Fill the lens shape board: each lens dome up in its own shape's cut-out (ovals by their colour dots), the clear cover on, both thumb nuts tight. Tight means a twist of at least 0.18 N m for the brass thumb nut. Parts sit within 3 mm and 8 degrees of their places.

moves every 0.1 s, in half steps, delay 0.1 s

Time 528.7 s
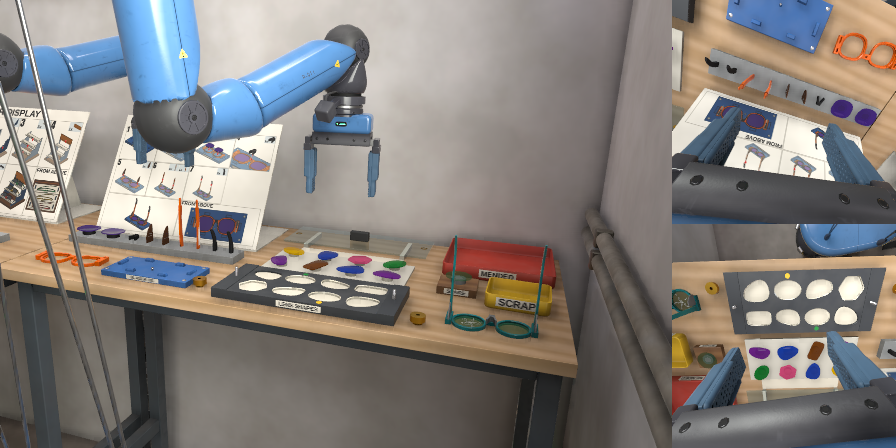C515 R505552488500600500401500515094e451517434 L413552545500600500401500515094e366503482

hold
B501499497
B503495487
B506489475
B509484463
B511479452
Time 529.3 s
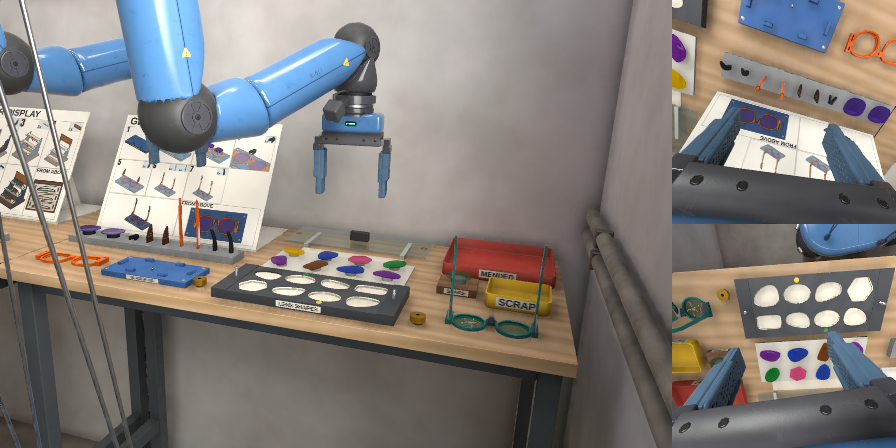C515 R511552482501600500402501520094e454517432 L423552545501600500402501520094e371503483

B513475442
B514472435
B515470430
B516468426
B517468425
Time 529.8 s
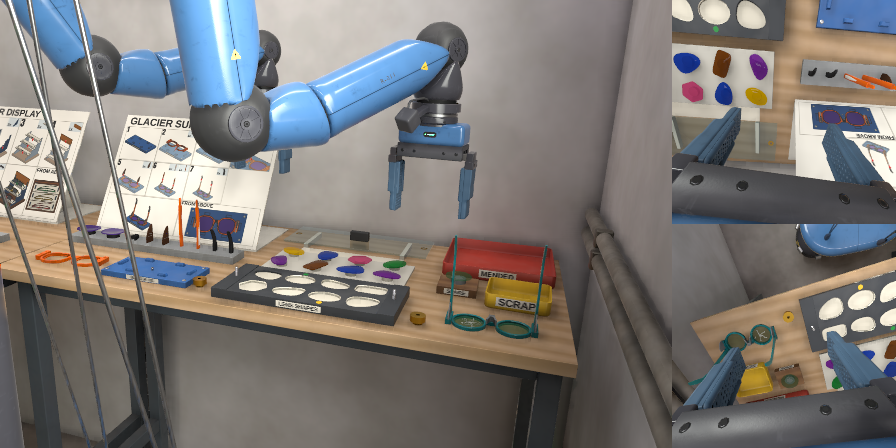C515 R541552455500600500410500543094e471517421 L470552537500600500410500543094e402503489

B516469426
B515470429
B514472434
B513475441
B511479451
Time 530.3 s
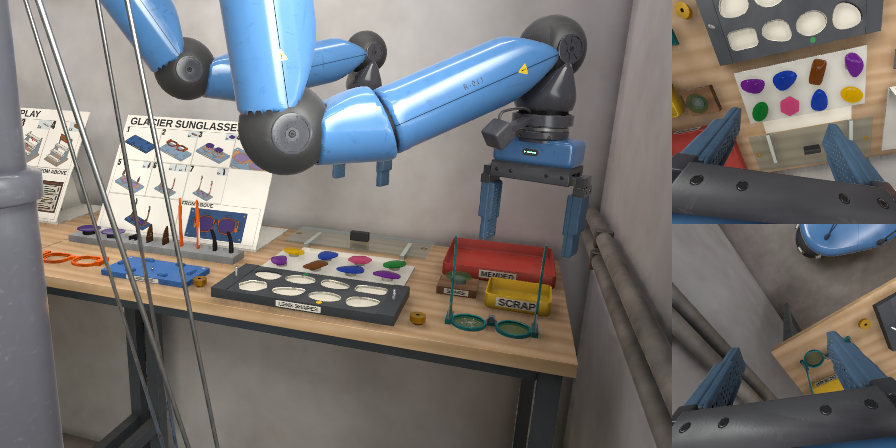C515 R564553418500600500424500565094e488517403 L518553515500600500424500565094e440503487

B509484462
B506489473
B504494485
hold
hold
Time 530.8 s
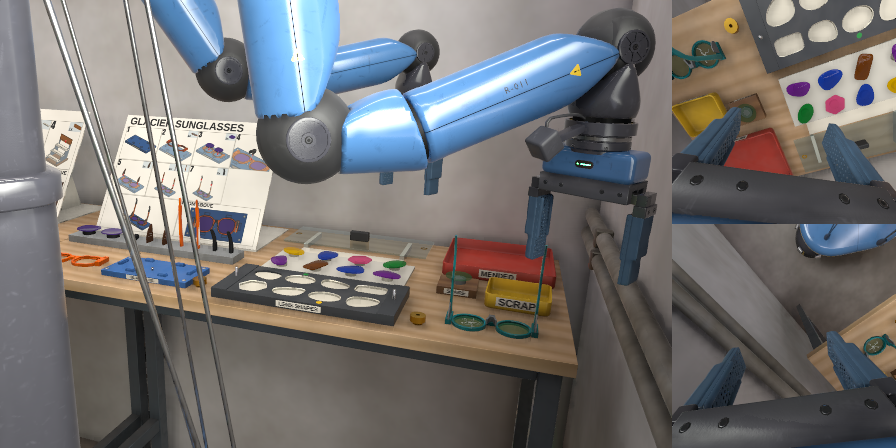C515 R571553401500600500432500573094e494517393 L535552503500600500432500573094e458503483

hold
hold
hold
hold
R500504500 L500504500
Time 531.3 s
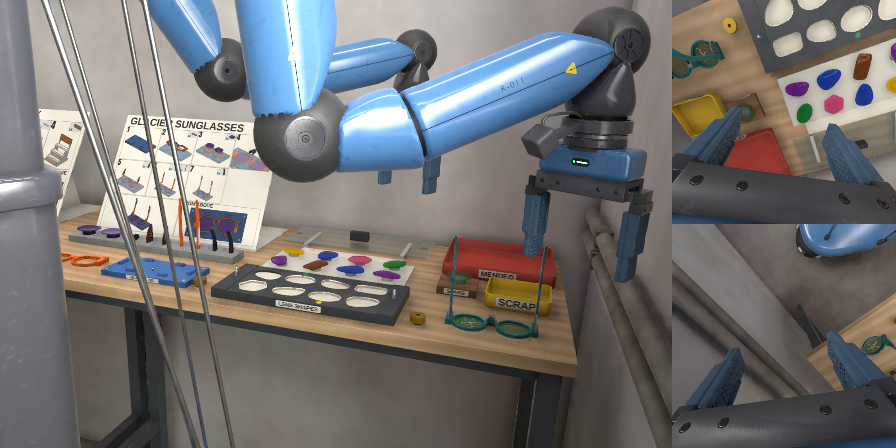C515 R570552401500600500432500573094e494517393 L534552503500600500432500573094e458503483

R500516500e500518500 L500516500e500518500
R498532500e500536500 L498534502e500536500
R498544500e500544500 L498546500e500544500
R500552500e498542500 L500550500e500542500
R500550500e498542500 L502548500e500542500
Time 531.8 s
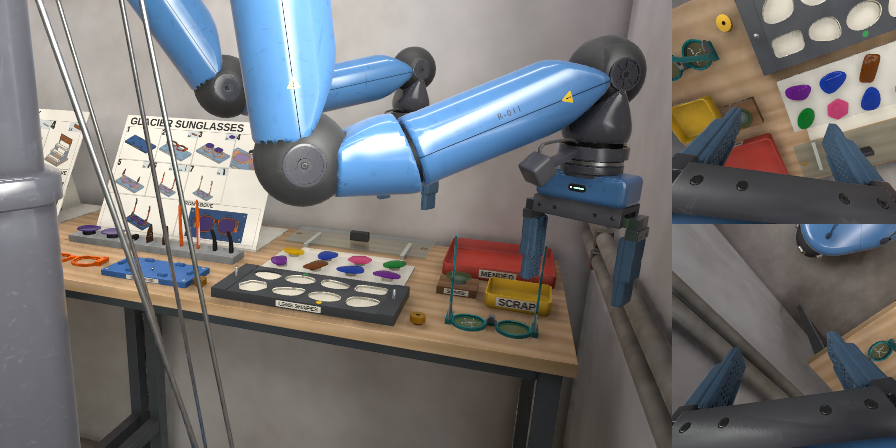C515 R570560401500600500432500573094e494523393 L534561503500600500432500573094e458509483

R500544500e500542500 L502542500e500542500
R500534500e502542500 L500534500e500542500
R500520500e504534501 L498520500e500534500
hold
hold
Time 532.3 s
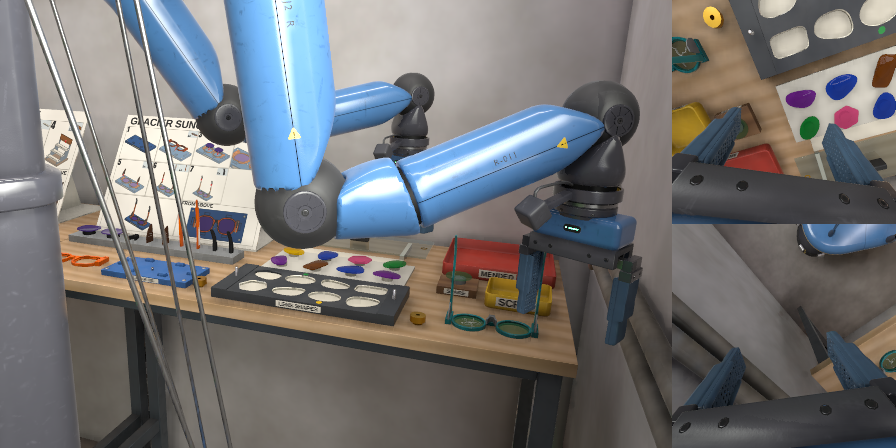C515 R570570401500600500432500573094e494534393 L534570503500600500432500573094e458521483

hold
R498500500
hold
L499506508500500500460
L499514522500502500460
L499530544500506500460
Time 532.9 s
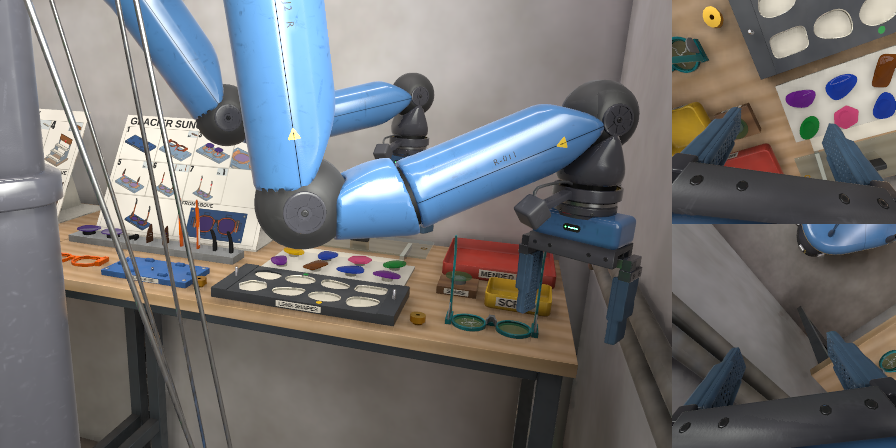C515 R570570401500600500432500573094e494534393 L534570504500600500432500573094e458520483

L500548569500510500500
L497560576500510500500
L494566568500508498465
L495562548500506498500
L498546524
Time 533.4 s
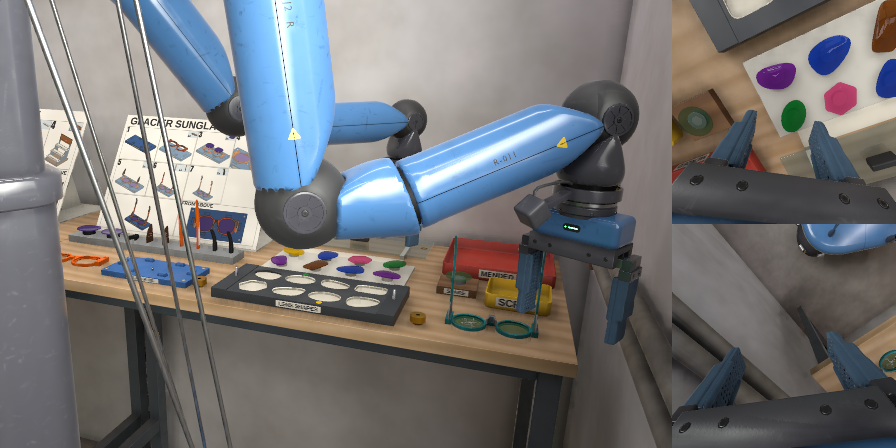C515 R570570401500600500432500573094e494534393 L534584520500600499437501578054e460517490

L499526508
L500510502
hold
hold
hold
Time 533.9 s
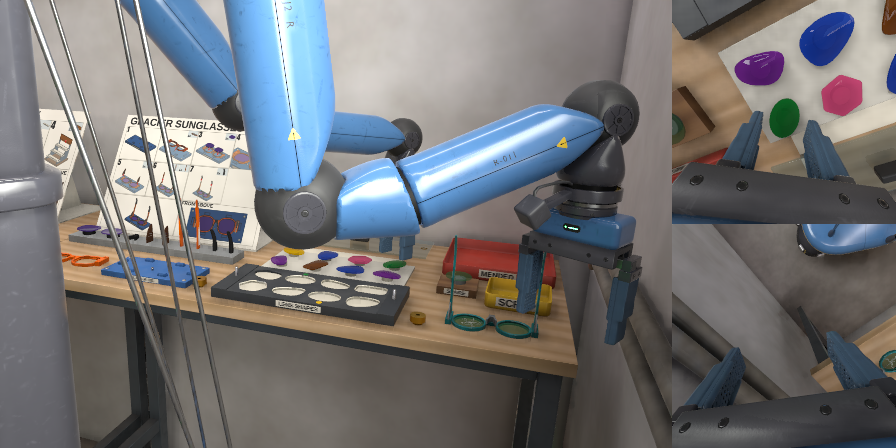C515 R570570401500600500432500573094e494534393 L534591523500600499438501579048e462515493

L500510500502502500500
L500522498
L500522500
L500518502
L498512502
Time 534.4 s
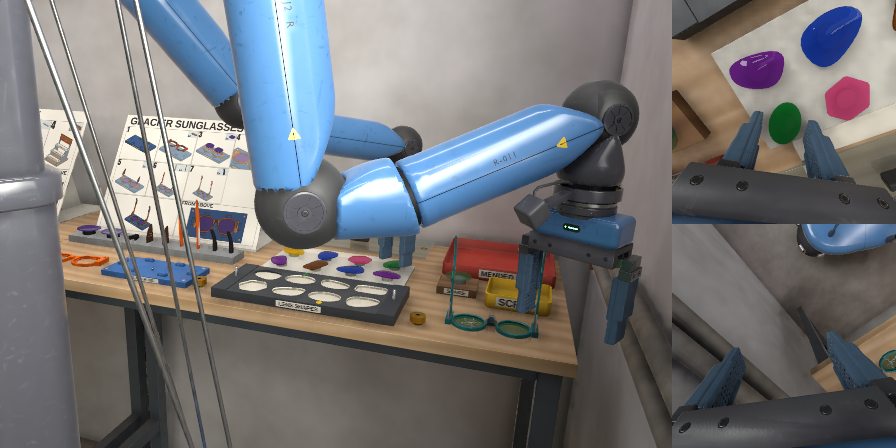C515 R570570401500600500432500573094e494534393 L534595523500600500439500579048e463515493

L498506500
L500502500
hold
hold
L500500500500500500484
hold
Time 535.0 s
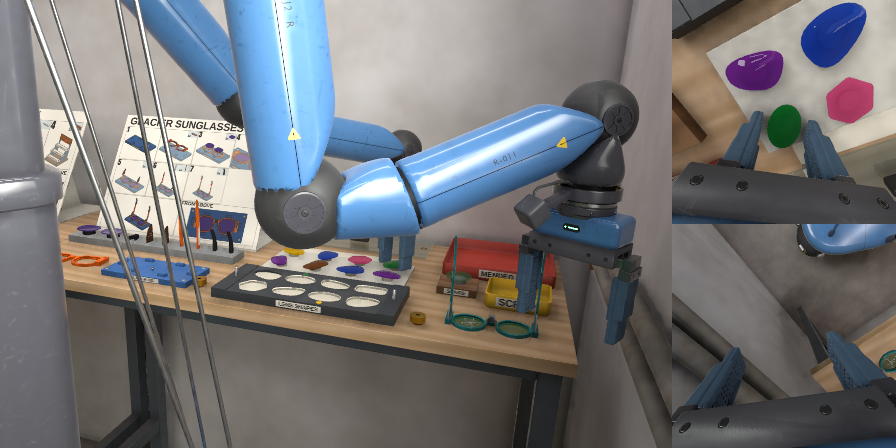C515 R570570401500600500432500573094e494534393 L534596524500600500439500579048e463514493

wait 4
L500500500500500500494
hold
hold
L498486498
L493470495500504500500
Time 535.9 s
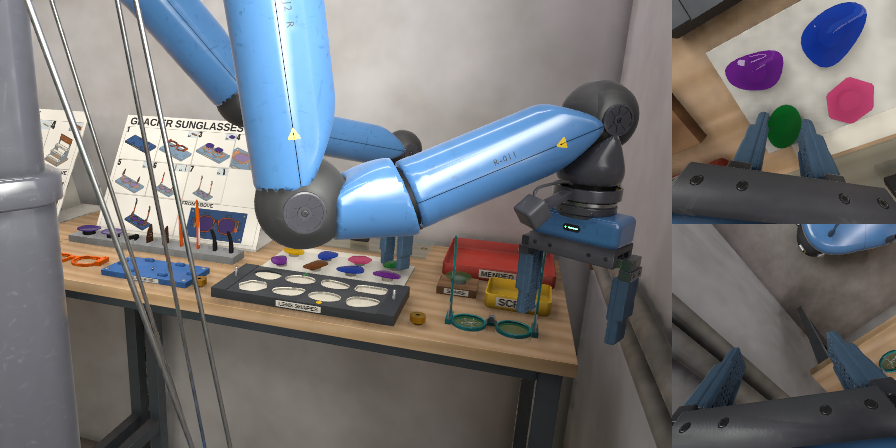C515 R570570401500600500432500573094e494534393 L534596524500600500439500579036e463514493

L470466483500518500500
L446472468500532500500
L424482454500544500500
L413492447500552502500
L410500442500554502500
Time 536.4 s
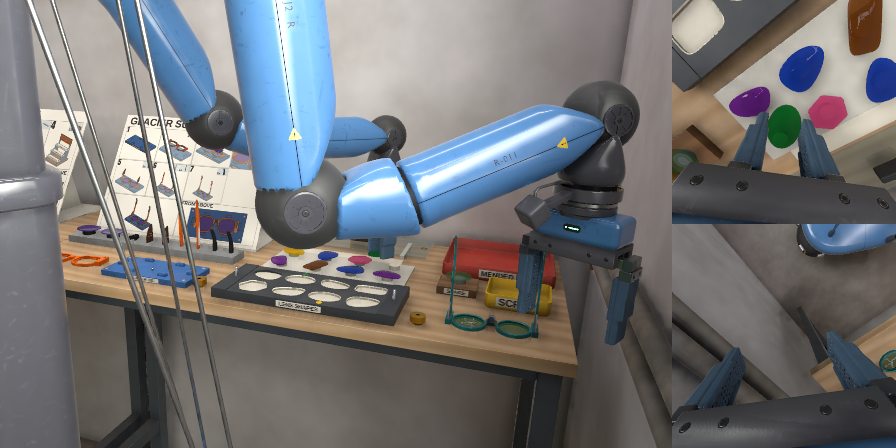C515 R570570401500600500432500573094e494534393 L521589516501600500462500593036e444527484

L411504444498554502500
L415504449498552502500
L420502454500550502500
L430504457500544502500
L439508463500536500500
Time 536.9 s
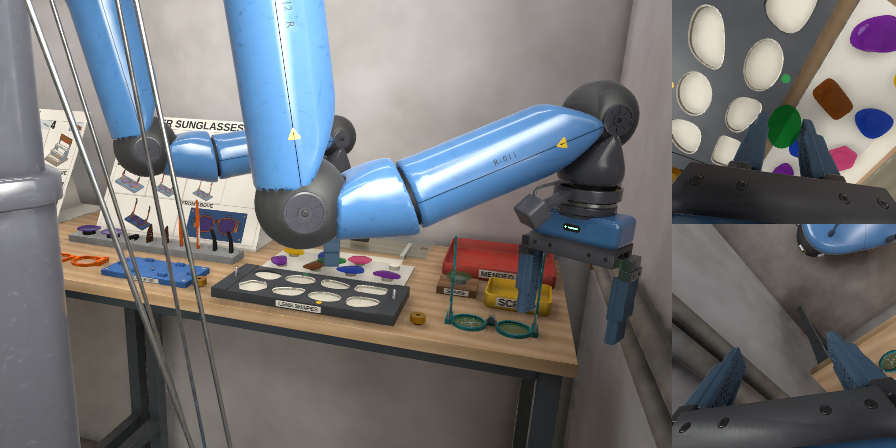C515 R570570401500600500432500573094e494534393 L498589503500600500510500599036e421534474

L452512471500528500500
L465516479500520500500
L482518487500512502500
L493518495
L500512498
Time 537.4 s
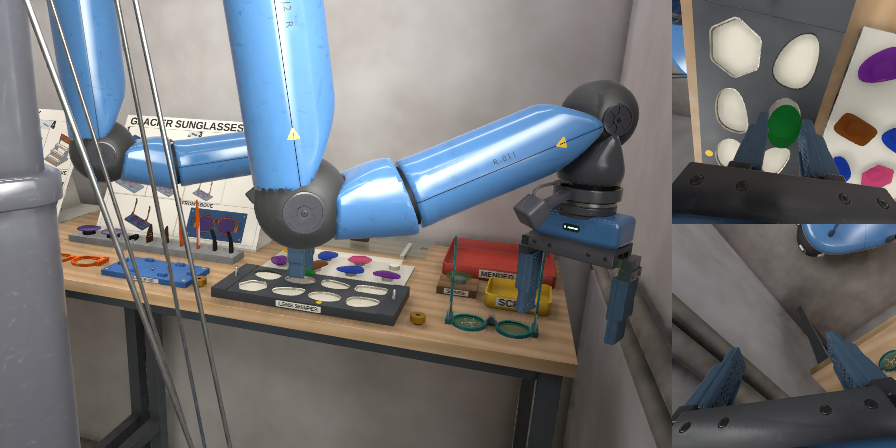C515 R570570401500600500432500573094e494534393 L488593497499600500530500595036e412534471

L500504500
hold
hold
L498502500
L498504500500500498514
L500504500500500498510
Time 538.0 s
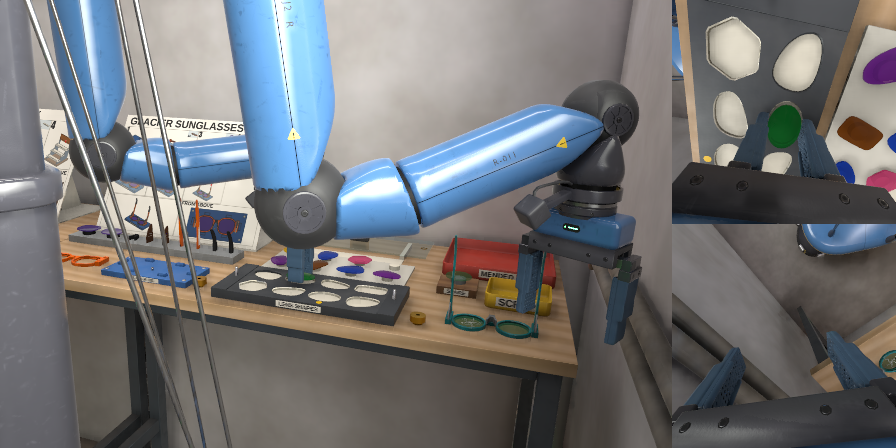C515 R570570401500600500432500573094e494534393 L488594497499600500530500595036e412535471

hold
hold
hold
hold
L500496502
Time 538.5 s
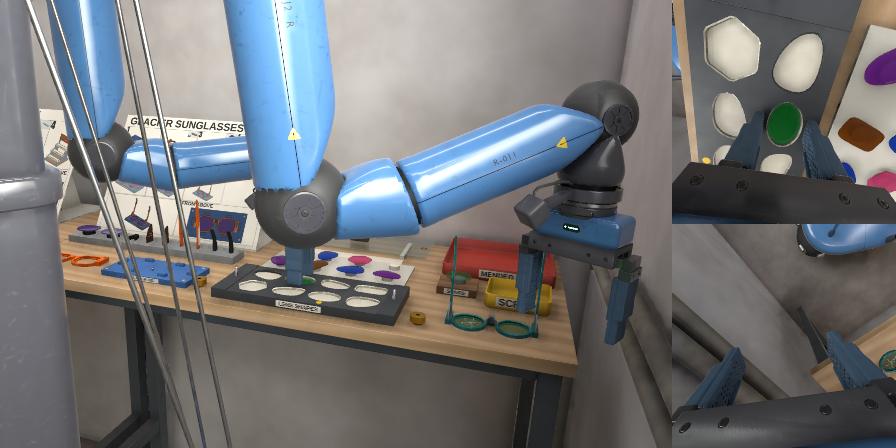C515 R570570401500600500432500573094e494534393 L488595497500600500530500595046e412535471

L499486504
L498476512500504500500
L492476539500514502500
L488480569500524502500
L484488593500530500500
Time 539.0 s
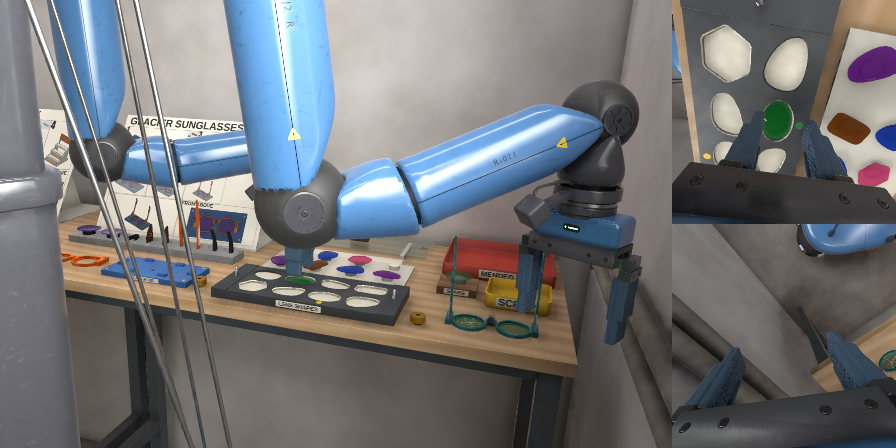C515 R570570401500600500432500573094e494534393 L487590503500600500537500593046e414534472

L482494609500534500500
L481498612500536500500
L484498609500536500500
L486500593502532500500
L489500573502526500500
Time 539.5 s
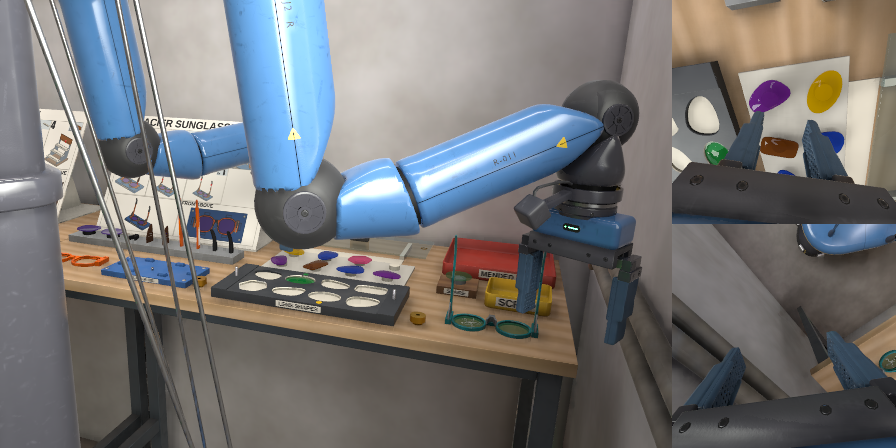C515 R570570401500600500432500573094e494534393 L483589529500600499562501578046e421534479

L493506545502518500500
L498510524502508500500
L499508508
hold
hold
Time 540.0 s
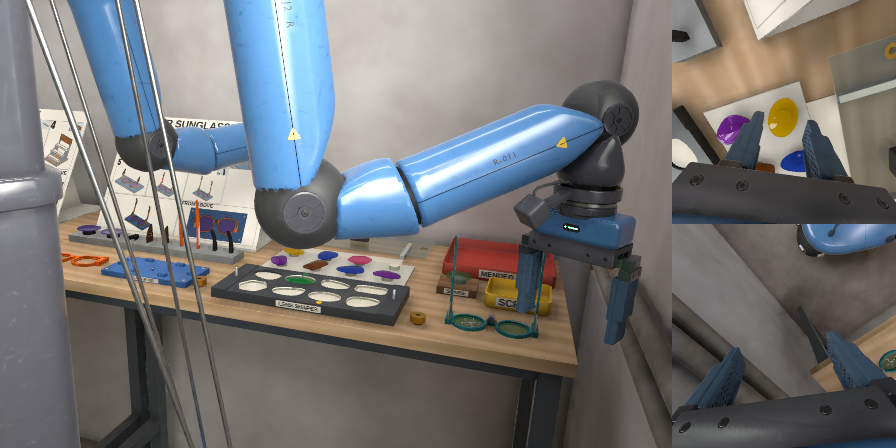C515 R570570401500600500432500573094e494534393 L482591540500600500573500569046e425532484

hold
L500510498500502500500
L501520496500504500500
L501522496
L502520500
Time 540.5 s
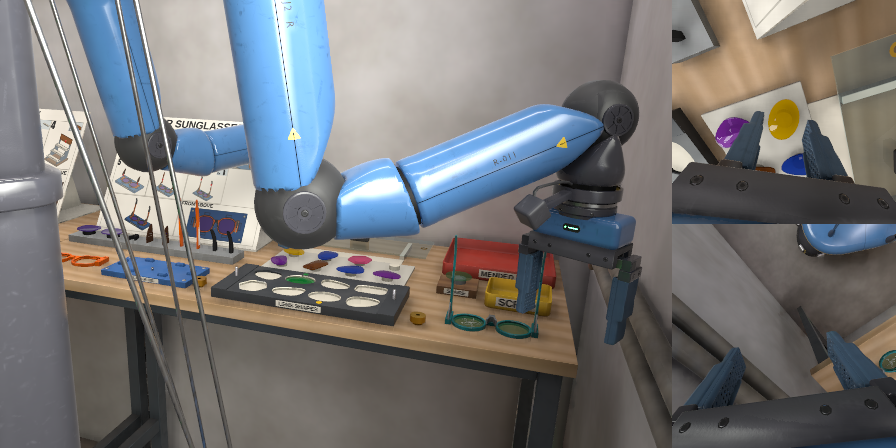C515 R570570401500600500432500573094e494534393 L482593540500600500574500568046e424532484

L500514500
L498508500
hold
L500500500
L500500500500500500486
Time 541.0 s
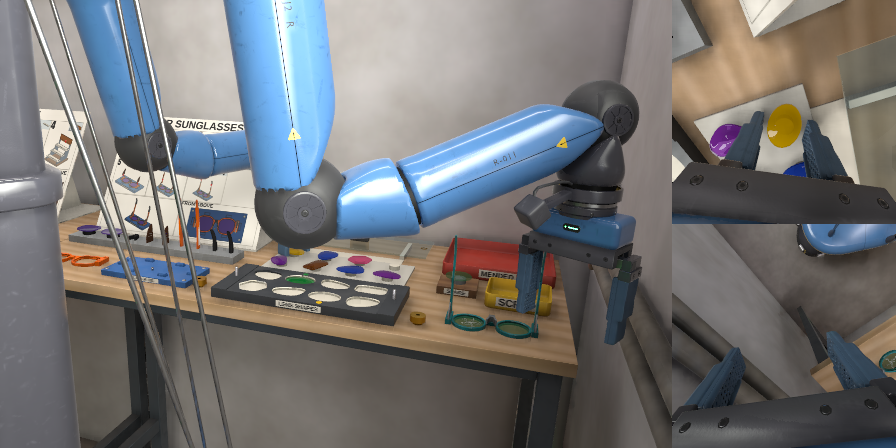C515 R570570401500600500432500573094e494534393 L482597540500600500574500568046e424532484

hold
L500500500
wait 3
L500500500500500500494
hold
hold
L501484496
L502468488500498500500
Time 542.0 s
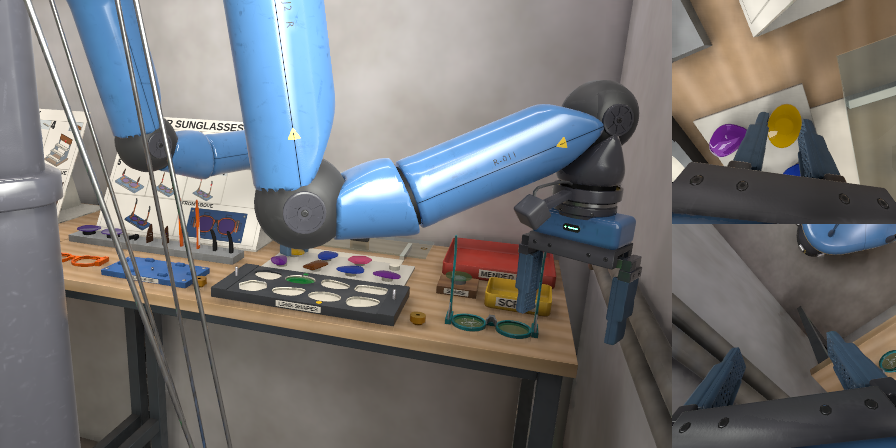C515 R570570401500600500432500573094e494534393 L482596540500600500574500568036e424532484

L512466459500490500500
L525472425500482500500
L531484398500476500500
L533496386500474500500
L534502380498472500500
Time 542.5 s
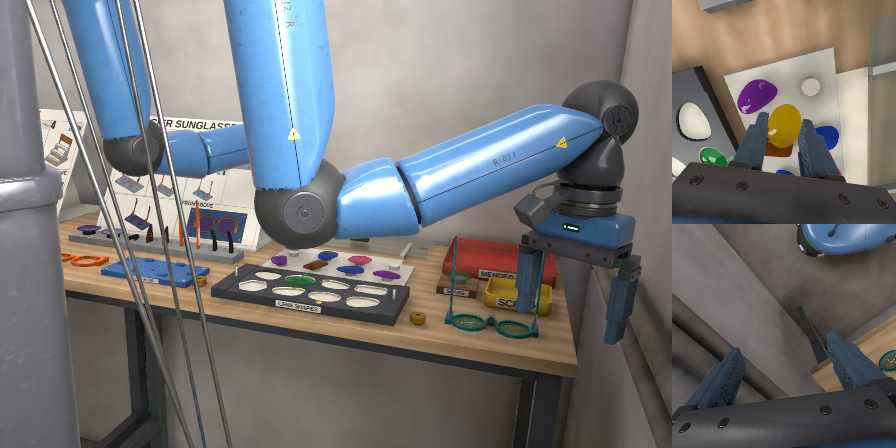C515 R570570401500600500432500573094e494534393 L487589522500600501563500578036e420534476

L536502380498472500500
L533502386498472500500
L530502391498474500500
L526504405498476500500
L524506419498480498500
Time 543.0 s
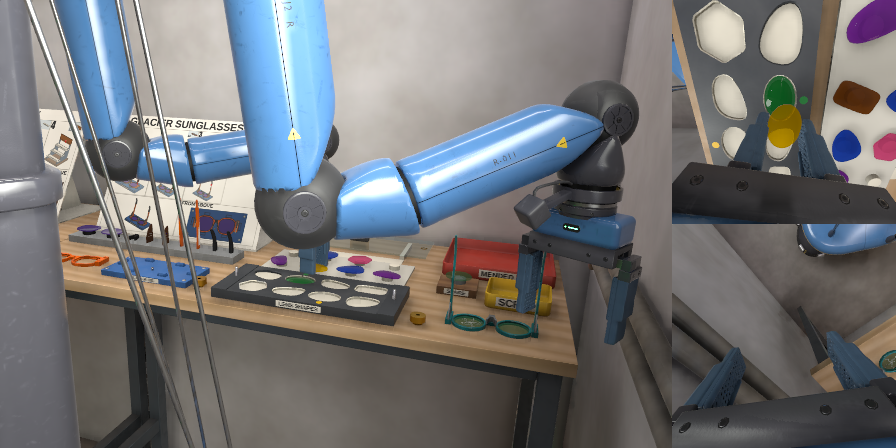C515 R570570401500600500432500573094e494534393 L495590491499600501541500591036e418534472

L522508436498484498500
L517512452498488500500
L510518473498492500500
L504522488
hold
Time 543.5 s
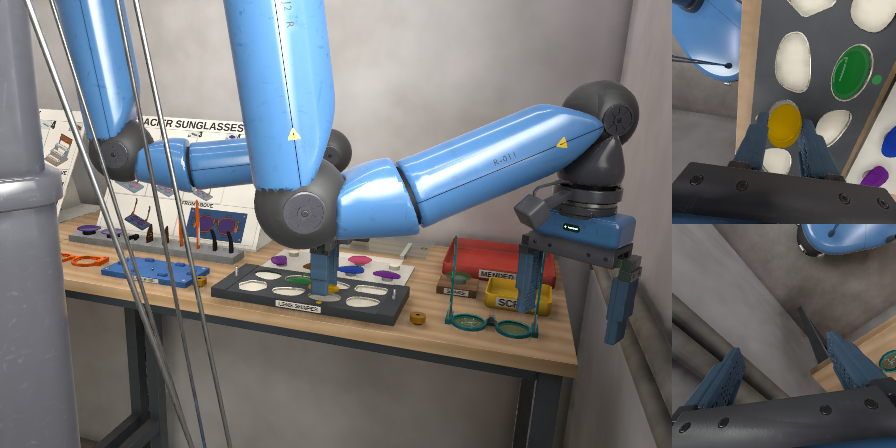C515 R570570401500600500432500573094e494534393 L499593477500600500530500595036e419534471

L500504500
hold
hold
L502500500
L502500502500502500514
L502500502500502500512
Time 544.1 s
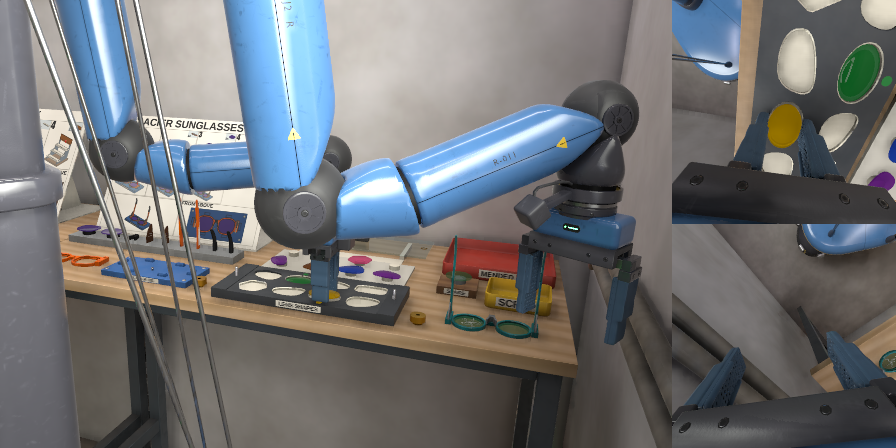C515 R570570401500600500432500573094e494534393 L499595477500600500530500595036e420534471

hold
hold
hold
hold
L500498500
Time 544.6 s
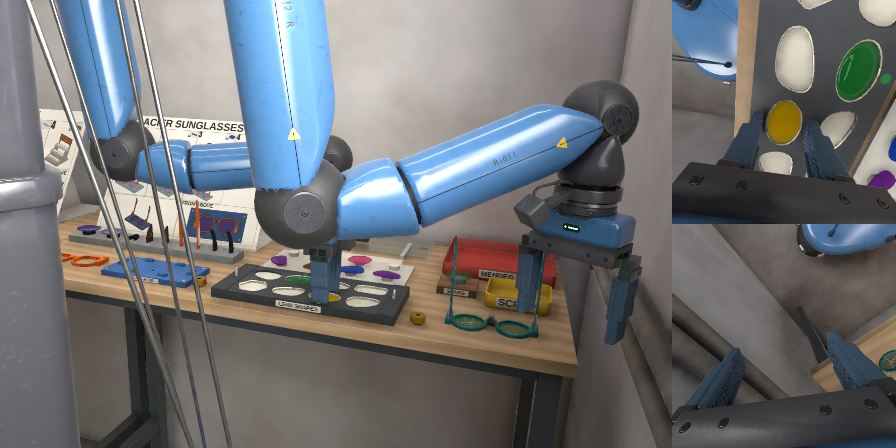C515 R570570401500600500432500573094e494534393 L500595477500600500531500595048e420534471

L501486506500498500500
L506472517500496500500
L515472549500490500500
L524482582500482500500
L531492606500476500500
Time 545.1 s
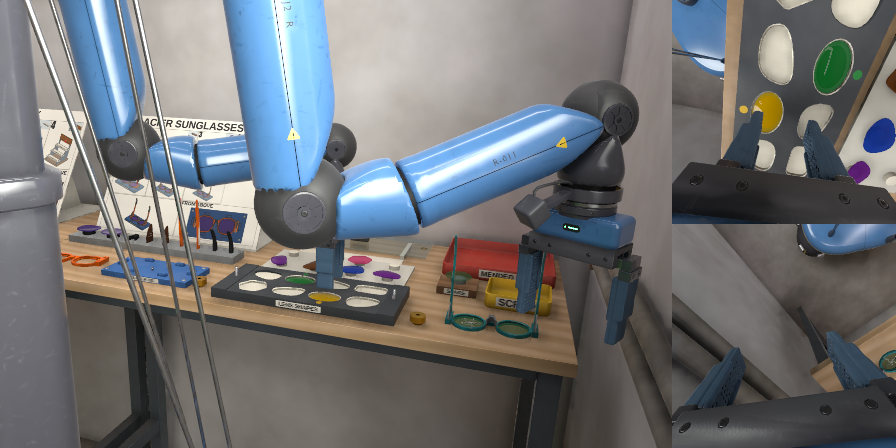C515 R570570401500600500432500573094e494534393 L503590488500600499523500597048e424533473

L534500612500476500500
L531502604502478500500
L525502587502482500500
L518504555502488500500
L510508528502492500500
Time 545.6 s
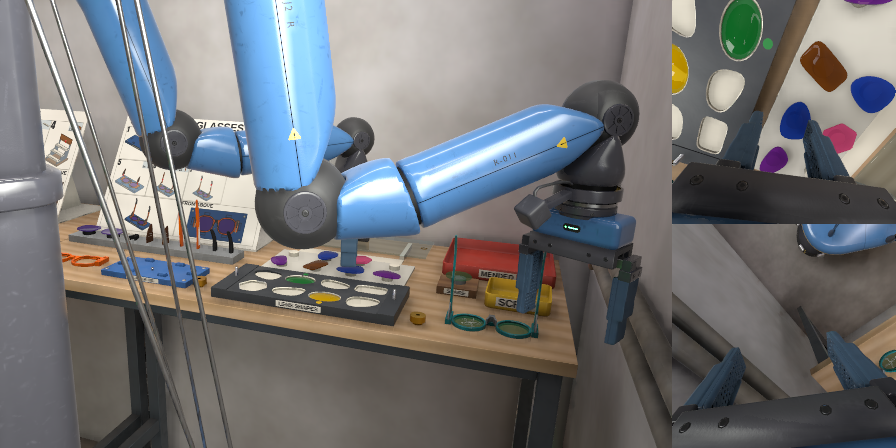C515 R570570401500600500432500573094e494534393 L511590512500600499505501600048e437530481

L504506511
hold
hold
L498510502
L497518504
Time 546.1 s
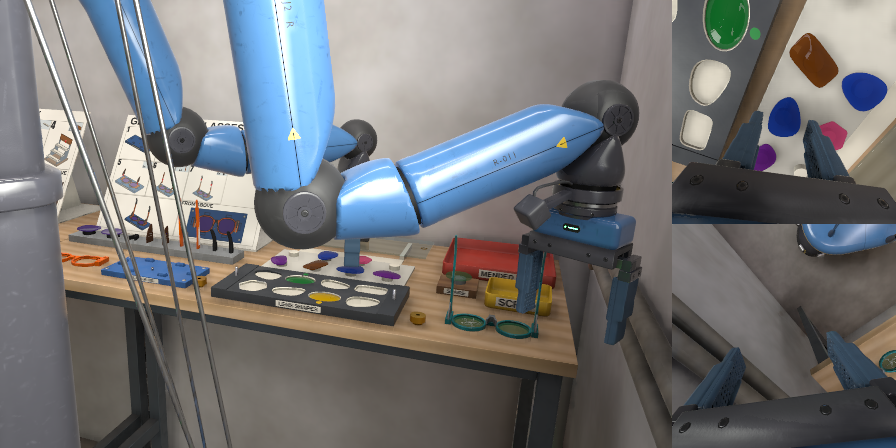C515 R570570401500600500432500573094e494534393 L511592514500600500503500600048e438529482

L498518502
L500514502500498500500
L500510500
L500506500
hold
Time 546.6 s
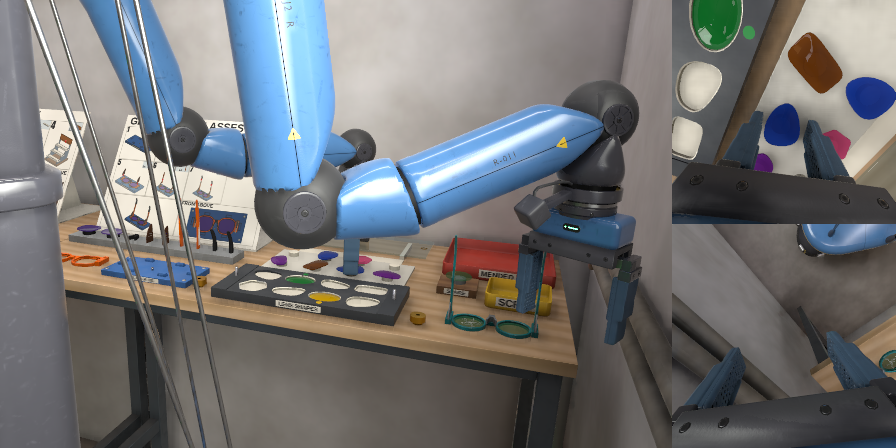C515 R570570401500600500432500573094e494534393 L511596514500600500502500600048e438529482

hold
L500500500500500500487
hold
L500498500
hold
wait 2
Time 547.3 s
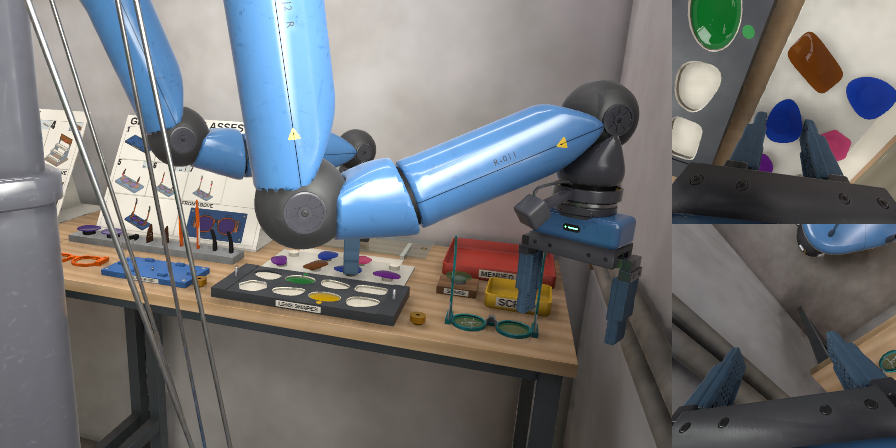C515 R570570401500600500432500573094e494534393 L511596514500600500502500600040e438529482

hold
L500500500500500500494
hold
hold
L494482497500502500500
L485466494500508500500
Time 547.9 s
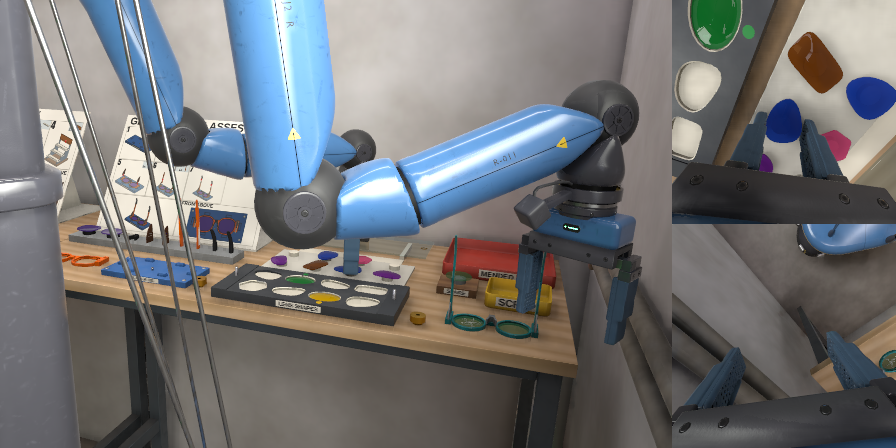C515 R570570401500600500432500573094e494534393 L511595514500600500503500600039e438529482

L454468483500522500500
L421478474500536500500
L398488467500546500500
L390496463500550500500
L398500465500548502500
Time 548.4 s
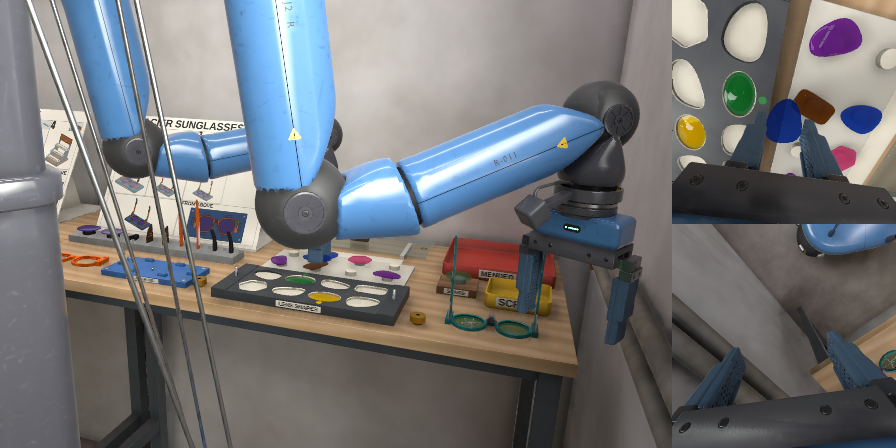C515 R570570401500600500432500573094e494534393 L493589508500600500532500595039e423534476

L412504469500542502500
L431510474500534502500
L450516480500526502500
L473520490500514500500
L490522497
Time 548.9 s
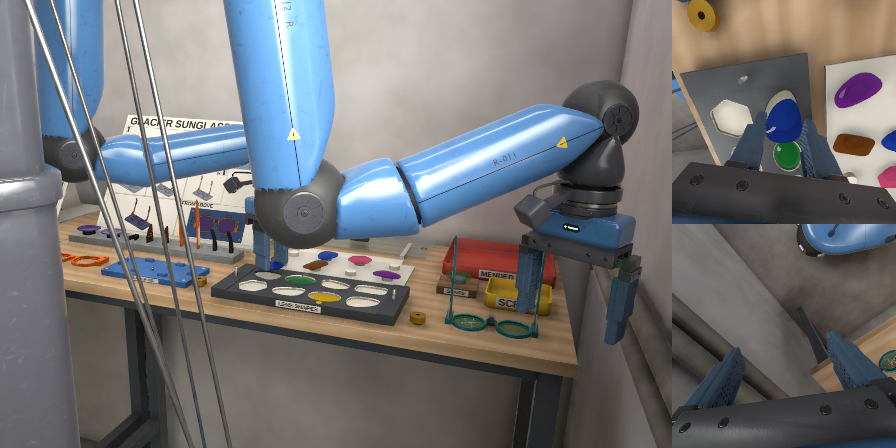C515 R570570401500600500432500573094e494534393 L473591502500600500561500579039e402534466

L498514500
hold
hold
L502504500
L504508501500502500514
L502506500500502500512
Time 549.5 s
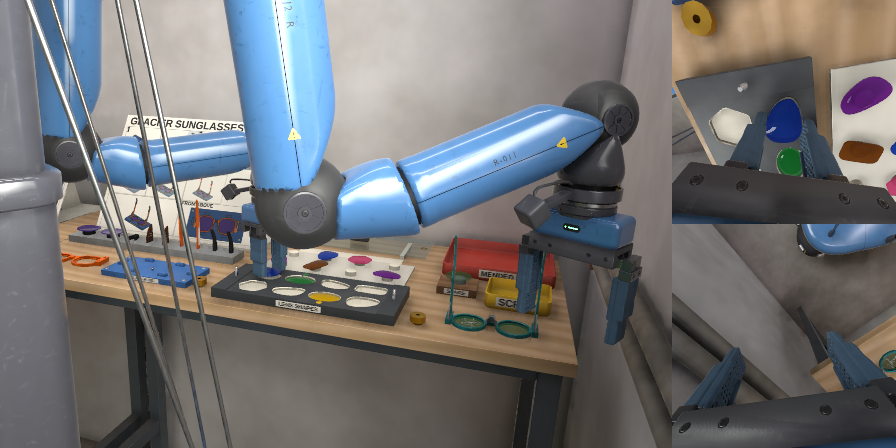C515 R570570401500600500432500573094e494534393 L473594502500600500561500579039e401534466

hold
L500500498
hold
L500498500
L500496502
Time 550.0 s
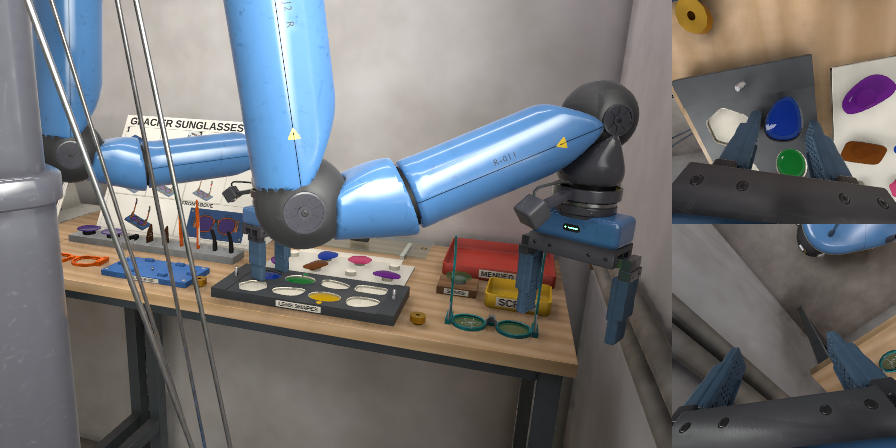C515 R570570401500600500432500573094e494534393 L473595501500600500562500579051e401534466

L502486502500502500500
L505476507500508500500
L519474525500526500500
L534480545500546500500
L544490559500562502500
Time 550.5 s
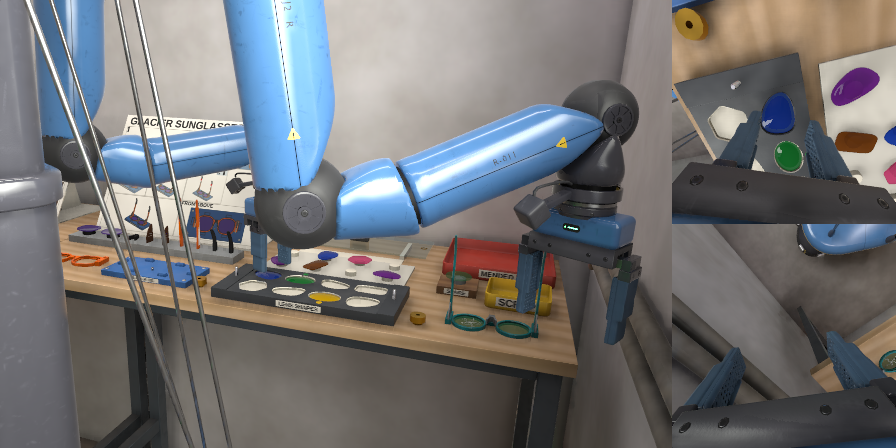C515 R570570401500600500432500573094e494534393 L476590505500600500572500569051e407534469

L551494566500572502500
L553496567500576500500
L549496566500576498500
L547498566500576498500
L545498563502572500500
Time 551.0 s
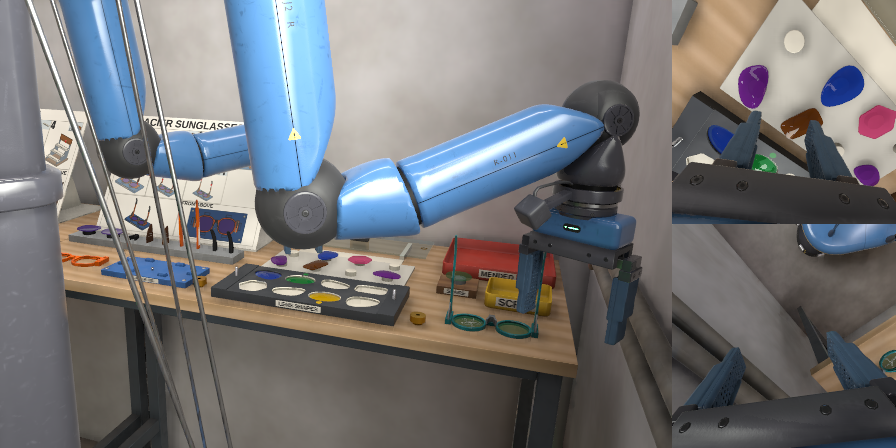C515 R570570401500600500432500573094e494534393 L490589523500600500600500507051e425533480

L542500555502562500500
L536502544500552500500
L522506528500534498500
L510510514500516498500
L504508503
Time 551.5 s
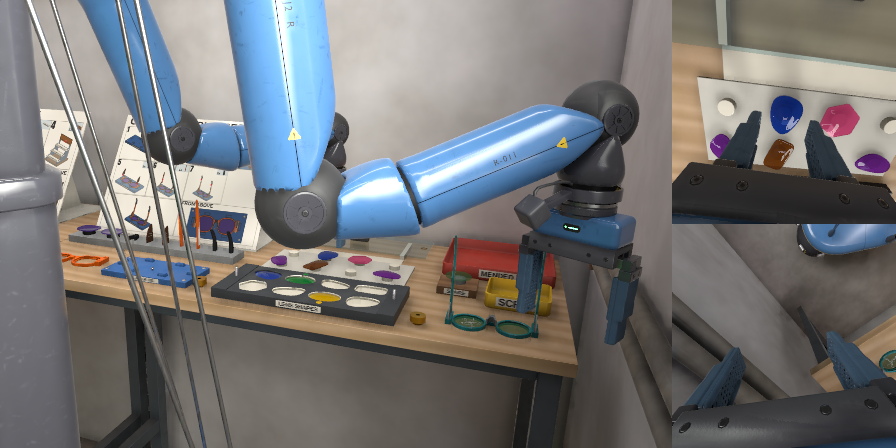C515 R570570401500600500432500573094e494534393 L499590534500600500593500462051e434530488

L500502500
L500498500502500500500
hold
hold
L498512498
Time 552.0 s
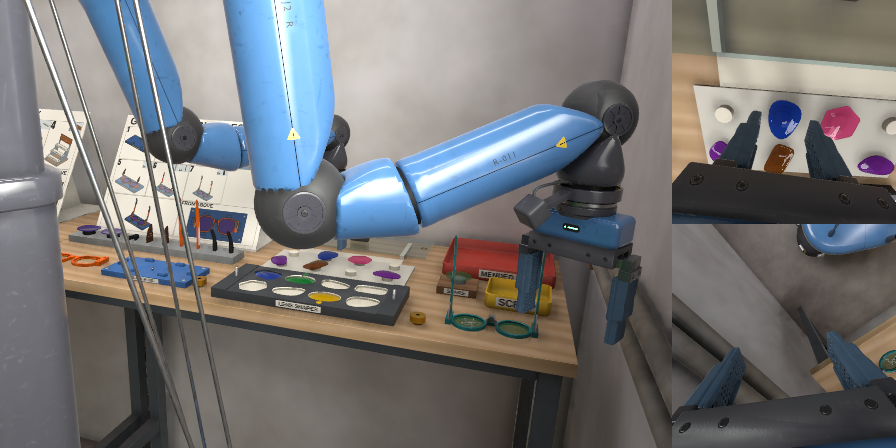C515 R570570401500600500432500573094e494534393 L500591535500600500592500460051e435529488

L497522495
L497524495
L498518500
L500512500
L502508500
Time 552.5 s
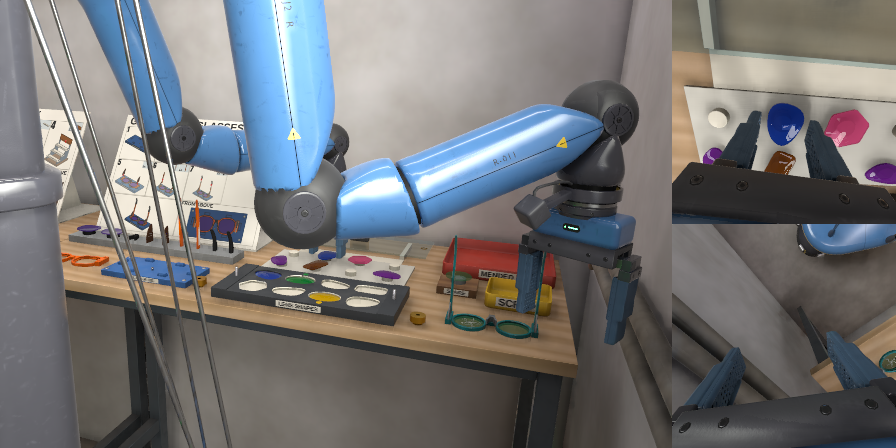C515 R570570401500600500432500573094e494534393 L499596534500600500592500460051e435530488

hold
hold
L498500500500500500484
L498500500
hold
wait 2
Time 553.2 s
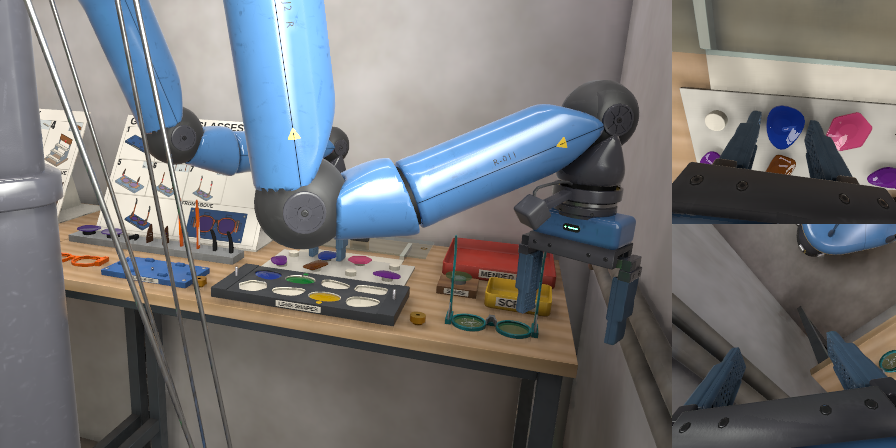C515 R570570401500600500432500573094e494534393 L499597534500600500592500460042e435529488

hold
hold
L500500500500500500495
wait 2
L500484498
L501468494500494500500
L506466473500474500500
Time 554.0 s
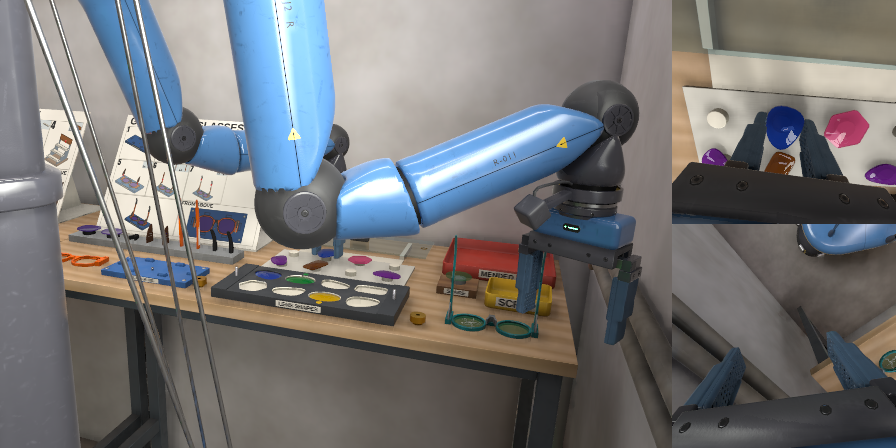C515 R570570401500600500432500573094e494534393 L500593534500600501592500462039e434530487

L514472449500452500500
L518482432500436500500
L520492422498426500500
L521500416498422500500
L525500417498422500500
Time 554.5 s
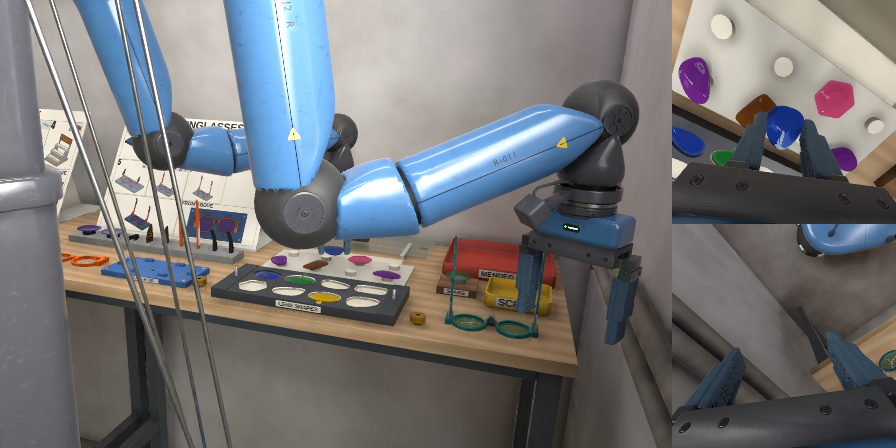C515 R570570401500600500432500573094e494534393 L503589518500600500599500514039e432531482

L525500417498422500500
L523498416500422500500
L522498418500422500500
L522498420498422500500
L524498423498424500500
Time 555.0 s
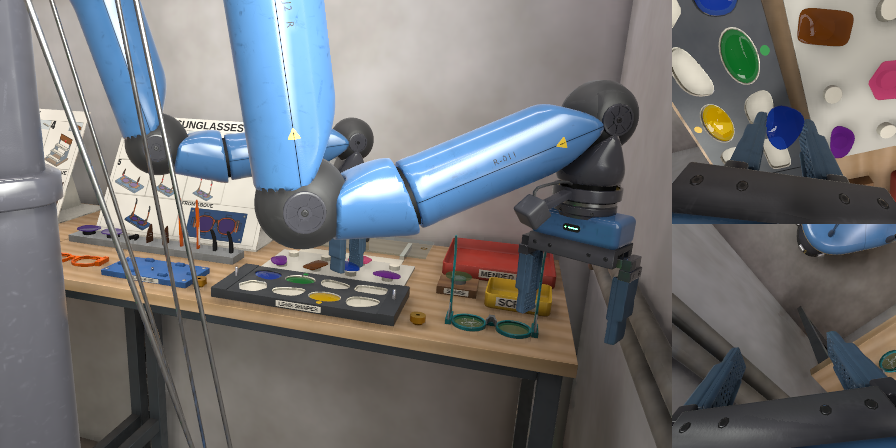C515 R570570401500600500432500573094e494534393 L510589493500600500558500582039e432532475

L523500425498428500500
L518504434498438500500
L513506443500446500500
L513510455500456500500
L511516467500468500500
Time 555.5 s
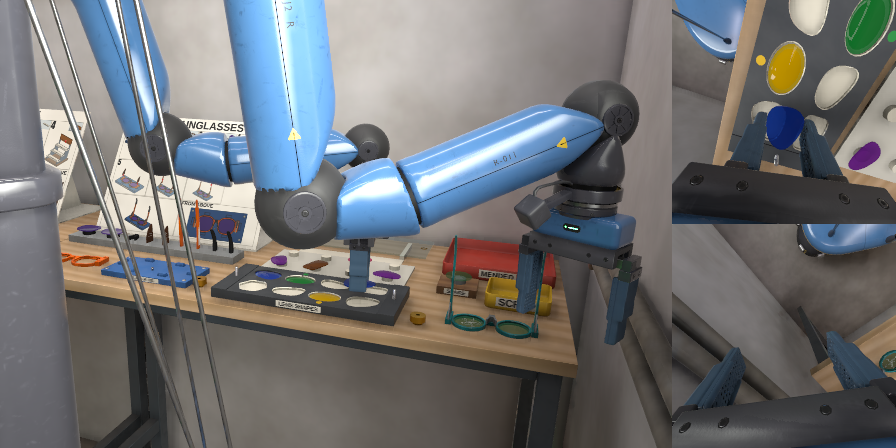C515 R570570401500600500432500573094e494534393 L514591475499600500506500600039e435531471

L507518483498482498500
L503518494
L500512500
L500504500500500500500
hold
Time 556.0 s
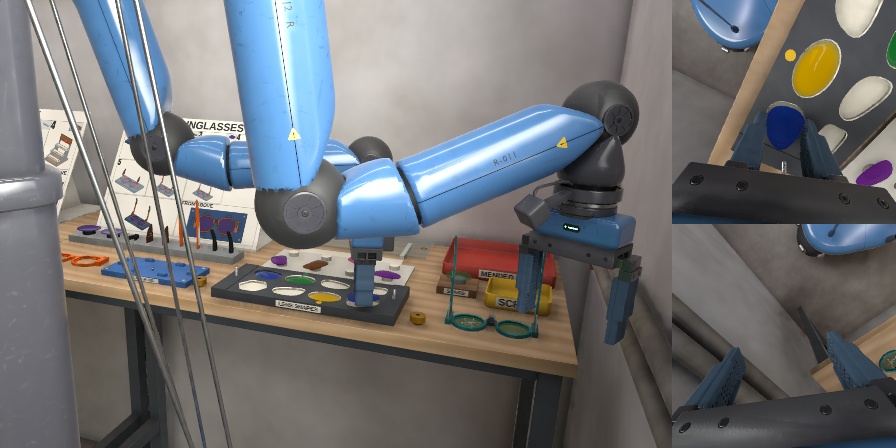C515 R570570401500600500432500573094e494534393 L515594473500600499498501600039e435531471

hold
L500500500
L498502500500500500517
hold
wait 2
L500498500
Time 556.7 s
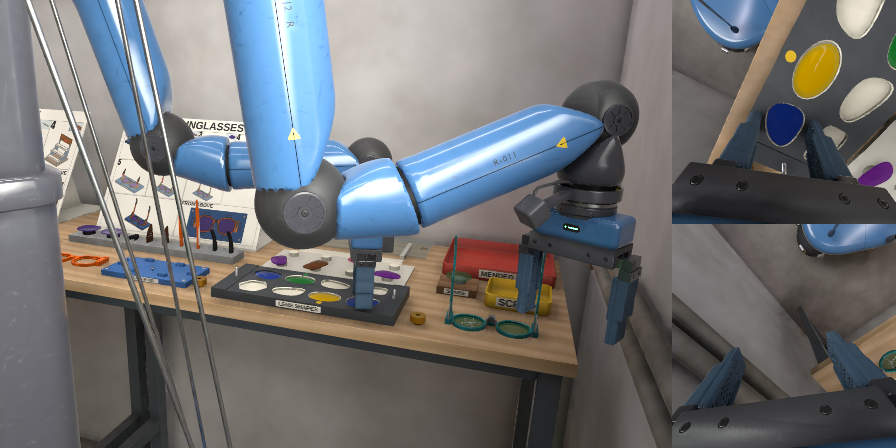C515 R570570401500600500432500573094e494534393 L515595473500600500498500600056e435531471

L499486504
L498476512
L499476536
L500480567
L502488593
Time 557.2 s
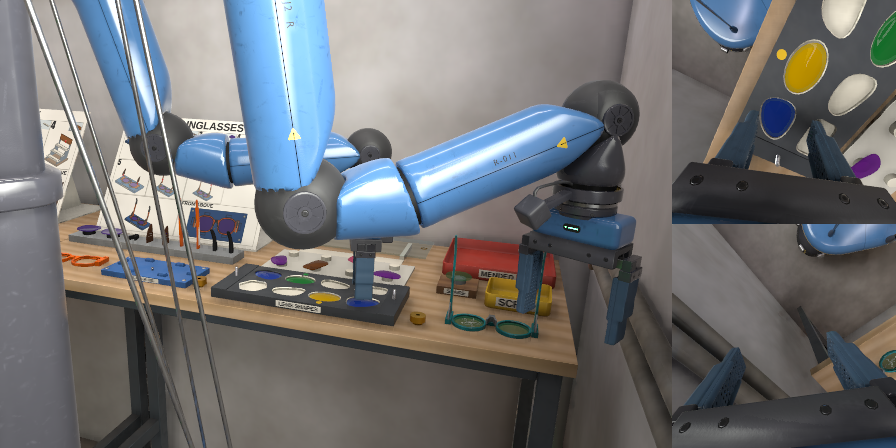C515 R570570401500600500432500573094e494534393 L515590479500600499498501600056e435531473

L504494608
L501498613
L499500615502498500500
L499500613
L500498609
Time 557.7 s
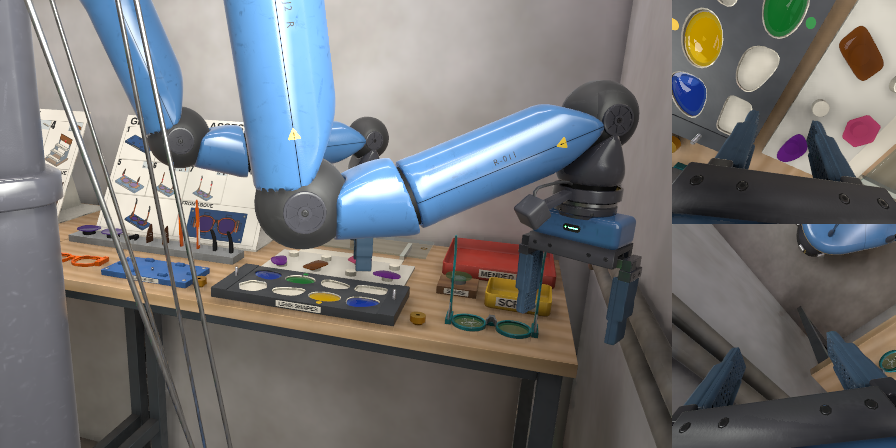C515 R570570401500600500432500573094e494534393 L516589509500600499497501600056e442528483

L498498593
L495500574
L497508546500498500500
L499512522
L499508506502500500500
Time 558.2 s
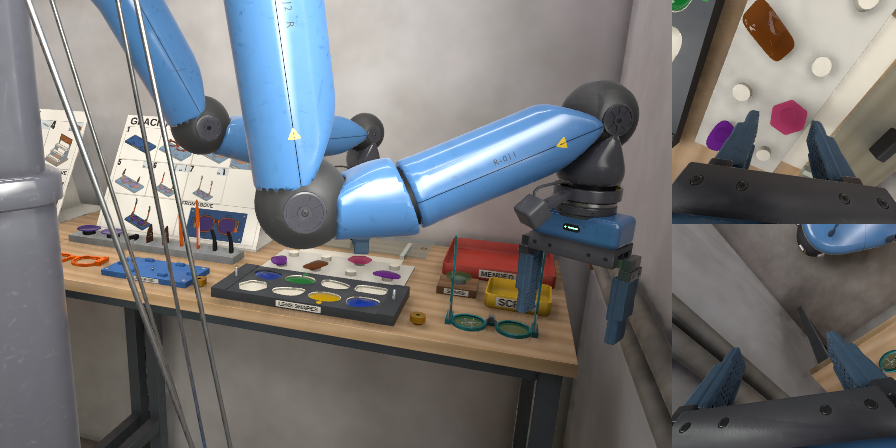C515 R570570401500600500432500573094e494534393 L516590529500600499496501600056e446525490

hold
hold
hold
L502510500
L502520500
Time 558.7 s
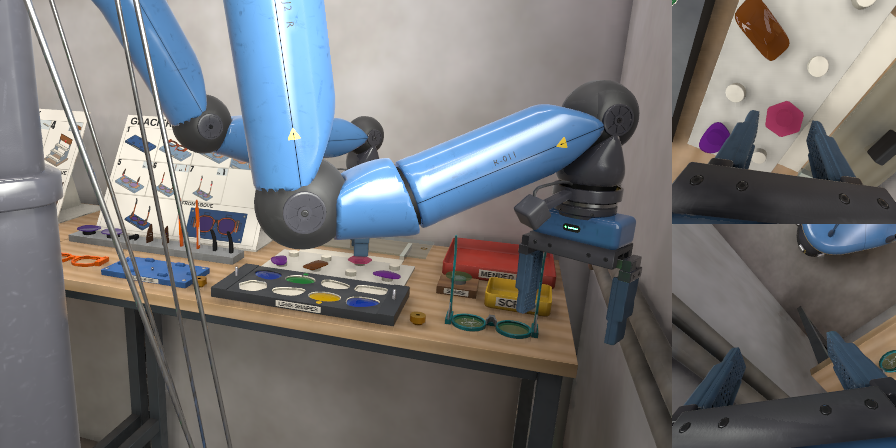C515 R570570401500600500432500573094e494534393 L516591529500600500496500600056e446525490

L500522500
L500518500
L500512498
L502506498
hold
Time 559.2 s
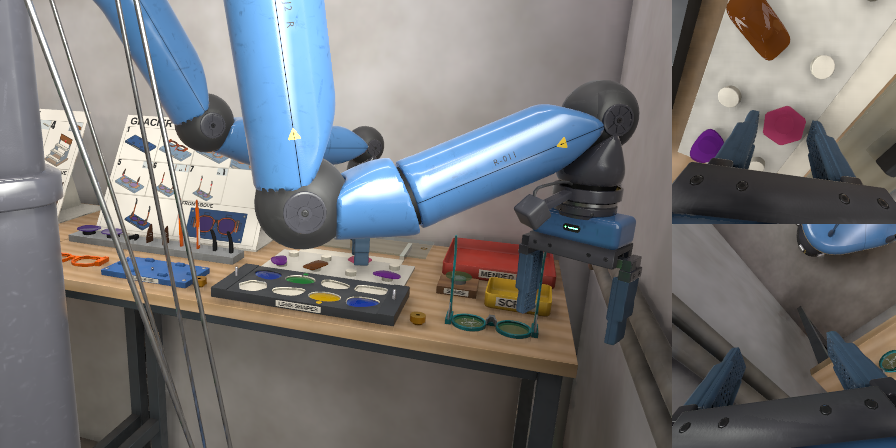C515 R570570401500600500432500573094e494534393 L516596529500600500496500600056e447524491

hold
L498500500500500500484
L498502500
L500502502
hold
hold
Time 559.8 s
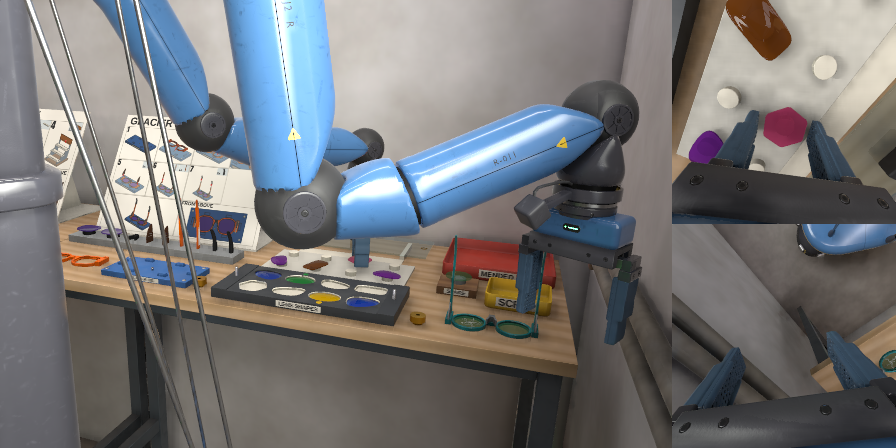C515 R570570401500600500432500573094e494534393 L516597529500600500496500600056e447524491

hold
hold
L500500498500500500494
hold
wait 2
L496484499500498500500
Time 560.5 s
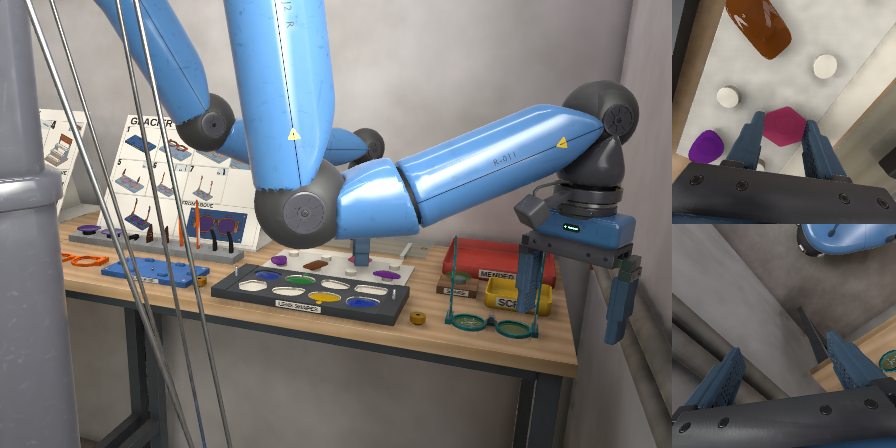C515 R570570401500600500432500573094e494534393 L516597529500600500496500600044e447524491

L491468495500496500500
L470466473500486500500
L445474449500476500500
L423486432500468500500
L412494424498464502500
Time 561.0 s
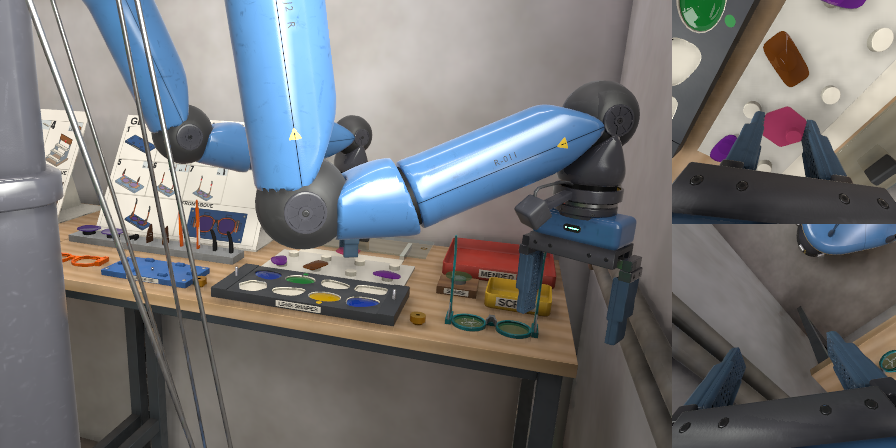C515 R570570401500600500432500573094e494534393 L505590520501600500479500598044e434531482

L407498419498462502500
L407500419500462500500
L409500422500464500500
L414500427498464502500
L425502432498468502500
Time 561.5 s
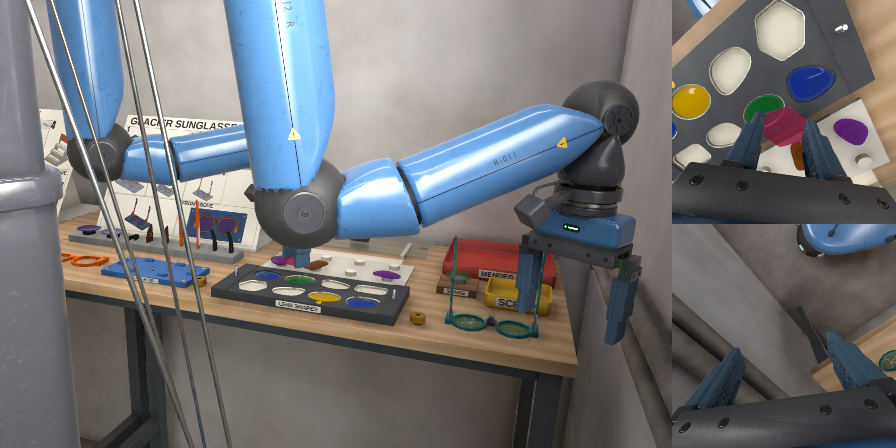C515 R570570401500600500432500573094e494534393 L480589499500600500447500585044e406534469

L436506440500474500500
L448512454500478500500
L462516468498484500500
L478518483498492500500
L491520493
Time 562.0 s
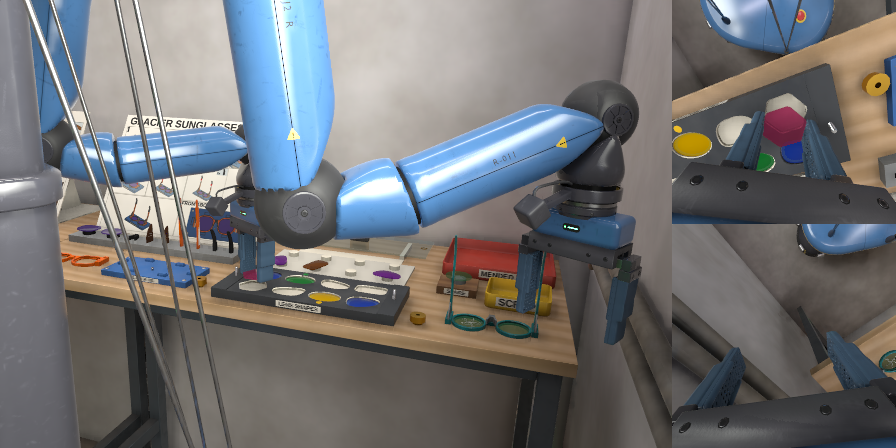C515 R570570401500600500432500573094e494534393 L468592488500600500433501574044e391532464

hold
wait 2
L500500500
hold
L500504500
L498506500500498500514
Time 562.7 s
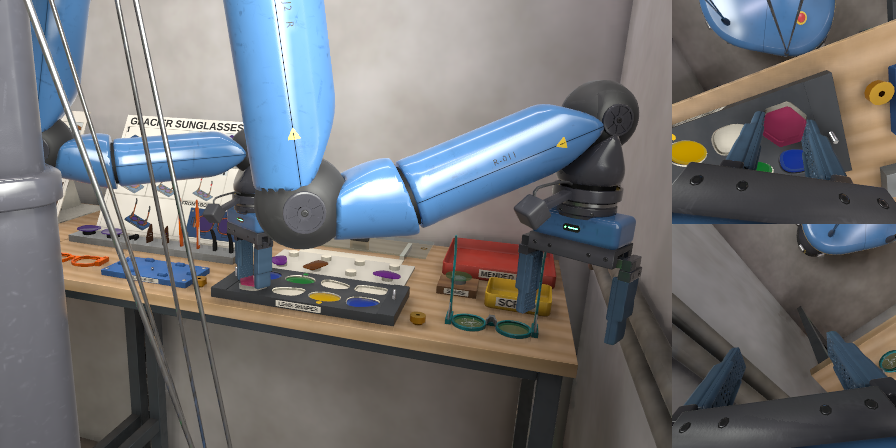C515 R570570401500600500432500573094e494534393 L467594488500600499433501574044e391532464

L498504500500498500509
L500502500
hold
hold
hold
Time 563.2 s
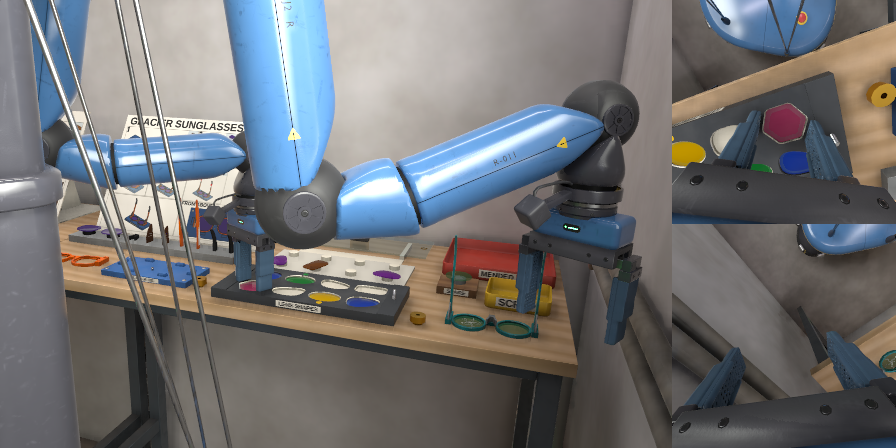C515 R570570401500600500432500573094e494534393 L467595487500600500432501574053e391532464

L498500500
L499488504500498500500
L501476510500494500500
L507472533500476500500
L513476561500456500491
L516486579500442500500
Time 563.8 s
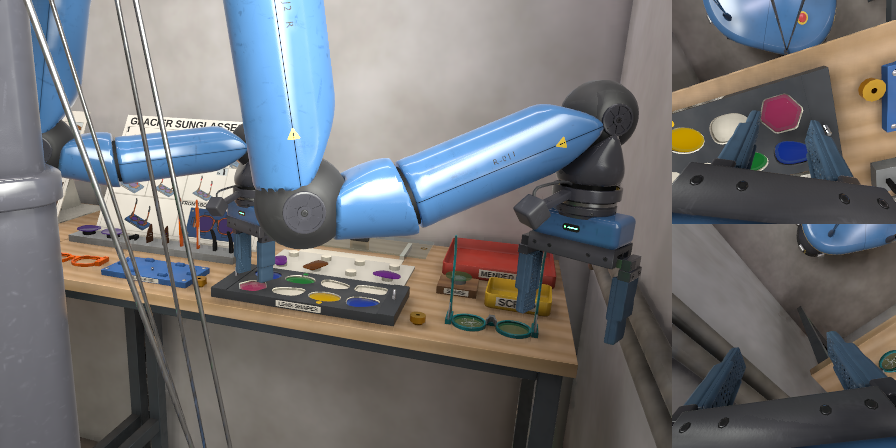C515 R570570401500600500432500573094e494534393 L468590493500600499423501564053e395533464

L519496590500434500500
L518500594500432500500
L517502589502434502500
L515502579502442502500
L511502564502452500500
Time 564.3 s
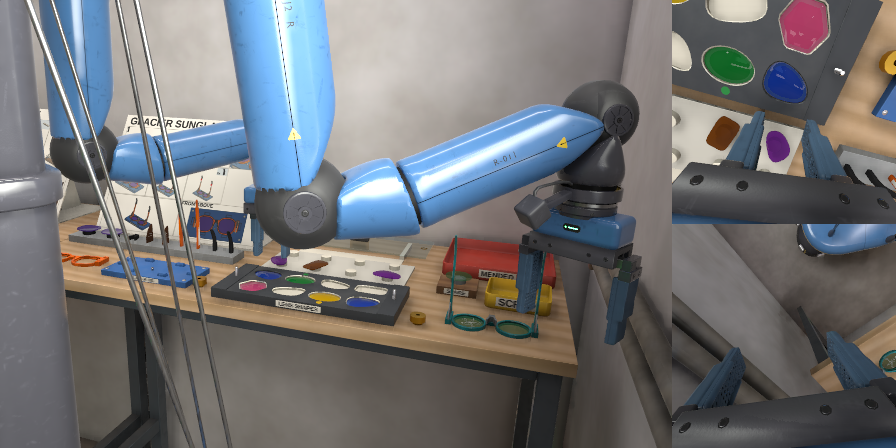C515 R570570401500600500432500573094e494534393 L474589517500600499400500508044e411535471

L506506541502470500500
L503510519502486500500
L501508506500494500500
hold
hold
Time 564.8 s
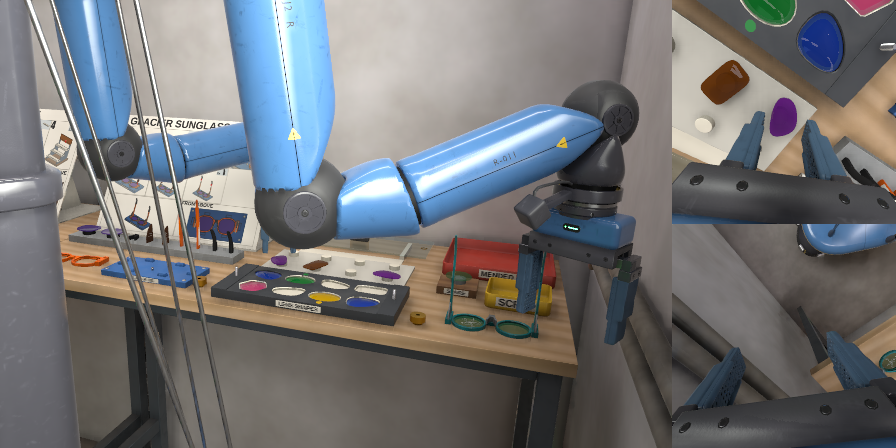C515 R570570401500600500432500573094e494534393 L475591524500600499401500488044e414534473

hold
L500510498502502500500
L498520498500504500500
L498522498
L498518498
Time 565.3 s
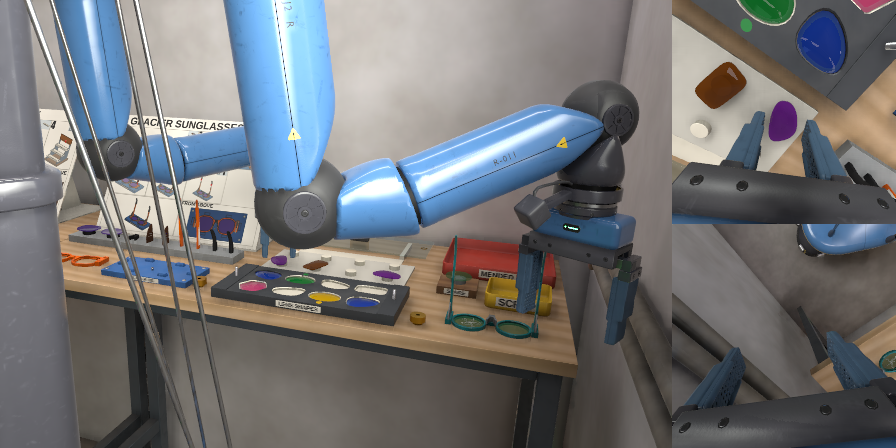C515 R570570401500600500432500573094e494534393 L475595524500600499401500490044e414534473

L500512498
L500506500
hold
hold
L498500500500500498484
hold
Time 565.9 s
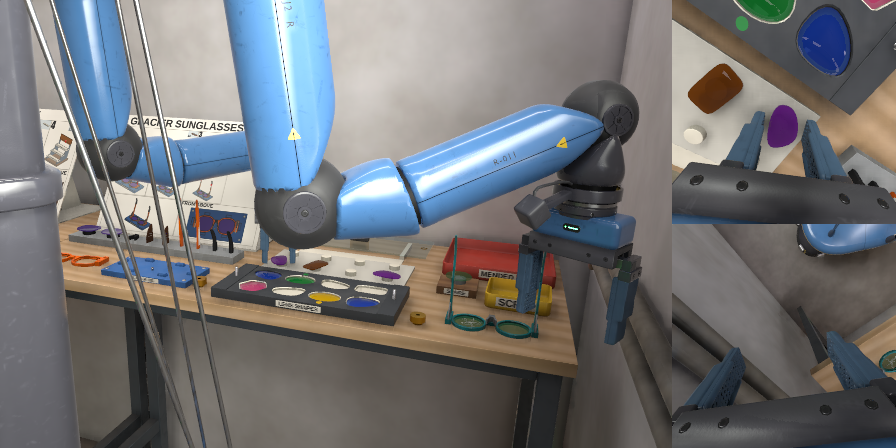C515 R570570401500600500432500573094e494534393 L475596524500600499401500490044e414534473

L500502500
hold
hold
hold
hold
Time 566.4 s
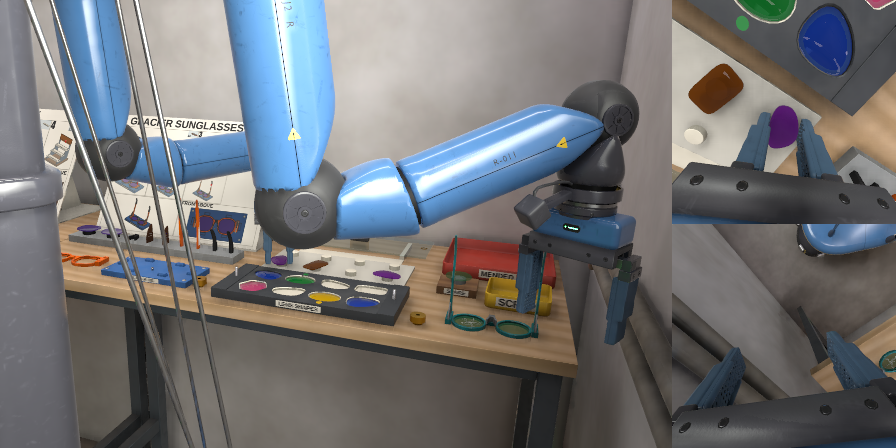C515 R570570401500600500432500573094e494534393 L475597524501600500401501490032e413534473

L498498498502500502495
hold
hold
L498500500
L498498500
L498484498
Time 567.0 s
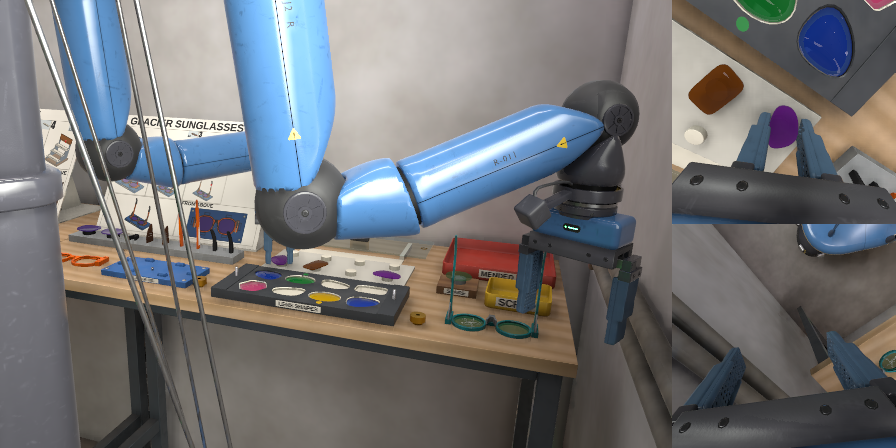C515 R570570401500600500432500573094e494534393 L475597524500600500401500490032e414534473

L505468493500496500500
L524464473500478500500
L544470452498460500500
L560482434498448500500
L570492425500440500500
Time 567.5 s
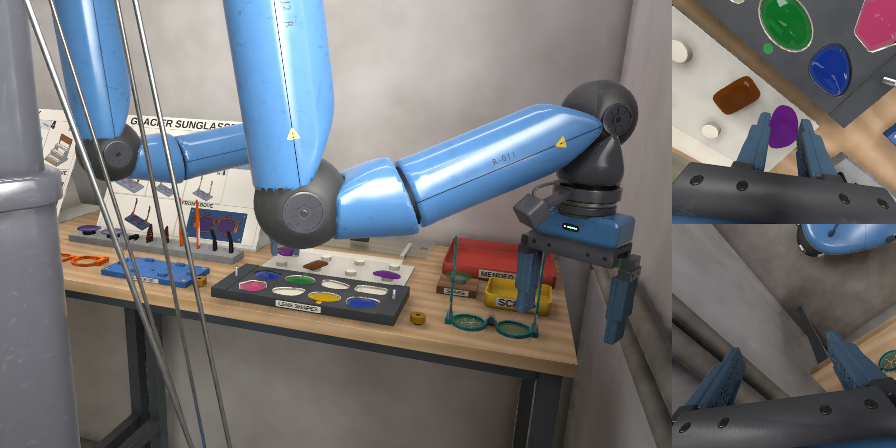C515 R570570401500600500432500573094e494534393 L480590518500600500403500474032e414534473

L570498425500440500500
L563500431498442498500
L556502438498448498500
L548504447498456498500
L541512458498464498500
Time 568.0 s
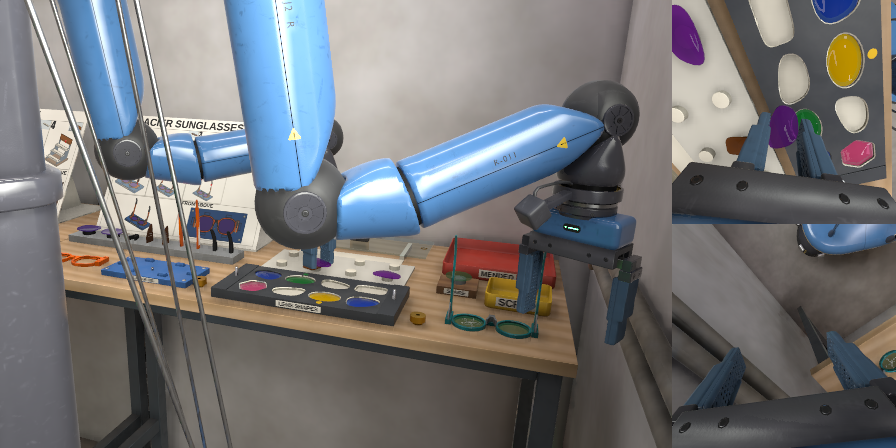C515 R570570401500600500432500573094e494534393 L498589497500600500434500425032e423534474

L529518468500474500500
L517520482500486500500
L505518495
L500510498
L498504500
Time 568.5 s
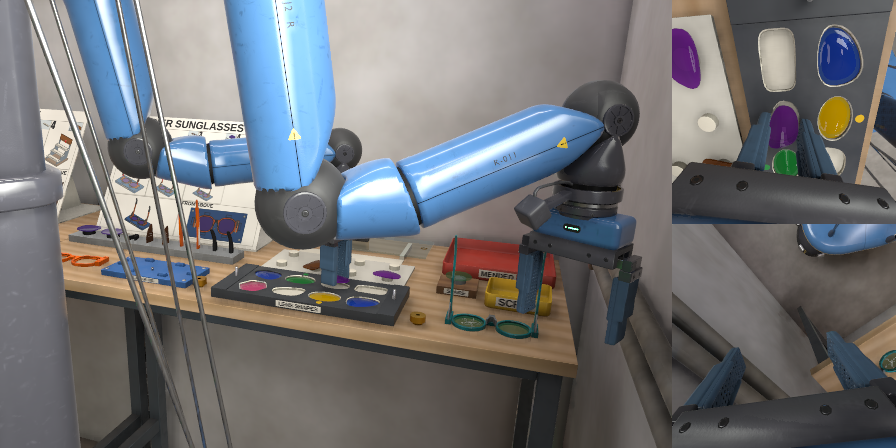C515 R570570401500600500432500573094e494534393 L504594491500600500447500415032e426533474

hold
hold
L500502500
L502504498500498500514
L500502498500498500512
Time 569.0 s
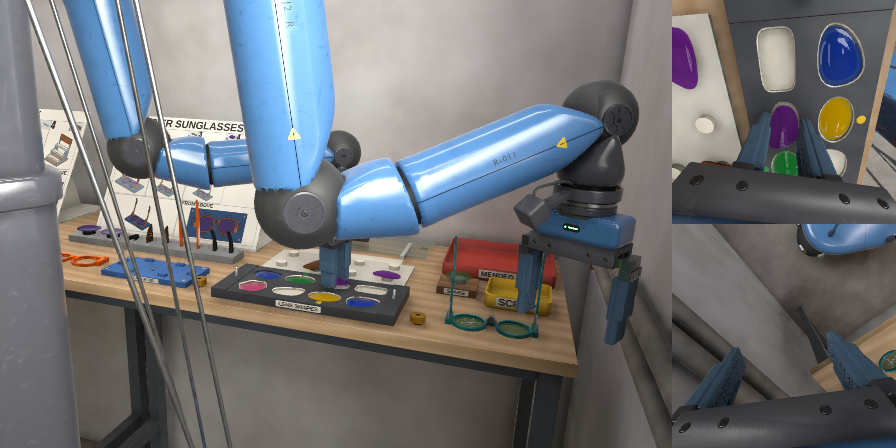C515 R570570401500600500432500573094e494534393 L503595491500600500447500415032e426533474

L500500500
hold
hold
hold
L500498500
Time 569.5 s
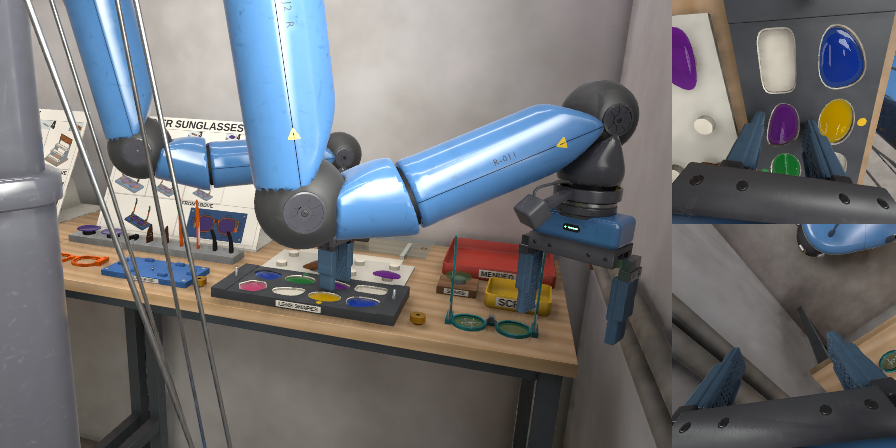C515 R570570401500600500432500573094e494534393 L504595491500600500447500415044e426533474

L502486500
L508474503
L531474521
L555480539500496500500
L575488552500494500500
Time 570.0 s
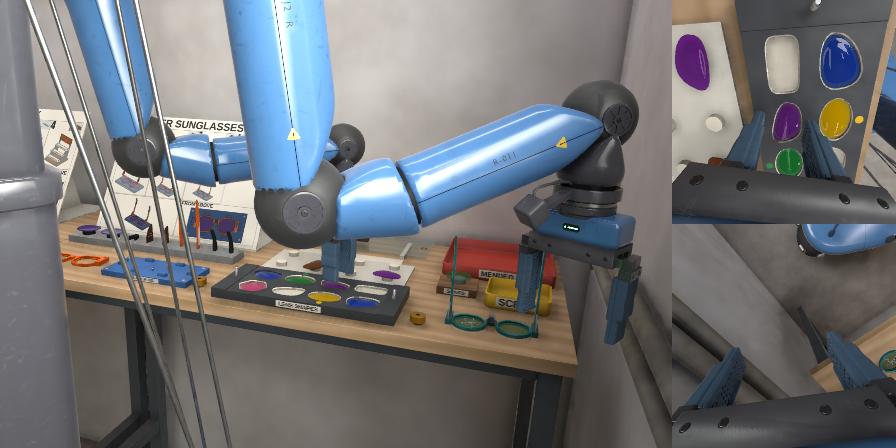C515 R570570401500600500432500573094e494534393 L507591493500600500447500415044e429533475

L584494559500494500500
L575496554500496500500
L558498543500496500500
L535506525
L516510513
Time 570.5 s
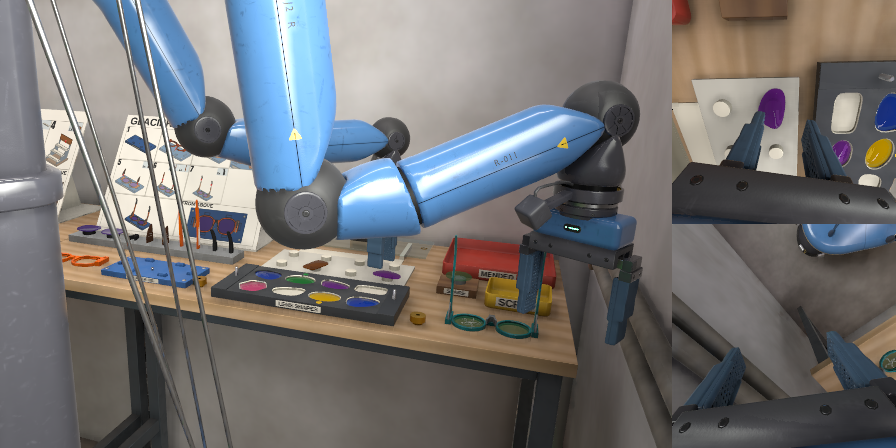C515 R570570401500600500432500573094e494534393 L528589507500600500452500412044e453523484

L505508505
L500502500
hold
hold
L500510502
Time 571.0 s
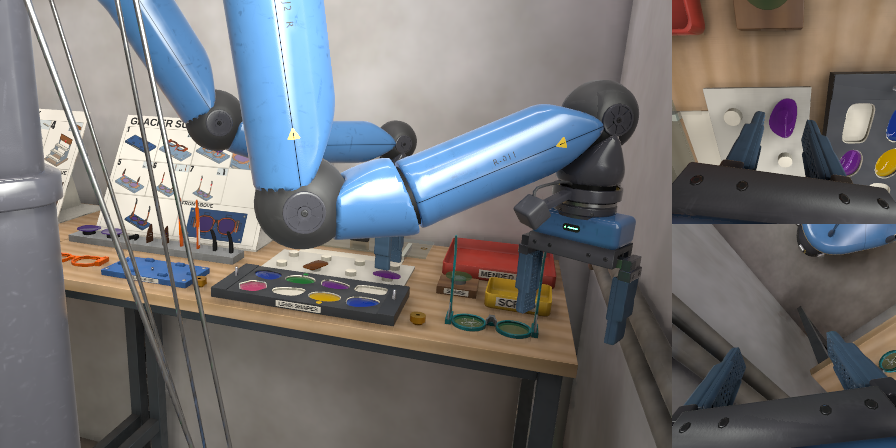C515 R570570401500600500432500573094e494534393 L529591508500600500452500412044e453523484

L502520502
L502522502
L500518500
L500512500
L500508500
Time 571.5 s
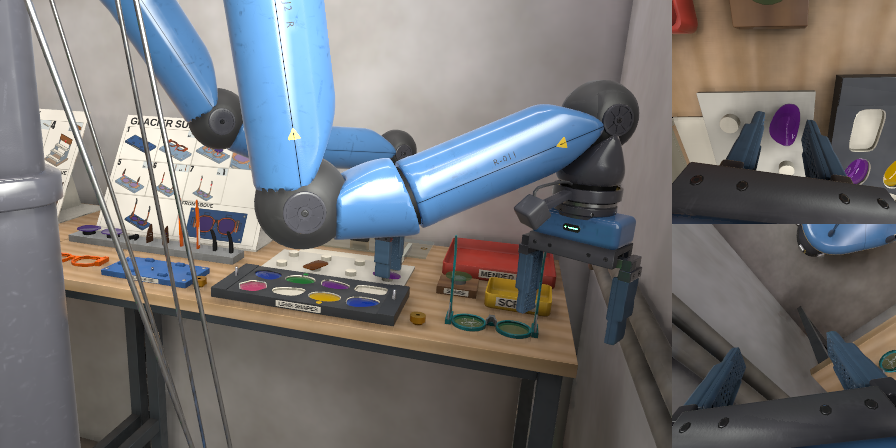C515 R570570401500600500432500573094e494534393 L529596508500600500452500412044e454522484

hold
L500500500500498500500
L500500500500498500484
hold
L498500500
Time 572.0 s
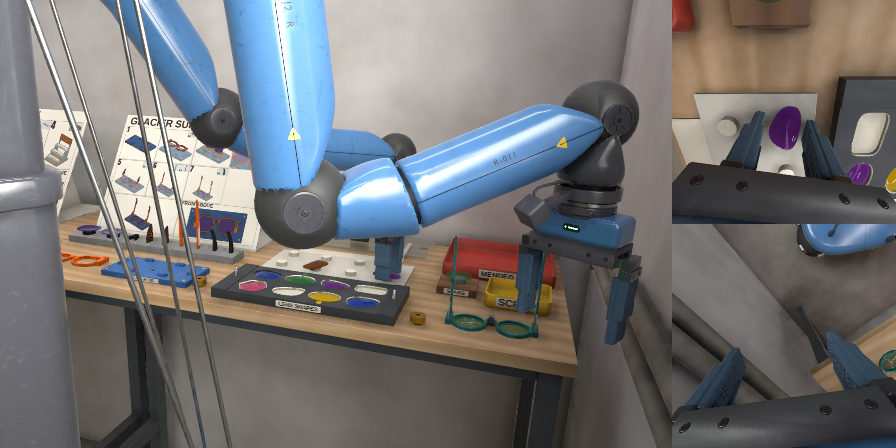C515 R570570401500600500432500573094e494534393 L529597508500600500453500412041e455522485

hold
hold
hold
L498486500500502500495
L496472497500506500500
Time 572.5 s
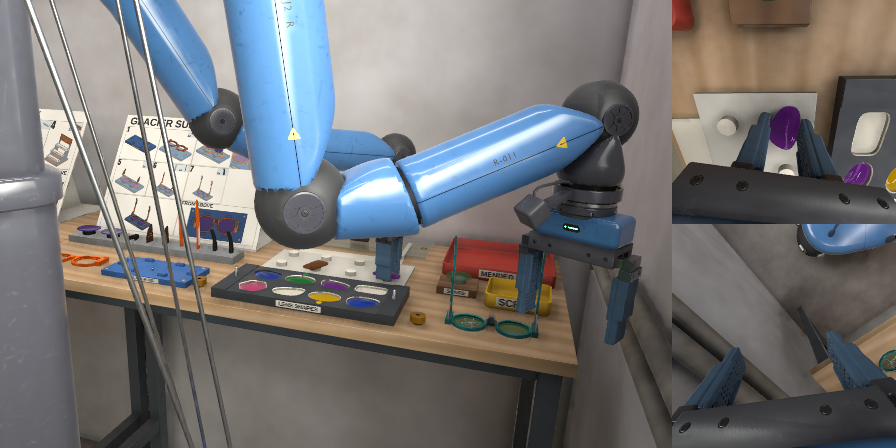C515 R570570401500600500432500573094e494534393 L529595508500600500452500412032e454522484

L485468490500526500500
L470470481500550500500
L459480476500568500500
L456492471500576500500
L454498471500580500500
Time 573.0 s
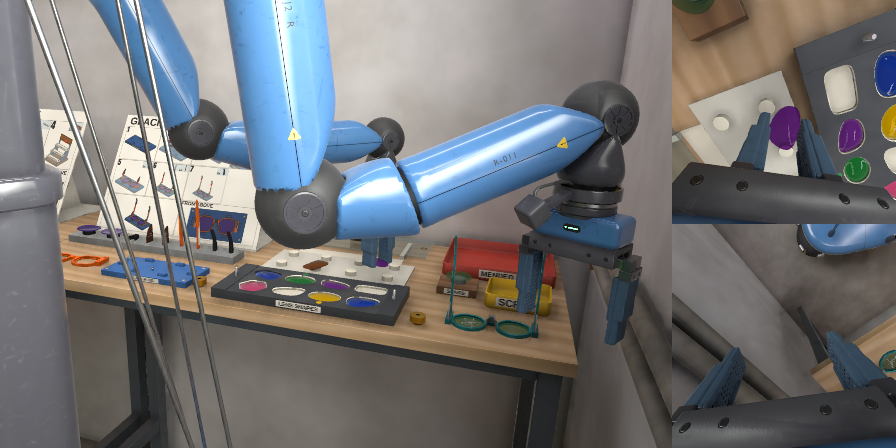C515 R570570401500600500432500573094e494534393 L521589503501600500417501445032e444528480

L453500473500582502500
L453502473500582502500
L452502473500582500500
L452502473500580500500
L454500471500580500500
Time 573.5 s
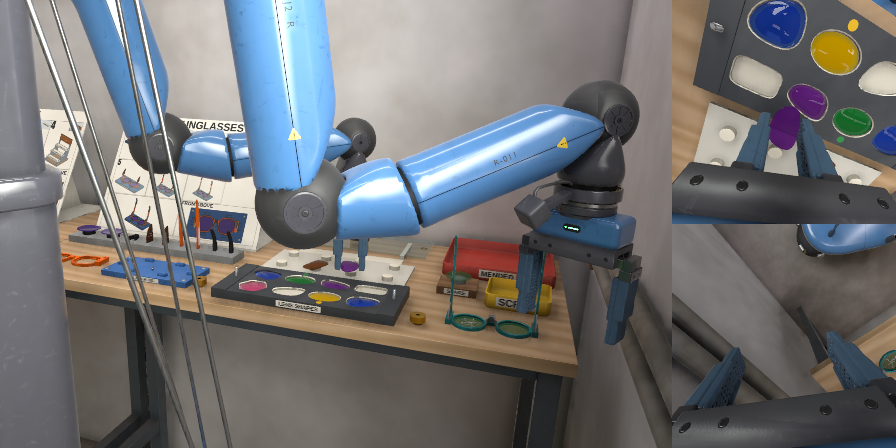C515 R570570401500600500432500573094e494534393 L509589497501600500401501512032e433532476

L454500471500582500500
L454500471500582502500
L454500471500582502500
L453498473500580500500
L455500473500576500500
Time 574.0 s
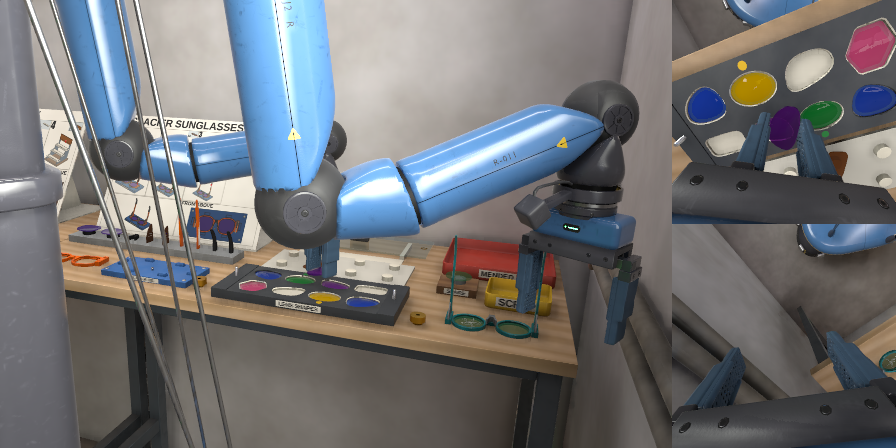C515 R570570401500600500432500573094e494534393 L495589489500600500444500583032e416534472

L457502475500572500500
L461502478500564500500
L467504479500554502500
L474512484500544502500
L481518489500534500500
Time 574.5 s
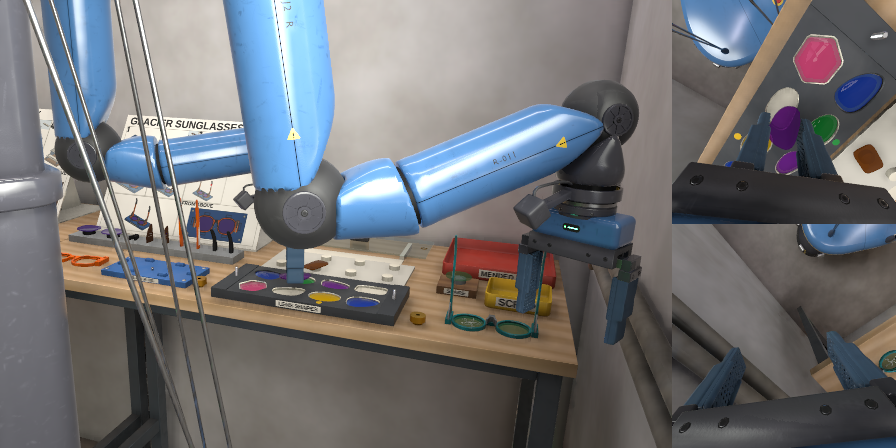C515 R570570401500600500432500573094e494534393 L485591483500600500497500600032e406534470

L489520492500518500500
L497518495
L500510500
hold
L500500500
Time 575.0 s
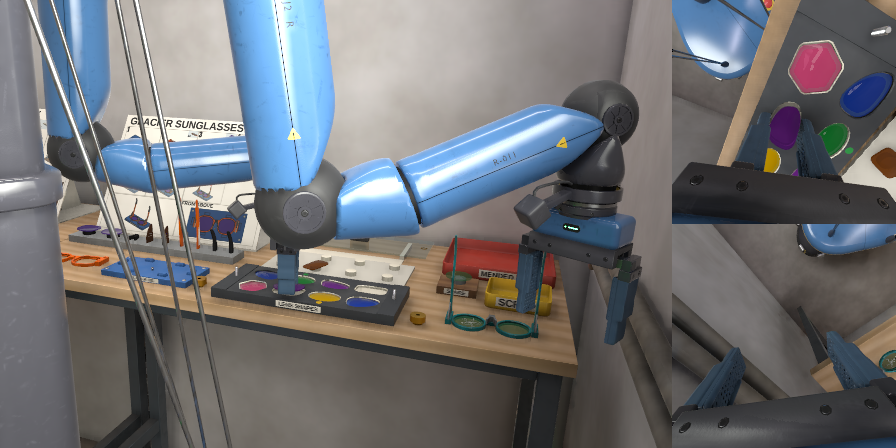C515 R570570401500600500432500573094e494534393 L483594482500600500505500600032e404534469

hold
L500500500
L500502500
L500504500500502500514
L500504500500502500510
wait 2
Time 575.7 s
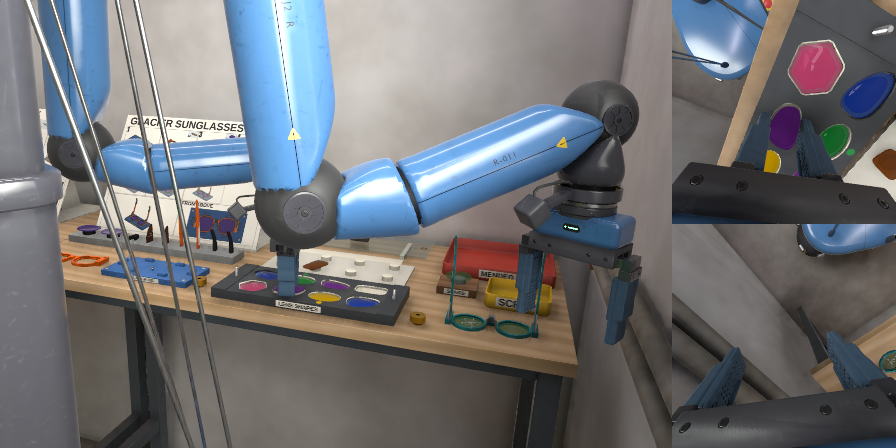C515 R570570401500600500432500573094e494534393 L483595482500600500506500600035e404534469

hold
hold
L500496500
L499484504500498500500
L500474512500492500500
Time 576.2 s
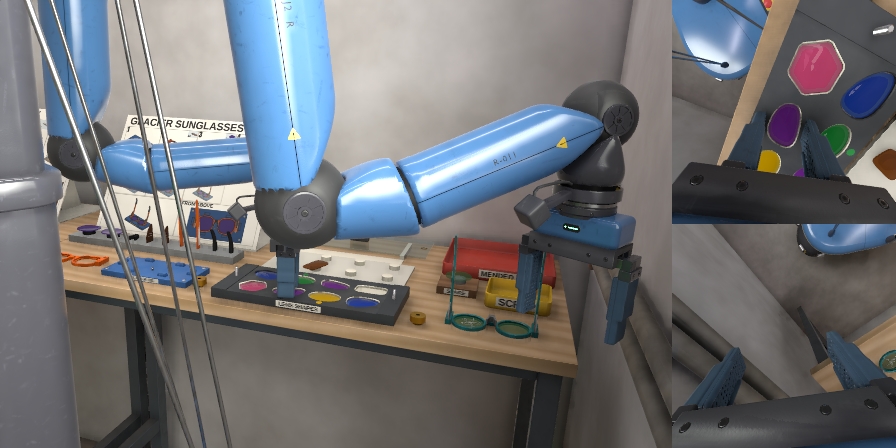C515 R570570401500600500432500573094e494534393 L483595482500600500506500600042e404534469

L507472533500474500500
L516476557500456500500
L521488578500440500500
L525498591500432500500
L525500593500430500500
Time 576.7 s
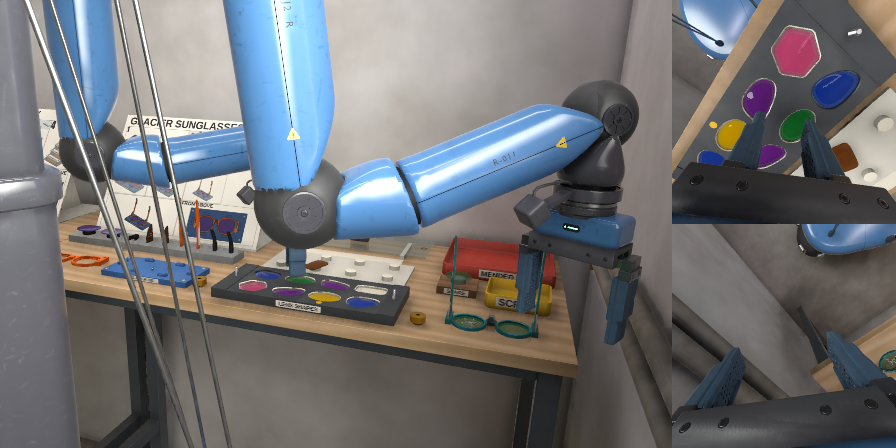C515 R570570401500600500432500573094e494534393 L486589494500600500475500597042e410535470

L521500588500432500500
L519500578502440500500
L519502563502452500500
L512508538502470500500
L505512519502486500500
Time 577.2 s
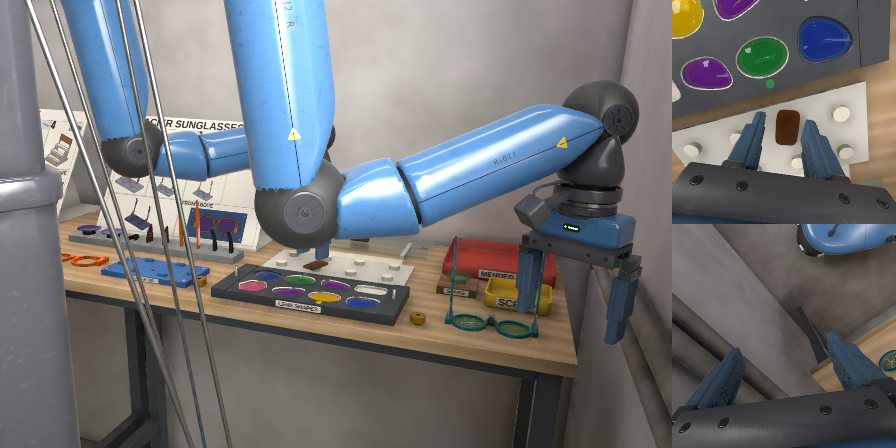C515 R570570401500600500432500573094e494534393 L493590517500600499423501564042e424533478

L501508506500494500500
hold
hold
L500510500
L502520502
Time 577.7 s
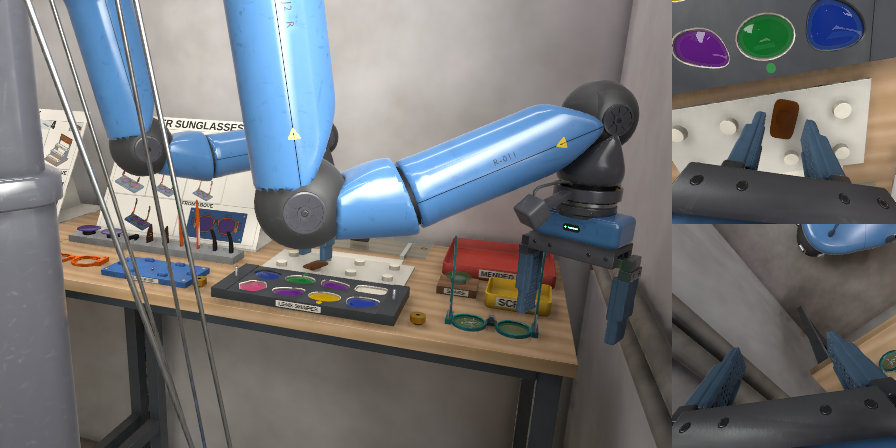C515 R570570401500600500432500573094e494534393 L493591518500600499421500561042e424533478

L502522502
L502518500
L500512500
L500506500
hold
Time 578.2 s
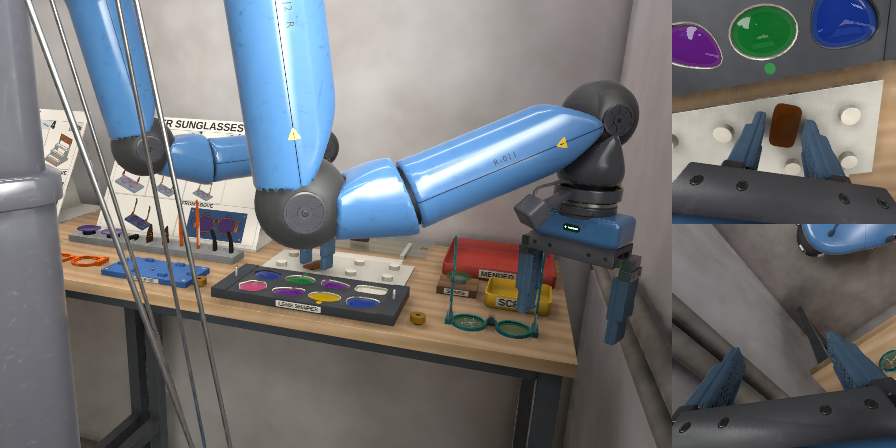C515 R570570401500600500432500573094e494534393 L494596519500600499421500561042e425533479

L500500500
L500500500500500500484
hold
hold
hold
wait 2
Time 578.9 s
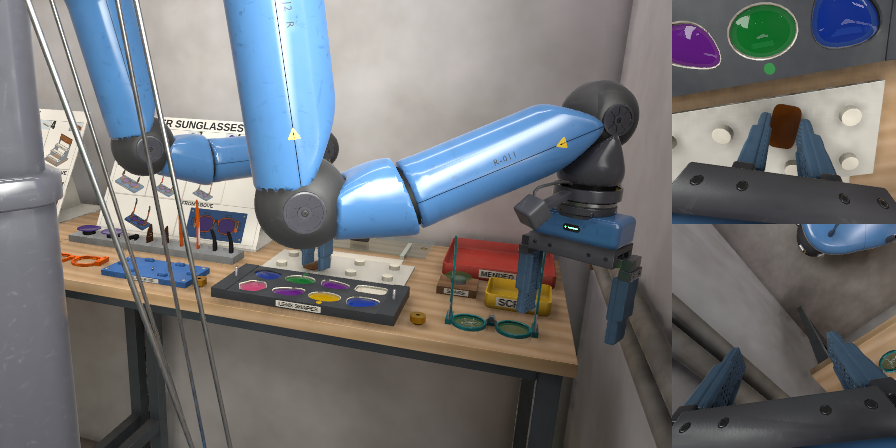C515 R570570401500600500432500573094e494534393 L494596519500600499421500561030e425533479

hold
L500500500500500500494
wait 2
L500484500500502500500
L505468495500508500500
L522466473500530500500
L541472454500554500500
L554482437500570500500
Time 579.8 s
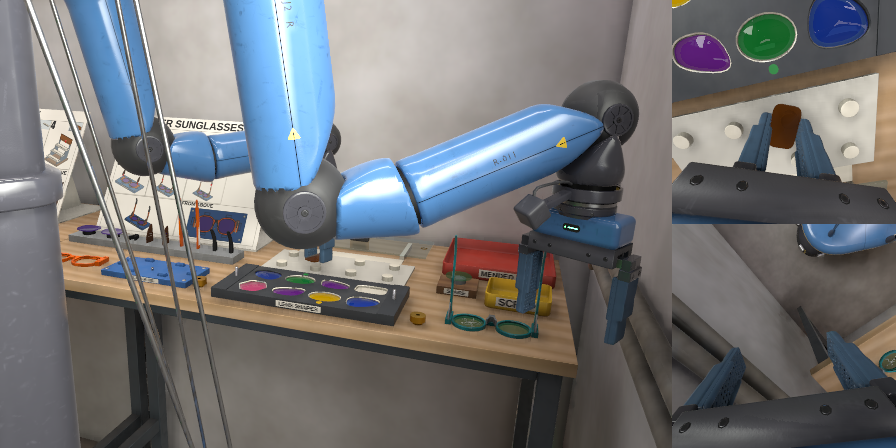C515 R570570401500600500432500573094e494534393 L497591515500600500432500573030e427533478

L559492430500576500500
L557498430500578500500
L552502433500576500500
L550502439498568500500
L544502446498558500500
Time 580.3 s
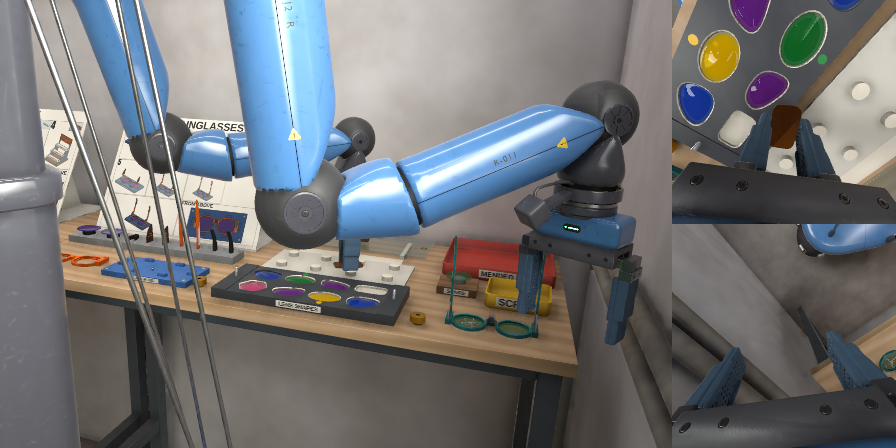C515 R570570401500600500432500573094e494534393 L512589496499600500497500600030e436531476

L535508457500546498500
L525516465500536498500
L515520480498520500500
L505520495
L500512500500502500500
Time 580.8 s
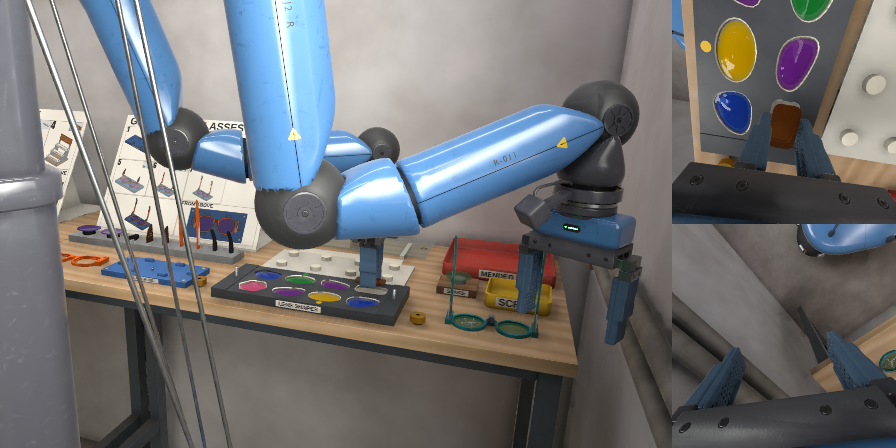C515 R570570401500600500432500573094e494534393 L519593487499600500530500595030e441529475

hold
hold
hold
L502500500500498500500
L502502500
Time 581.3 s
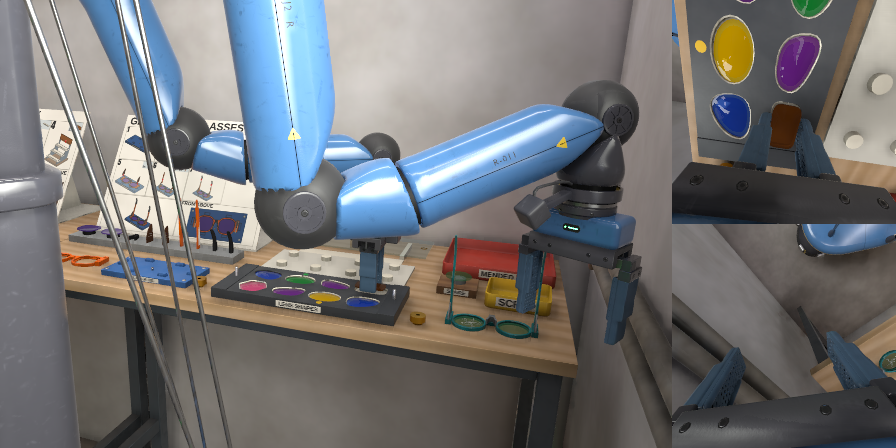C515 R570570401500600500432500573094e494534393 L520594487500600500530500595030e441529475

L502502498
L502502498500500500514
L500502500500500500509
hold
hold
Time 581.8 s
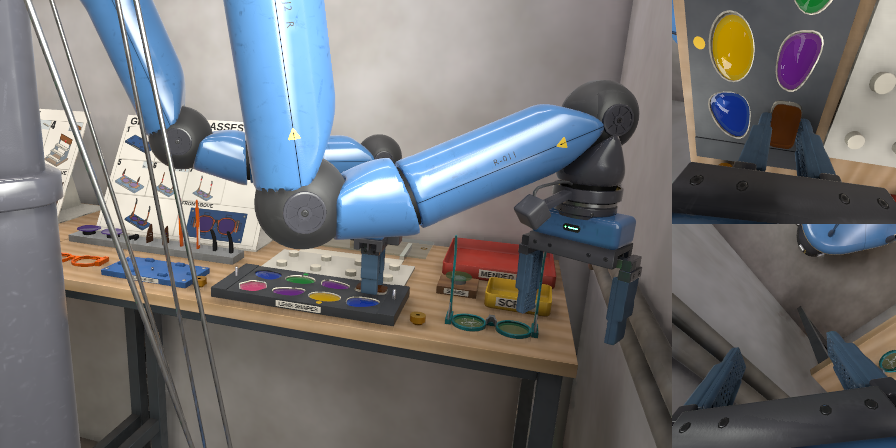C515 R570570401500600500432500573094e494534393 L520595487499600500530500596040e441529475

hold
hold
L500496500
L500484502500498498500
L501472508500494498500
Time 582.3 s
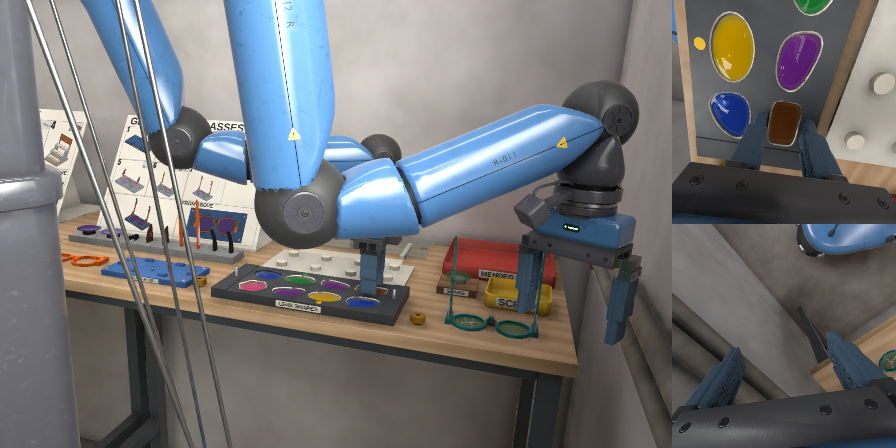C515 R570570401500600500432500573094e494534393 L520593487500600500529500596039e441529475

L500464530502482500500
L497464558506466499517
L494474582509450497500
L492488596509442495500
L493496600509440493500
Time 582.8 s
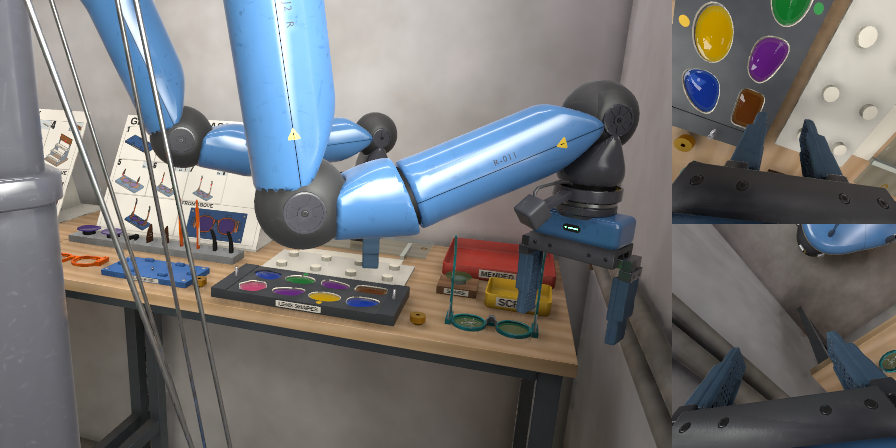C515 R570570401500600500432500573094e494534393 L519586504502600505493495600047e441529479

L493500600509438491500
L495500604509438491500
L494498608508438489500
L492500606508440487500
L495500604508440487500
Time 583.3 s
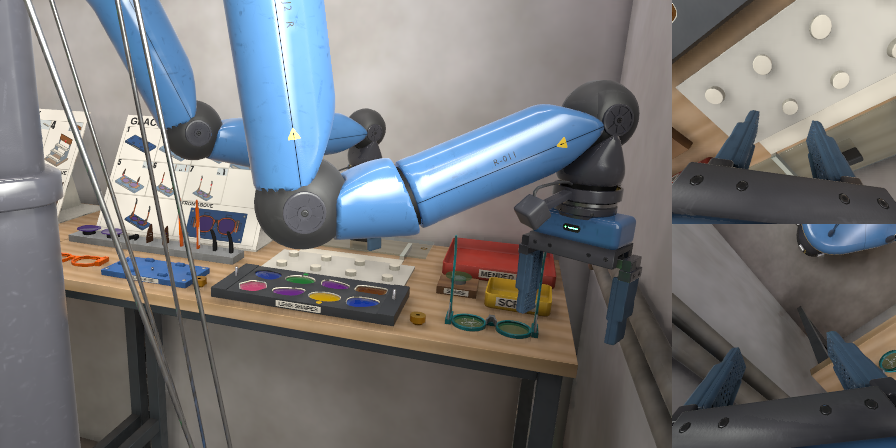C515 R570570401500600500432500573094e494534393 L518586533505599515438492578056e444526488

L495500602508440487500
L497500601508442487500
L497500587506450487500
L498498570504460488500
L497498548503472492500
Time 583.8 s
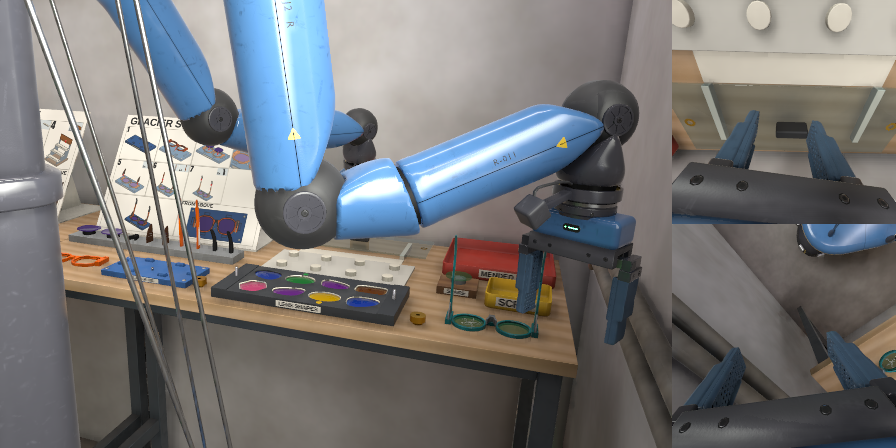C515 R570570401500600500432500573094e494534393 L517587558508597523408498538056e449521498

L498498530503482494500
L498500514503492496500
hold
hold
hold
L502512502
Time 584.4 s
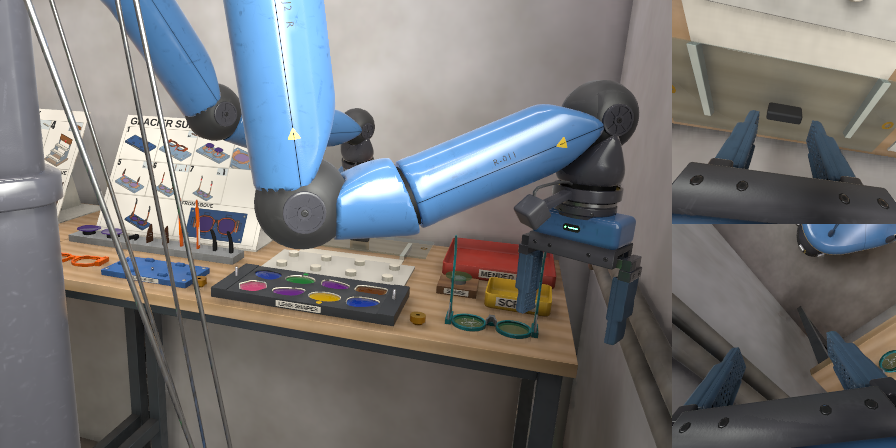C515 R570570401500600500432500573094e494534393 L517586562508597525405500530056e449521500

L501524504
L501528504
L500526502
L498520500
L498514500
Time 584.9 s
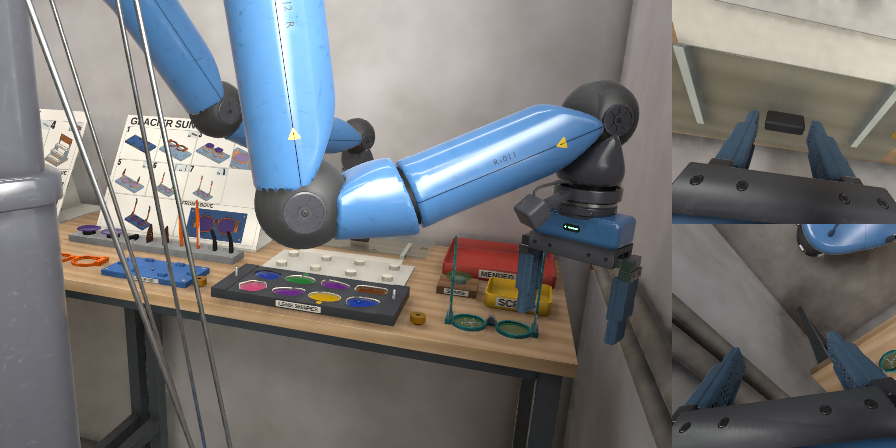C515 R570570401500600500432500573094e494534393 L517593563508597525405500531056e451519501

hold
hold
L500500500500498500481
hold
L500502500500500500500
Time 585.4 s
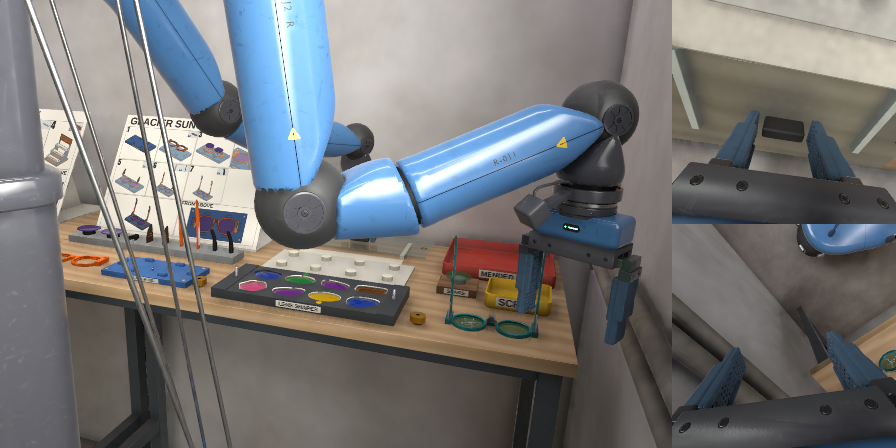C515 R570570401500600500432500573094e494534393 L517594563508597525405500530056e451519501

hold
hold
hold
hold
L500498500500500500491
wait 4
L500496500
hold
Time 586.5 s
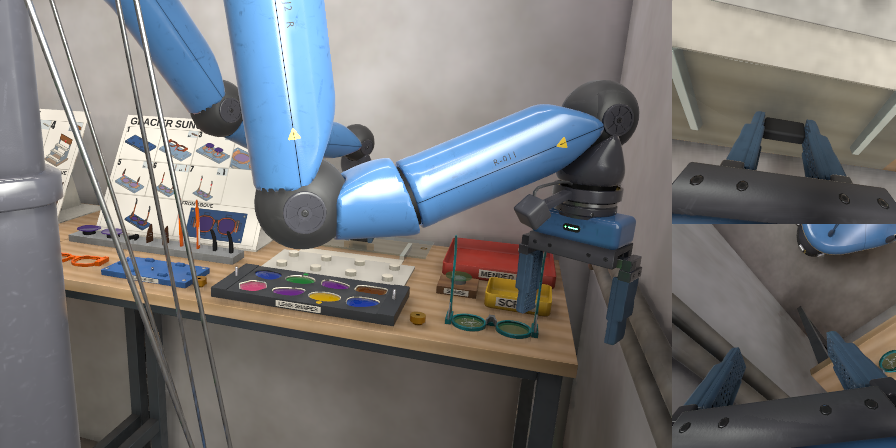C515 R570570401500600500432500573094e494534393 L517594563508597525405500530043e451519501

hold
hold
L498486500
L496474497
L494466485
L489462464
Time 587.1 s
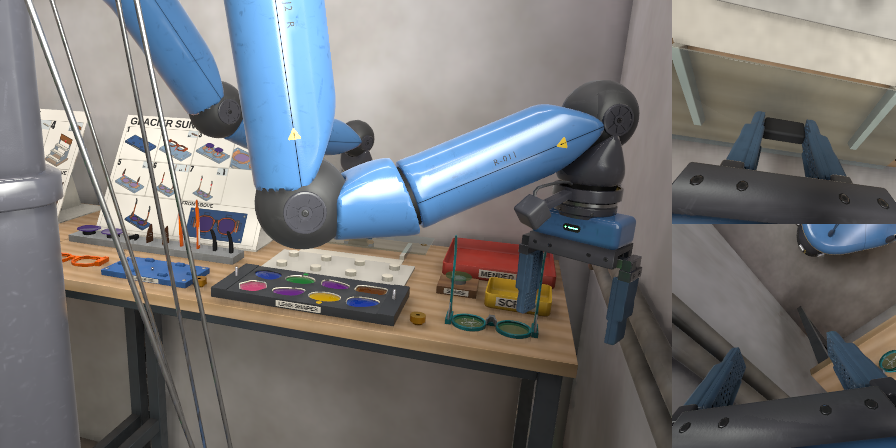C515 R570570401500600500432500573094e494534393 L517591563508597525405500530043e449521499

L481468437
L475482413
L468492400
L467496396
L467500396
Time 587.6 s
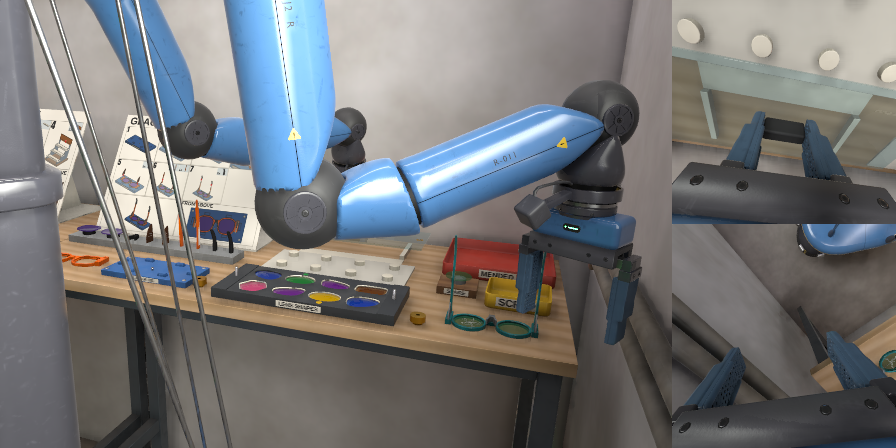C515 R570570401500600500432500573094e494534393 L511585545508597525405500530043e438528488

L469500396
L467502394
L468502392
L469502394
L473500397
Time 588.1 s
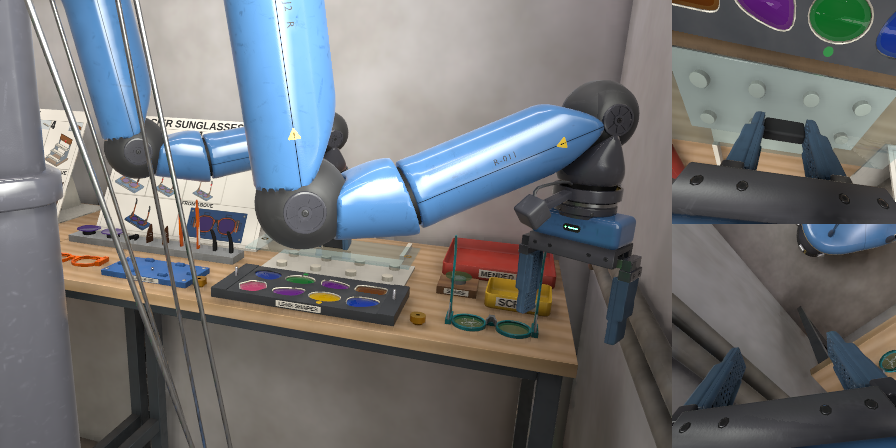C515 R570570401500600500432500573094e494534393 L501585513508596525405500530043e419534473

L476502405
L478502416
L482502431
L486504445
L489508462
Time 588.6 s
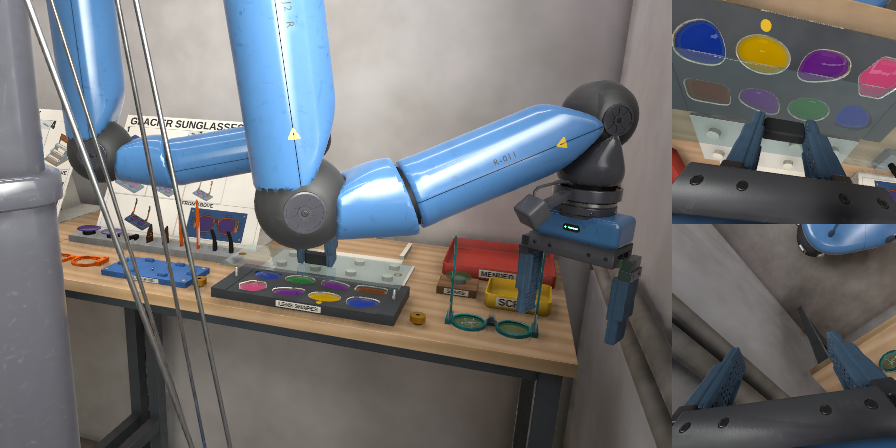C515 R570570401500600500432500573094e494534393 L494585491508596525405500530043e410535470

L495510479
hold
hold
hold
hold
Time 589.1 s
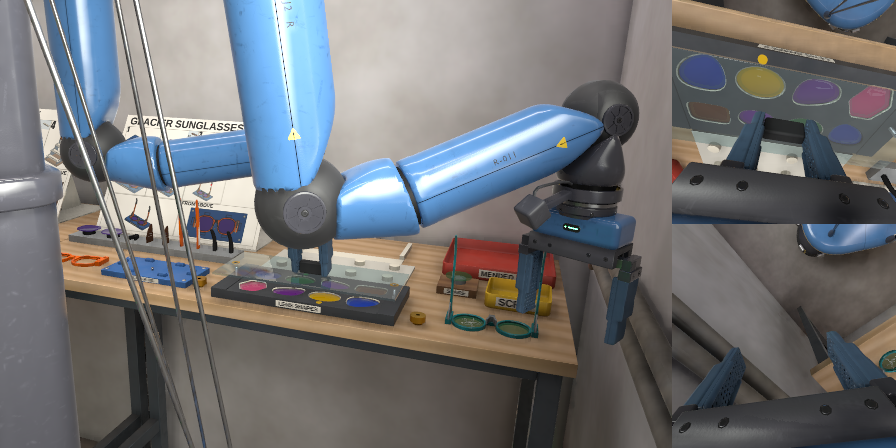C515 R570570401500600500432500573094e494534393 L493587487508597525405500530043e409535470

hold
L502500500
L502502502
L500504502
L500508500
L500510500
L500510500
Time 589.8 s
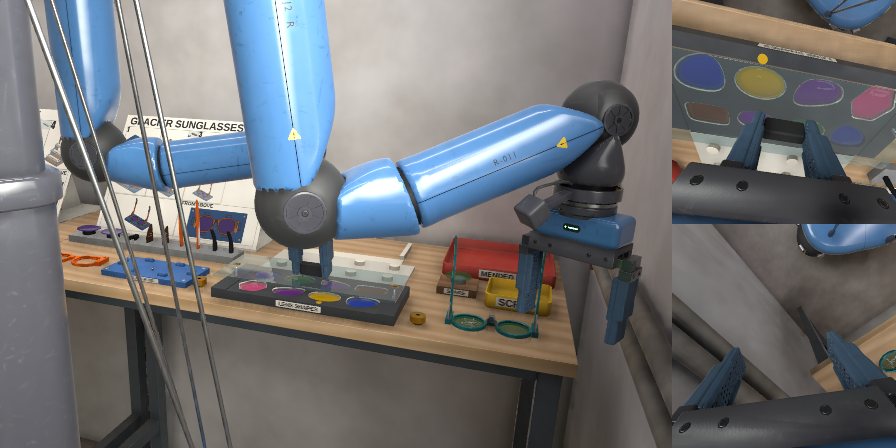C515 R570570401500600500432500573094e494534393 L493589487508597525405500530043e409535470

L500510500
L498510500
L500510500
L500508500
L500504500
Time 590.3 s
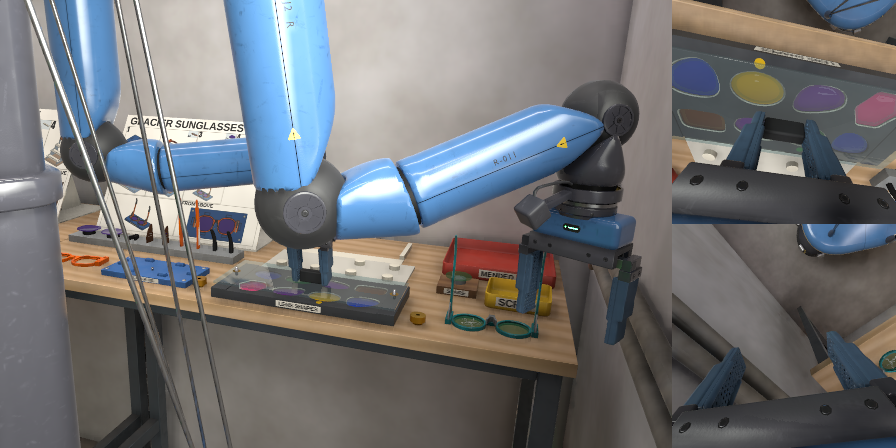C515 R570570401500600500432500573094e494534393 L493592487508597525405500530043e409535470

L500502500
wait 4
L500502500500500500514
L500502500500500500513
hold
hold
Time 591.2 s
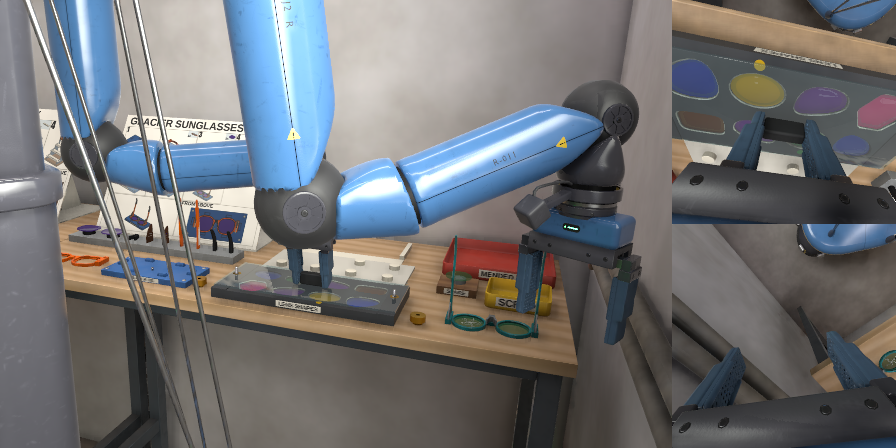C515 R570570401500600500432500573094e494534393 L494593487508597525405500530043e409534470

hold
hold
L500490500500500500503
L500472500
L499448494
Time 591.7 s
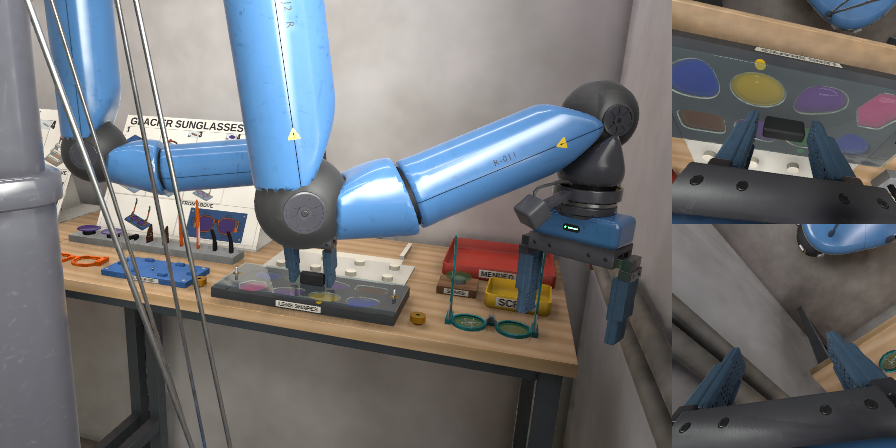C515 R570570401500600500432500573094e494534393 L494590487508597525405500530056e409535470

L496424483
L492414471
L488420460
L486436459
L489456466
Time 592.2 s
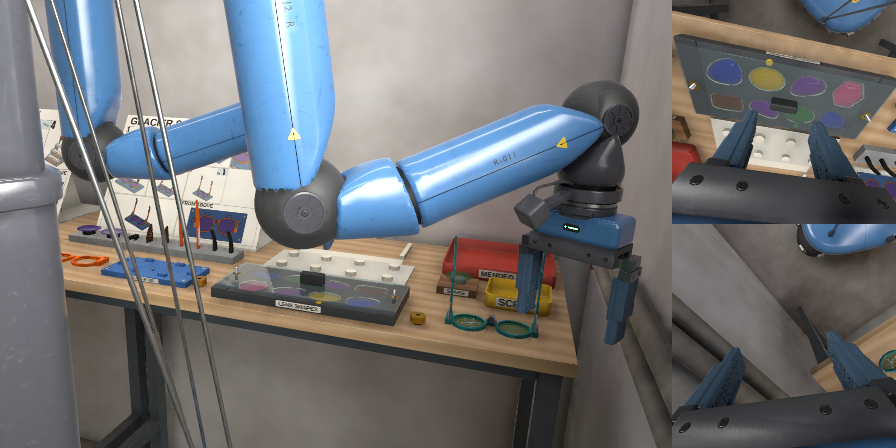C515 R570570401500600500432500573094e494534393 L491570479508597525405501530059e410535470

L493476479
L497492491
hold
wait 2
B500500501
B500500511
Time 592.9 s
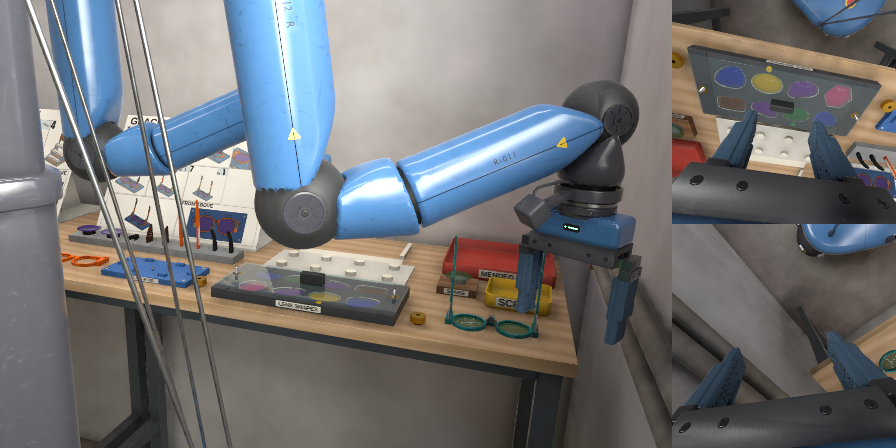C515 R570570401500600500432500573094e494534393 L490567476508597525405500530059e410535470

B500500528
B500500543
B500500549
B500500544
B500500530
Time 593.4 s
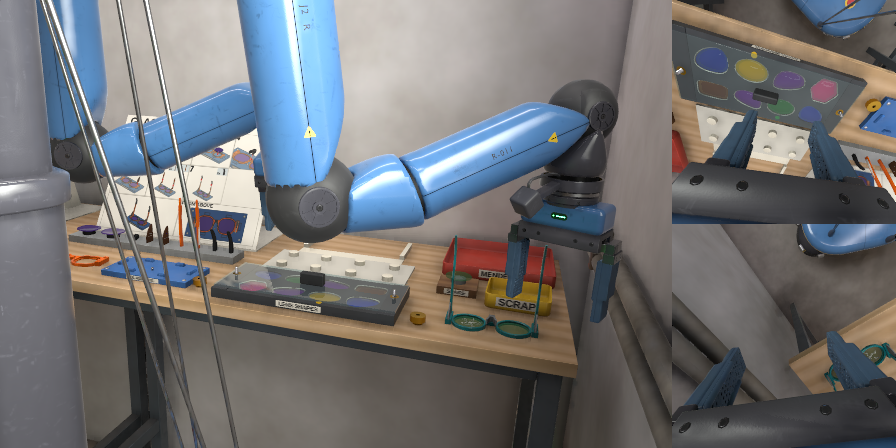C515 R571570419500600500423500563094e497534402 L482567484505597525401500517059e403535467

hold
hold
hold
hold
hold
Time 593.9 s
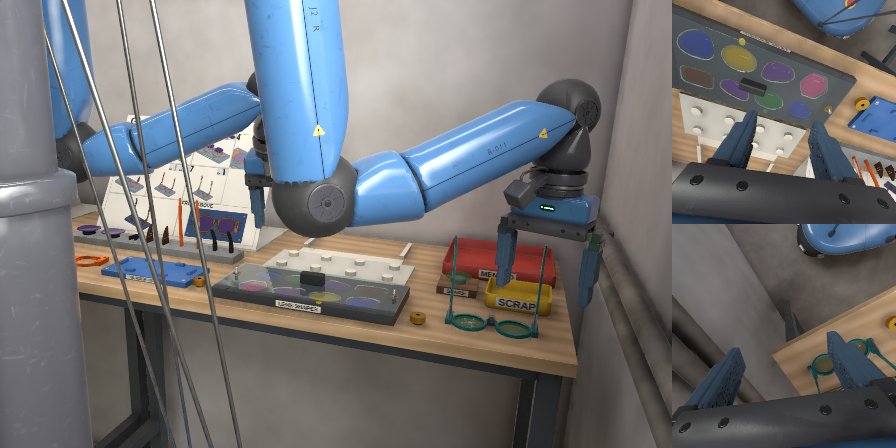C515 R571570424500600500420500561094e497534403 L479567485504597526401500514059e401535466

hold
R491502505500490498460 L489504504497490495475
R480506511501480496460 L479510507495478493500
R465506519500464498460 L462518511490462488500
R451506527500450500500 L449524515486446484500
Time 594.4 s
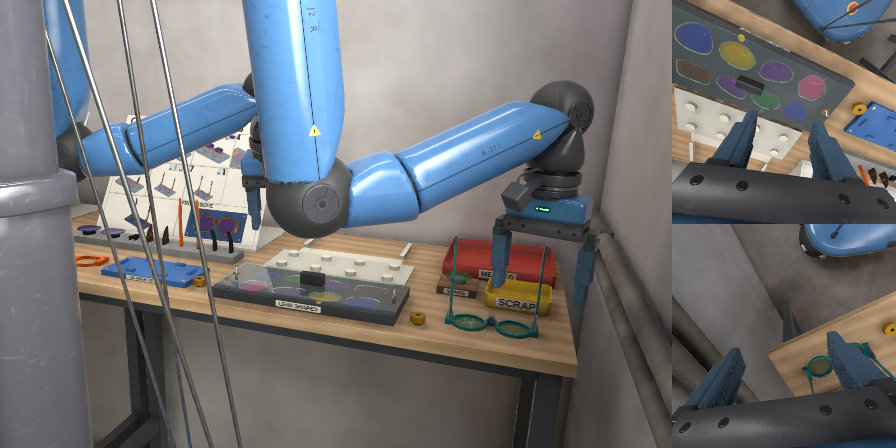C515 R568571426502600500414501552092e493534402 L476568486504597523400504502059e396534465

R436512533500438502460 L434530521482434483500
R430514538500430502465 L428534522480428483500
R430514546500428502500 L426536519480426485500
R436514551500426502500 L427536515478426487500
R447512557500426502500 L429536518477426489500
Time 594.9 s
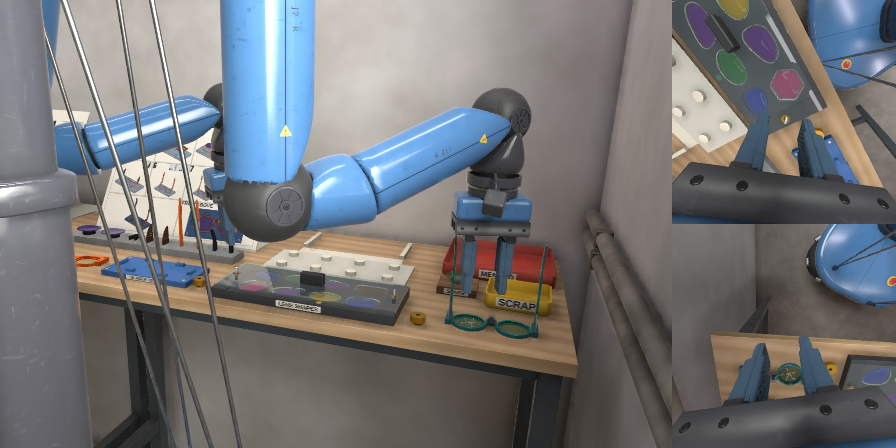C515 R551574437500600500400500491035e483534398 L458578492509599509422512439034e379531455

R456512564500426500500 L433540518479428493500
R465514572502426500500 L443544518481438495500
R469516574502428502500 L457546516484452498500
R471524573500430502500 L476542511492472499500
R476534567500436500500 L491532503498490500500
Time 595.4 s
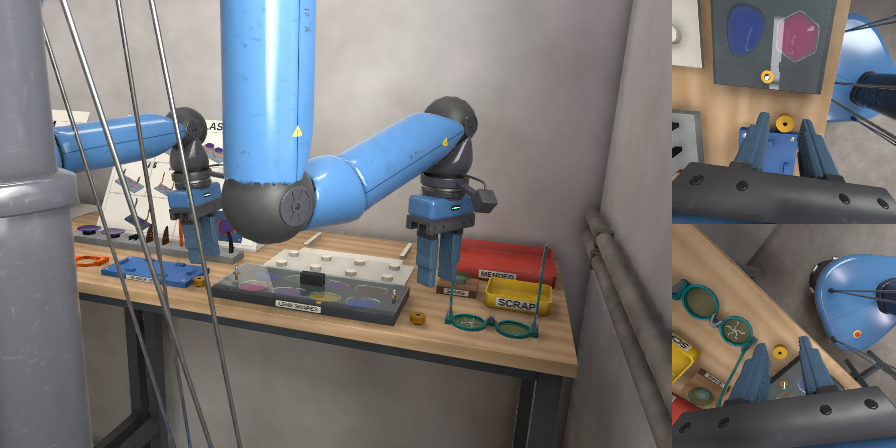C515 R540578456500600500430500429035e487535399 L443589496513599496468501405034e379528442

R485548548502454500500 L498518500500498500500
R492558527502476500500
R497552510502492500500
R500534502
R502516500
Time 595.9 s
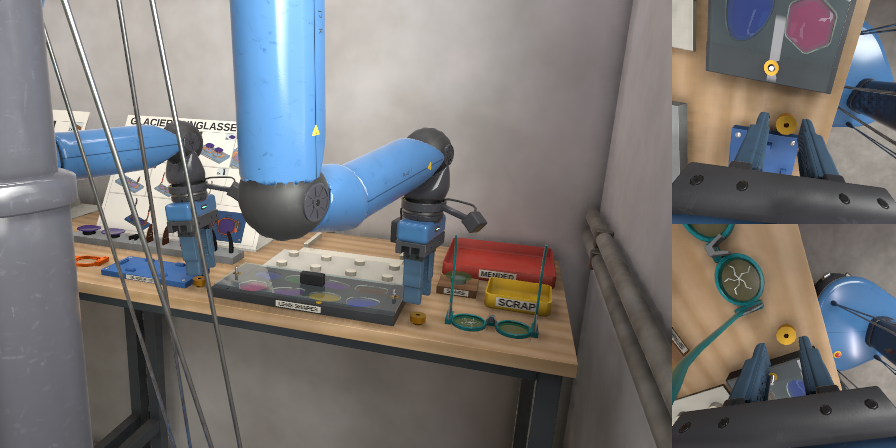C515 R537591465500600500454500411035e488535401 L443593497514599496470501405034e379528442

hold
R500500500500500500500
hold
R500498500
R500486500500498500500
R500476498500494500500
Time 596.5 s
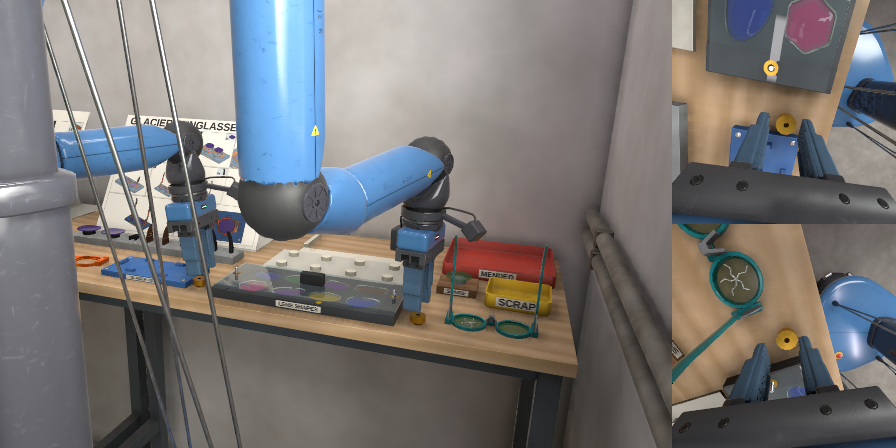C515 R537592465500600500454500411035e488535401 L443593497514599496470501405034e379528442

R501484492500482500500
R502500488500470500500
R501514492500476500500
R500522498
R500514500
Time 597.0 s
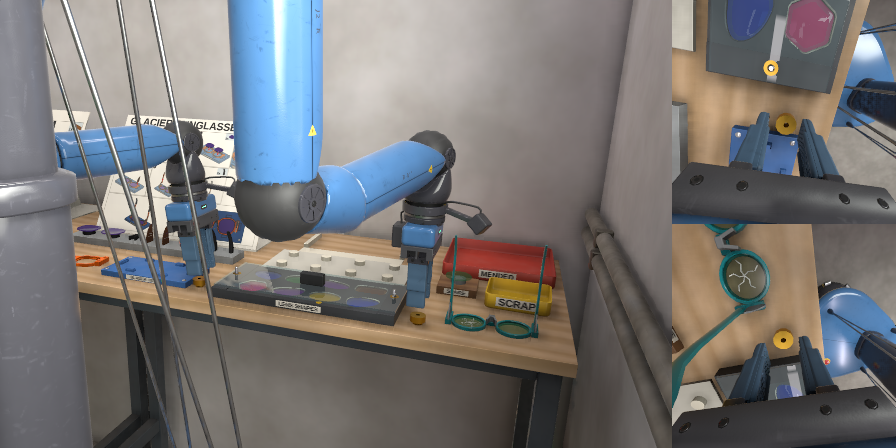C515 R537591463500600500470500405035e488535400 L443592497514599496470501405034e379528442

R502504500500500500500
hold
hold
R498510500 L501510496
R498520500 L503520490
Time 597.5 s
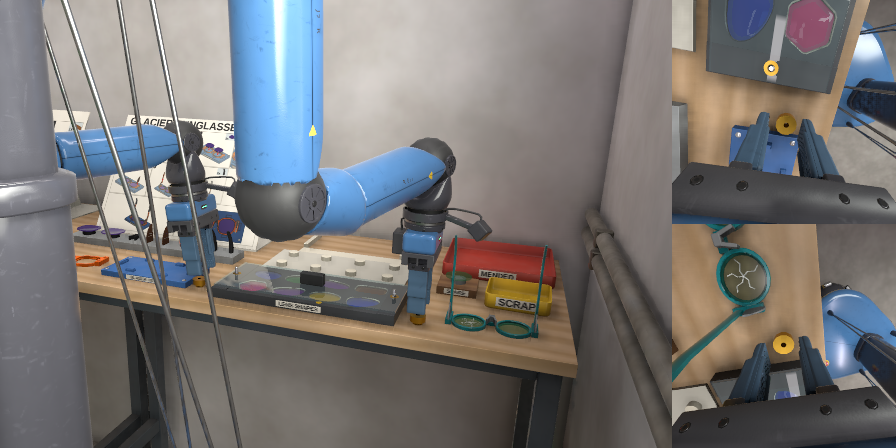C515 R537593463500600500470500405035e488535400 L443593497514599496470501405034e378528442

R498524500 L503524492
R500522500 L501522496
R500516500 L500514498
R500508500 L500508500
R500502500 L500504500
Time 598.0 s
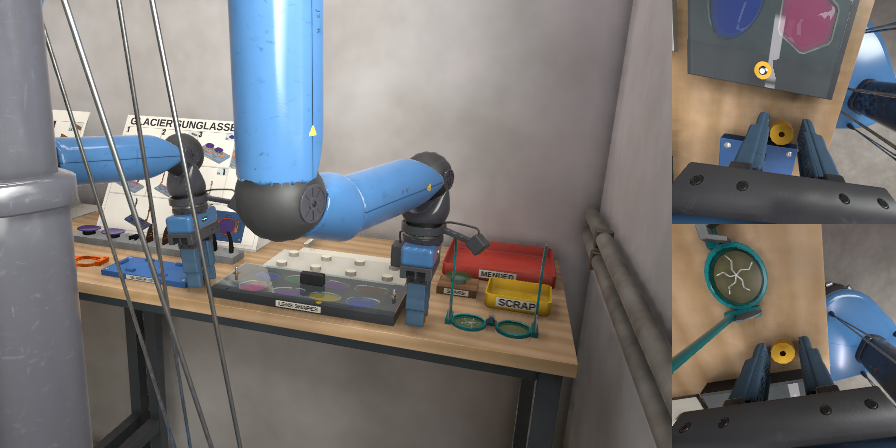C515 R537599463500600500470500405035e488535401 L443598495514599496470501405034e378528443

hold
R500500500
R500500500500500500483 L500500500500500500484
hold
R500502500
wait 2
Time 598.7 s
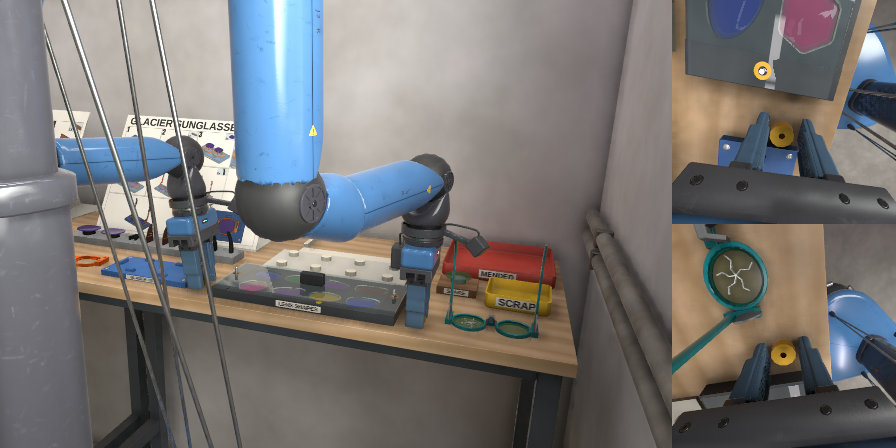C515 R537599463500600500470500405025e488535401 L443599495514599496470501405030e378528443

hold
hold
L500500500500500500492
R500500500500500500490
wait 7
L500502500
hold
hold
R500484500 L500488500
R500466500500502500500 L502472500
R495446509500510500500 L512452502
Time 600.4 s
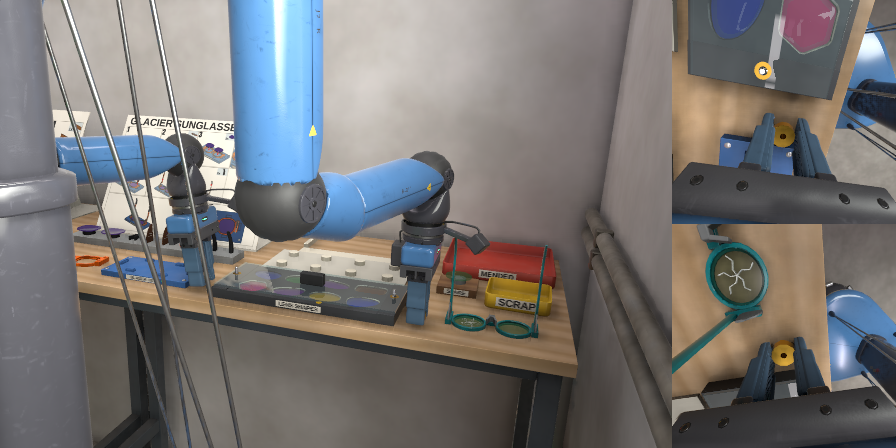C515 R537596463500600500470500405025e488535400 L443596495514599496470501405024e378528443

R485436520500520500500 L524440504
R475452535500536500500 L545452507
R469478546500546502500 L563476511
R471496546500544502500 L563494511
R476508539500536502500 L553504508
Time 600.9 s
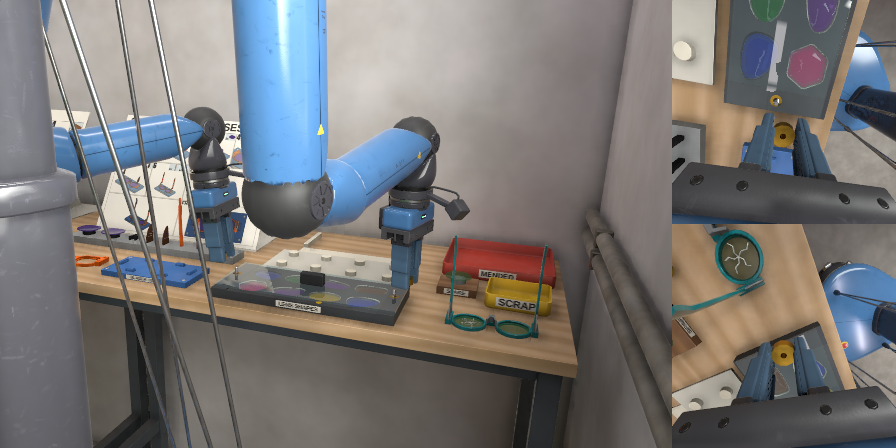C515 R531586472500600500443500417025e489534403 L454586497513599497470501405024e381531450

R485516522500522500500 L532512503
R493516507502510500500 L512514500
R498508500502502500500 L502508498
hold
R500500500
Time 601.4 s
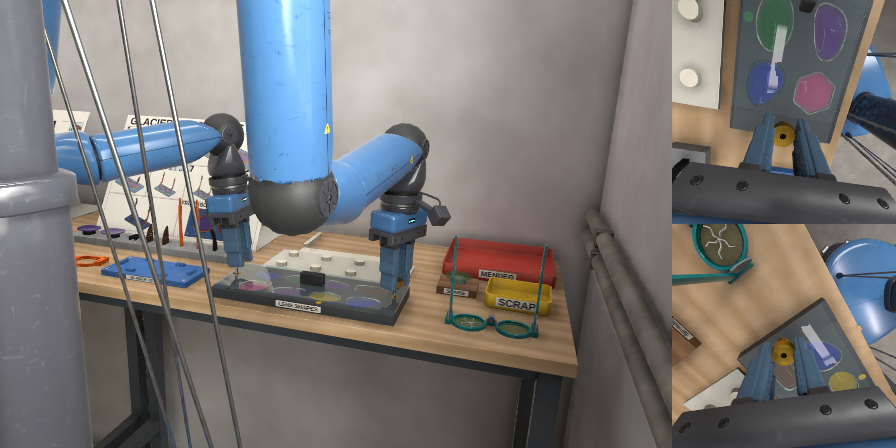C515 R529589476500600500432500426025e491534406 L460589497514599496470501405024e386532455

hold
hold
hold
hold
L498502500
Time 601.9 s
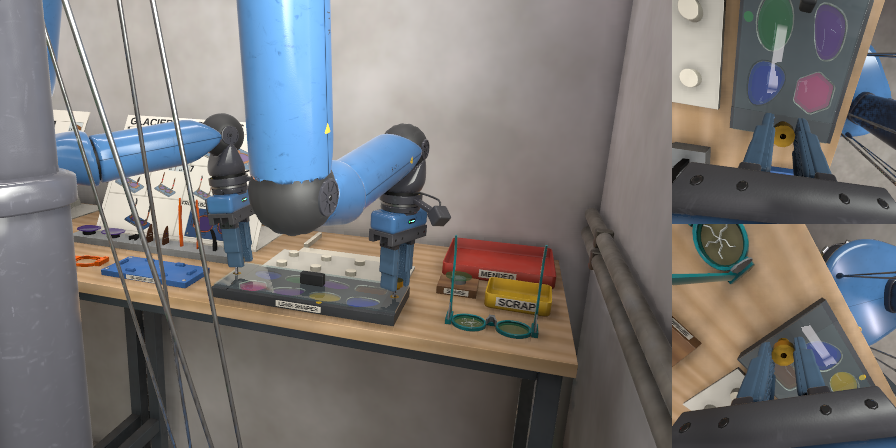C515 R529589476500600500432500426025e491534406 L460589497514599496470501405024e386532455

R500500502
R500500502 L498502498
R500502500 L500502498
R500506500 L500504500
R500510500 L500506500
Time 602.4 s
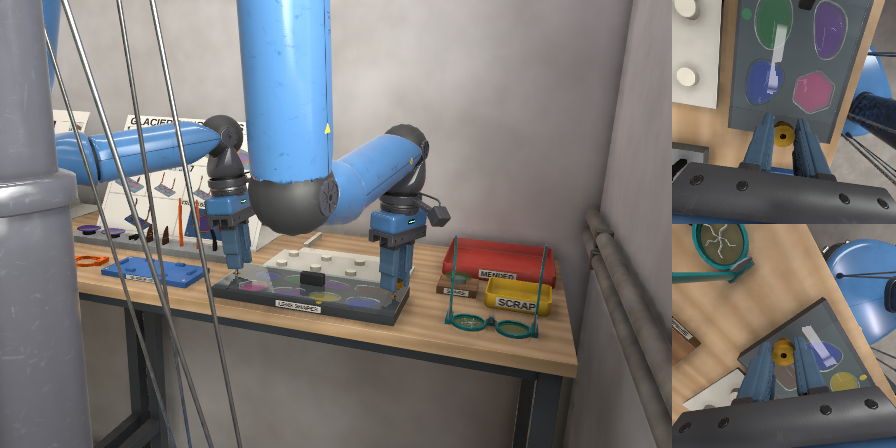C515 R529590476500600500432500426025e491534406 L460590497514599496470501405024e386532455

R500510500 L500506500
R500508500 L500506500
R500506500 L500506500
hold
L498500500
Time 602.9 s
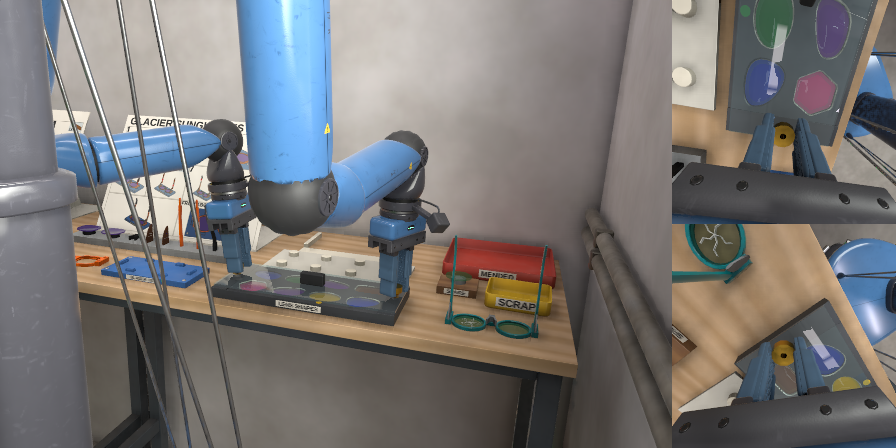C515 R529592476500600500432500426025e491534406 L460592497514599496470500405024e386532455

hold
hold
L500498500500500500514
L500498500500500500510
hold
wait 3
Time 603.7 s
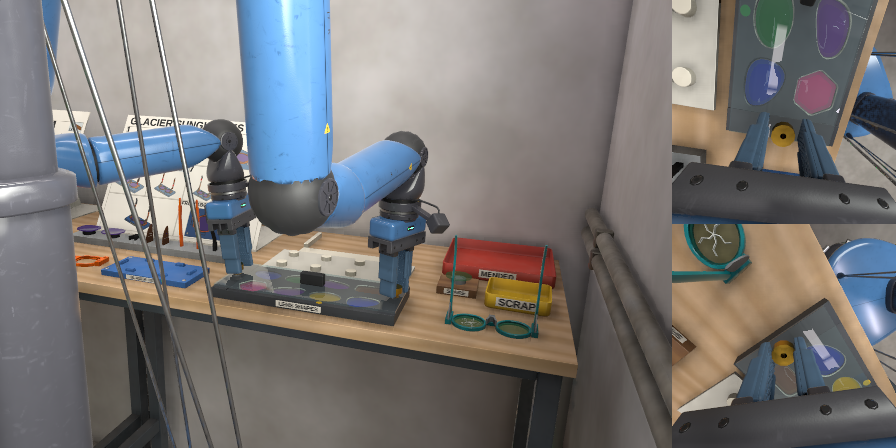C515 R529592476500600500432500426025e491534406 L460591497514599496470501405034e386532455

L500500500500498502500
L498500500499490504500
L498500502499480506500
R502498502 L496500501499466508500
R500498502 L496500501500454512500
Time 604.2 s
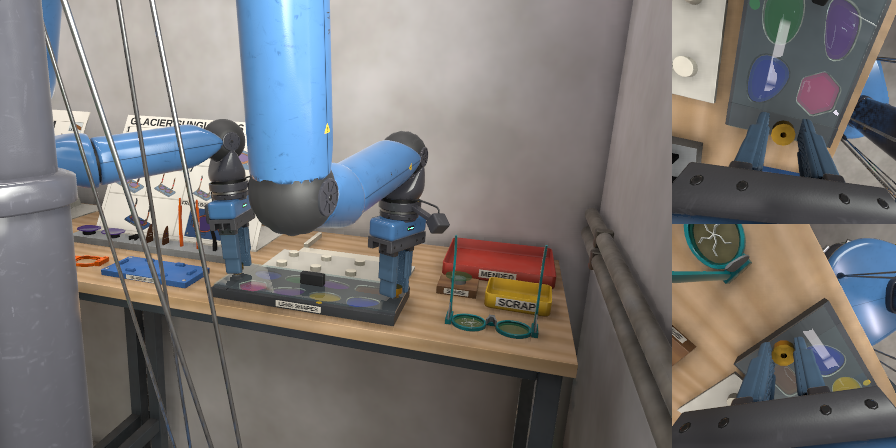C515 R529592476500600500432500426025e491534406 L460591498511599497481499402034e386533456

L494500501500450514500
L495500503500454512500
L496500501501466510500
L496500499501480506484
L498500500
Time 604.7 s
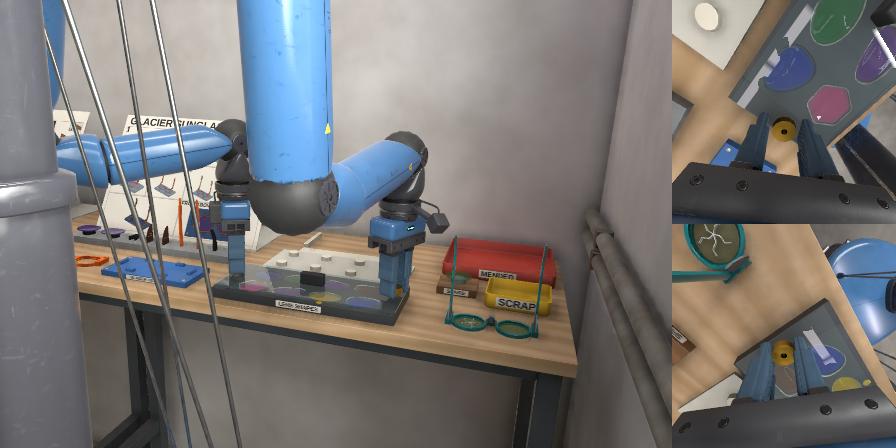C515 R529592476500600500432500426025e491534406 L458592498500600500521500402034e389533458

hold
L500500500500500500500
hold
hold
R502498500500502500500 L500500500500508500500
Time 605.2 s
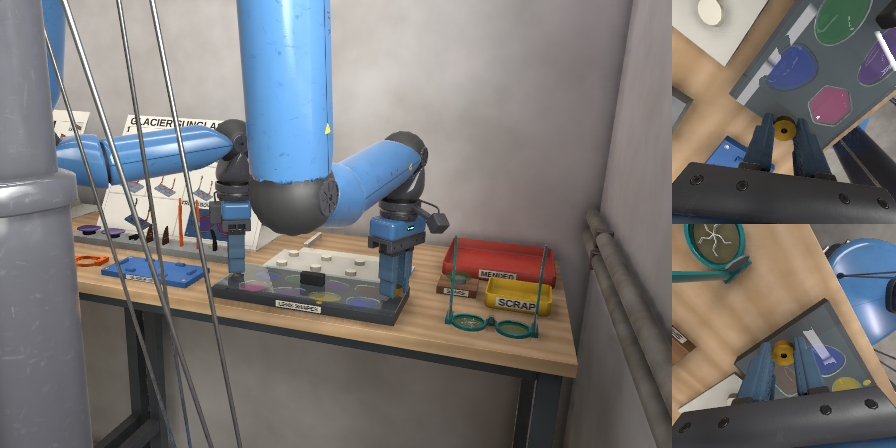C515 R529592476500600500432500426025e491534406 L458592498500600500522500402024e389533458

R502498502500508500500 L500500502500530500492
R502498502500520500500 L500500502500556500500
R502498502500534500500 L500500502500586500500
R502498502500550500500 L500500502500608500500
R502498502500568500500 L500500500500614500500
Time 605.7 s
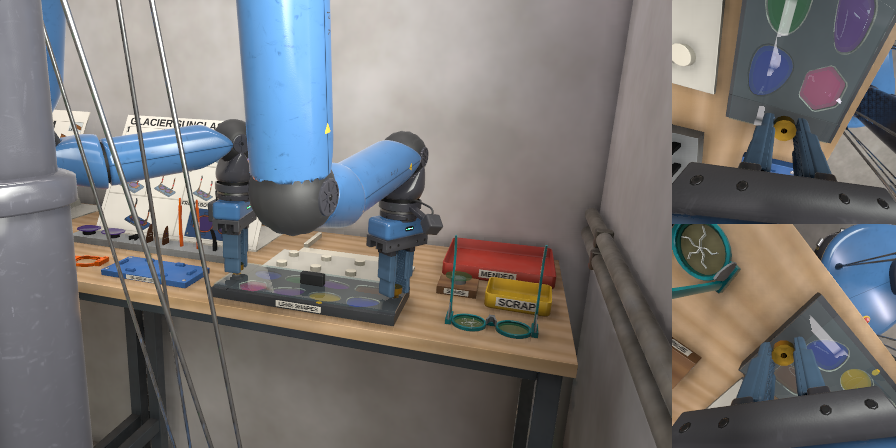C515 R529592476500600500419500441025e491534406 L458592498500600500470500404024e389533458

R502498502500582500500 L500500500500616500500
R500498500500594500500 L500500500500618500500
R500498500500600500500 L500500500500618500500
R500498500500602500500 L500500500500616500500
R500498500500602500500 L500500500500616500500
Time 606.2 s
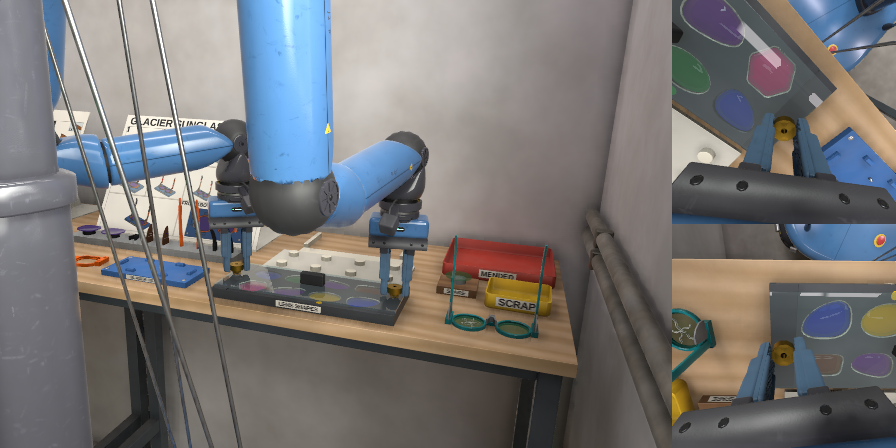C515 R529592476500600500402500520025e491534406 L458592498500600500401500484024e389533458

R498498500500602500500 L500500500500616500500
R498498500500602500500 L500500500500616500500
R498498500500600500500 L500500500500616500500
R498498500500600500500 L500500500500618500500
R498498500500602500500 L498502500500618500500
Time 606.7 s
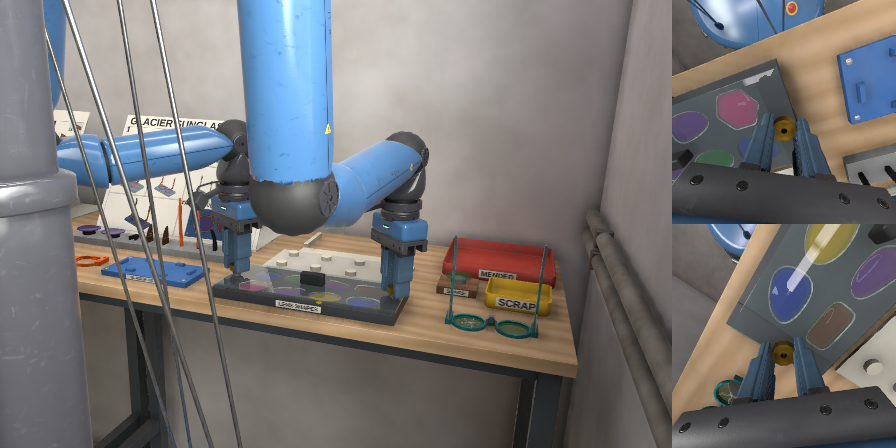C515 R529592476500600500470500595025e491534406 L458592498500600500451500587024e389533458

R498498500500602500500 L498502500500618500500
R498498502500602500500 L498502500500616500500
R498498502500602500500 L498502500500616500500
R498498502500602500500 L498502500500616500500
R498498502500602500500 L500502500500618500500
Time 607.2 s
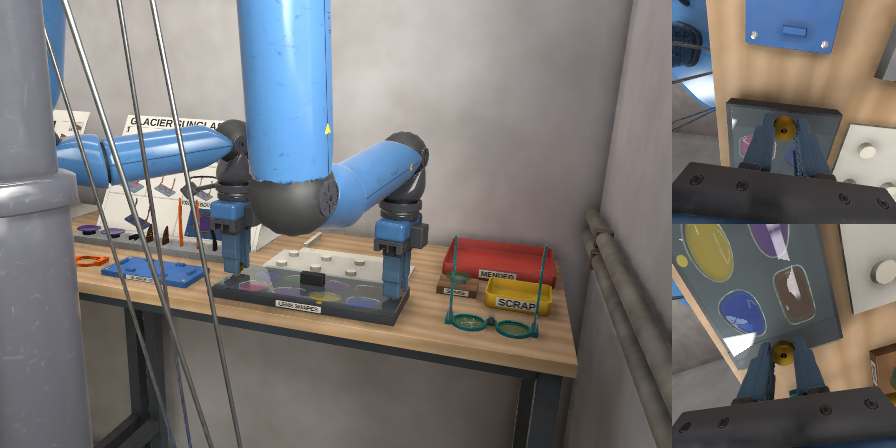C515 R529592476500600500562500579025e490534406 L458592498500600500556500583024e389533458

R498498502500602500500 L500502502500618500500
R498498502500598500500 L500502502500616500500
R498498502500592500500 L500502502500616500500
R500498502500584500500 L500502502500618500500
R500498502500568500500 L500502502500616500500
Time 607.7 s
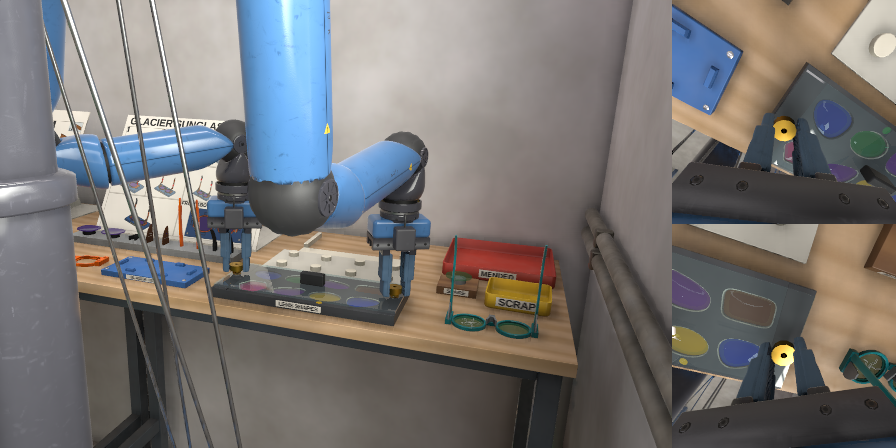C515 R529592475500600499600500509025e490534406 L458592498500600500600500498024e389533458

R499498504500552500500 L500502502500608500500
R499498504500534500500 L500502502500588500500
R500498502500520500515 L502502502500562500515
R500498502502510500509 L502502502500530500510
L502502502500510500500
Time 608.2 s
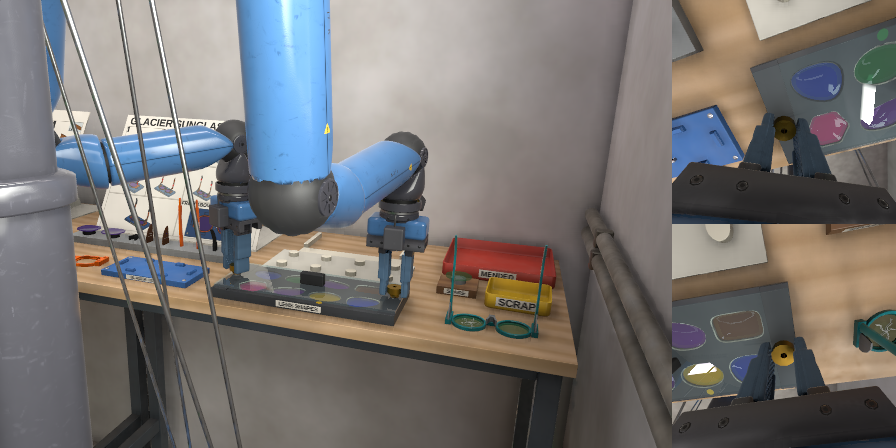C515 R529592476500600500596500471025e490534406 L458592498500600500567500426024e389533458

R500498502500500500500
hold
hold
hold
hold
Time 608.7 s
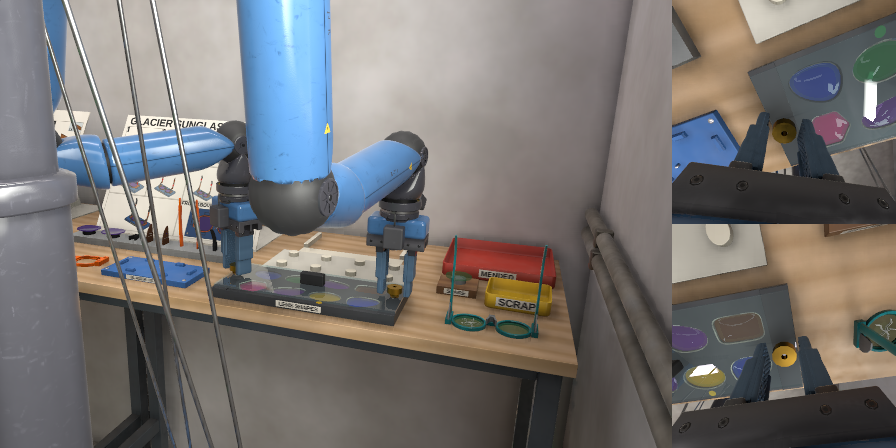C515 R529592476500600500596500471034e490534406 L459592498500600500567500425034e389533459

hold
hold
hold
R500500500500468500500 L500500500500468500500
R500500500500434500500 L500500500500434500500
R500500500500410500500 L500498500500410500500
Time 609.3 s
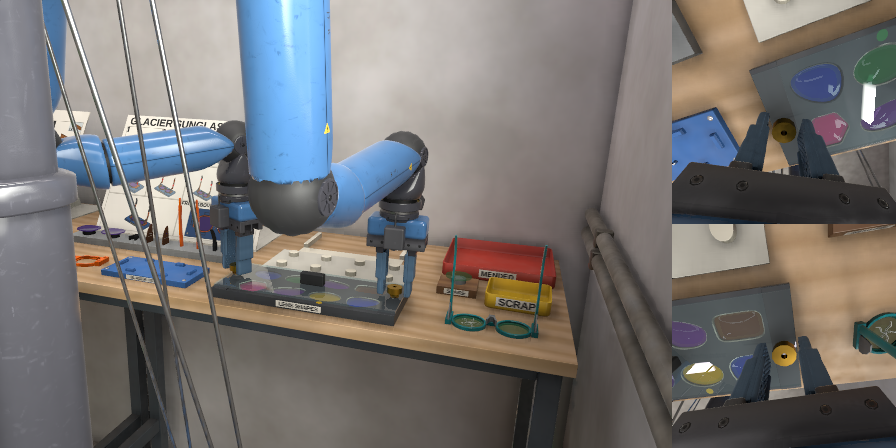C515 R529592476500600500599500488034e490534406 L459592498500600500578500438034e389533459

R500498500500394500500 L500498500500394500500
R500498500500386500500 L498500500500386500500
R500498500500382500500 L498500498500382500500
R498500500500382500500 L500500498502382500500
R498498500500384500500 L500500498500384500500
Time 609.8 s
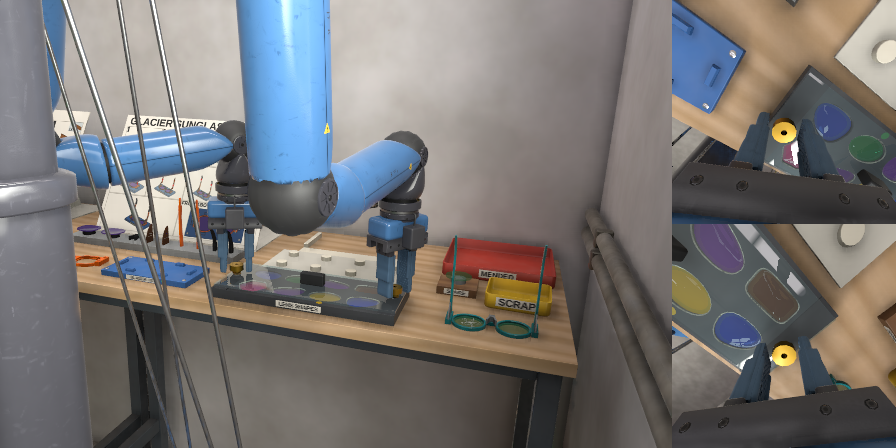C515 R529592476500600500561500579034e490534405 L458592498500600500594500535034e389533458

R500498500500384500500 L500500500500384500500
R500498500500384500500 L500498500500382500500
R500500500500384500500 L500498500500384500500
R500500500500382500500 L498500500500384500500
R500500500498382500500 L498500500500382500500
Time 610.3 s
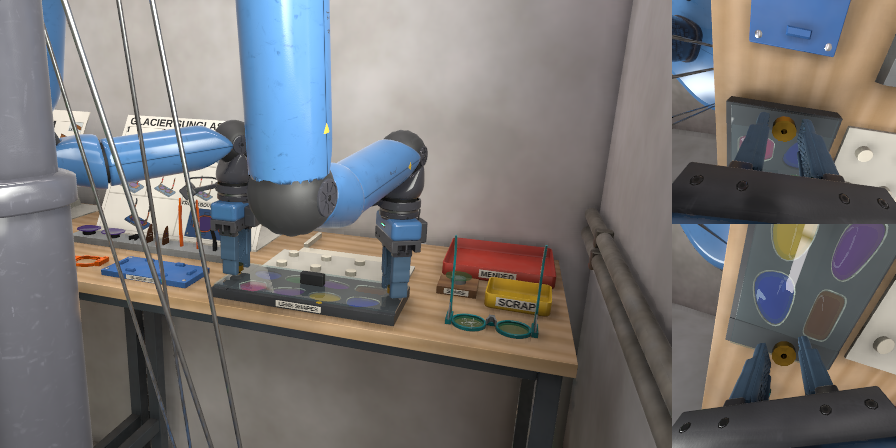C515 R529592476500600500457500590034e490534405 L458592498500600500510500599034e389533458

R500500500498384500500 L498500500500382500500
R502500500500384500500 L500498500500384500500
R502500500500386500500 L500498500500388500500
R500498500500402500500 L500498500500402500500
R500498500500424500485 L500500500500422500484
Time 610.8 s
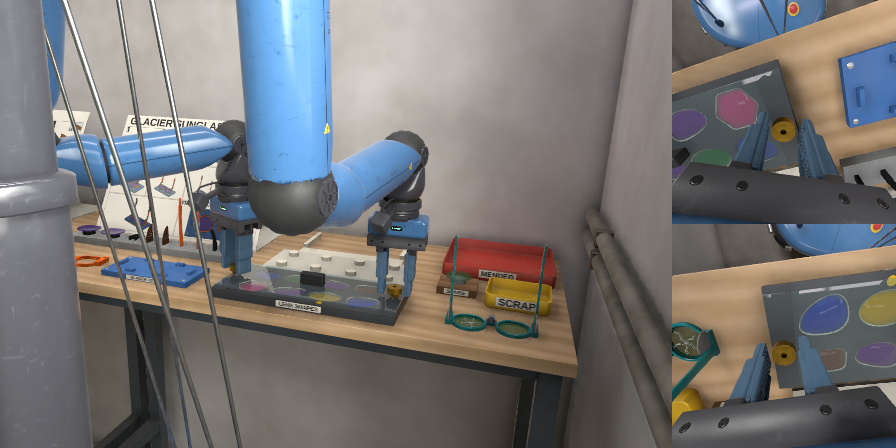C515 R529592476500600500401500513034e490534406 L458592498500600500423500563034e389533458

R500500500500456500500 L500500500500456498500
hold
hold
hold
R500498500500500500500 L498500500500500502500
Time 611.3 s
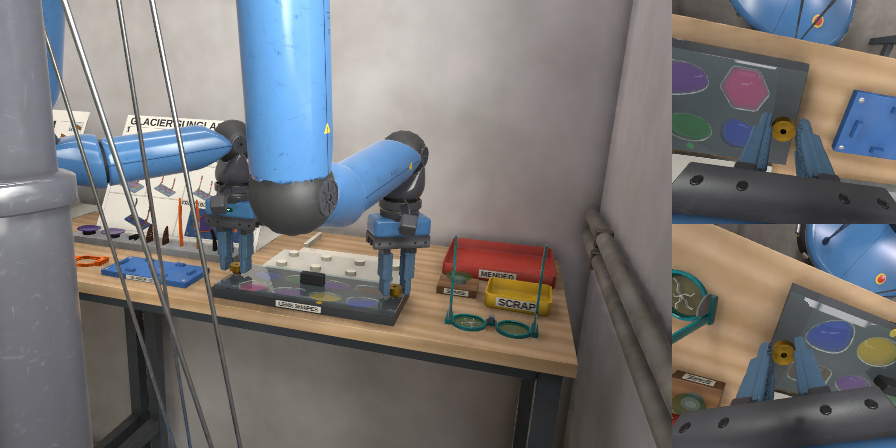C515 R529592476500600500403500477025e491534406 L458592498501600500405501531024e388533458

R500498500500504500500 L498500500500504502500
R500498500500530500492 L500500500500530500492
R500500500500562500500 L500500500500562500500
R500498500500590500500 L500500500500590502500
R500498500500608500500 L500500500500608500500
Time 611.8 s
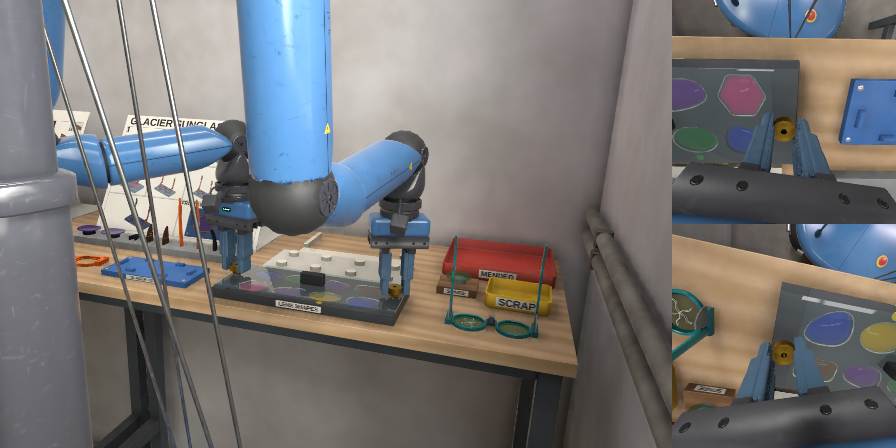C515 R529592476500600500400500509025e491534406 L458592498500600500420500560024e389533458

R500498500500614500500 L500500500500614500500
R500498502500616500500 L498500500500616500500
R500498502500616500500 L498500500500616500500
R500500502500618500500 L498500500500618500500
R500500502500618500500 L498500500500618500500
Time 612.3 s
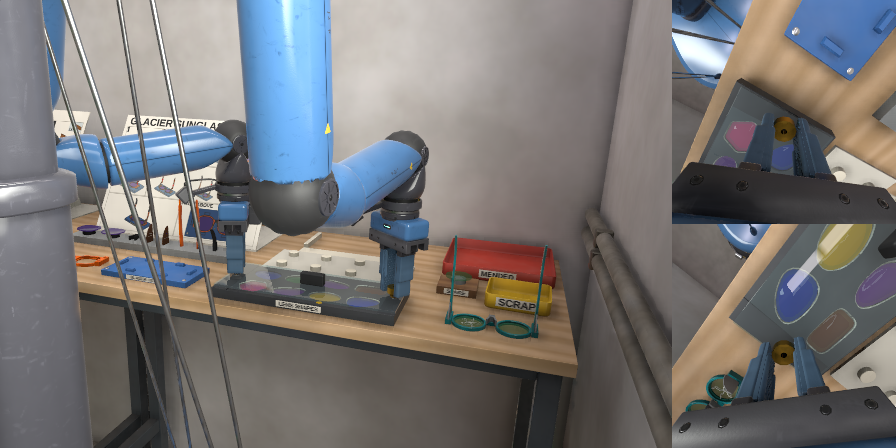C515 R529592476500600500462500592025e491534406 L458592498500600500516500599024e389533458

R500500502500616500500 L498498500500616500500
R500500502500616500500 L498498500500616500500
R500500502500616500500 L500498498500616500500
R500500502500616500500 L500498498500616500500
R500500502500618500500 L500500498500618500500
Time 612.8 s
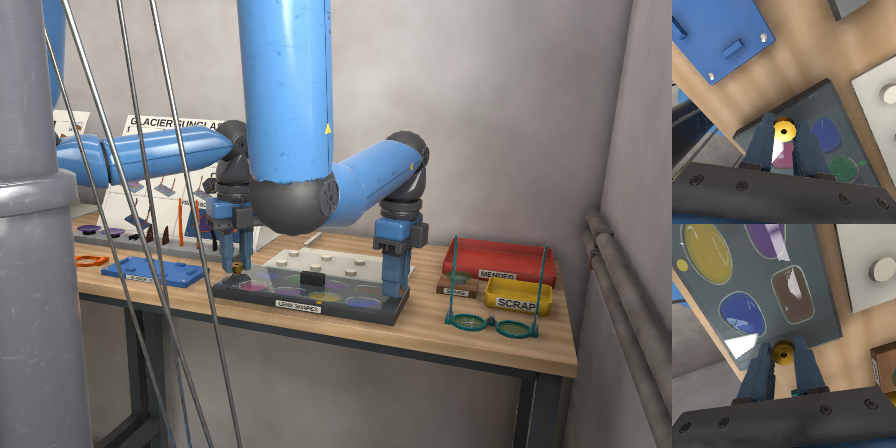C515 R529592476500600500566501575025e491534406 L458592498500600500595500530024e389533458

R500500502500618500500 L500500498500618500500
R500500502500614500500 L500500498500614500500
R500500502500598500500 L500500498500598500500
R502498502500576498515 L500500500500578500515
R502498502500544498509 L500500500500544500510
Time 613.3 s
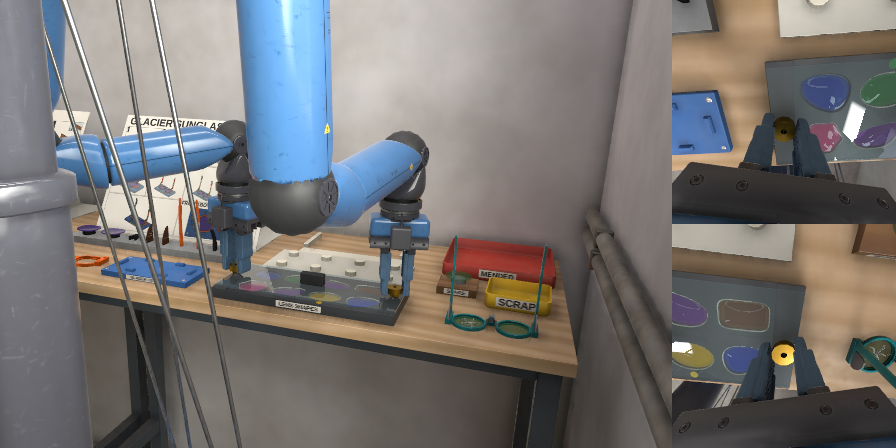C515 R529592476499600499599500484025e491534406 L458592498500600500576500435024e389533458

R501498504500516500500 L500500500500516500500
hold
L500500500
hold
hold
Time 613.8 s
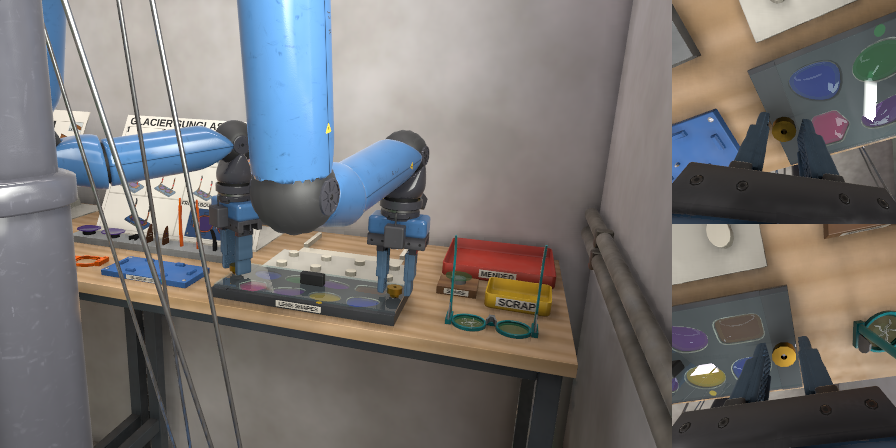C515 R529592476500600499596500471034e491534406 L458592498500600500567500425034e389533458

hold
hold
R500500500500470500500 L500500500500468500500
R498500500500436500500 L500500500500434500500
R498500498500410500500 L500500500500410500500
R500500498500392500500 L500498498500394500500
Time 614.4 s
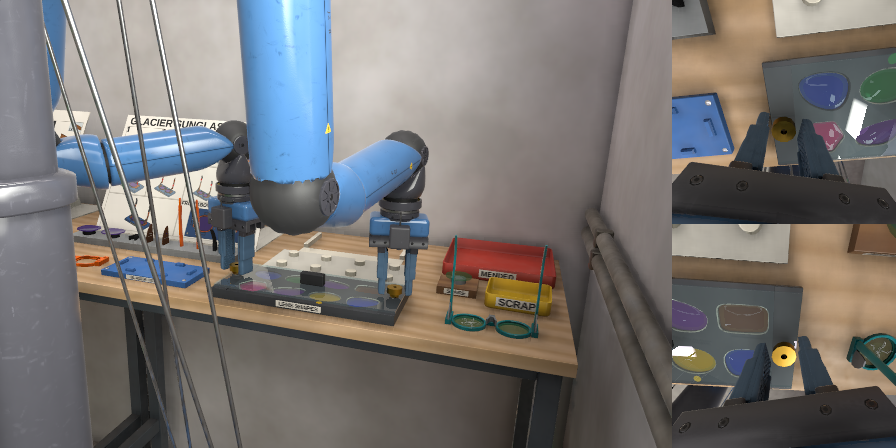C515 R529592476500600499600500503034e491534406 L458592498500600500587500451034e389533458

R500500500500384500500 L498498498500386500500
R500500500500384500500 L498500500500382500500
R500498498500384500500 L500500502500382500500
R500498498500384502500 L500500500500384500500
R500500500500382502500 L500500500500384500500
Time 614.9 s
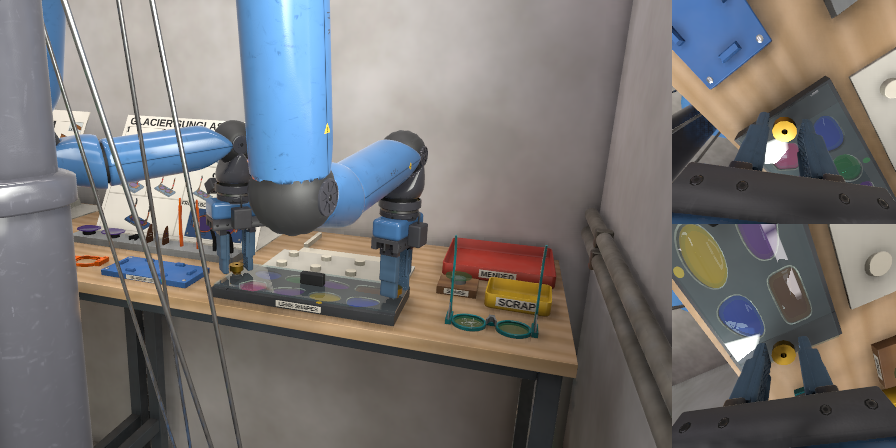C515 R529592476500600500543500590034e490534406 L458592498500600500584500555034e389533458

R500500502500382500500 L500500500500384500500
R500498500500384500500 L500500500500384500500
R498498500500384500500 L498498498500382500500
R498500498500384500500 L498498498500382500500
R498500498500382500500 L500500500500384500500
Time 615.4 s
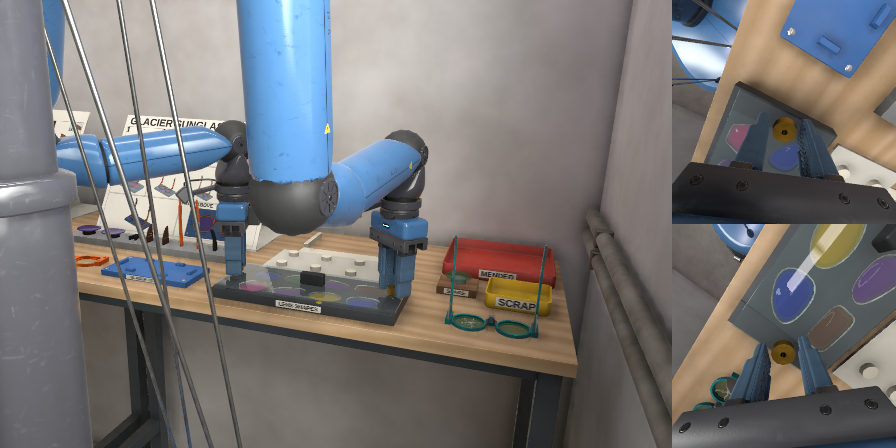C515 R529592476500600500430500571034e490534406 L458592498500600500477500597034e388533458

R500500498500382500500 L500500500500384500500
R500500500500386500500 L500498500500386500500
R500500500500402500500 L500498500500402500500
R500500500500424500485 L500500500500424500484
R500500500500458500500 L500500500500456500500
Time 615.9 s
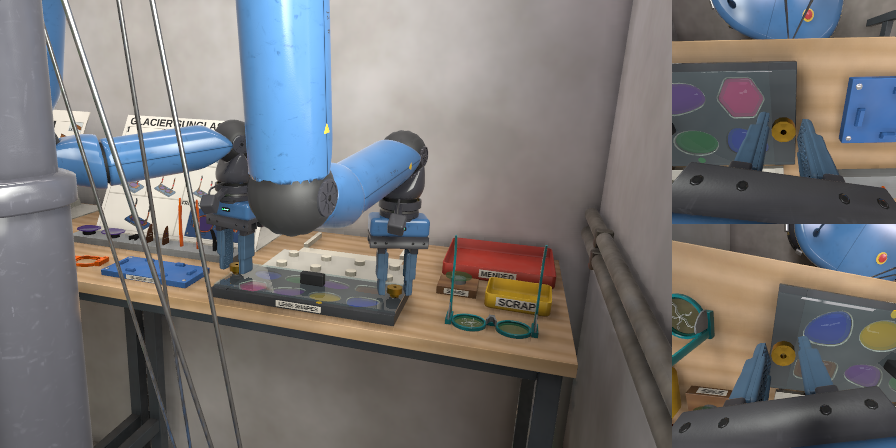C515 R529592476500600500401500489034e490534405 L458592498500600500410500543034e388533458

R500500500500486500500 L500500500
hold
hold
hold
R498500500500506500500 L498500502500504500492
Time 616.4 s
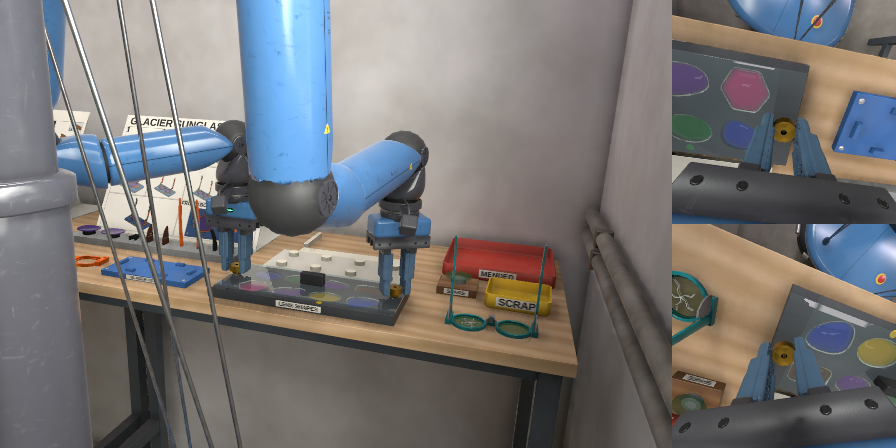C515 R529592476500600500403500477025e490534405 L458592498500600500405500531024e388533458

R498498500500530500492 L498500502500530500500
R498498500500560500500 L498500502500562500500
R498498500500590500500 L500500502500590500500
R500498500500608500500 L500500500500608500500
R500498500500614500500 L500500500500616500500
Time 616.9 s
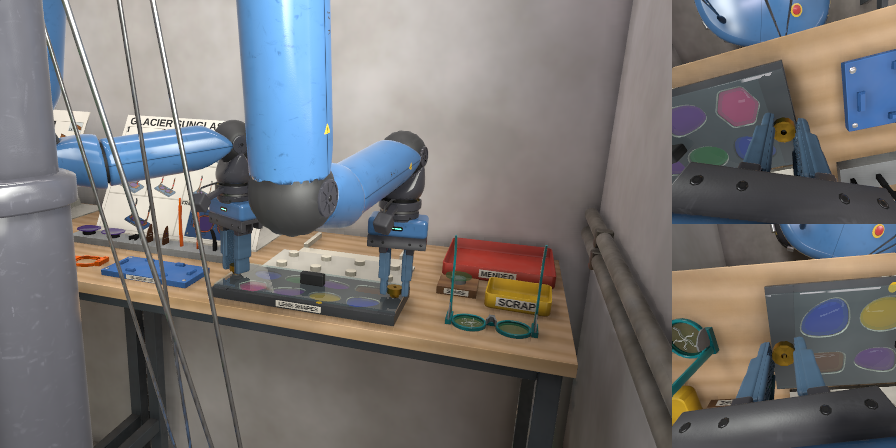C515 R529592476500600500408500540025e490534405 L458592498500600500442500581024e388533458

R500500500500616500500 L500500500500618500500
R500500500500618500500 L500500500500618500500
R500498500500618500500 L500500500500618500500
R500498500500616500500 L500500500500616500500
R500498500500616500500 L500500498500616500500
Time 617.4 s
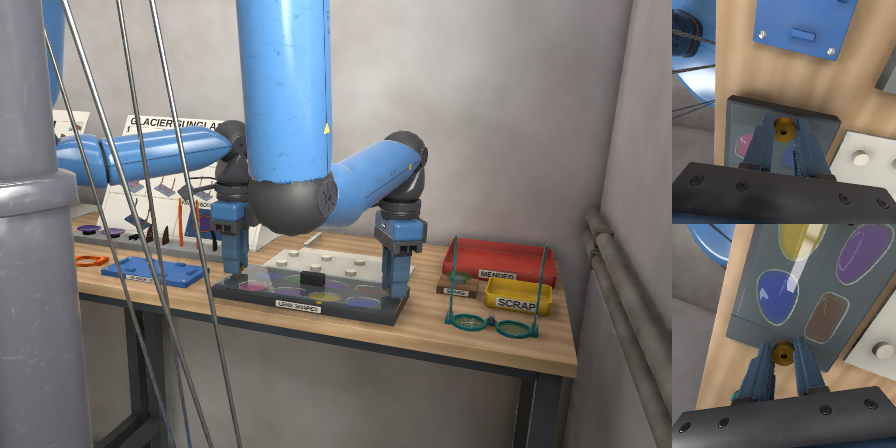C515 R529592476500600500494500600025e490534406 L458592498500600500547500588024e388533458

R500498498500616500500 L500500498500616500500
R500498498500618500500 L500500498500618500500
R500498498500618500500 L500500498500618500500
R500498498500616500500 L500500498500616502500
R500500498500616500500 L498500498500616500500
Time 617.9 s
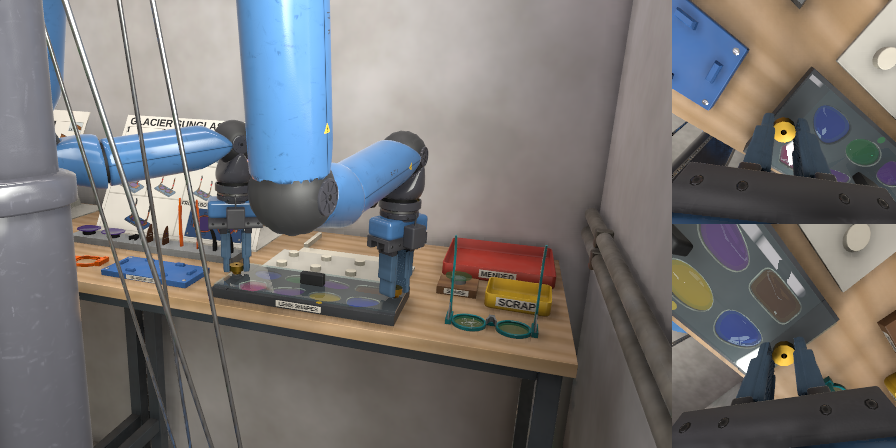C515 R529592476500600500581500559025e490534406 L458592498500600500600500508024e388533458

R500500498500614500500 L498500498500614500500
R498500498500598500500 L498500498500598500500
R499500496500578500515 L498500498500578500514
R499500496500546500509 L498500498500546500510
hold
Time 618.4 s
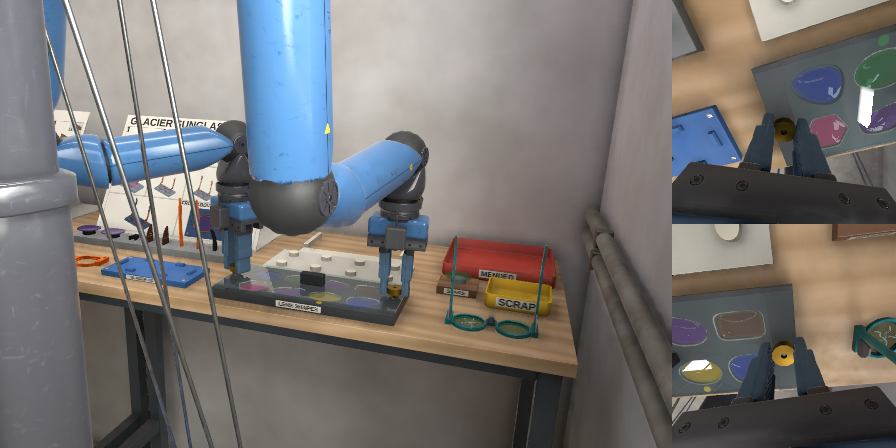C515 R529592476500600500596500472029e490534405 L459592498500600500568500426024e389533458

L496500497500502500500
R500498500500500500500
hold
hold
hold
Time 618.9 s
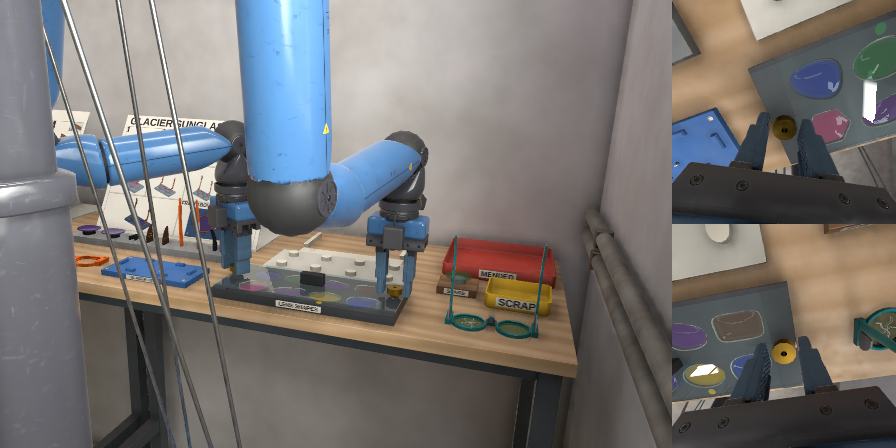C515 R529592475500600500596500471034e490534405 L458592498500600500567500426034e388533458

hold
hold
R500500500500468500500 L500498500500470500500
R500500500500434500500 L500500500500436500500
R500498500500410500500 L500500500500410500500
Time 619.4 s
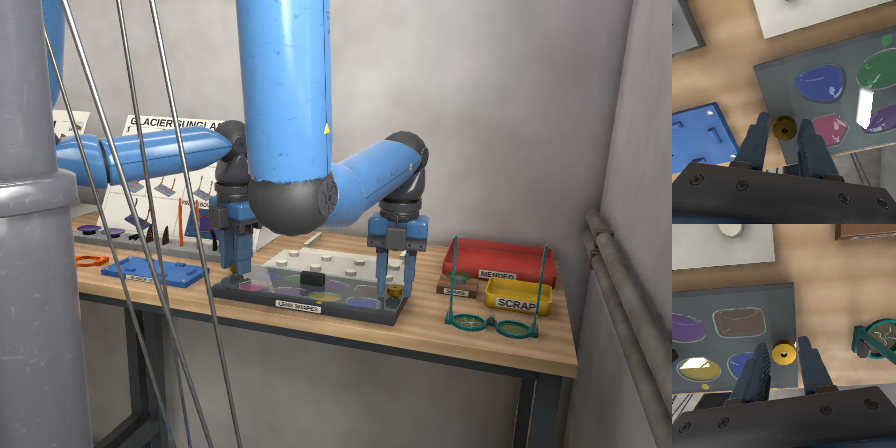C515 R529592476500600500600500495034e490534405 L458592498500600500582500443034e388533458

R500498500500394500500 L500500500500392500500
R500500500500386500500 L500500500500384500500
R500500500500382500500 L500500500500382500500
R500500500500382500500 L500500500500384500500
R500500500500384500500 L500500500500384500500
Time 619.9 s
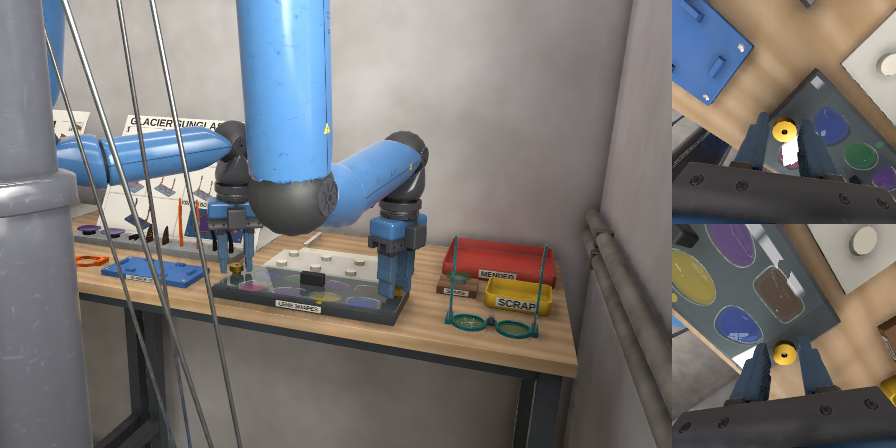C515 R529592476500600500561500579034e490534406 L458592498500600500594500535034e388533458

R500500500500384500500 L500500500500384500500
R500498500500384500500 L500498498500384500500
R500498500500382500500 L500498498498382500500
R500500500500382500500 L500500500498382500500
R500500500500384500500 L500500500500384500500
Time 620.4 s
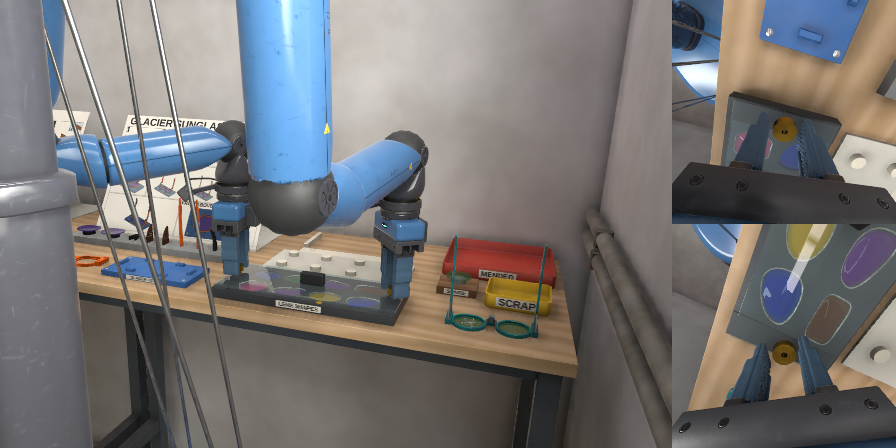C515 R529592476500600500456500590034e490534406 L458592498500600500510500599034e388533458

R500500500500384500500 L502498500500384500500
R500500500500384500500 L502498500500384500500
R500500500500386500500 L500500500500386500500
R500500500500402500500 L500500500500402500500
R500500500500424500485 L500500500500422500484
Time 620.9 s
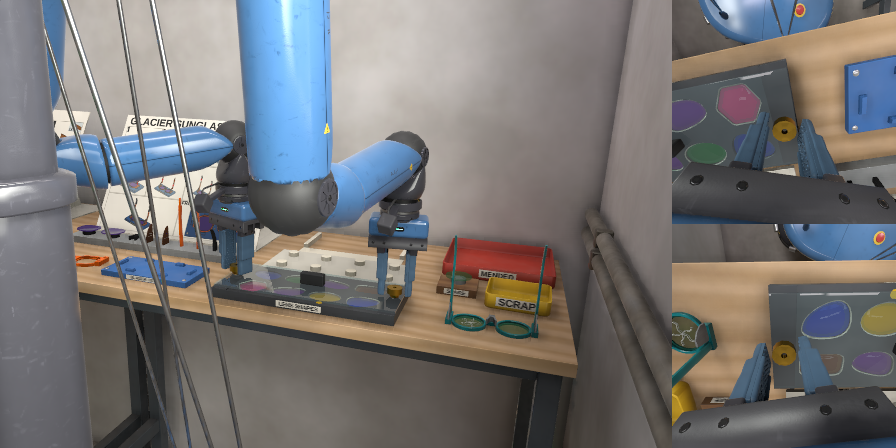C515 R529592476500600500400500496034e490534406 L458592498500600500413500549034e389533458

R500498500500456500500 L500498500500456500500
hold
L500500500
hold
hold
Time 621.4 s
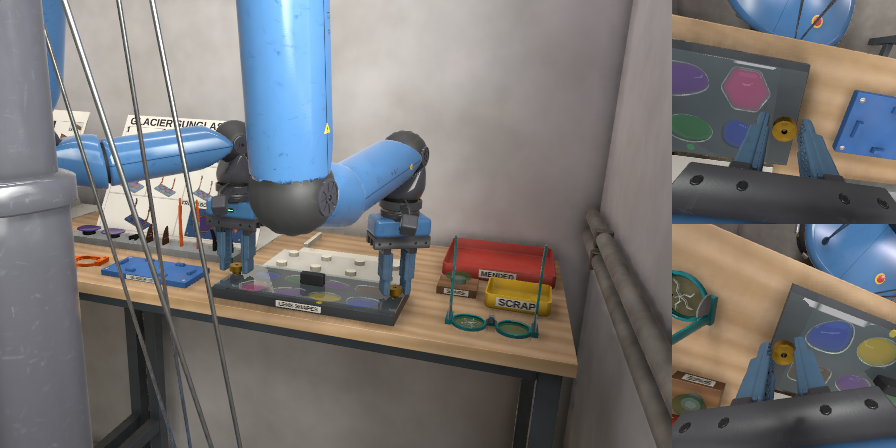C515 R529592476500600500403500477025e490534406 L458592498500600500405500531032e389533458

hold
R500500500500500500492
R500500500500504500500 L500500500500504500500
R500500500500530500500 L500500500500530500492
R500500500500562500500 L500500500500562500500
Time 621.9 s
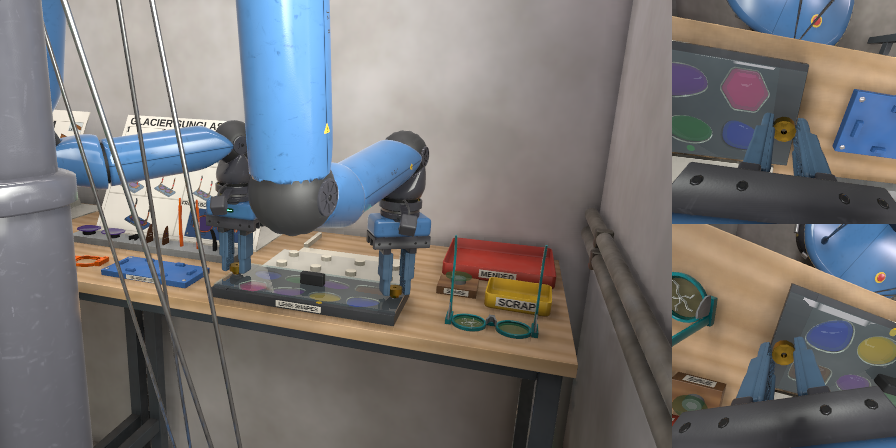C515 R529592476500600500402500481025e490534406 L458592498500600500406500535024e389533458

R500500500500590500500 L500500500500588500500
R500500500500608500500 L500500500500606500500
R500500500500614500500 L500498500500616500500
R500500500498616500500 L500498498500618500500
R500502500498616500500 L500500498500616500500
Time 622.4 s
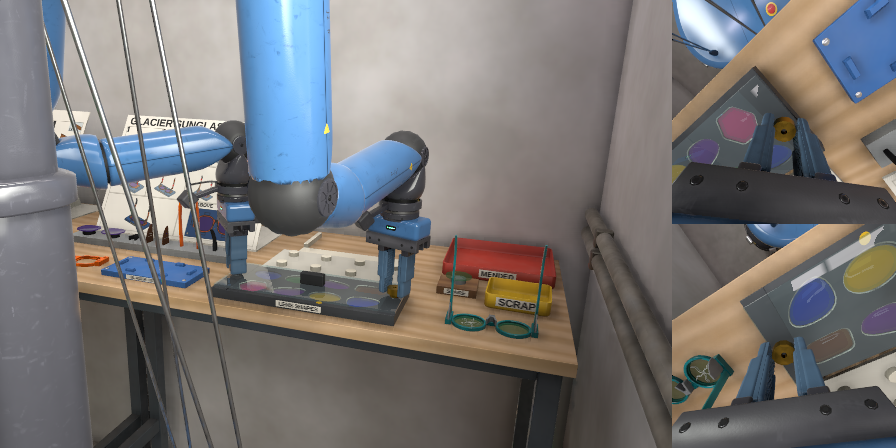C515 R529592476500600500434500575025e490534406 L458592498500600500483500599024e388533458

R500502500500616500500 L500500498500616500500
R500500500500618500500 L500500498500616500500
R500500500500618500500 L500500498500616502500
R500500500500616500500 L502500498500618502500
R500500500500616498500 L502500498500618500500
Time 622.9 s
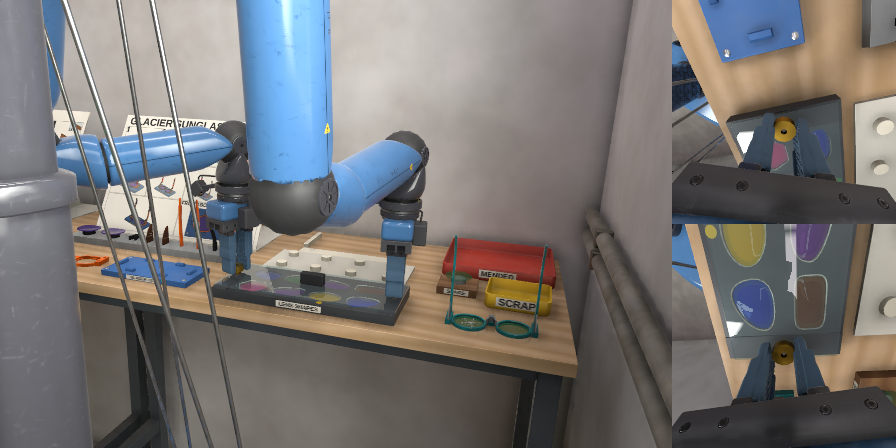C515 R529592476500600500538500593025e491534406 L458592498500600500581500559024e389533458

R500500500500616498500 L502500500500616500500
R500500498500616500500 L500500500500616500500
R500500498502616500500 L500500500500618500500
R500500498500614500500 L500500500500614500500
R500500498500598500500 L500500500500598500500
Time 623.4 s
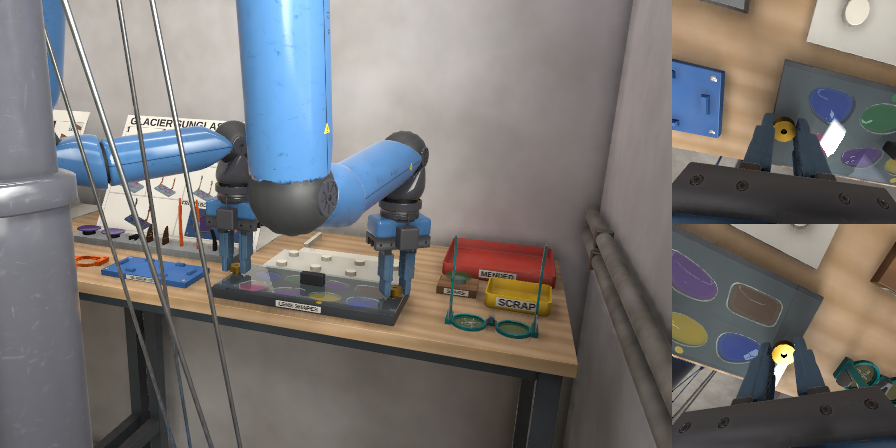C515 R529592476500600500600500509025e490534406 L458592498500600501589500455024e389533458

R500500498500578500514 L500500500500578500515
R500500498498546500509 L500500500500544500510
R500500498498516500500 L500500500500516500500
hold
hold
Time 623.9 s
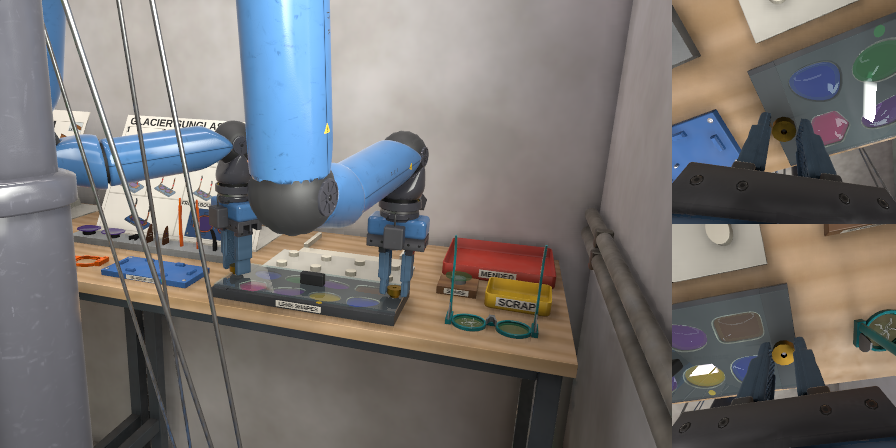C515 R529592476500600500596500471034e490534406 L458592498500600501566500425038e389533458

hold
hold
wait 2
R500500502500470500500 L500500500500484500500
R500498502500436500500 L500500500500466500500
R500498500500408500500 L500500498500438500500
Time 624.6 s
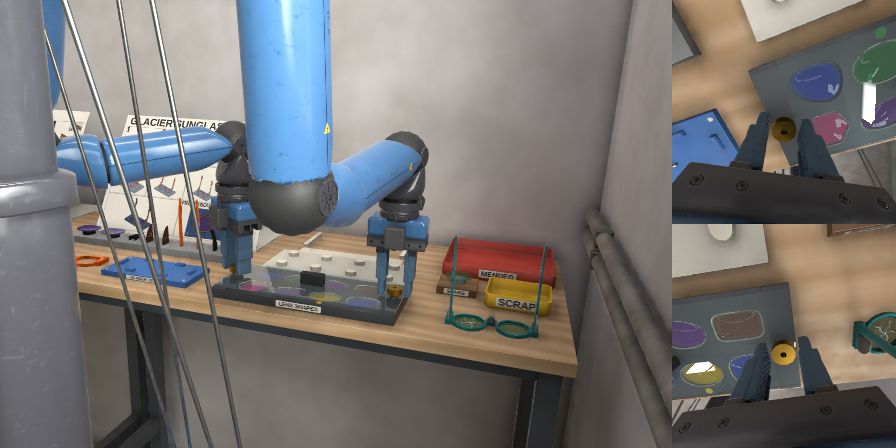C515 R529592476500600499599500487034e491534406 L458592498500600501573500431034e389533458

R498500500500392500500 L500498498500410500500
R498502500500386500500 L500498500500396500500
R500500500500384500500 L500500500500392500500
R500500500500382502500 L500500500500390500500
R500500500500382502500 L500498500500390500500
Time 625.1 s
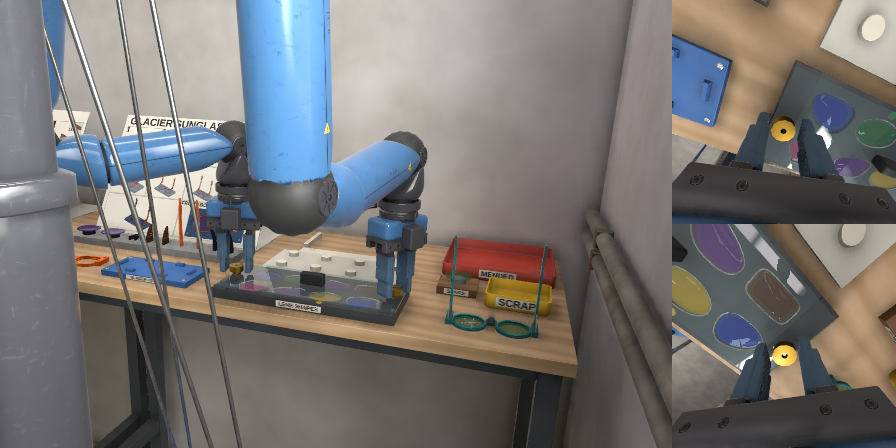C515 R529592476500600500570500571034e490534406 L459592498500600501600500503034e389533458

R502500502500384500500 L500498500500390500500
R502500502500384500500 L500500500500390500500
R500498500500384500500 L500500500500390500500
R498498500500384500500 L500500500500390500500
R500500500500382500500 L500500500500390500500
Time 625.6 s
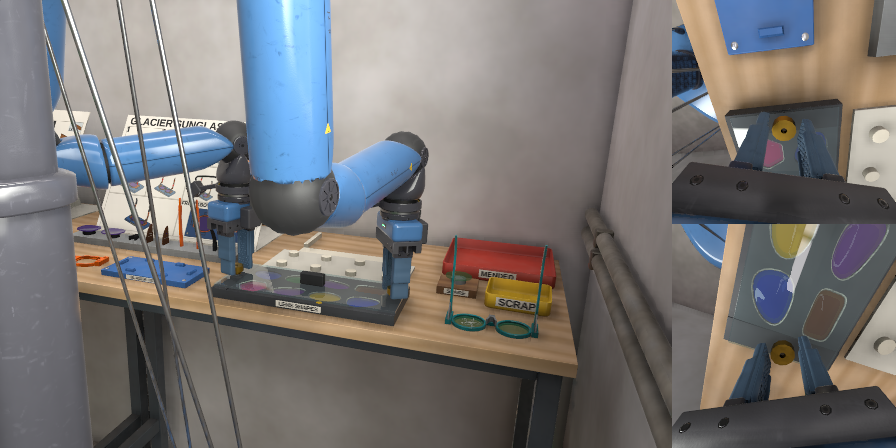C515 R529592476500600500467500594034e491534406 L458592498500600500548500588034e389533458

R500500500500382500500 L500500500500390500500
R500500500500384500500 L500498500500392500500
R500500500500386500500 L500498500500400498500
R500500498500402500500 L500500500500426498500
R500498498500424500485 L498500500500454500484
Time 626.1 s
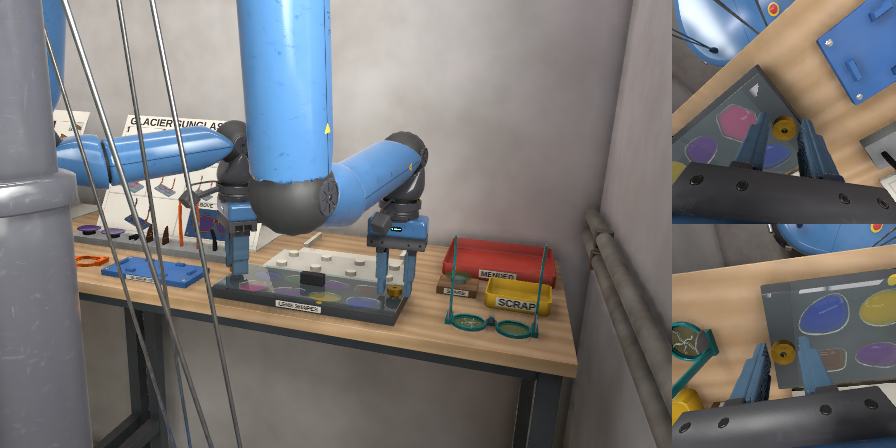C515 R529592476500600500401500513034e491534406 L458592498500600500450500587034e389533458

R500498500500456500500 L498498500500478500500
L500498500
hold
hold
hold
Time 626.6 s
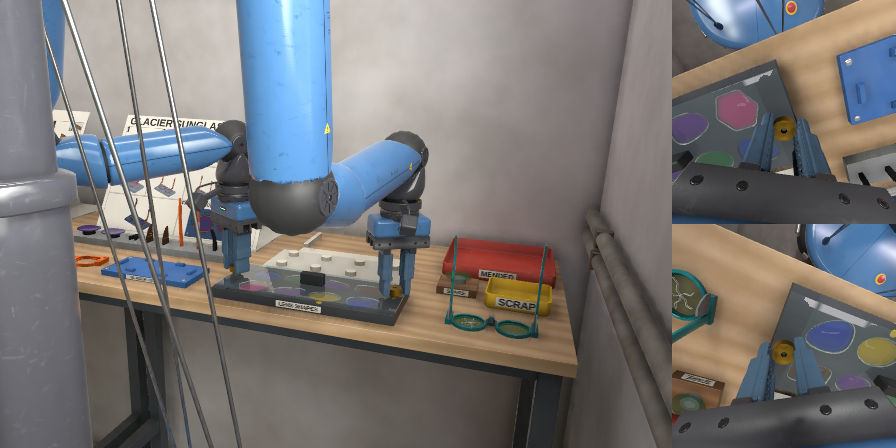C515 R529592476500600500403500477025e491534406 L458592498500600500433500574024e389533458

R500500500500506500492 L500500500500504500492
R500500500500530500500 L500500500500516500500
R500500500500560500500 L500500500500532500500
R500500500500590500500 L500500500500562500500
R500500500500608500500 L500500500500590500500
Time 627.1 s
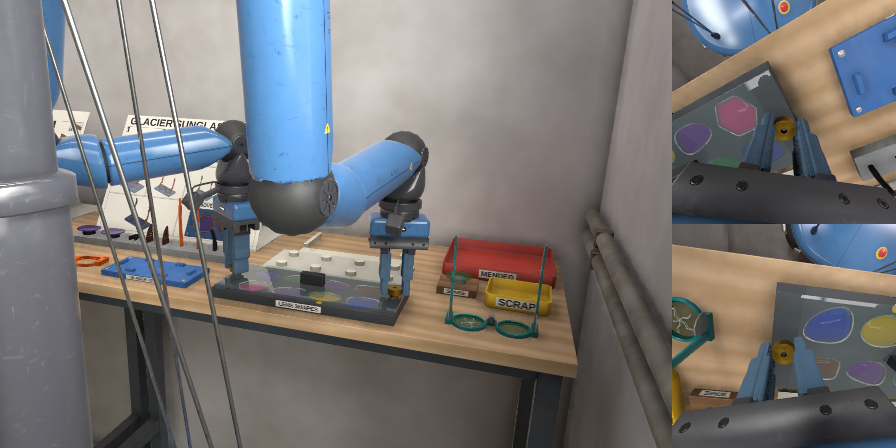C515 R529592476500600500402500519025e491534406 L458592498500600500455500589024e388533458

R500500500500614500500 L500500500500604502500
R500500500500616500500 L500500500500608502500
R500500500500618500500 L500500500500608500500
R500500500500618500500 L500500500500610500500
R498500502500616500500 L500502500500610500500
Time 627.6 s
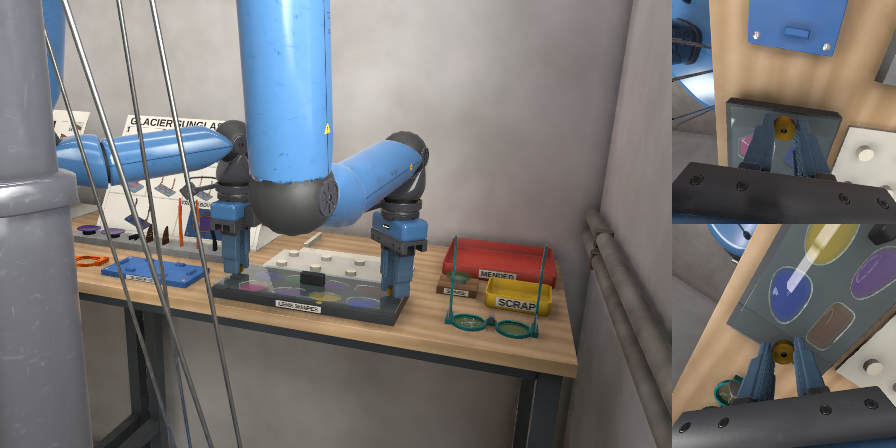C515 R529592476500600500462500593025e491534406 L458592498500600500543500590024e389533458

R498500502500616500500 L500502500500610500500
R498500502500616500500 L500502500500610500500
R498500502500616500500 L500502500500610500500
R498500502500616500500 L500502500500610500500
R498500502500618500500 L500502500500610500500
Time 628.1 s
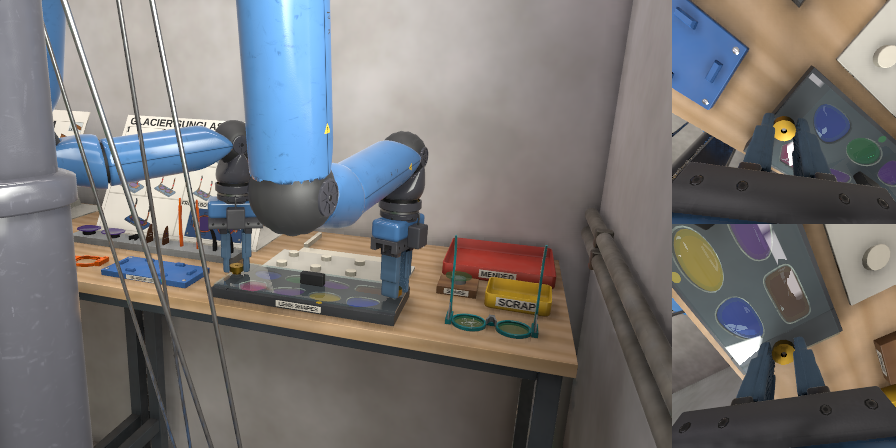C515 R529592476500600499574500568025e490534406 L458592498500600500600500498024e389533458

R500500502502618500500 L500502500500608500500
R499500504502614500500 L500502500500600500500
R500500502500598500500 L500502500500574500500
R500500502500576500514 L500500500500546500514
R500500502500544500509 L500500500500522500510
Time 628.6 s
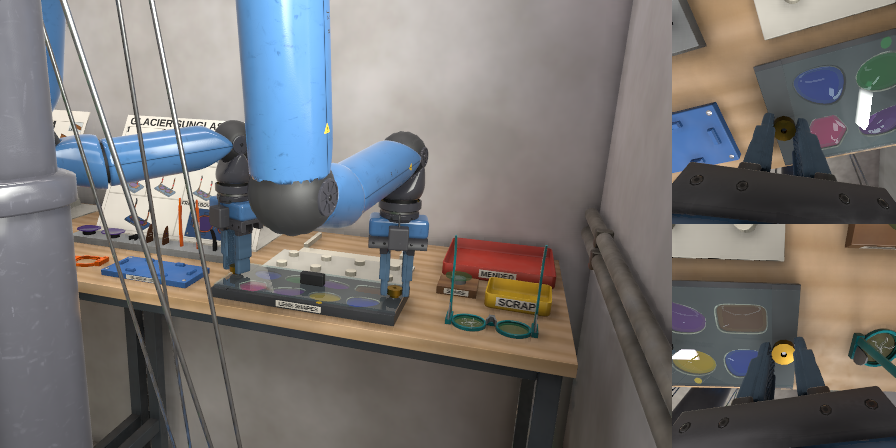C515 R529592476500600499598500478025e491534406 L458592498500600500569500428024e389533458

R500500502502516500500 L500500500500508500500
hold
hold
hold
L498500500
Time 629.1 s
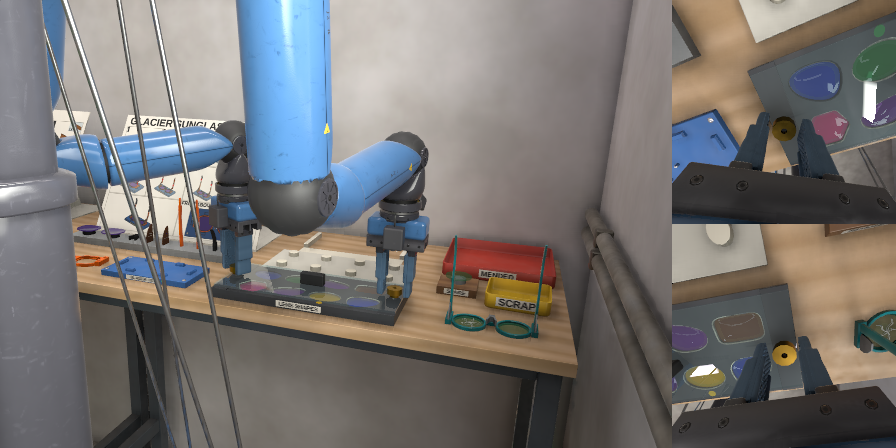C515 R529592476500600500596500471034e490534406 L458592498500600500567500425034e389533458

hold
R500500500 L500500500
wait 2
R500500500500470500500 L500500500500486500500
R500500500500436500500 L500498500500466500500
R500500500500410500500 L500498500500436500500
R500500500500392500500 L500500500500410500500
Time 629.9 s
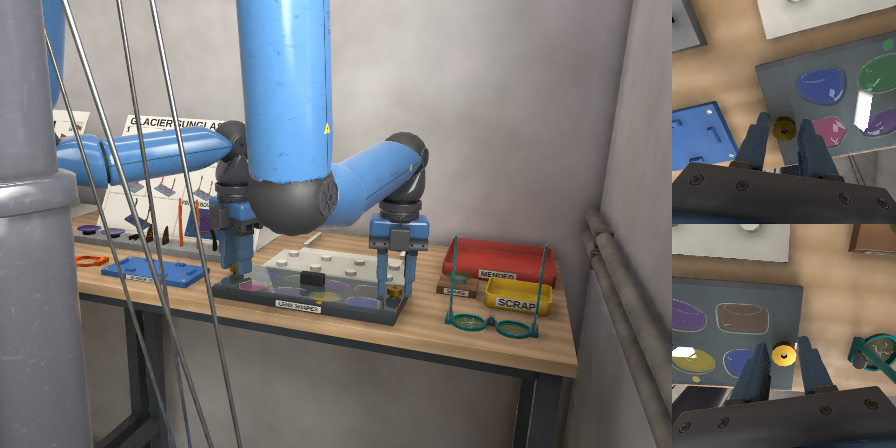C515 R529592476500600500599500513034e490534406 L458592498500600500584500446034e389533458

R500500500500384500500 L500500500500396500500
R500498500500384500500 L500500500500392500500
R500498500500384500500 L500500500500390500500
R500500500500382500500 L500500500500390500500
R500500500500382500500 L500500500500390500500
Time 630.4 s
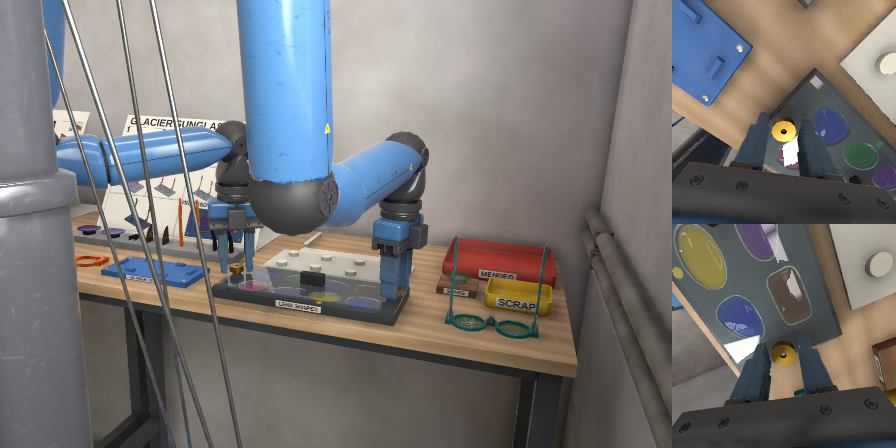C515 R529592476500600500532500595034e491534406 L458592498500600500590500543034e389533458

R500498500500384500500 L500500500500390500500
R500498500500384500500 L500500500500390500500
R500500500500384500500 L500498498498390500500
R500500500500384500500 L500498500498390500500
R500500500500382500500 L502500500500392500500
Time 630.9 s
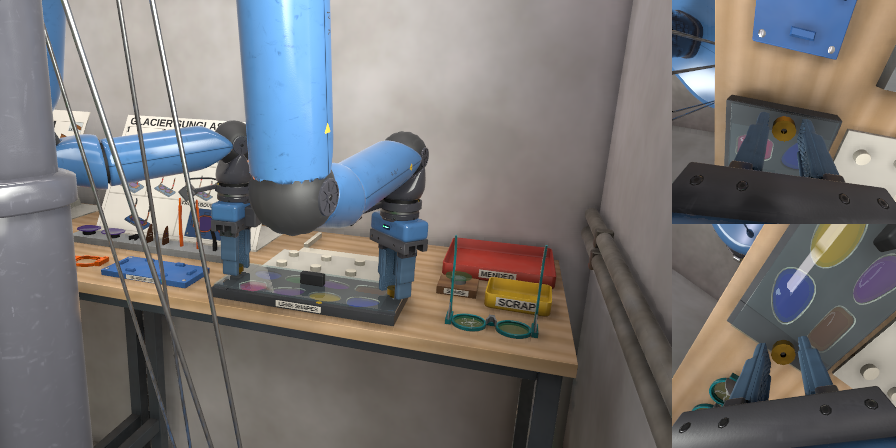C515 R529592476500600500430500571034e491534406 L458592498500600500507500600034e389533458

R500498500500382500500 L502500500500394500500
R500498500500386500500 L500500500500400500500
R500500500500402500500 L500500500500424500500
R500500500500424500485 L500500500500454500484
R500500500500456500500 L500500500500478500500
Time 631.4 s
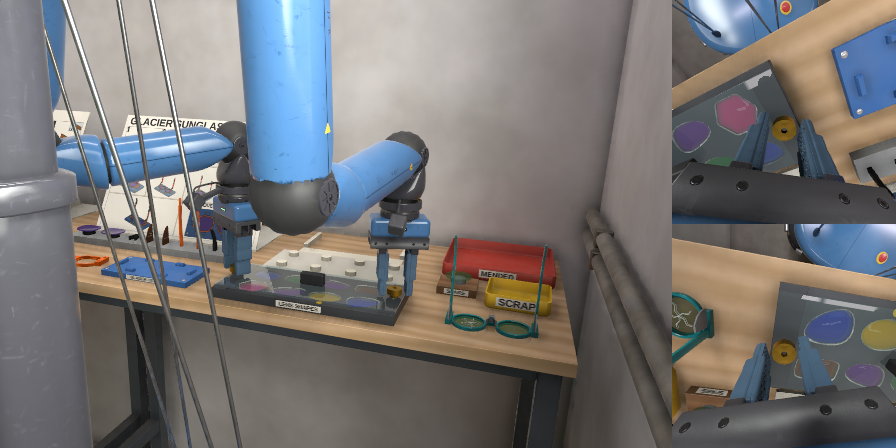C515 R529592476500600500401500483034e491534406 L458592498500600500435500576034e389533458

hold
hold
hold
hold
R500500500500506500500 L500498500500504500500
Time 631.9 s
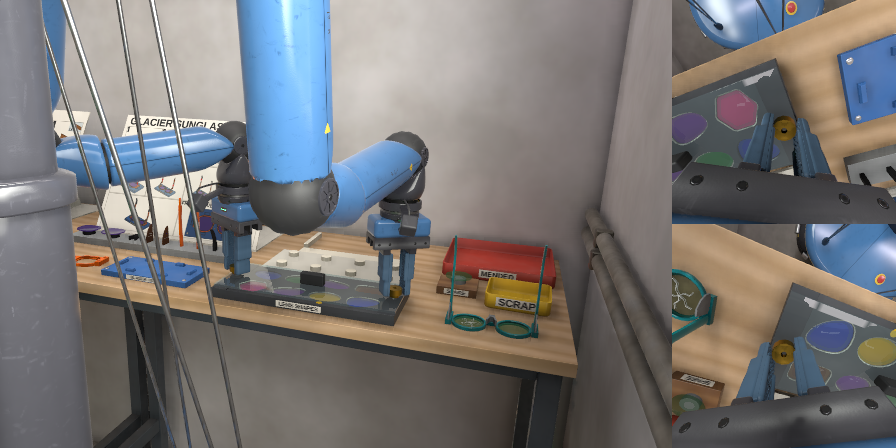C515 R529592476500600500403500477025e491534406 L458592498500600500433500574024e389533459

R500500500500530500492 L500498500500516500492
R500500500500560500500 L500498500500532500500
R500500500500590500500 L500498500500562500500
R500500500500608500500 L498500500500590500500
R500500500500614500500 L498500500500602500500
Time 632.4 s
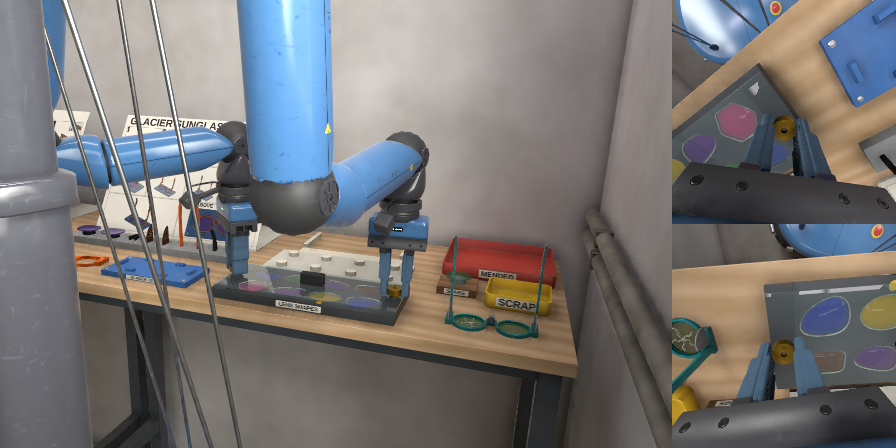C515 R529592476500600500408500540025e491534406 L458592498500600500473500596024e389533458

R500500500500616500500 L498498500500608500500
R500500500500618500500 L500498500500610500500
R500500500500618500500 L500498500500610500500
R500500500500616500500 L500498500500610500500
R500500500498616500500 L500498502500610500500
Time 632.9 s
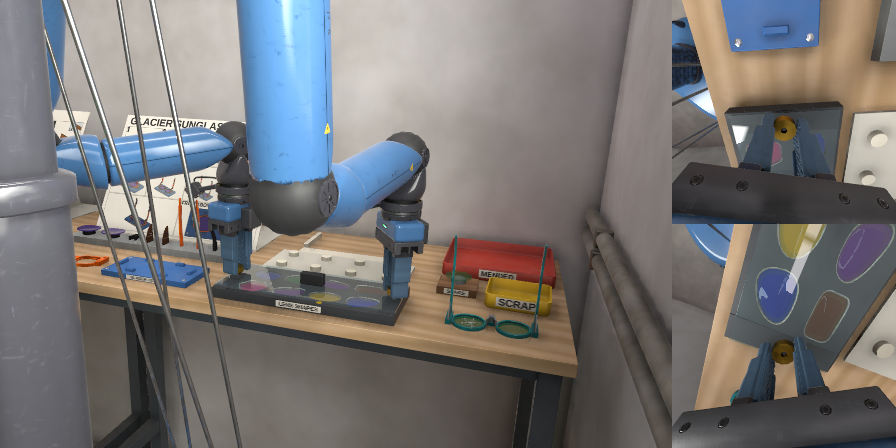C515 R529592476500600500495500600025e491534406 L458592498500600500569500572024e389533458

R498500500498616500500 L500498502500610500500
R498500502500616500500 L500498502500610500500
R498500502500616500500 L500498502500610500500
R498500502500618500500 L502498502500608500500
R498500502500618500500 L502498502500606500500
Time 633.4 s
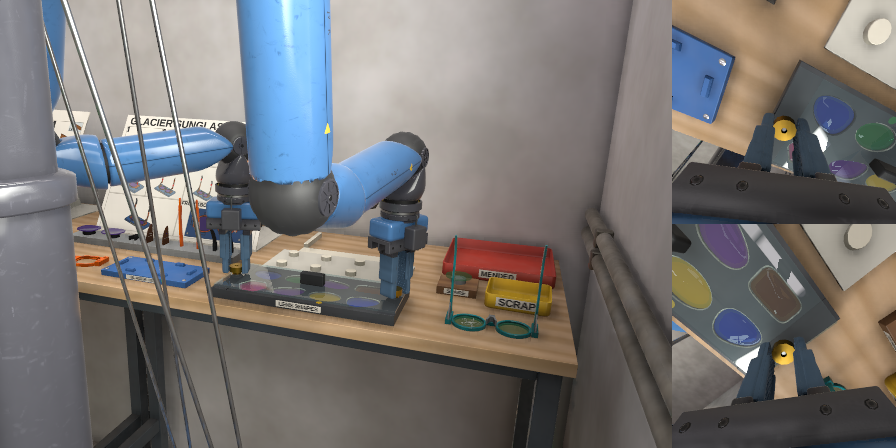C515 R529592476500600500587500549025e491534406 L458592498500600500597500477024e389533458

R499500504500612500500 L502498502500600500500
R499500504500598500500 L502498502500576500500
R499500504502576500514 L502500502500546500514
R500500502502544500509 L502500502500522500510
R500500502500516500500 L502498502500508500500
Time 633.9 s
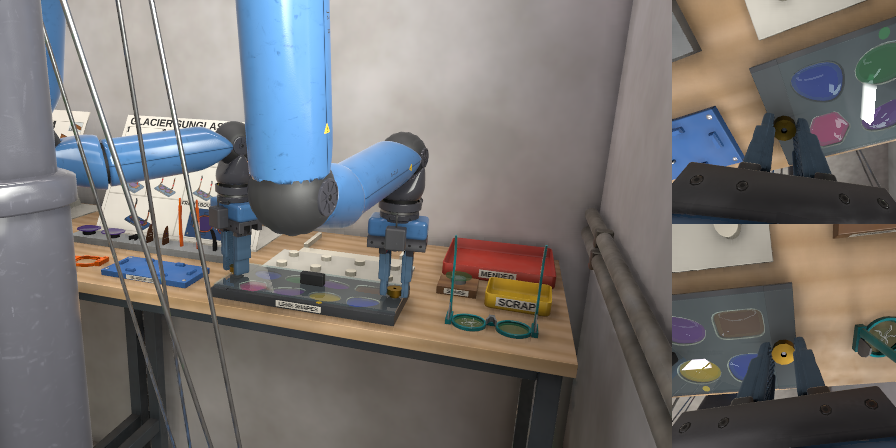C515 R529592476500600500597500475025e491534406 L458592498500600500568500427024e389533458

hold
hold
L500500500
hold
L500500498
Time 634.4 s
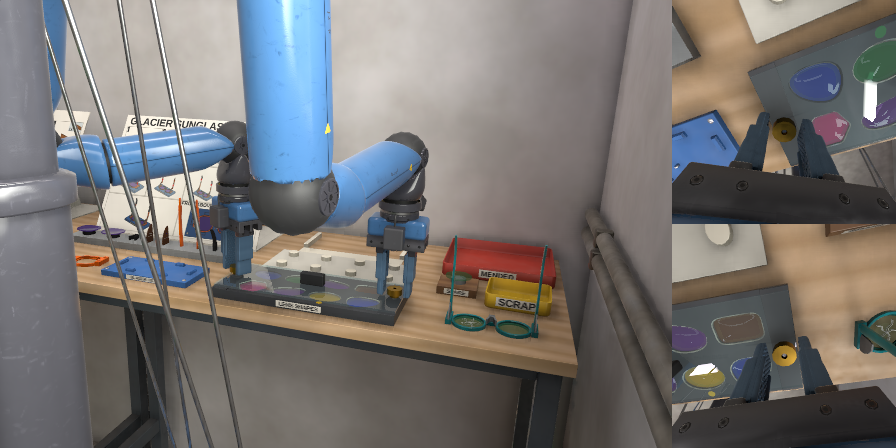C515 R529592476500600500596500472034e491534406 L458592498500600500567500425034e389533459

hold
hold
hold
R500500500500470500500 L500500500500486500500
R500500500500436500500 L500500500500466500500
R500500500500410500500 L498500500500436500500
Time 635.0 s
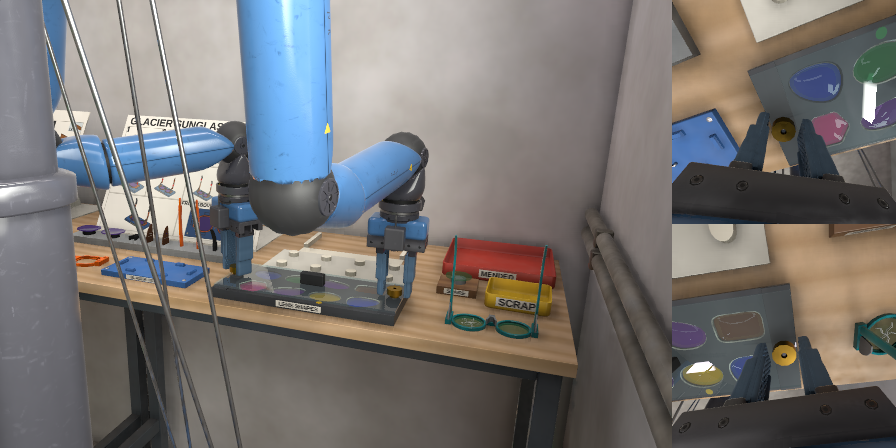C515 R529592476500600499599500487034e491534406 L459592498500600500572500431034e389533459

R500498502500392500500 L498500500502410500500
R500498502500384500500 L500500500502398500500
R500498500500384500500 L500500500500392500500
R500500498500384500500 L500500500500390500500
R500500498500384500500 L500498500500390500500
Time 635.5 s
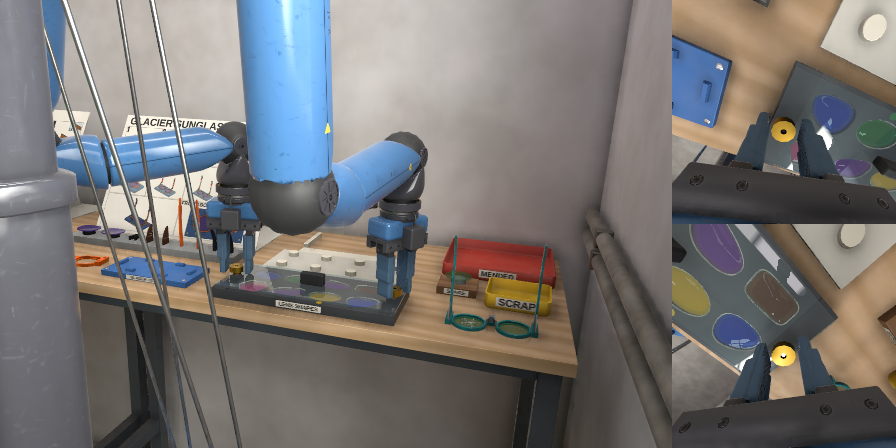C515 R529592476500600499562500579034e491534406 L458593498500600500599500513034e389533458

R500500500500384500500 L500498498500390500500
R500500500500382502500 L500500500500390500500
R500500500500382502500 L498500500500390500500
R500498500500384500500 L500500500500390500500
R500500500500384500500 L500500500500390500500
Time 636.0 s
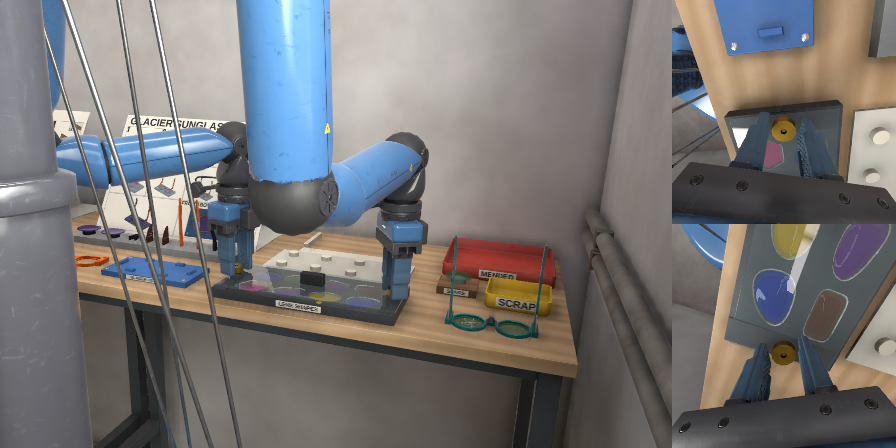C515 R529592476500600500457500590034e491534406 L458592498500600500538500592034e389533458

R500500500500384500500 L500498500500390500500
R500500500500382500500 L500498500500392500500
R500500500500386500500 L500500500500400500500
R500500500500402500500 L500500500500426500500
R500498500500424500484 L500500500500454500483
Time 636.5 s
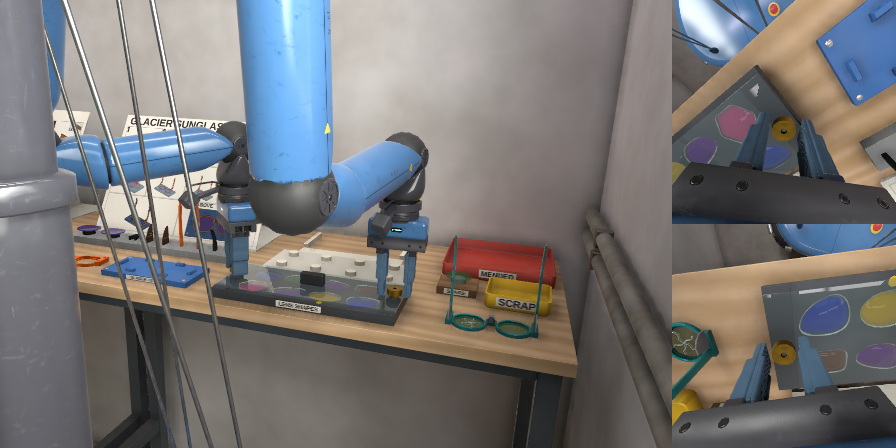C515 R529592476500600500400500504034e491534406 L458592498500600500445500583034e389533458

R500498500500456500500 L500500500500478500500
R500500500
hold
hold
hold
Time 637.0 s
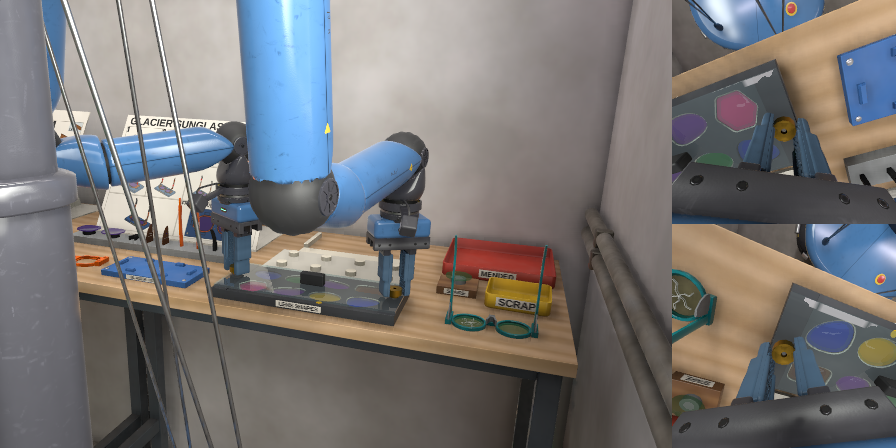C515 R529592476500600500403500477025e491534406 L458593498500600500433500574024e389533459

R500500500500504500500 L500498500500502500500
R500500500500524500490 L500498502500512500490
R500500500500550500500 L500498502500528500500
R500500500500580500500 L500498502500552500500
R500500500500604500500 L500498502500576500500
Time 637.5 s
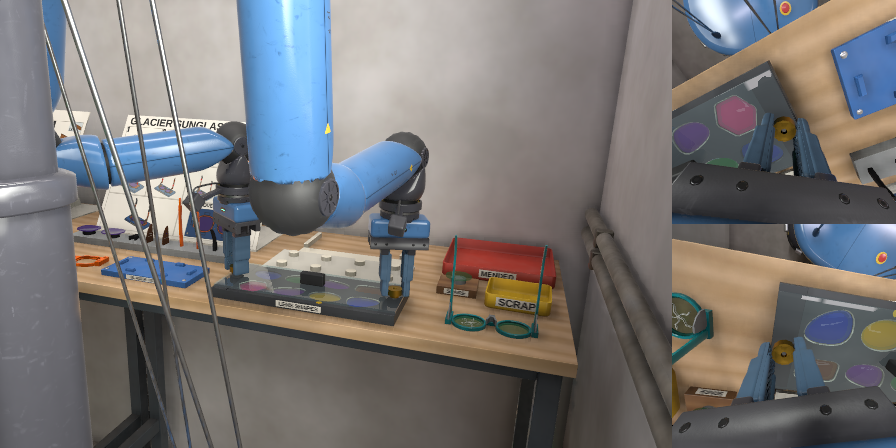C515 R529592476500600500401500514025e491534406 L458593498500600500451500587024e389533458

R500500500500614500500 L500498502500596500500
R500502500500614500500 L500498500500610500500
R500502500500614500500 L500498500500616500500
R500500500500616500500 L500498500500616500500
R500500500500616500500 L500498500500614500500
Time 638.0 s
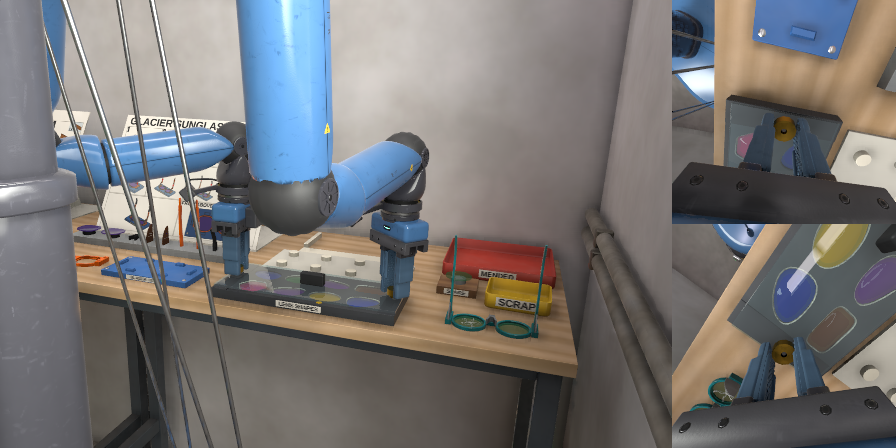C515 R529592476500600500466500594025e491534406 L458593498500600500548500588024e389533458

R500500500500616500500 L500498502500612500500
R500500502500616500500 L500500502500606500500
R500500502500614500500 L500500502500596500500
R500500502500604500500 L500500502500586500500
R500500502500592500500 L500500502500576500500
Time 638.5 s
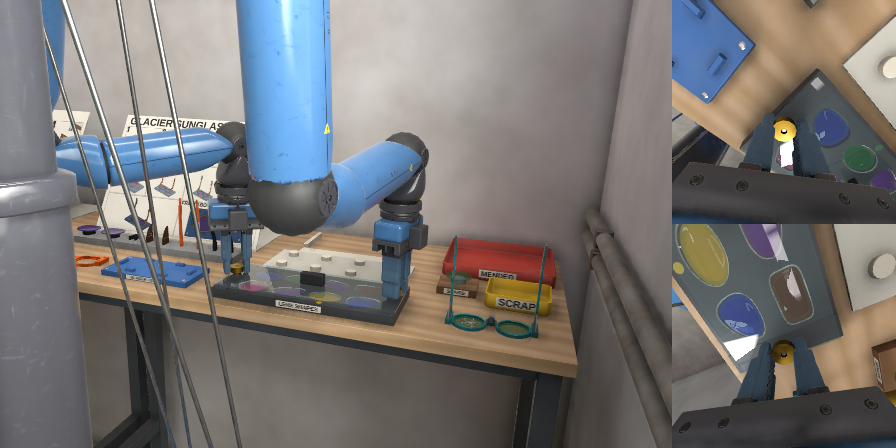C515 R529592476500600500566500575025e490534406 L458593498500600500599500512024e389533458

R500500502500580500500 L500500502500564500500
R500500502500568500500 L500498502500556500500
R500500502500554500500 L500498502500546500500
R500500502500542500500 L500498500500536500500
R500500502500530500500 L500498500500524500500
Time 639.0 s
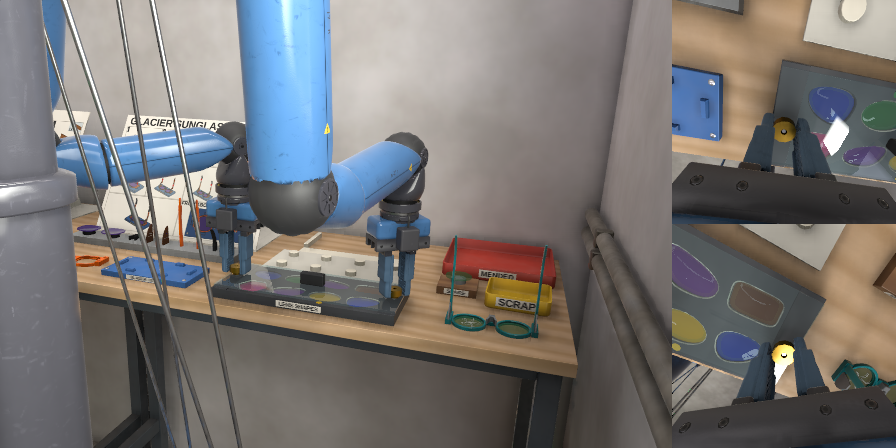C515 R529592476500600500596500527025e491534406 L458593498500600500594500465025e389533458

R500500500500518500500 L498498500500516500500
R500500500500510500500
hold
hold
R500500500500502500516 L498498500500502500515
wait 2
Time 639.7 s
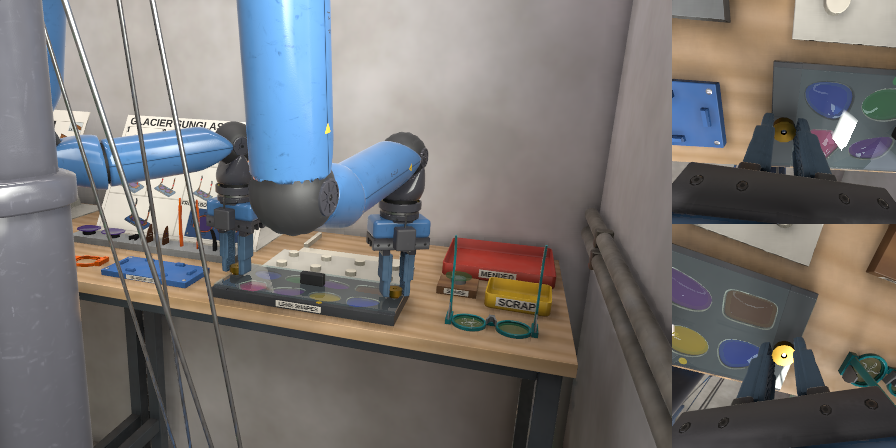C515 R529592476500600500598500519024e491534406 L458593498500600500591500459025e389533458

hold
hold
hold
R500496500500500500520 L500496498500500500520
R500482500 L500482500
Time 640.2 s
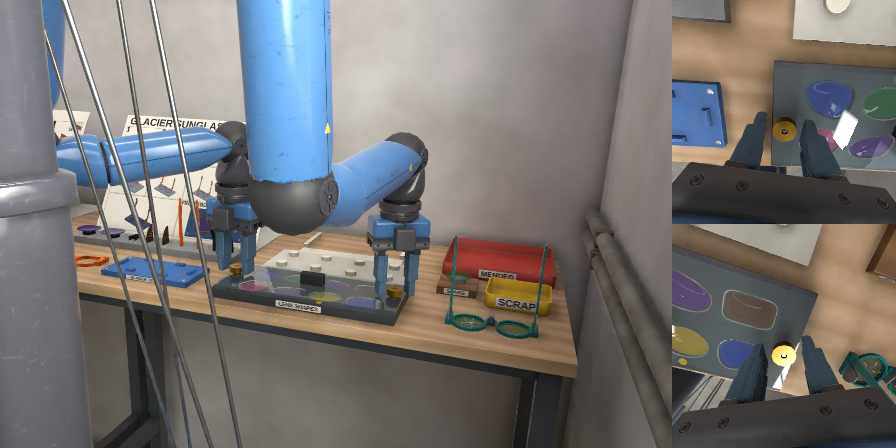C515 R529592476500600500598500518047e491534406 L458592498500600500591500459046e389533458

R500462498 L498462498
R498436490 L498436490
R493416479 L495418479
R489414466504500499500 L489416466
R488424458507500497500 L486424456500500498500
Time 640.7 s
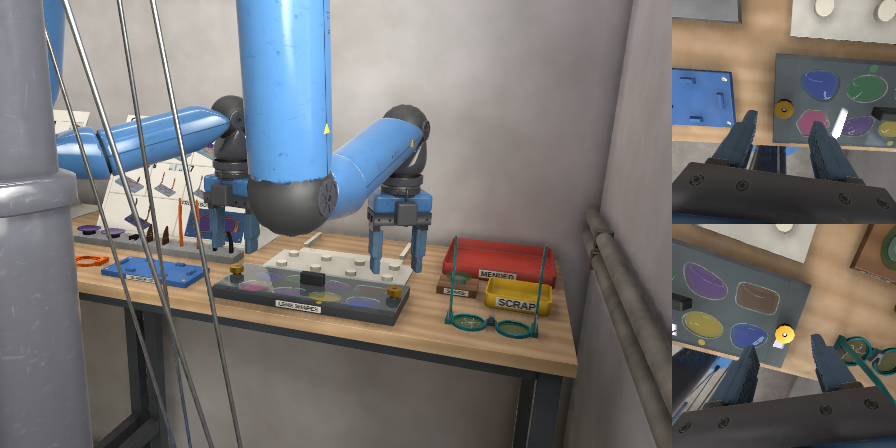C515 R528577473500600501598500518060e489534403 L457577495500600501591500459060e387533458

R489444462507500495500 L490444460503500494500
R492466474507500495500 L494466473503500492500
R496486487 L496484487
hold
L502500500
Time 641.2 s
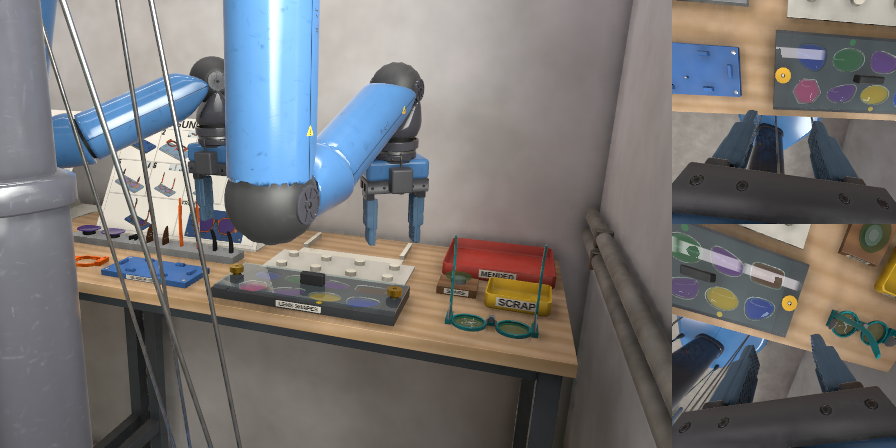C515 R525566466504600506598495518060e486534397 L455566487505600503591497459060e382532458

hold
hold
R500498498
hold
hold
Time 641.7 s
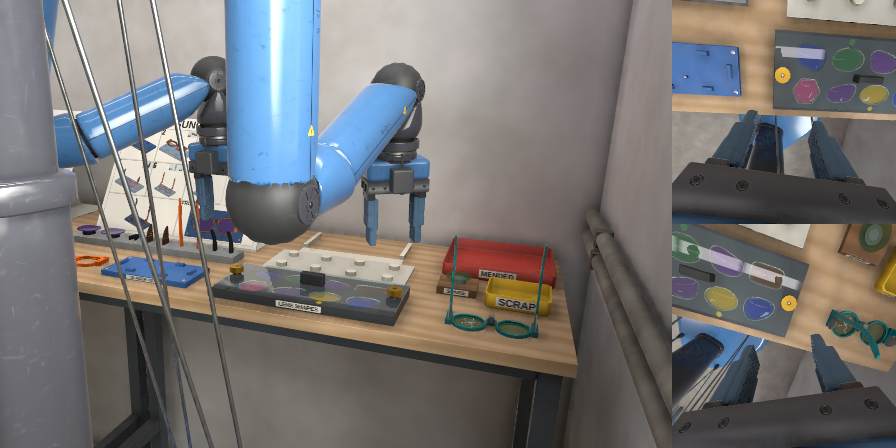C515 R526566466504600506598495518060e486534397 L455566487505600502591497459060e382532458

hold
hold
hold
hold
hold
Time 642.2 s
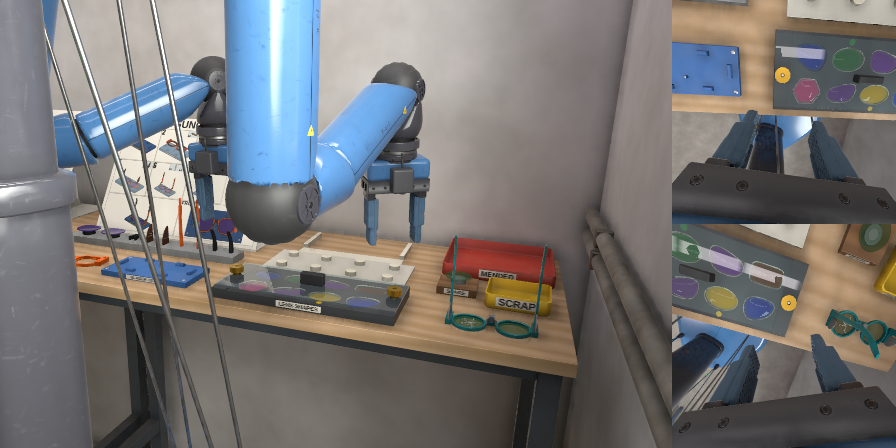C515 R526566466504600506598495518060e486534397 L455566488505600502591497459060e382532458

hold
hold
hold
hold
hold
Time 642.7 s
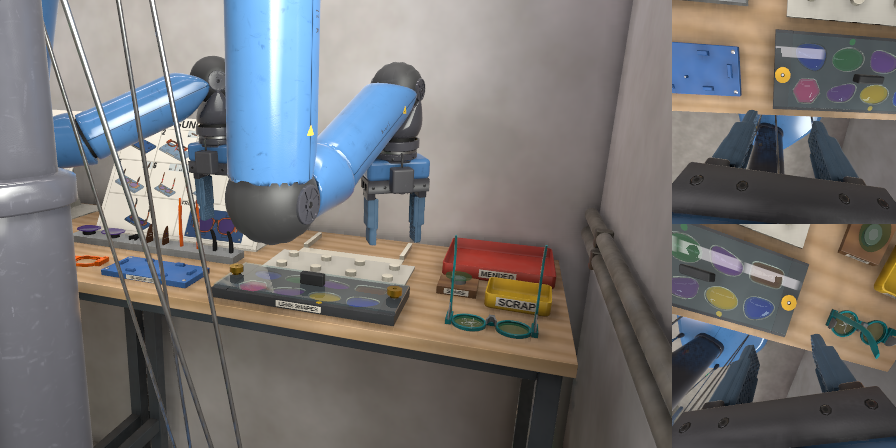C515 R526566466504600506598495518060e486534397 L455566487505600502591497459060e382532458

done
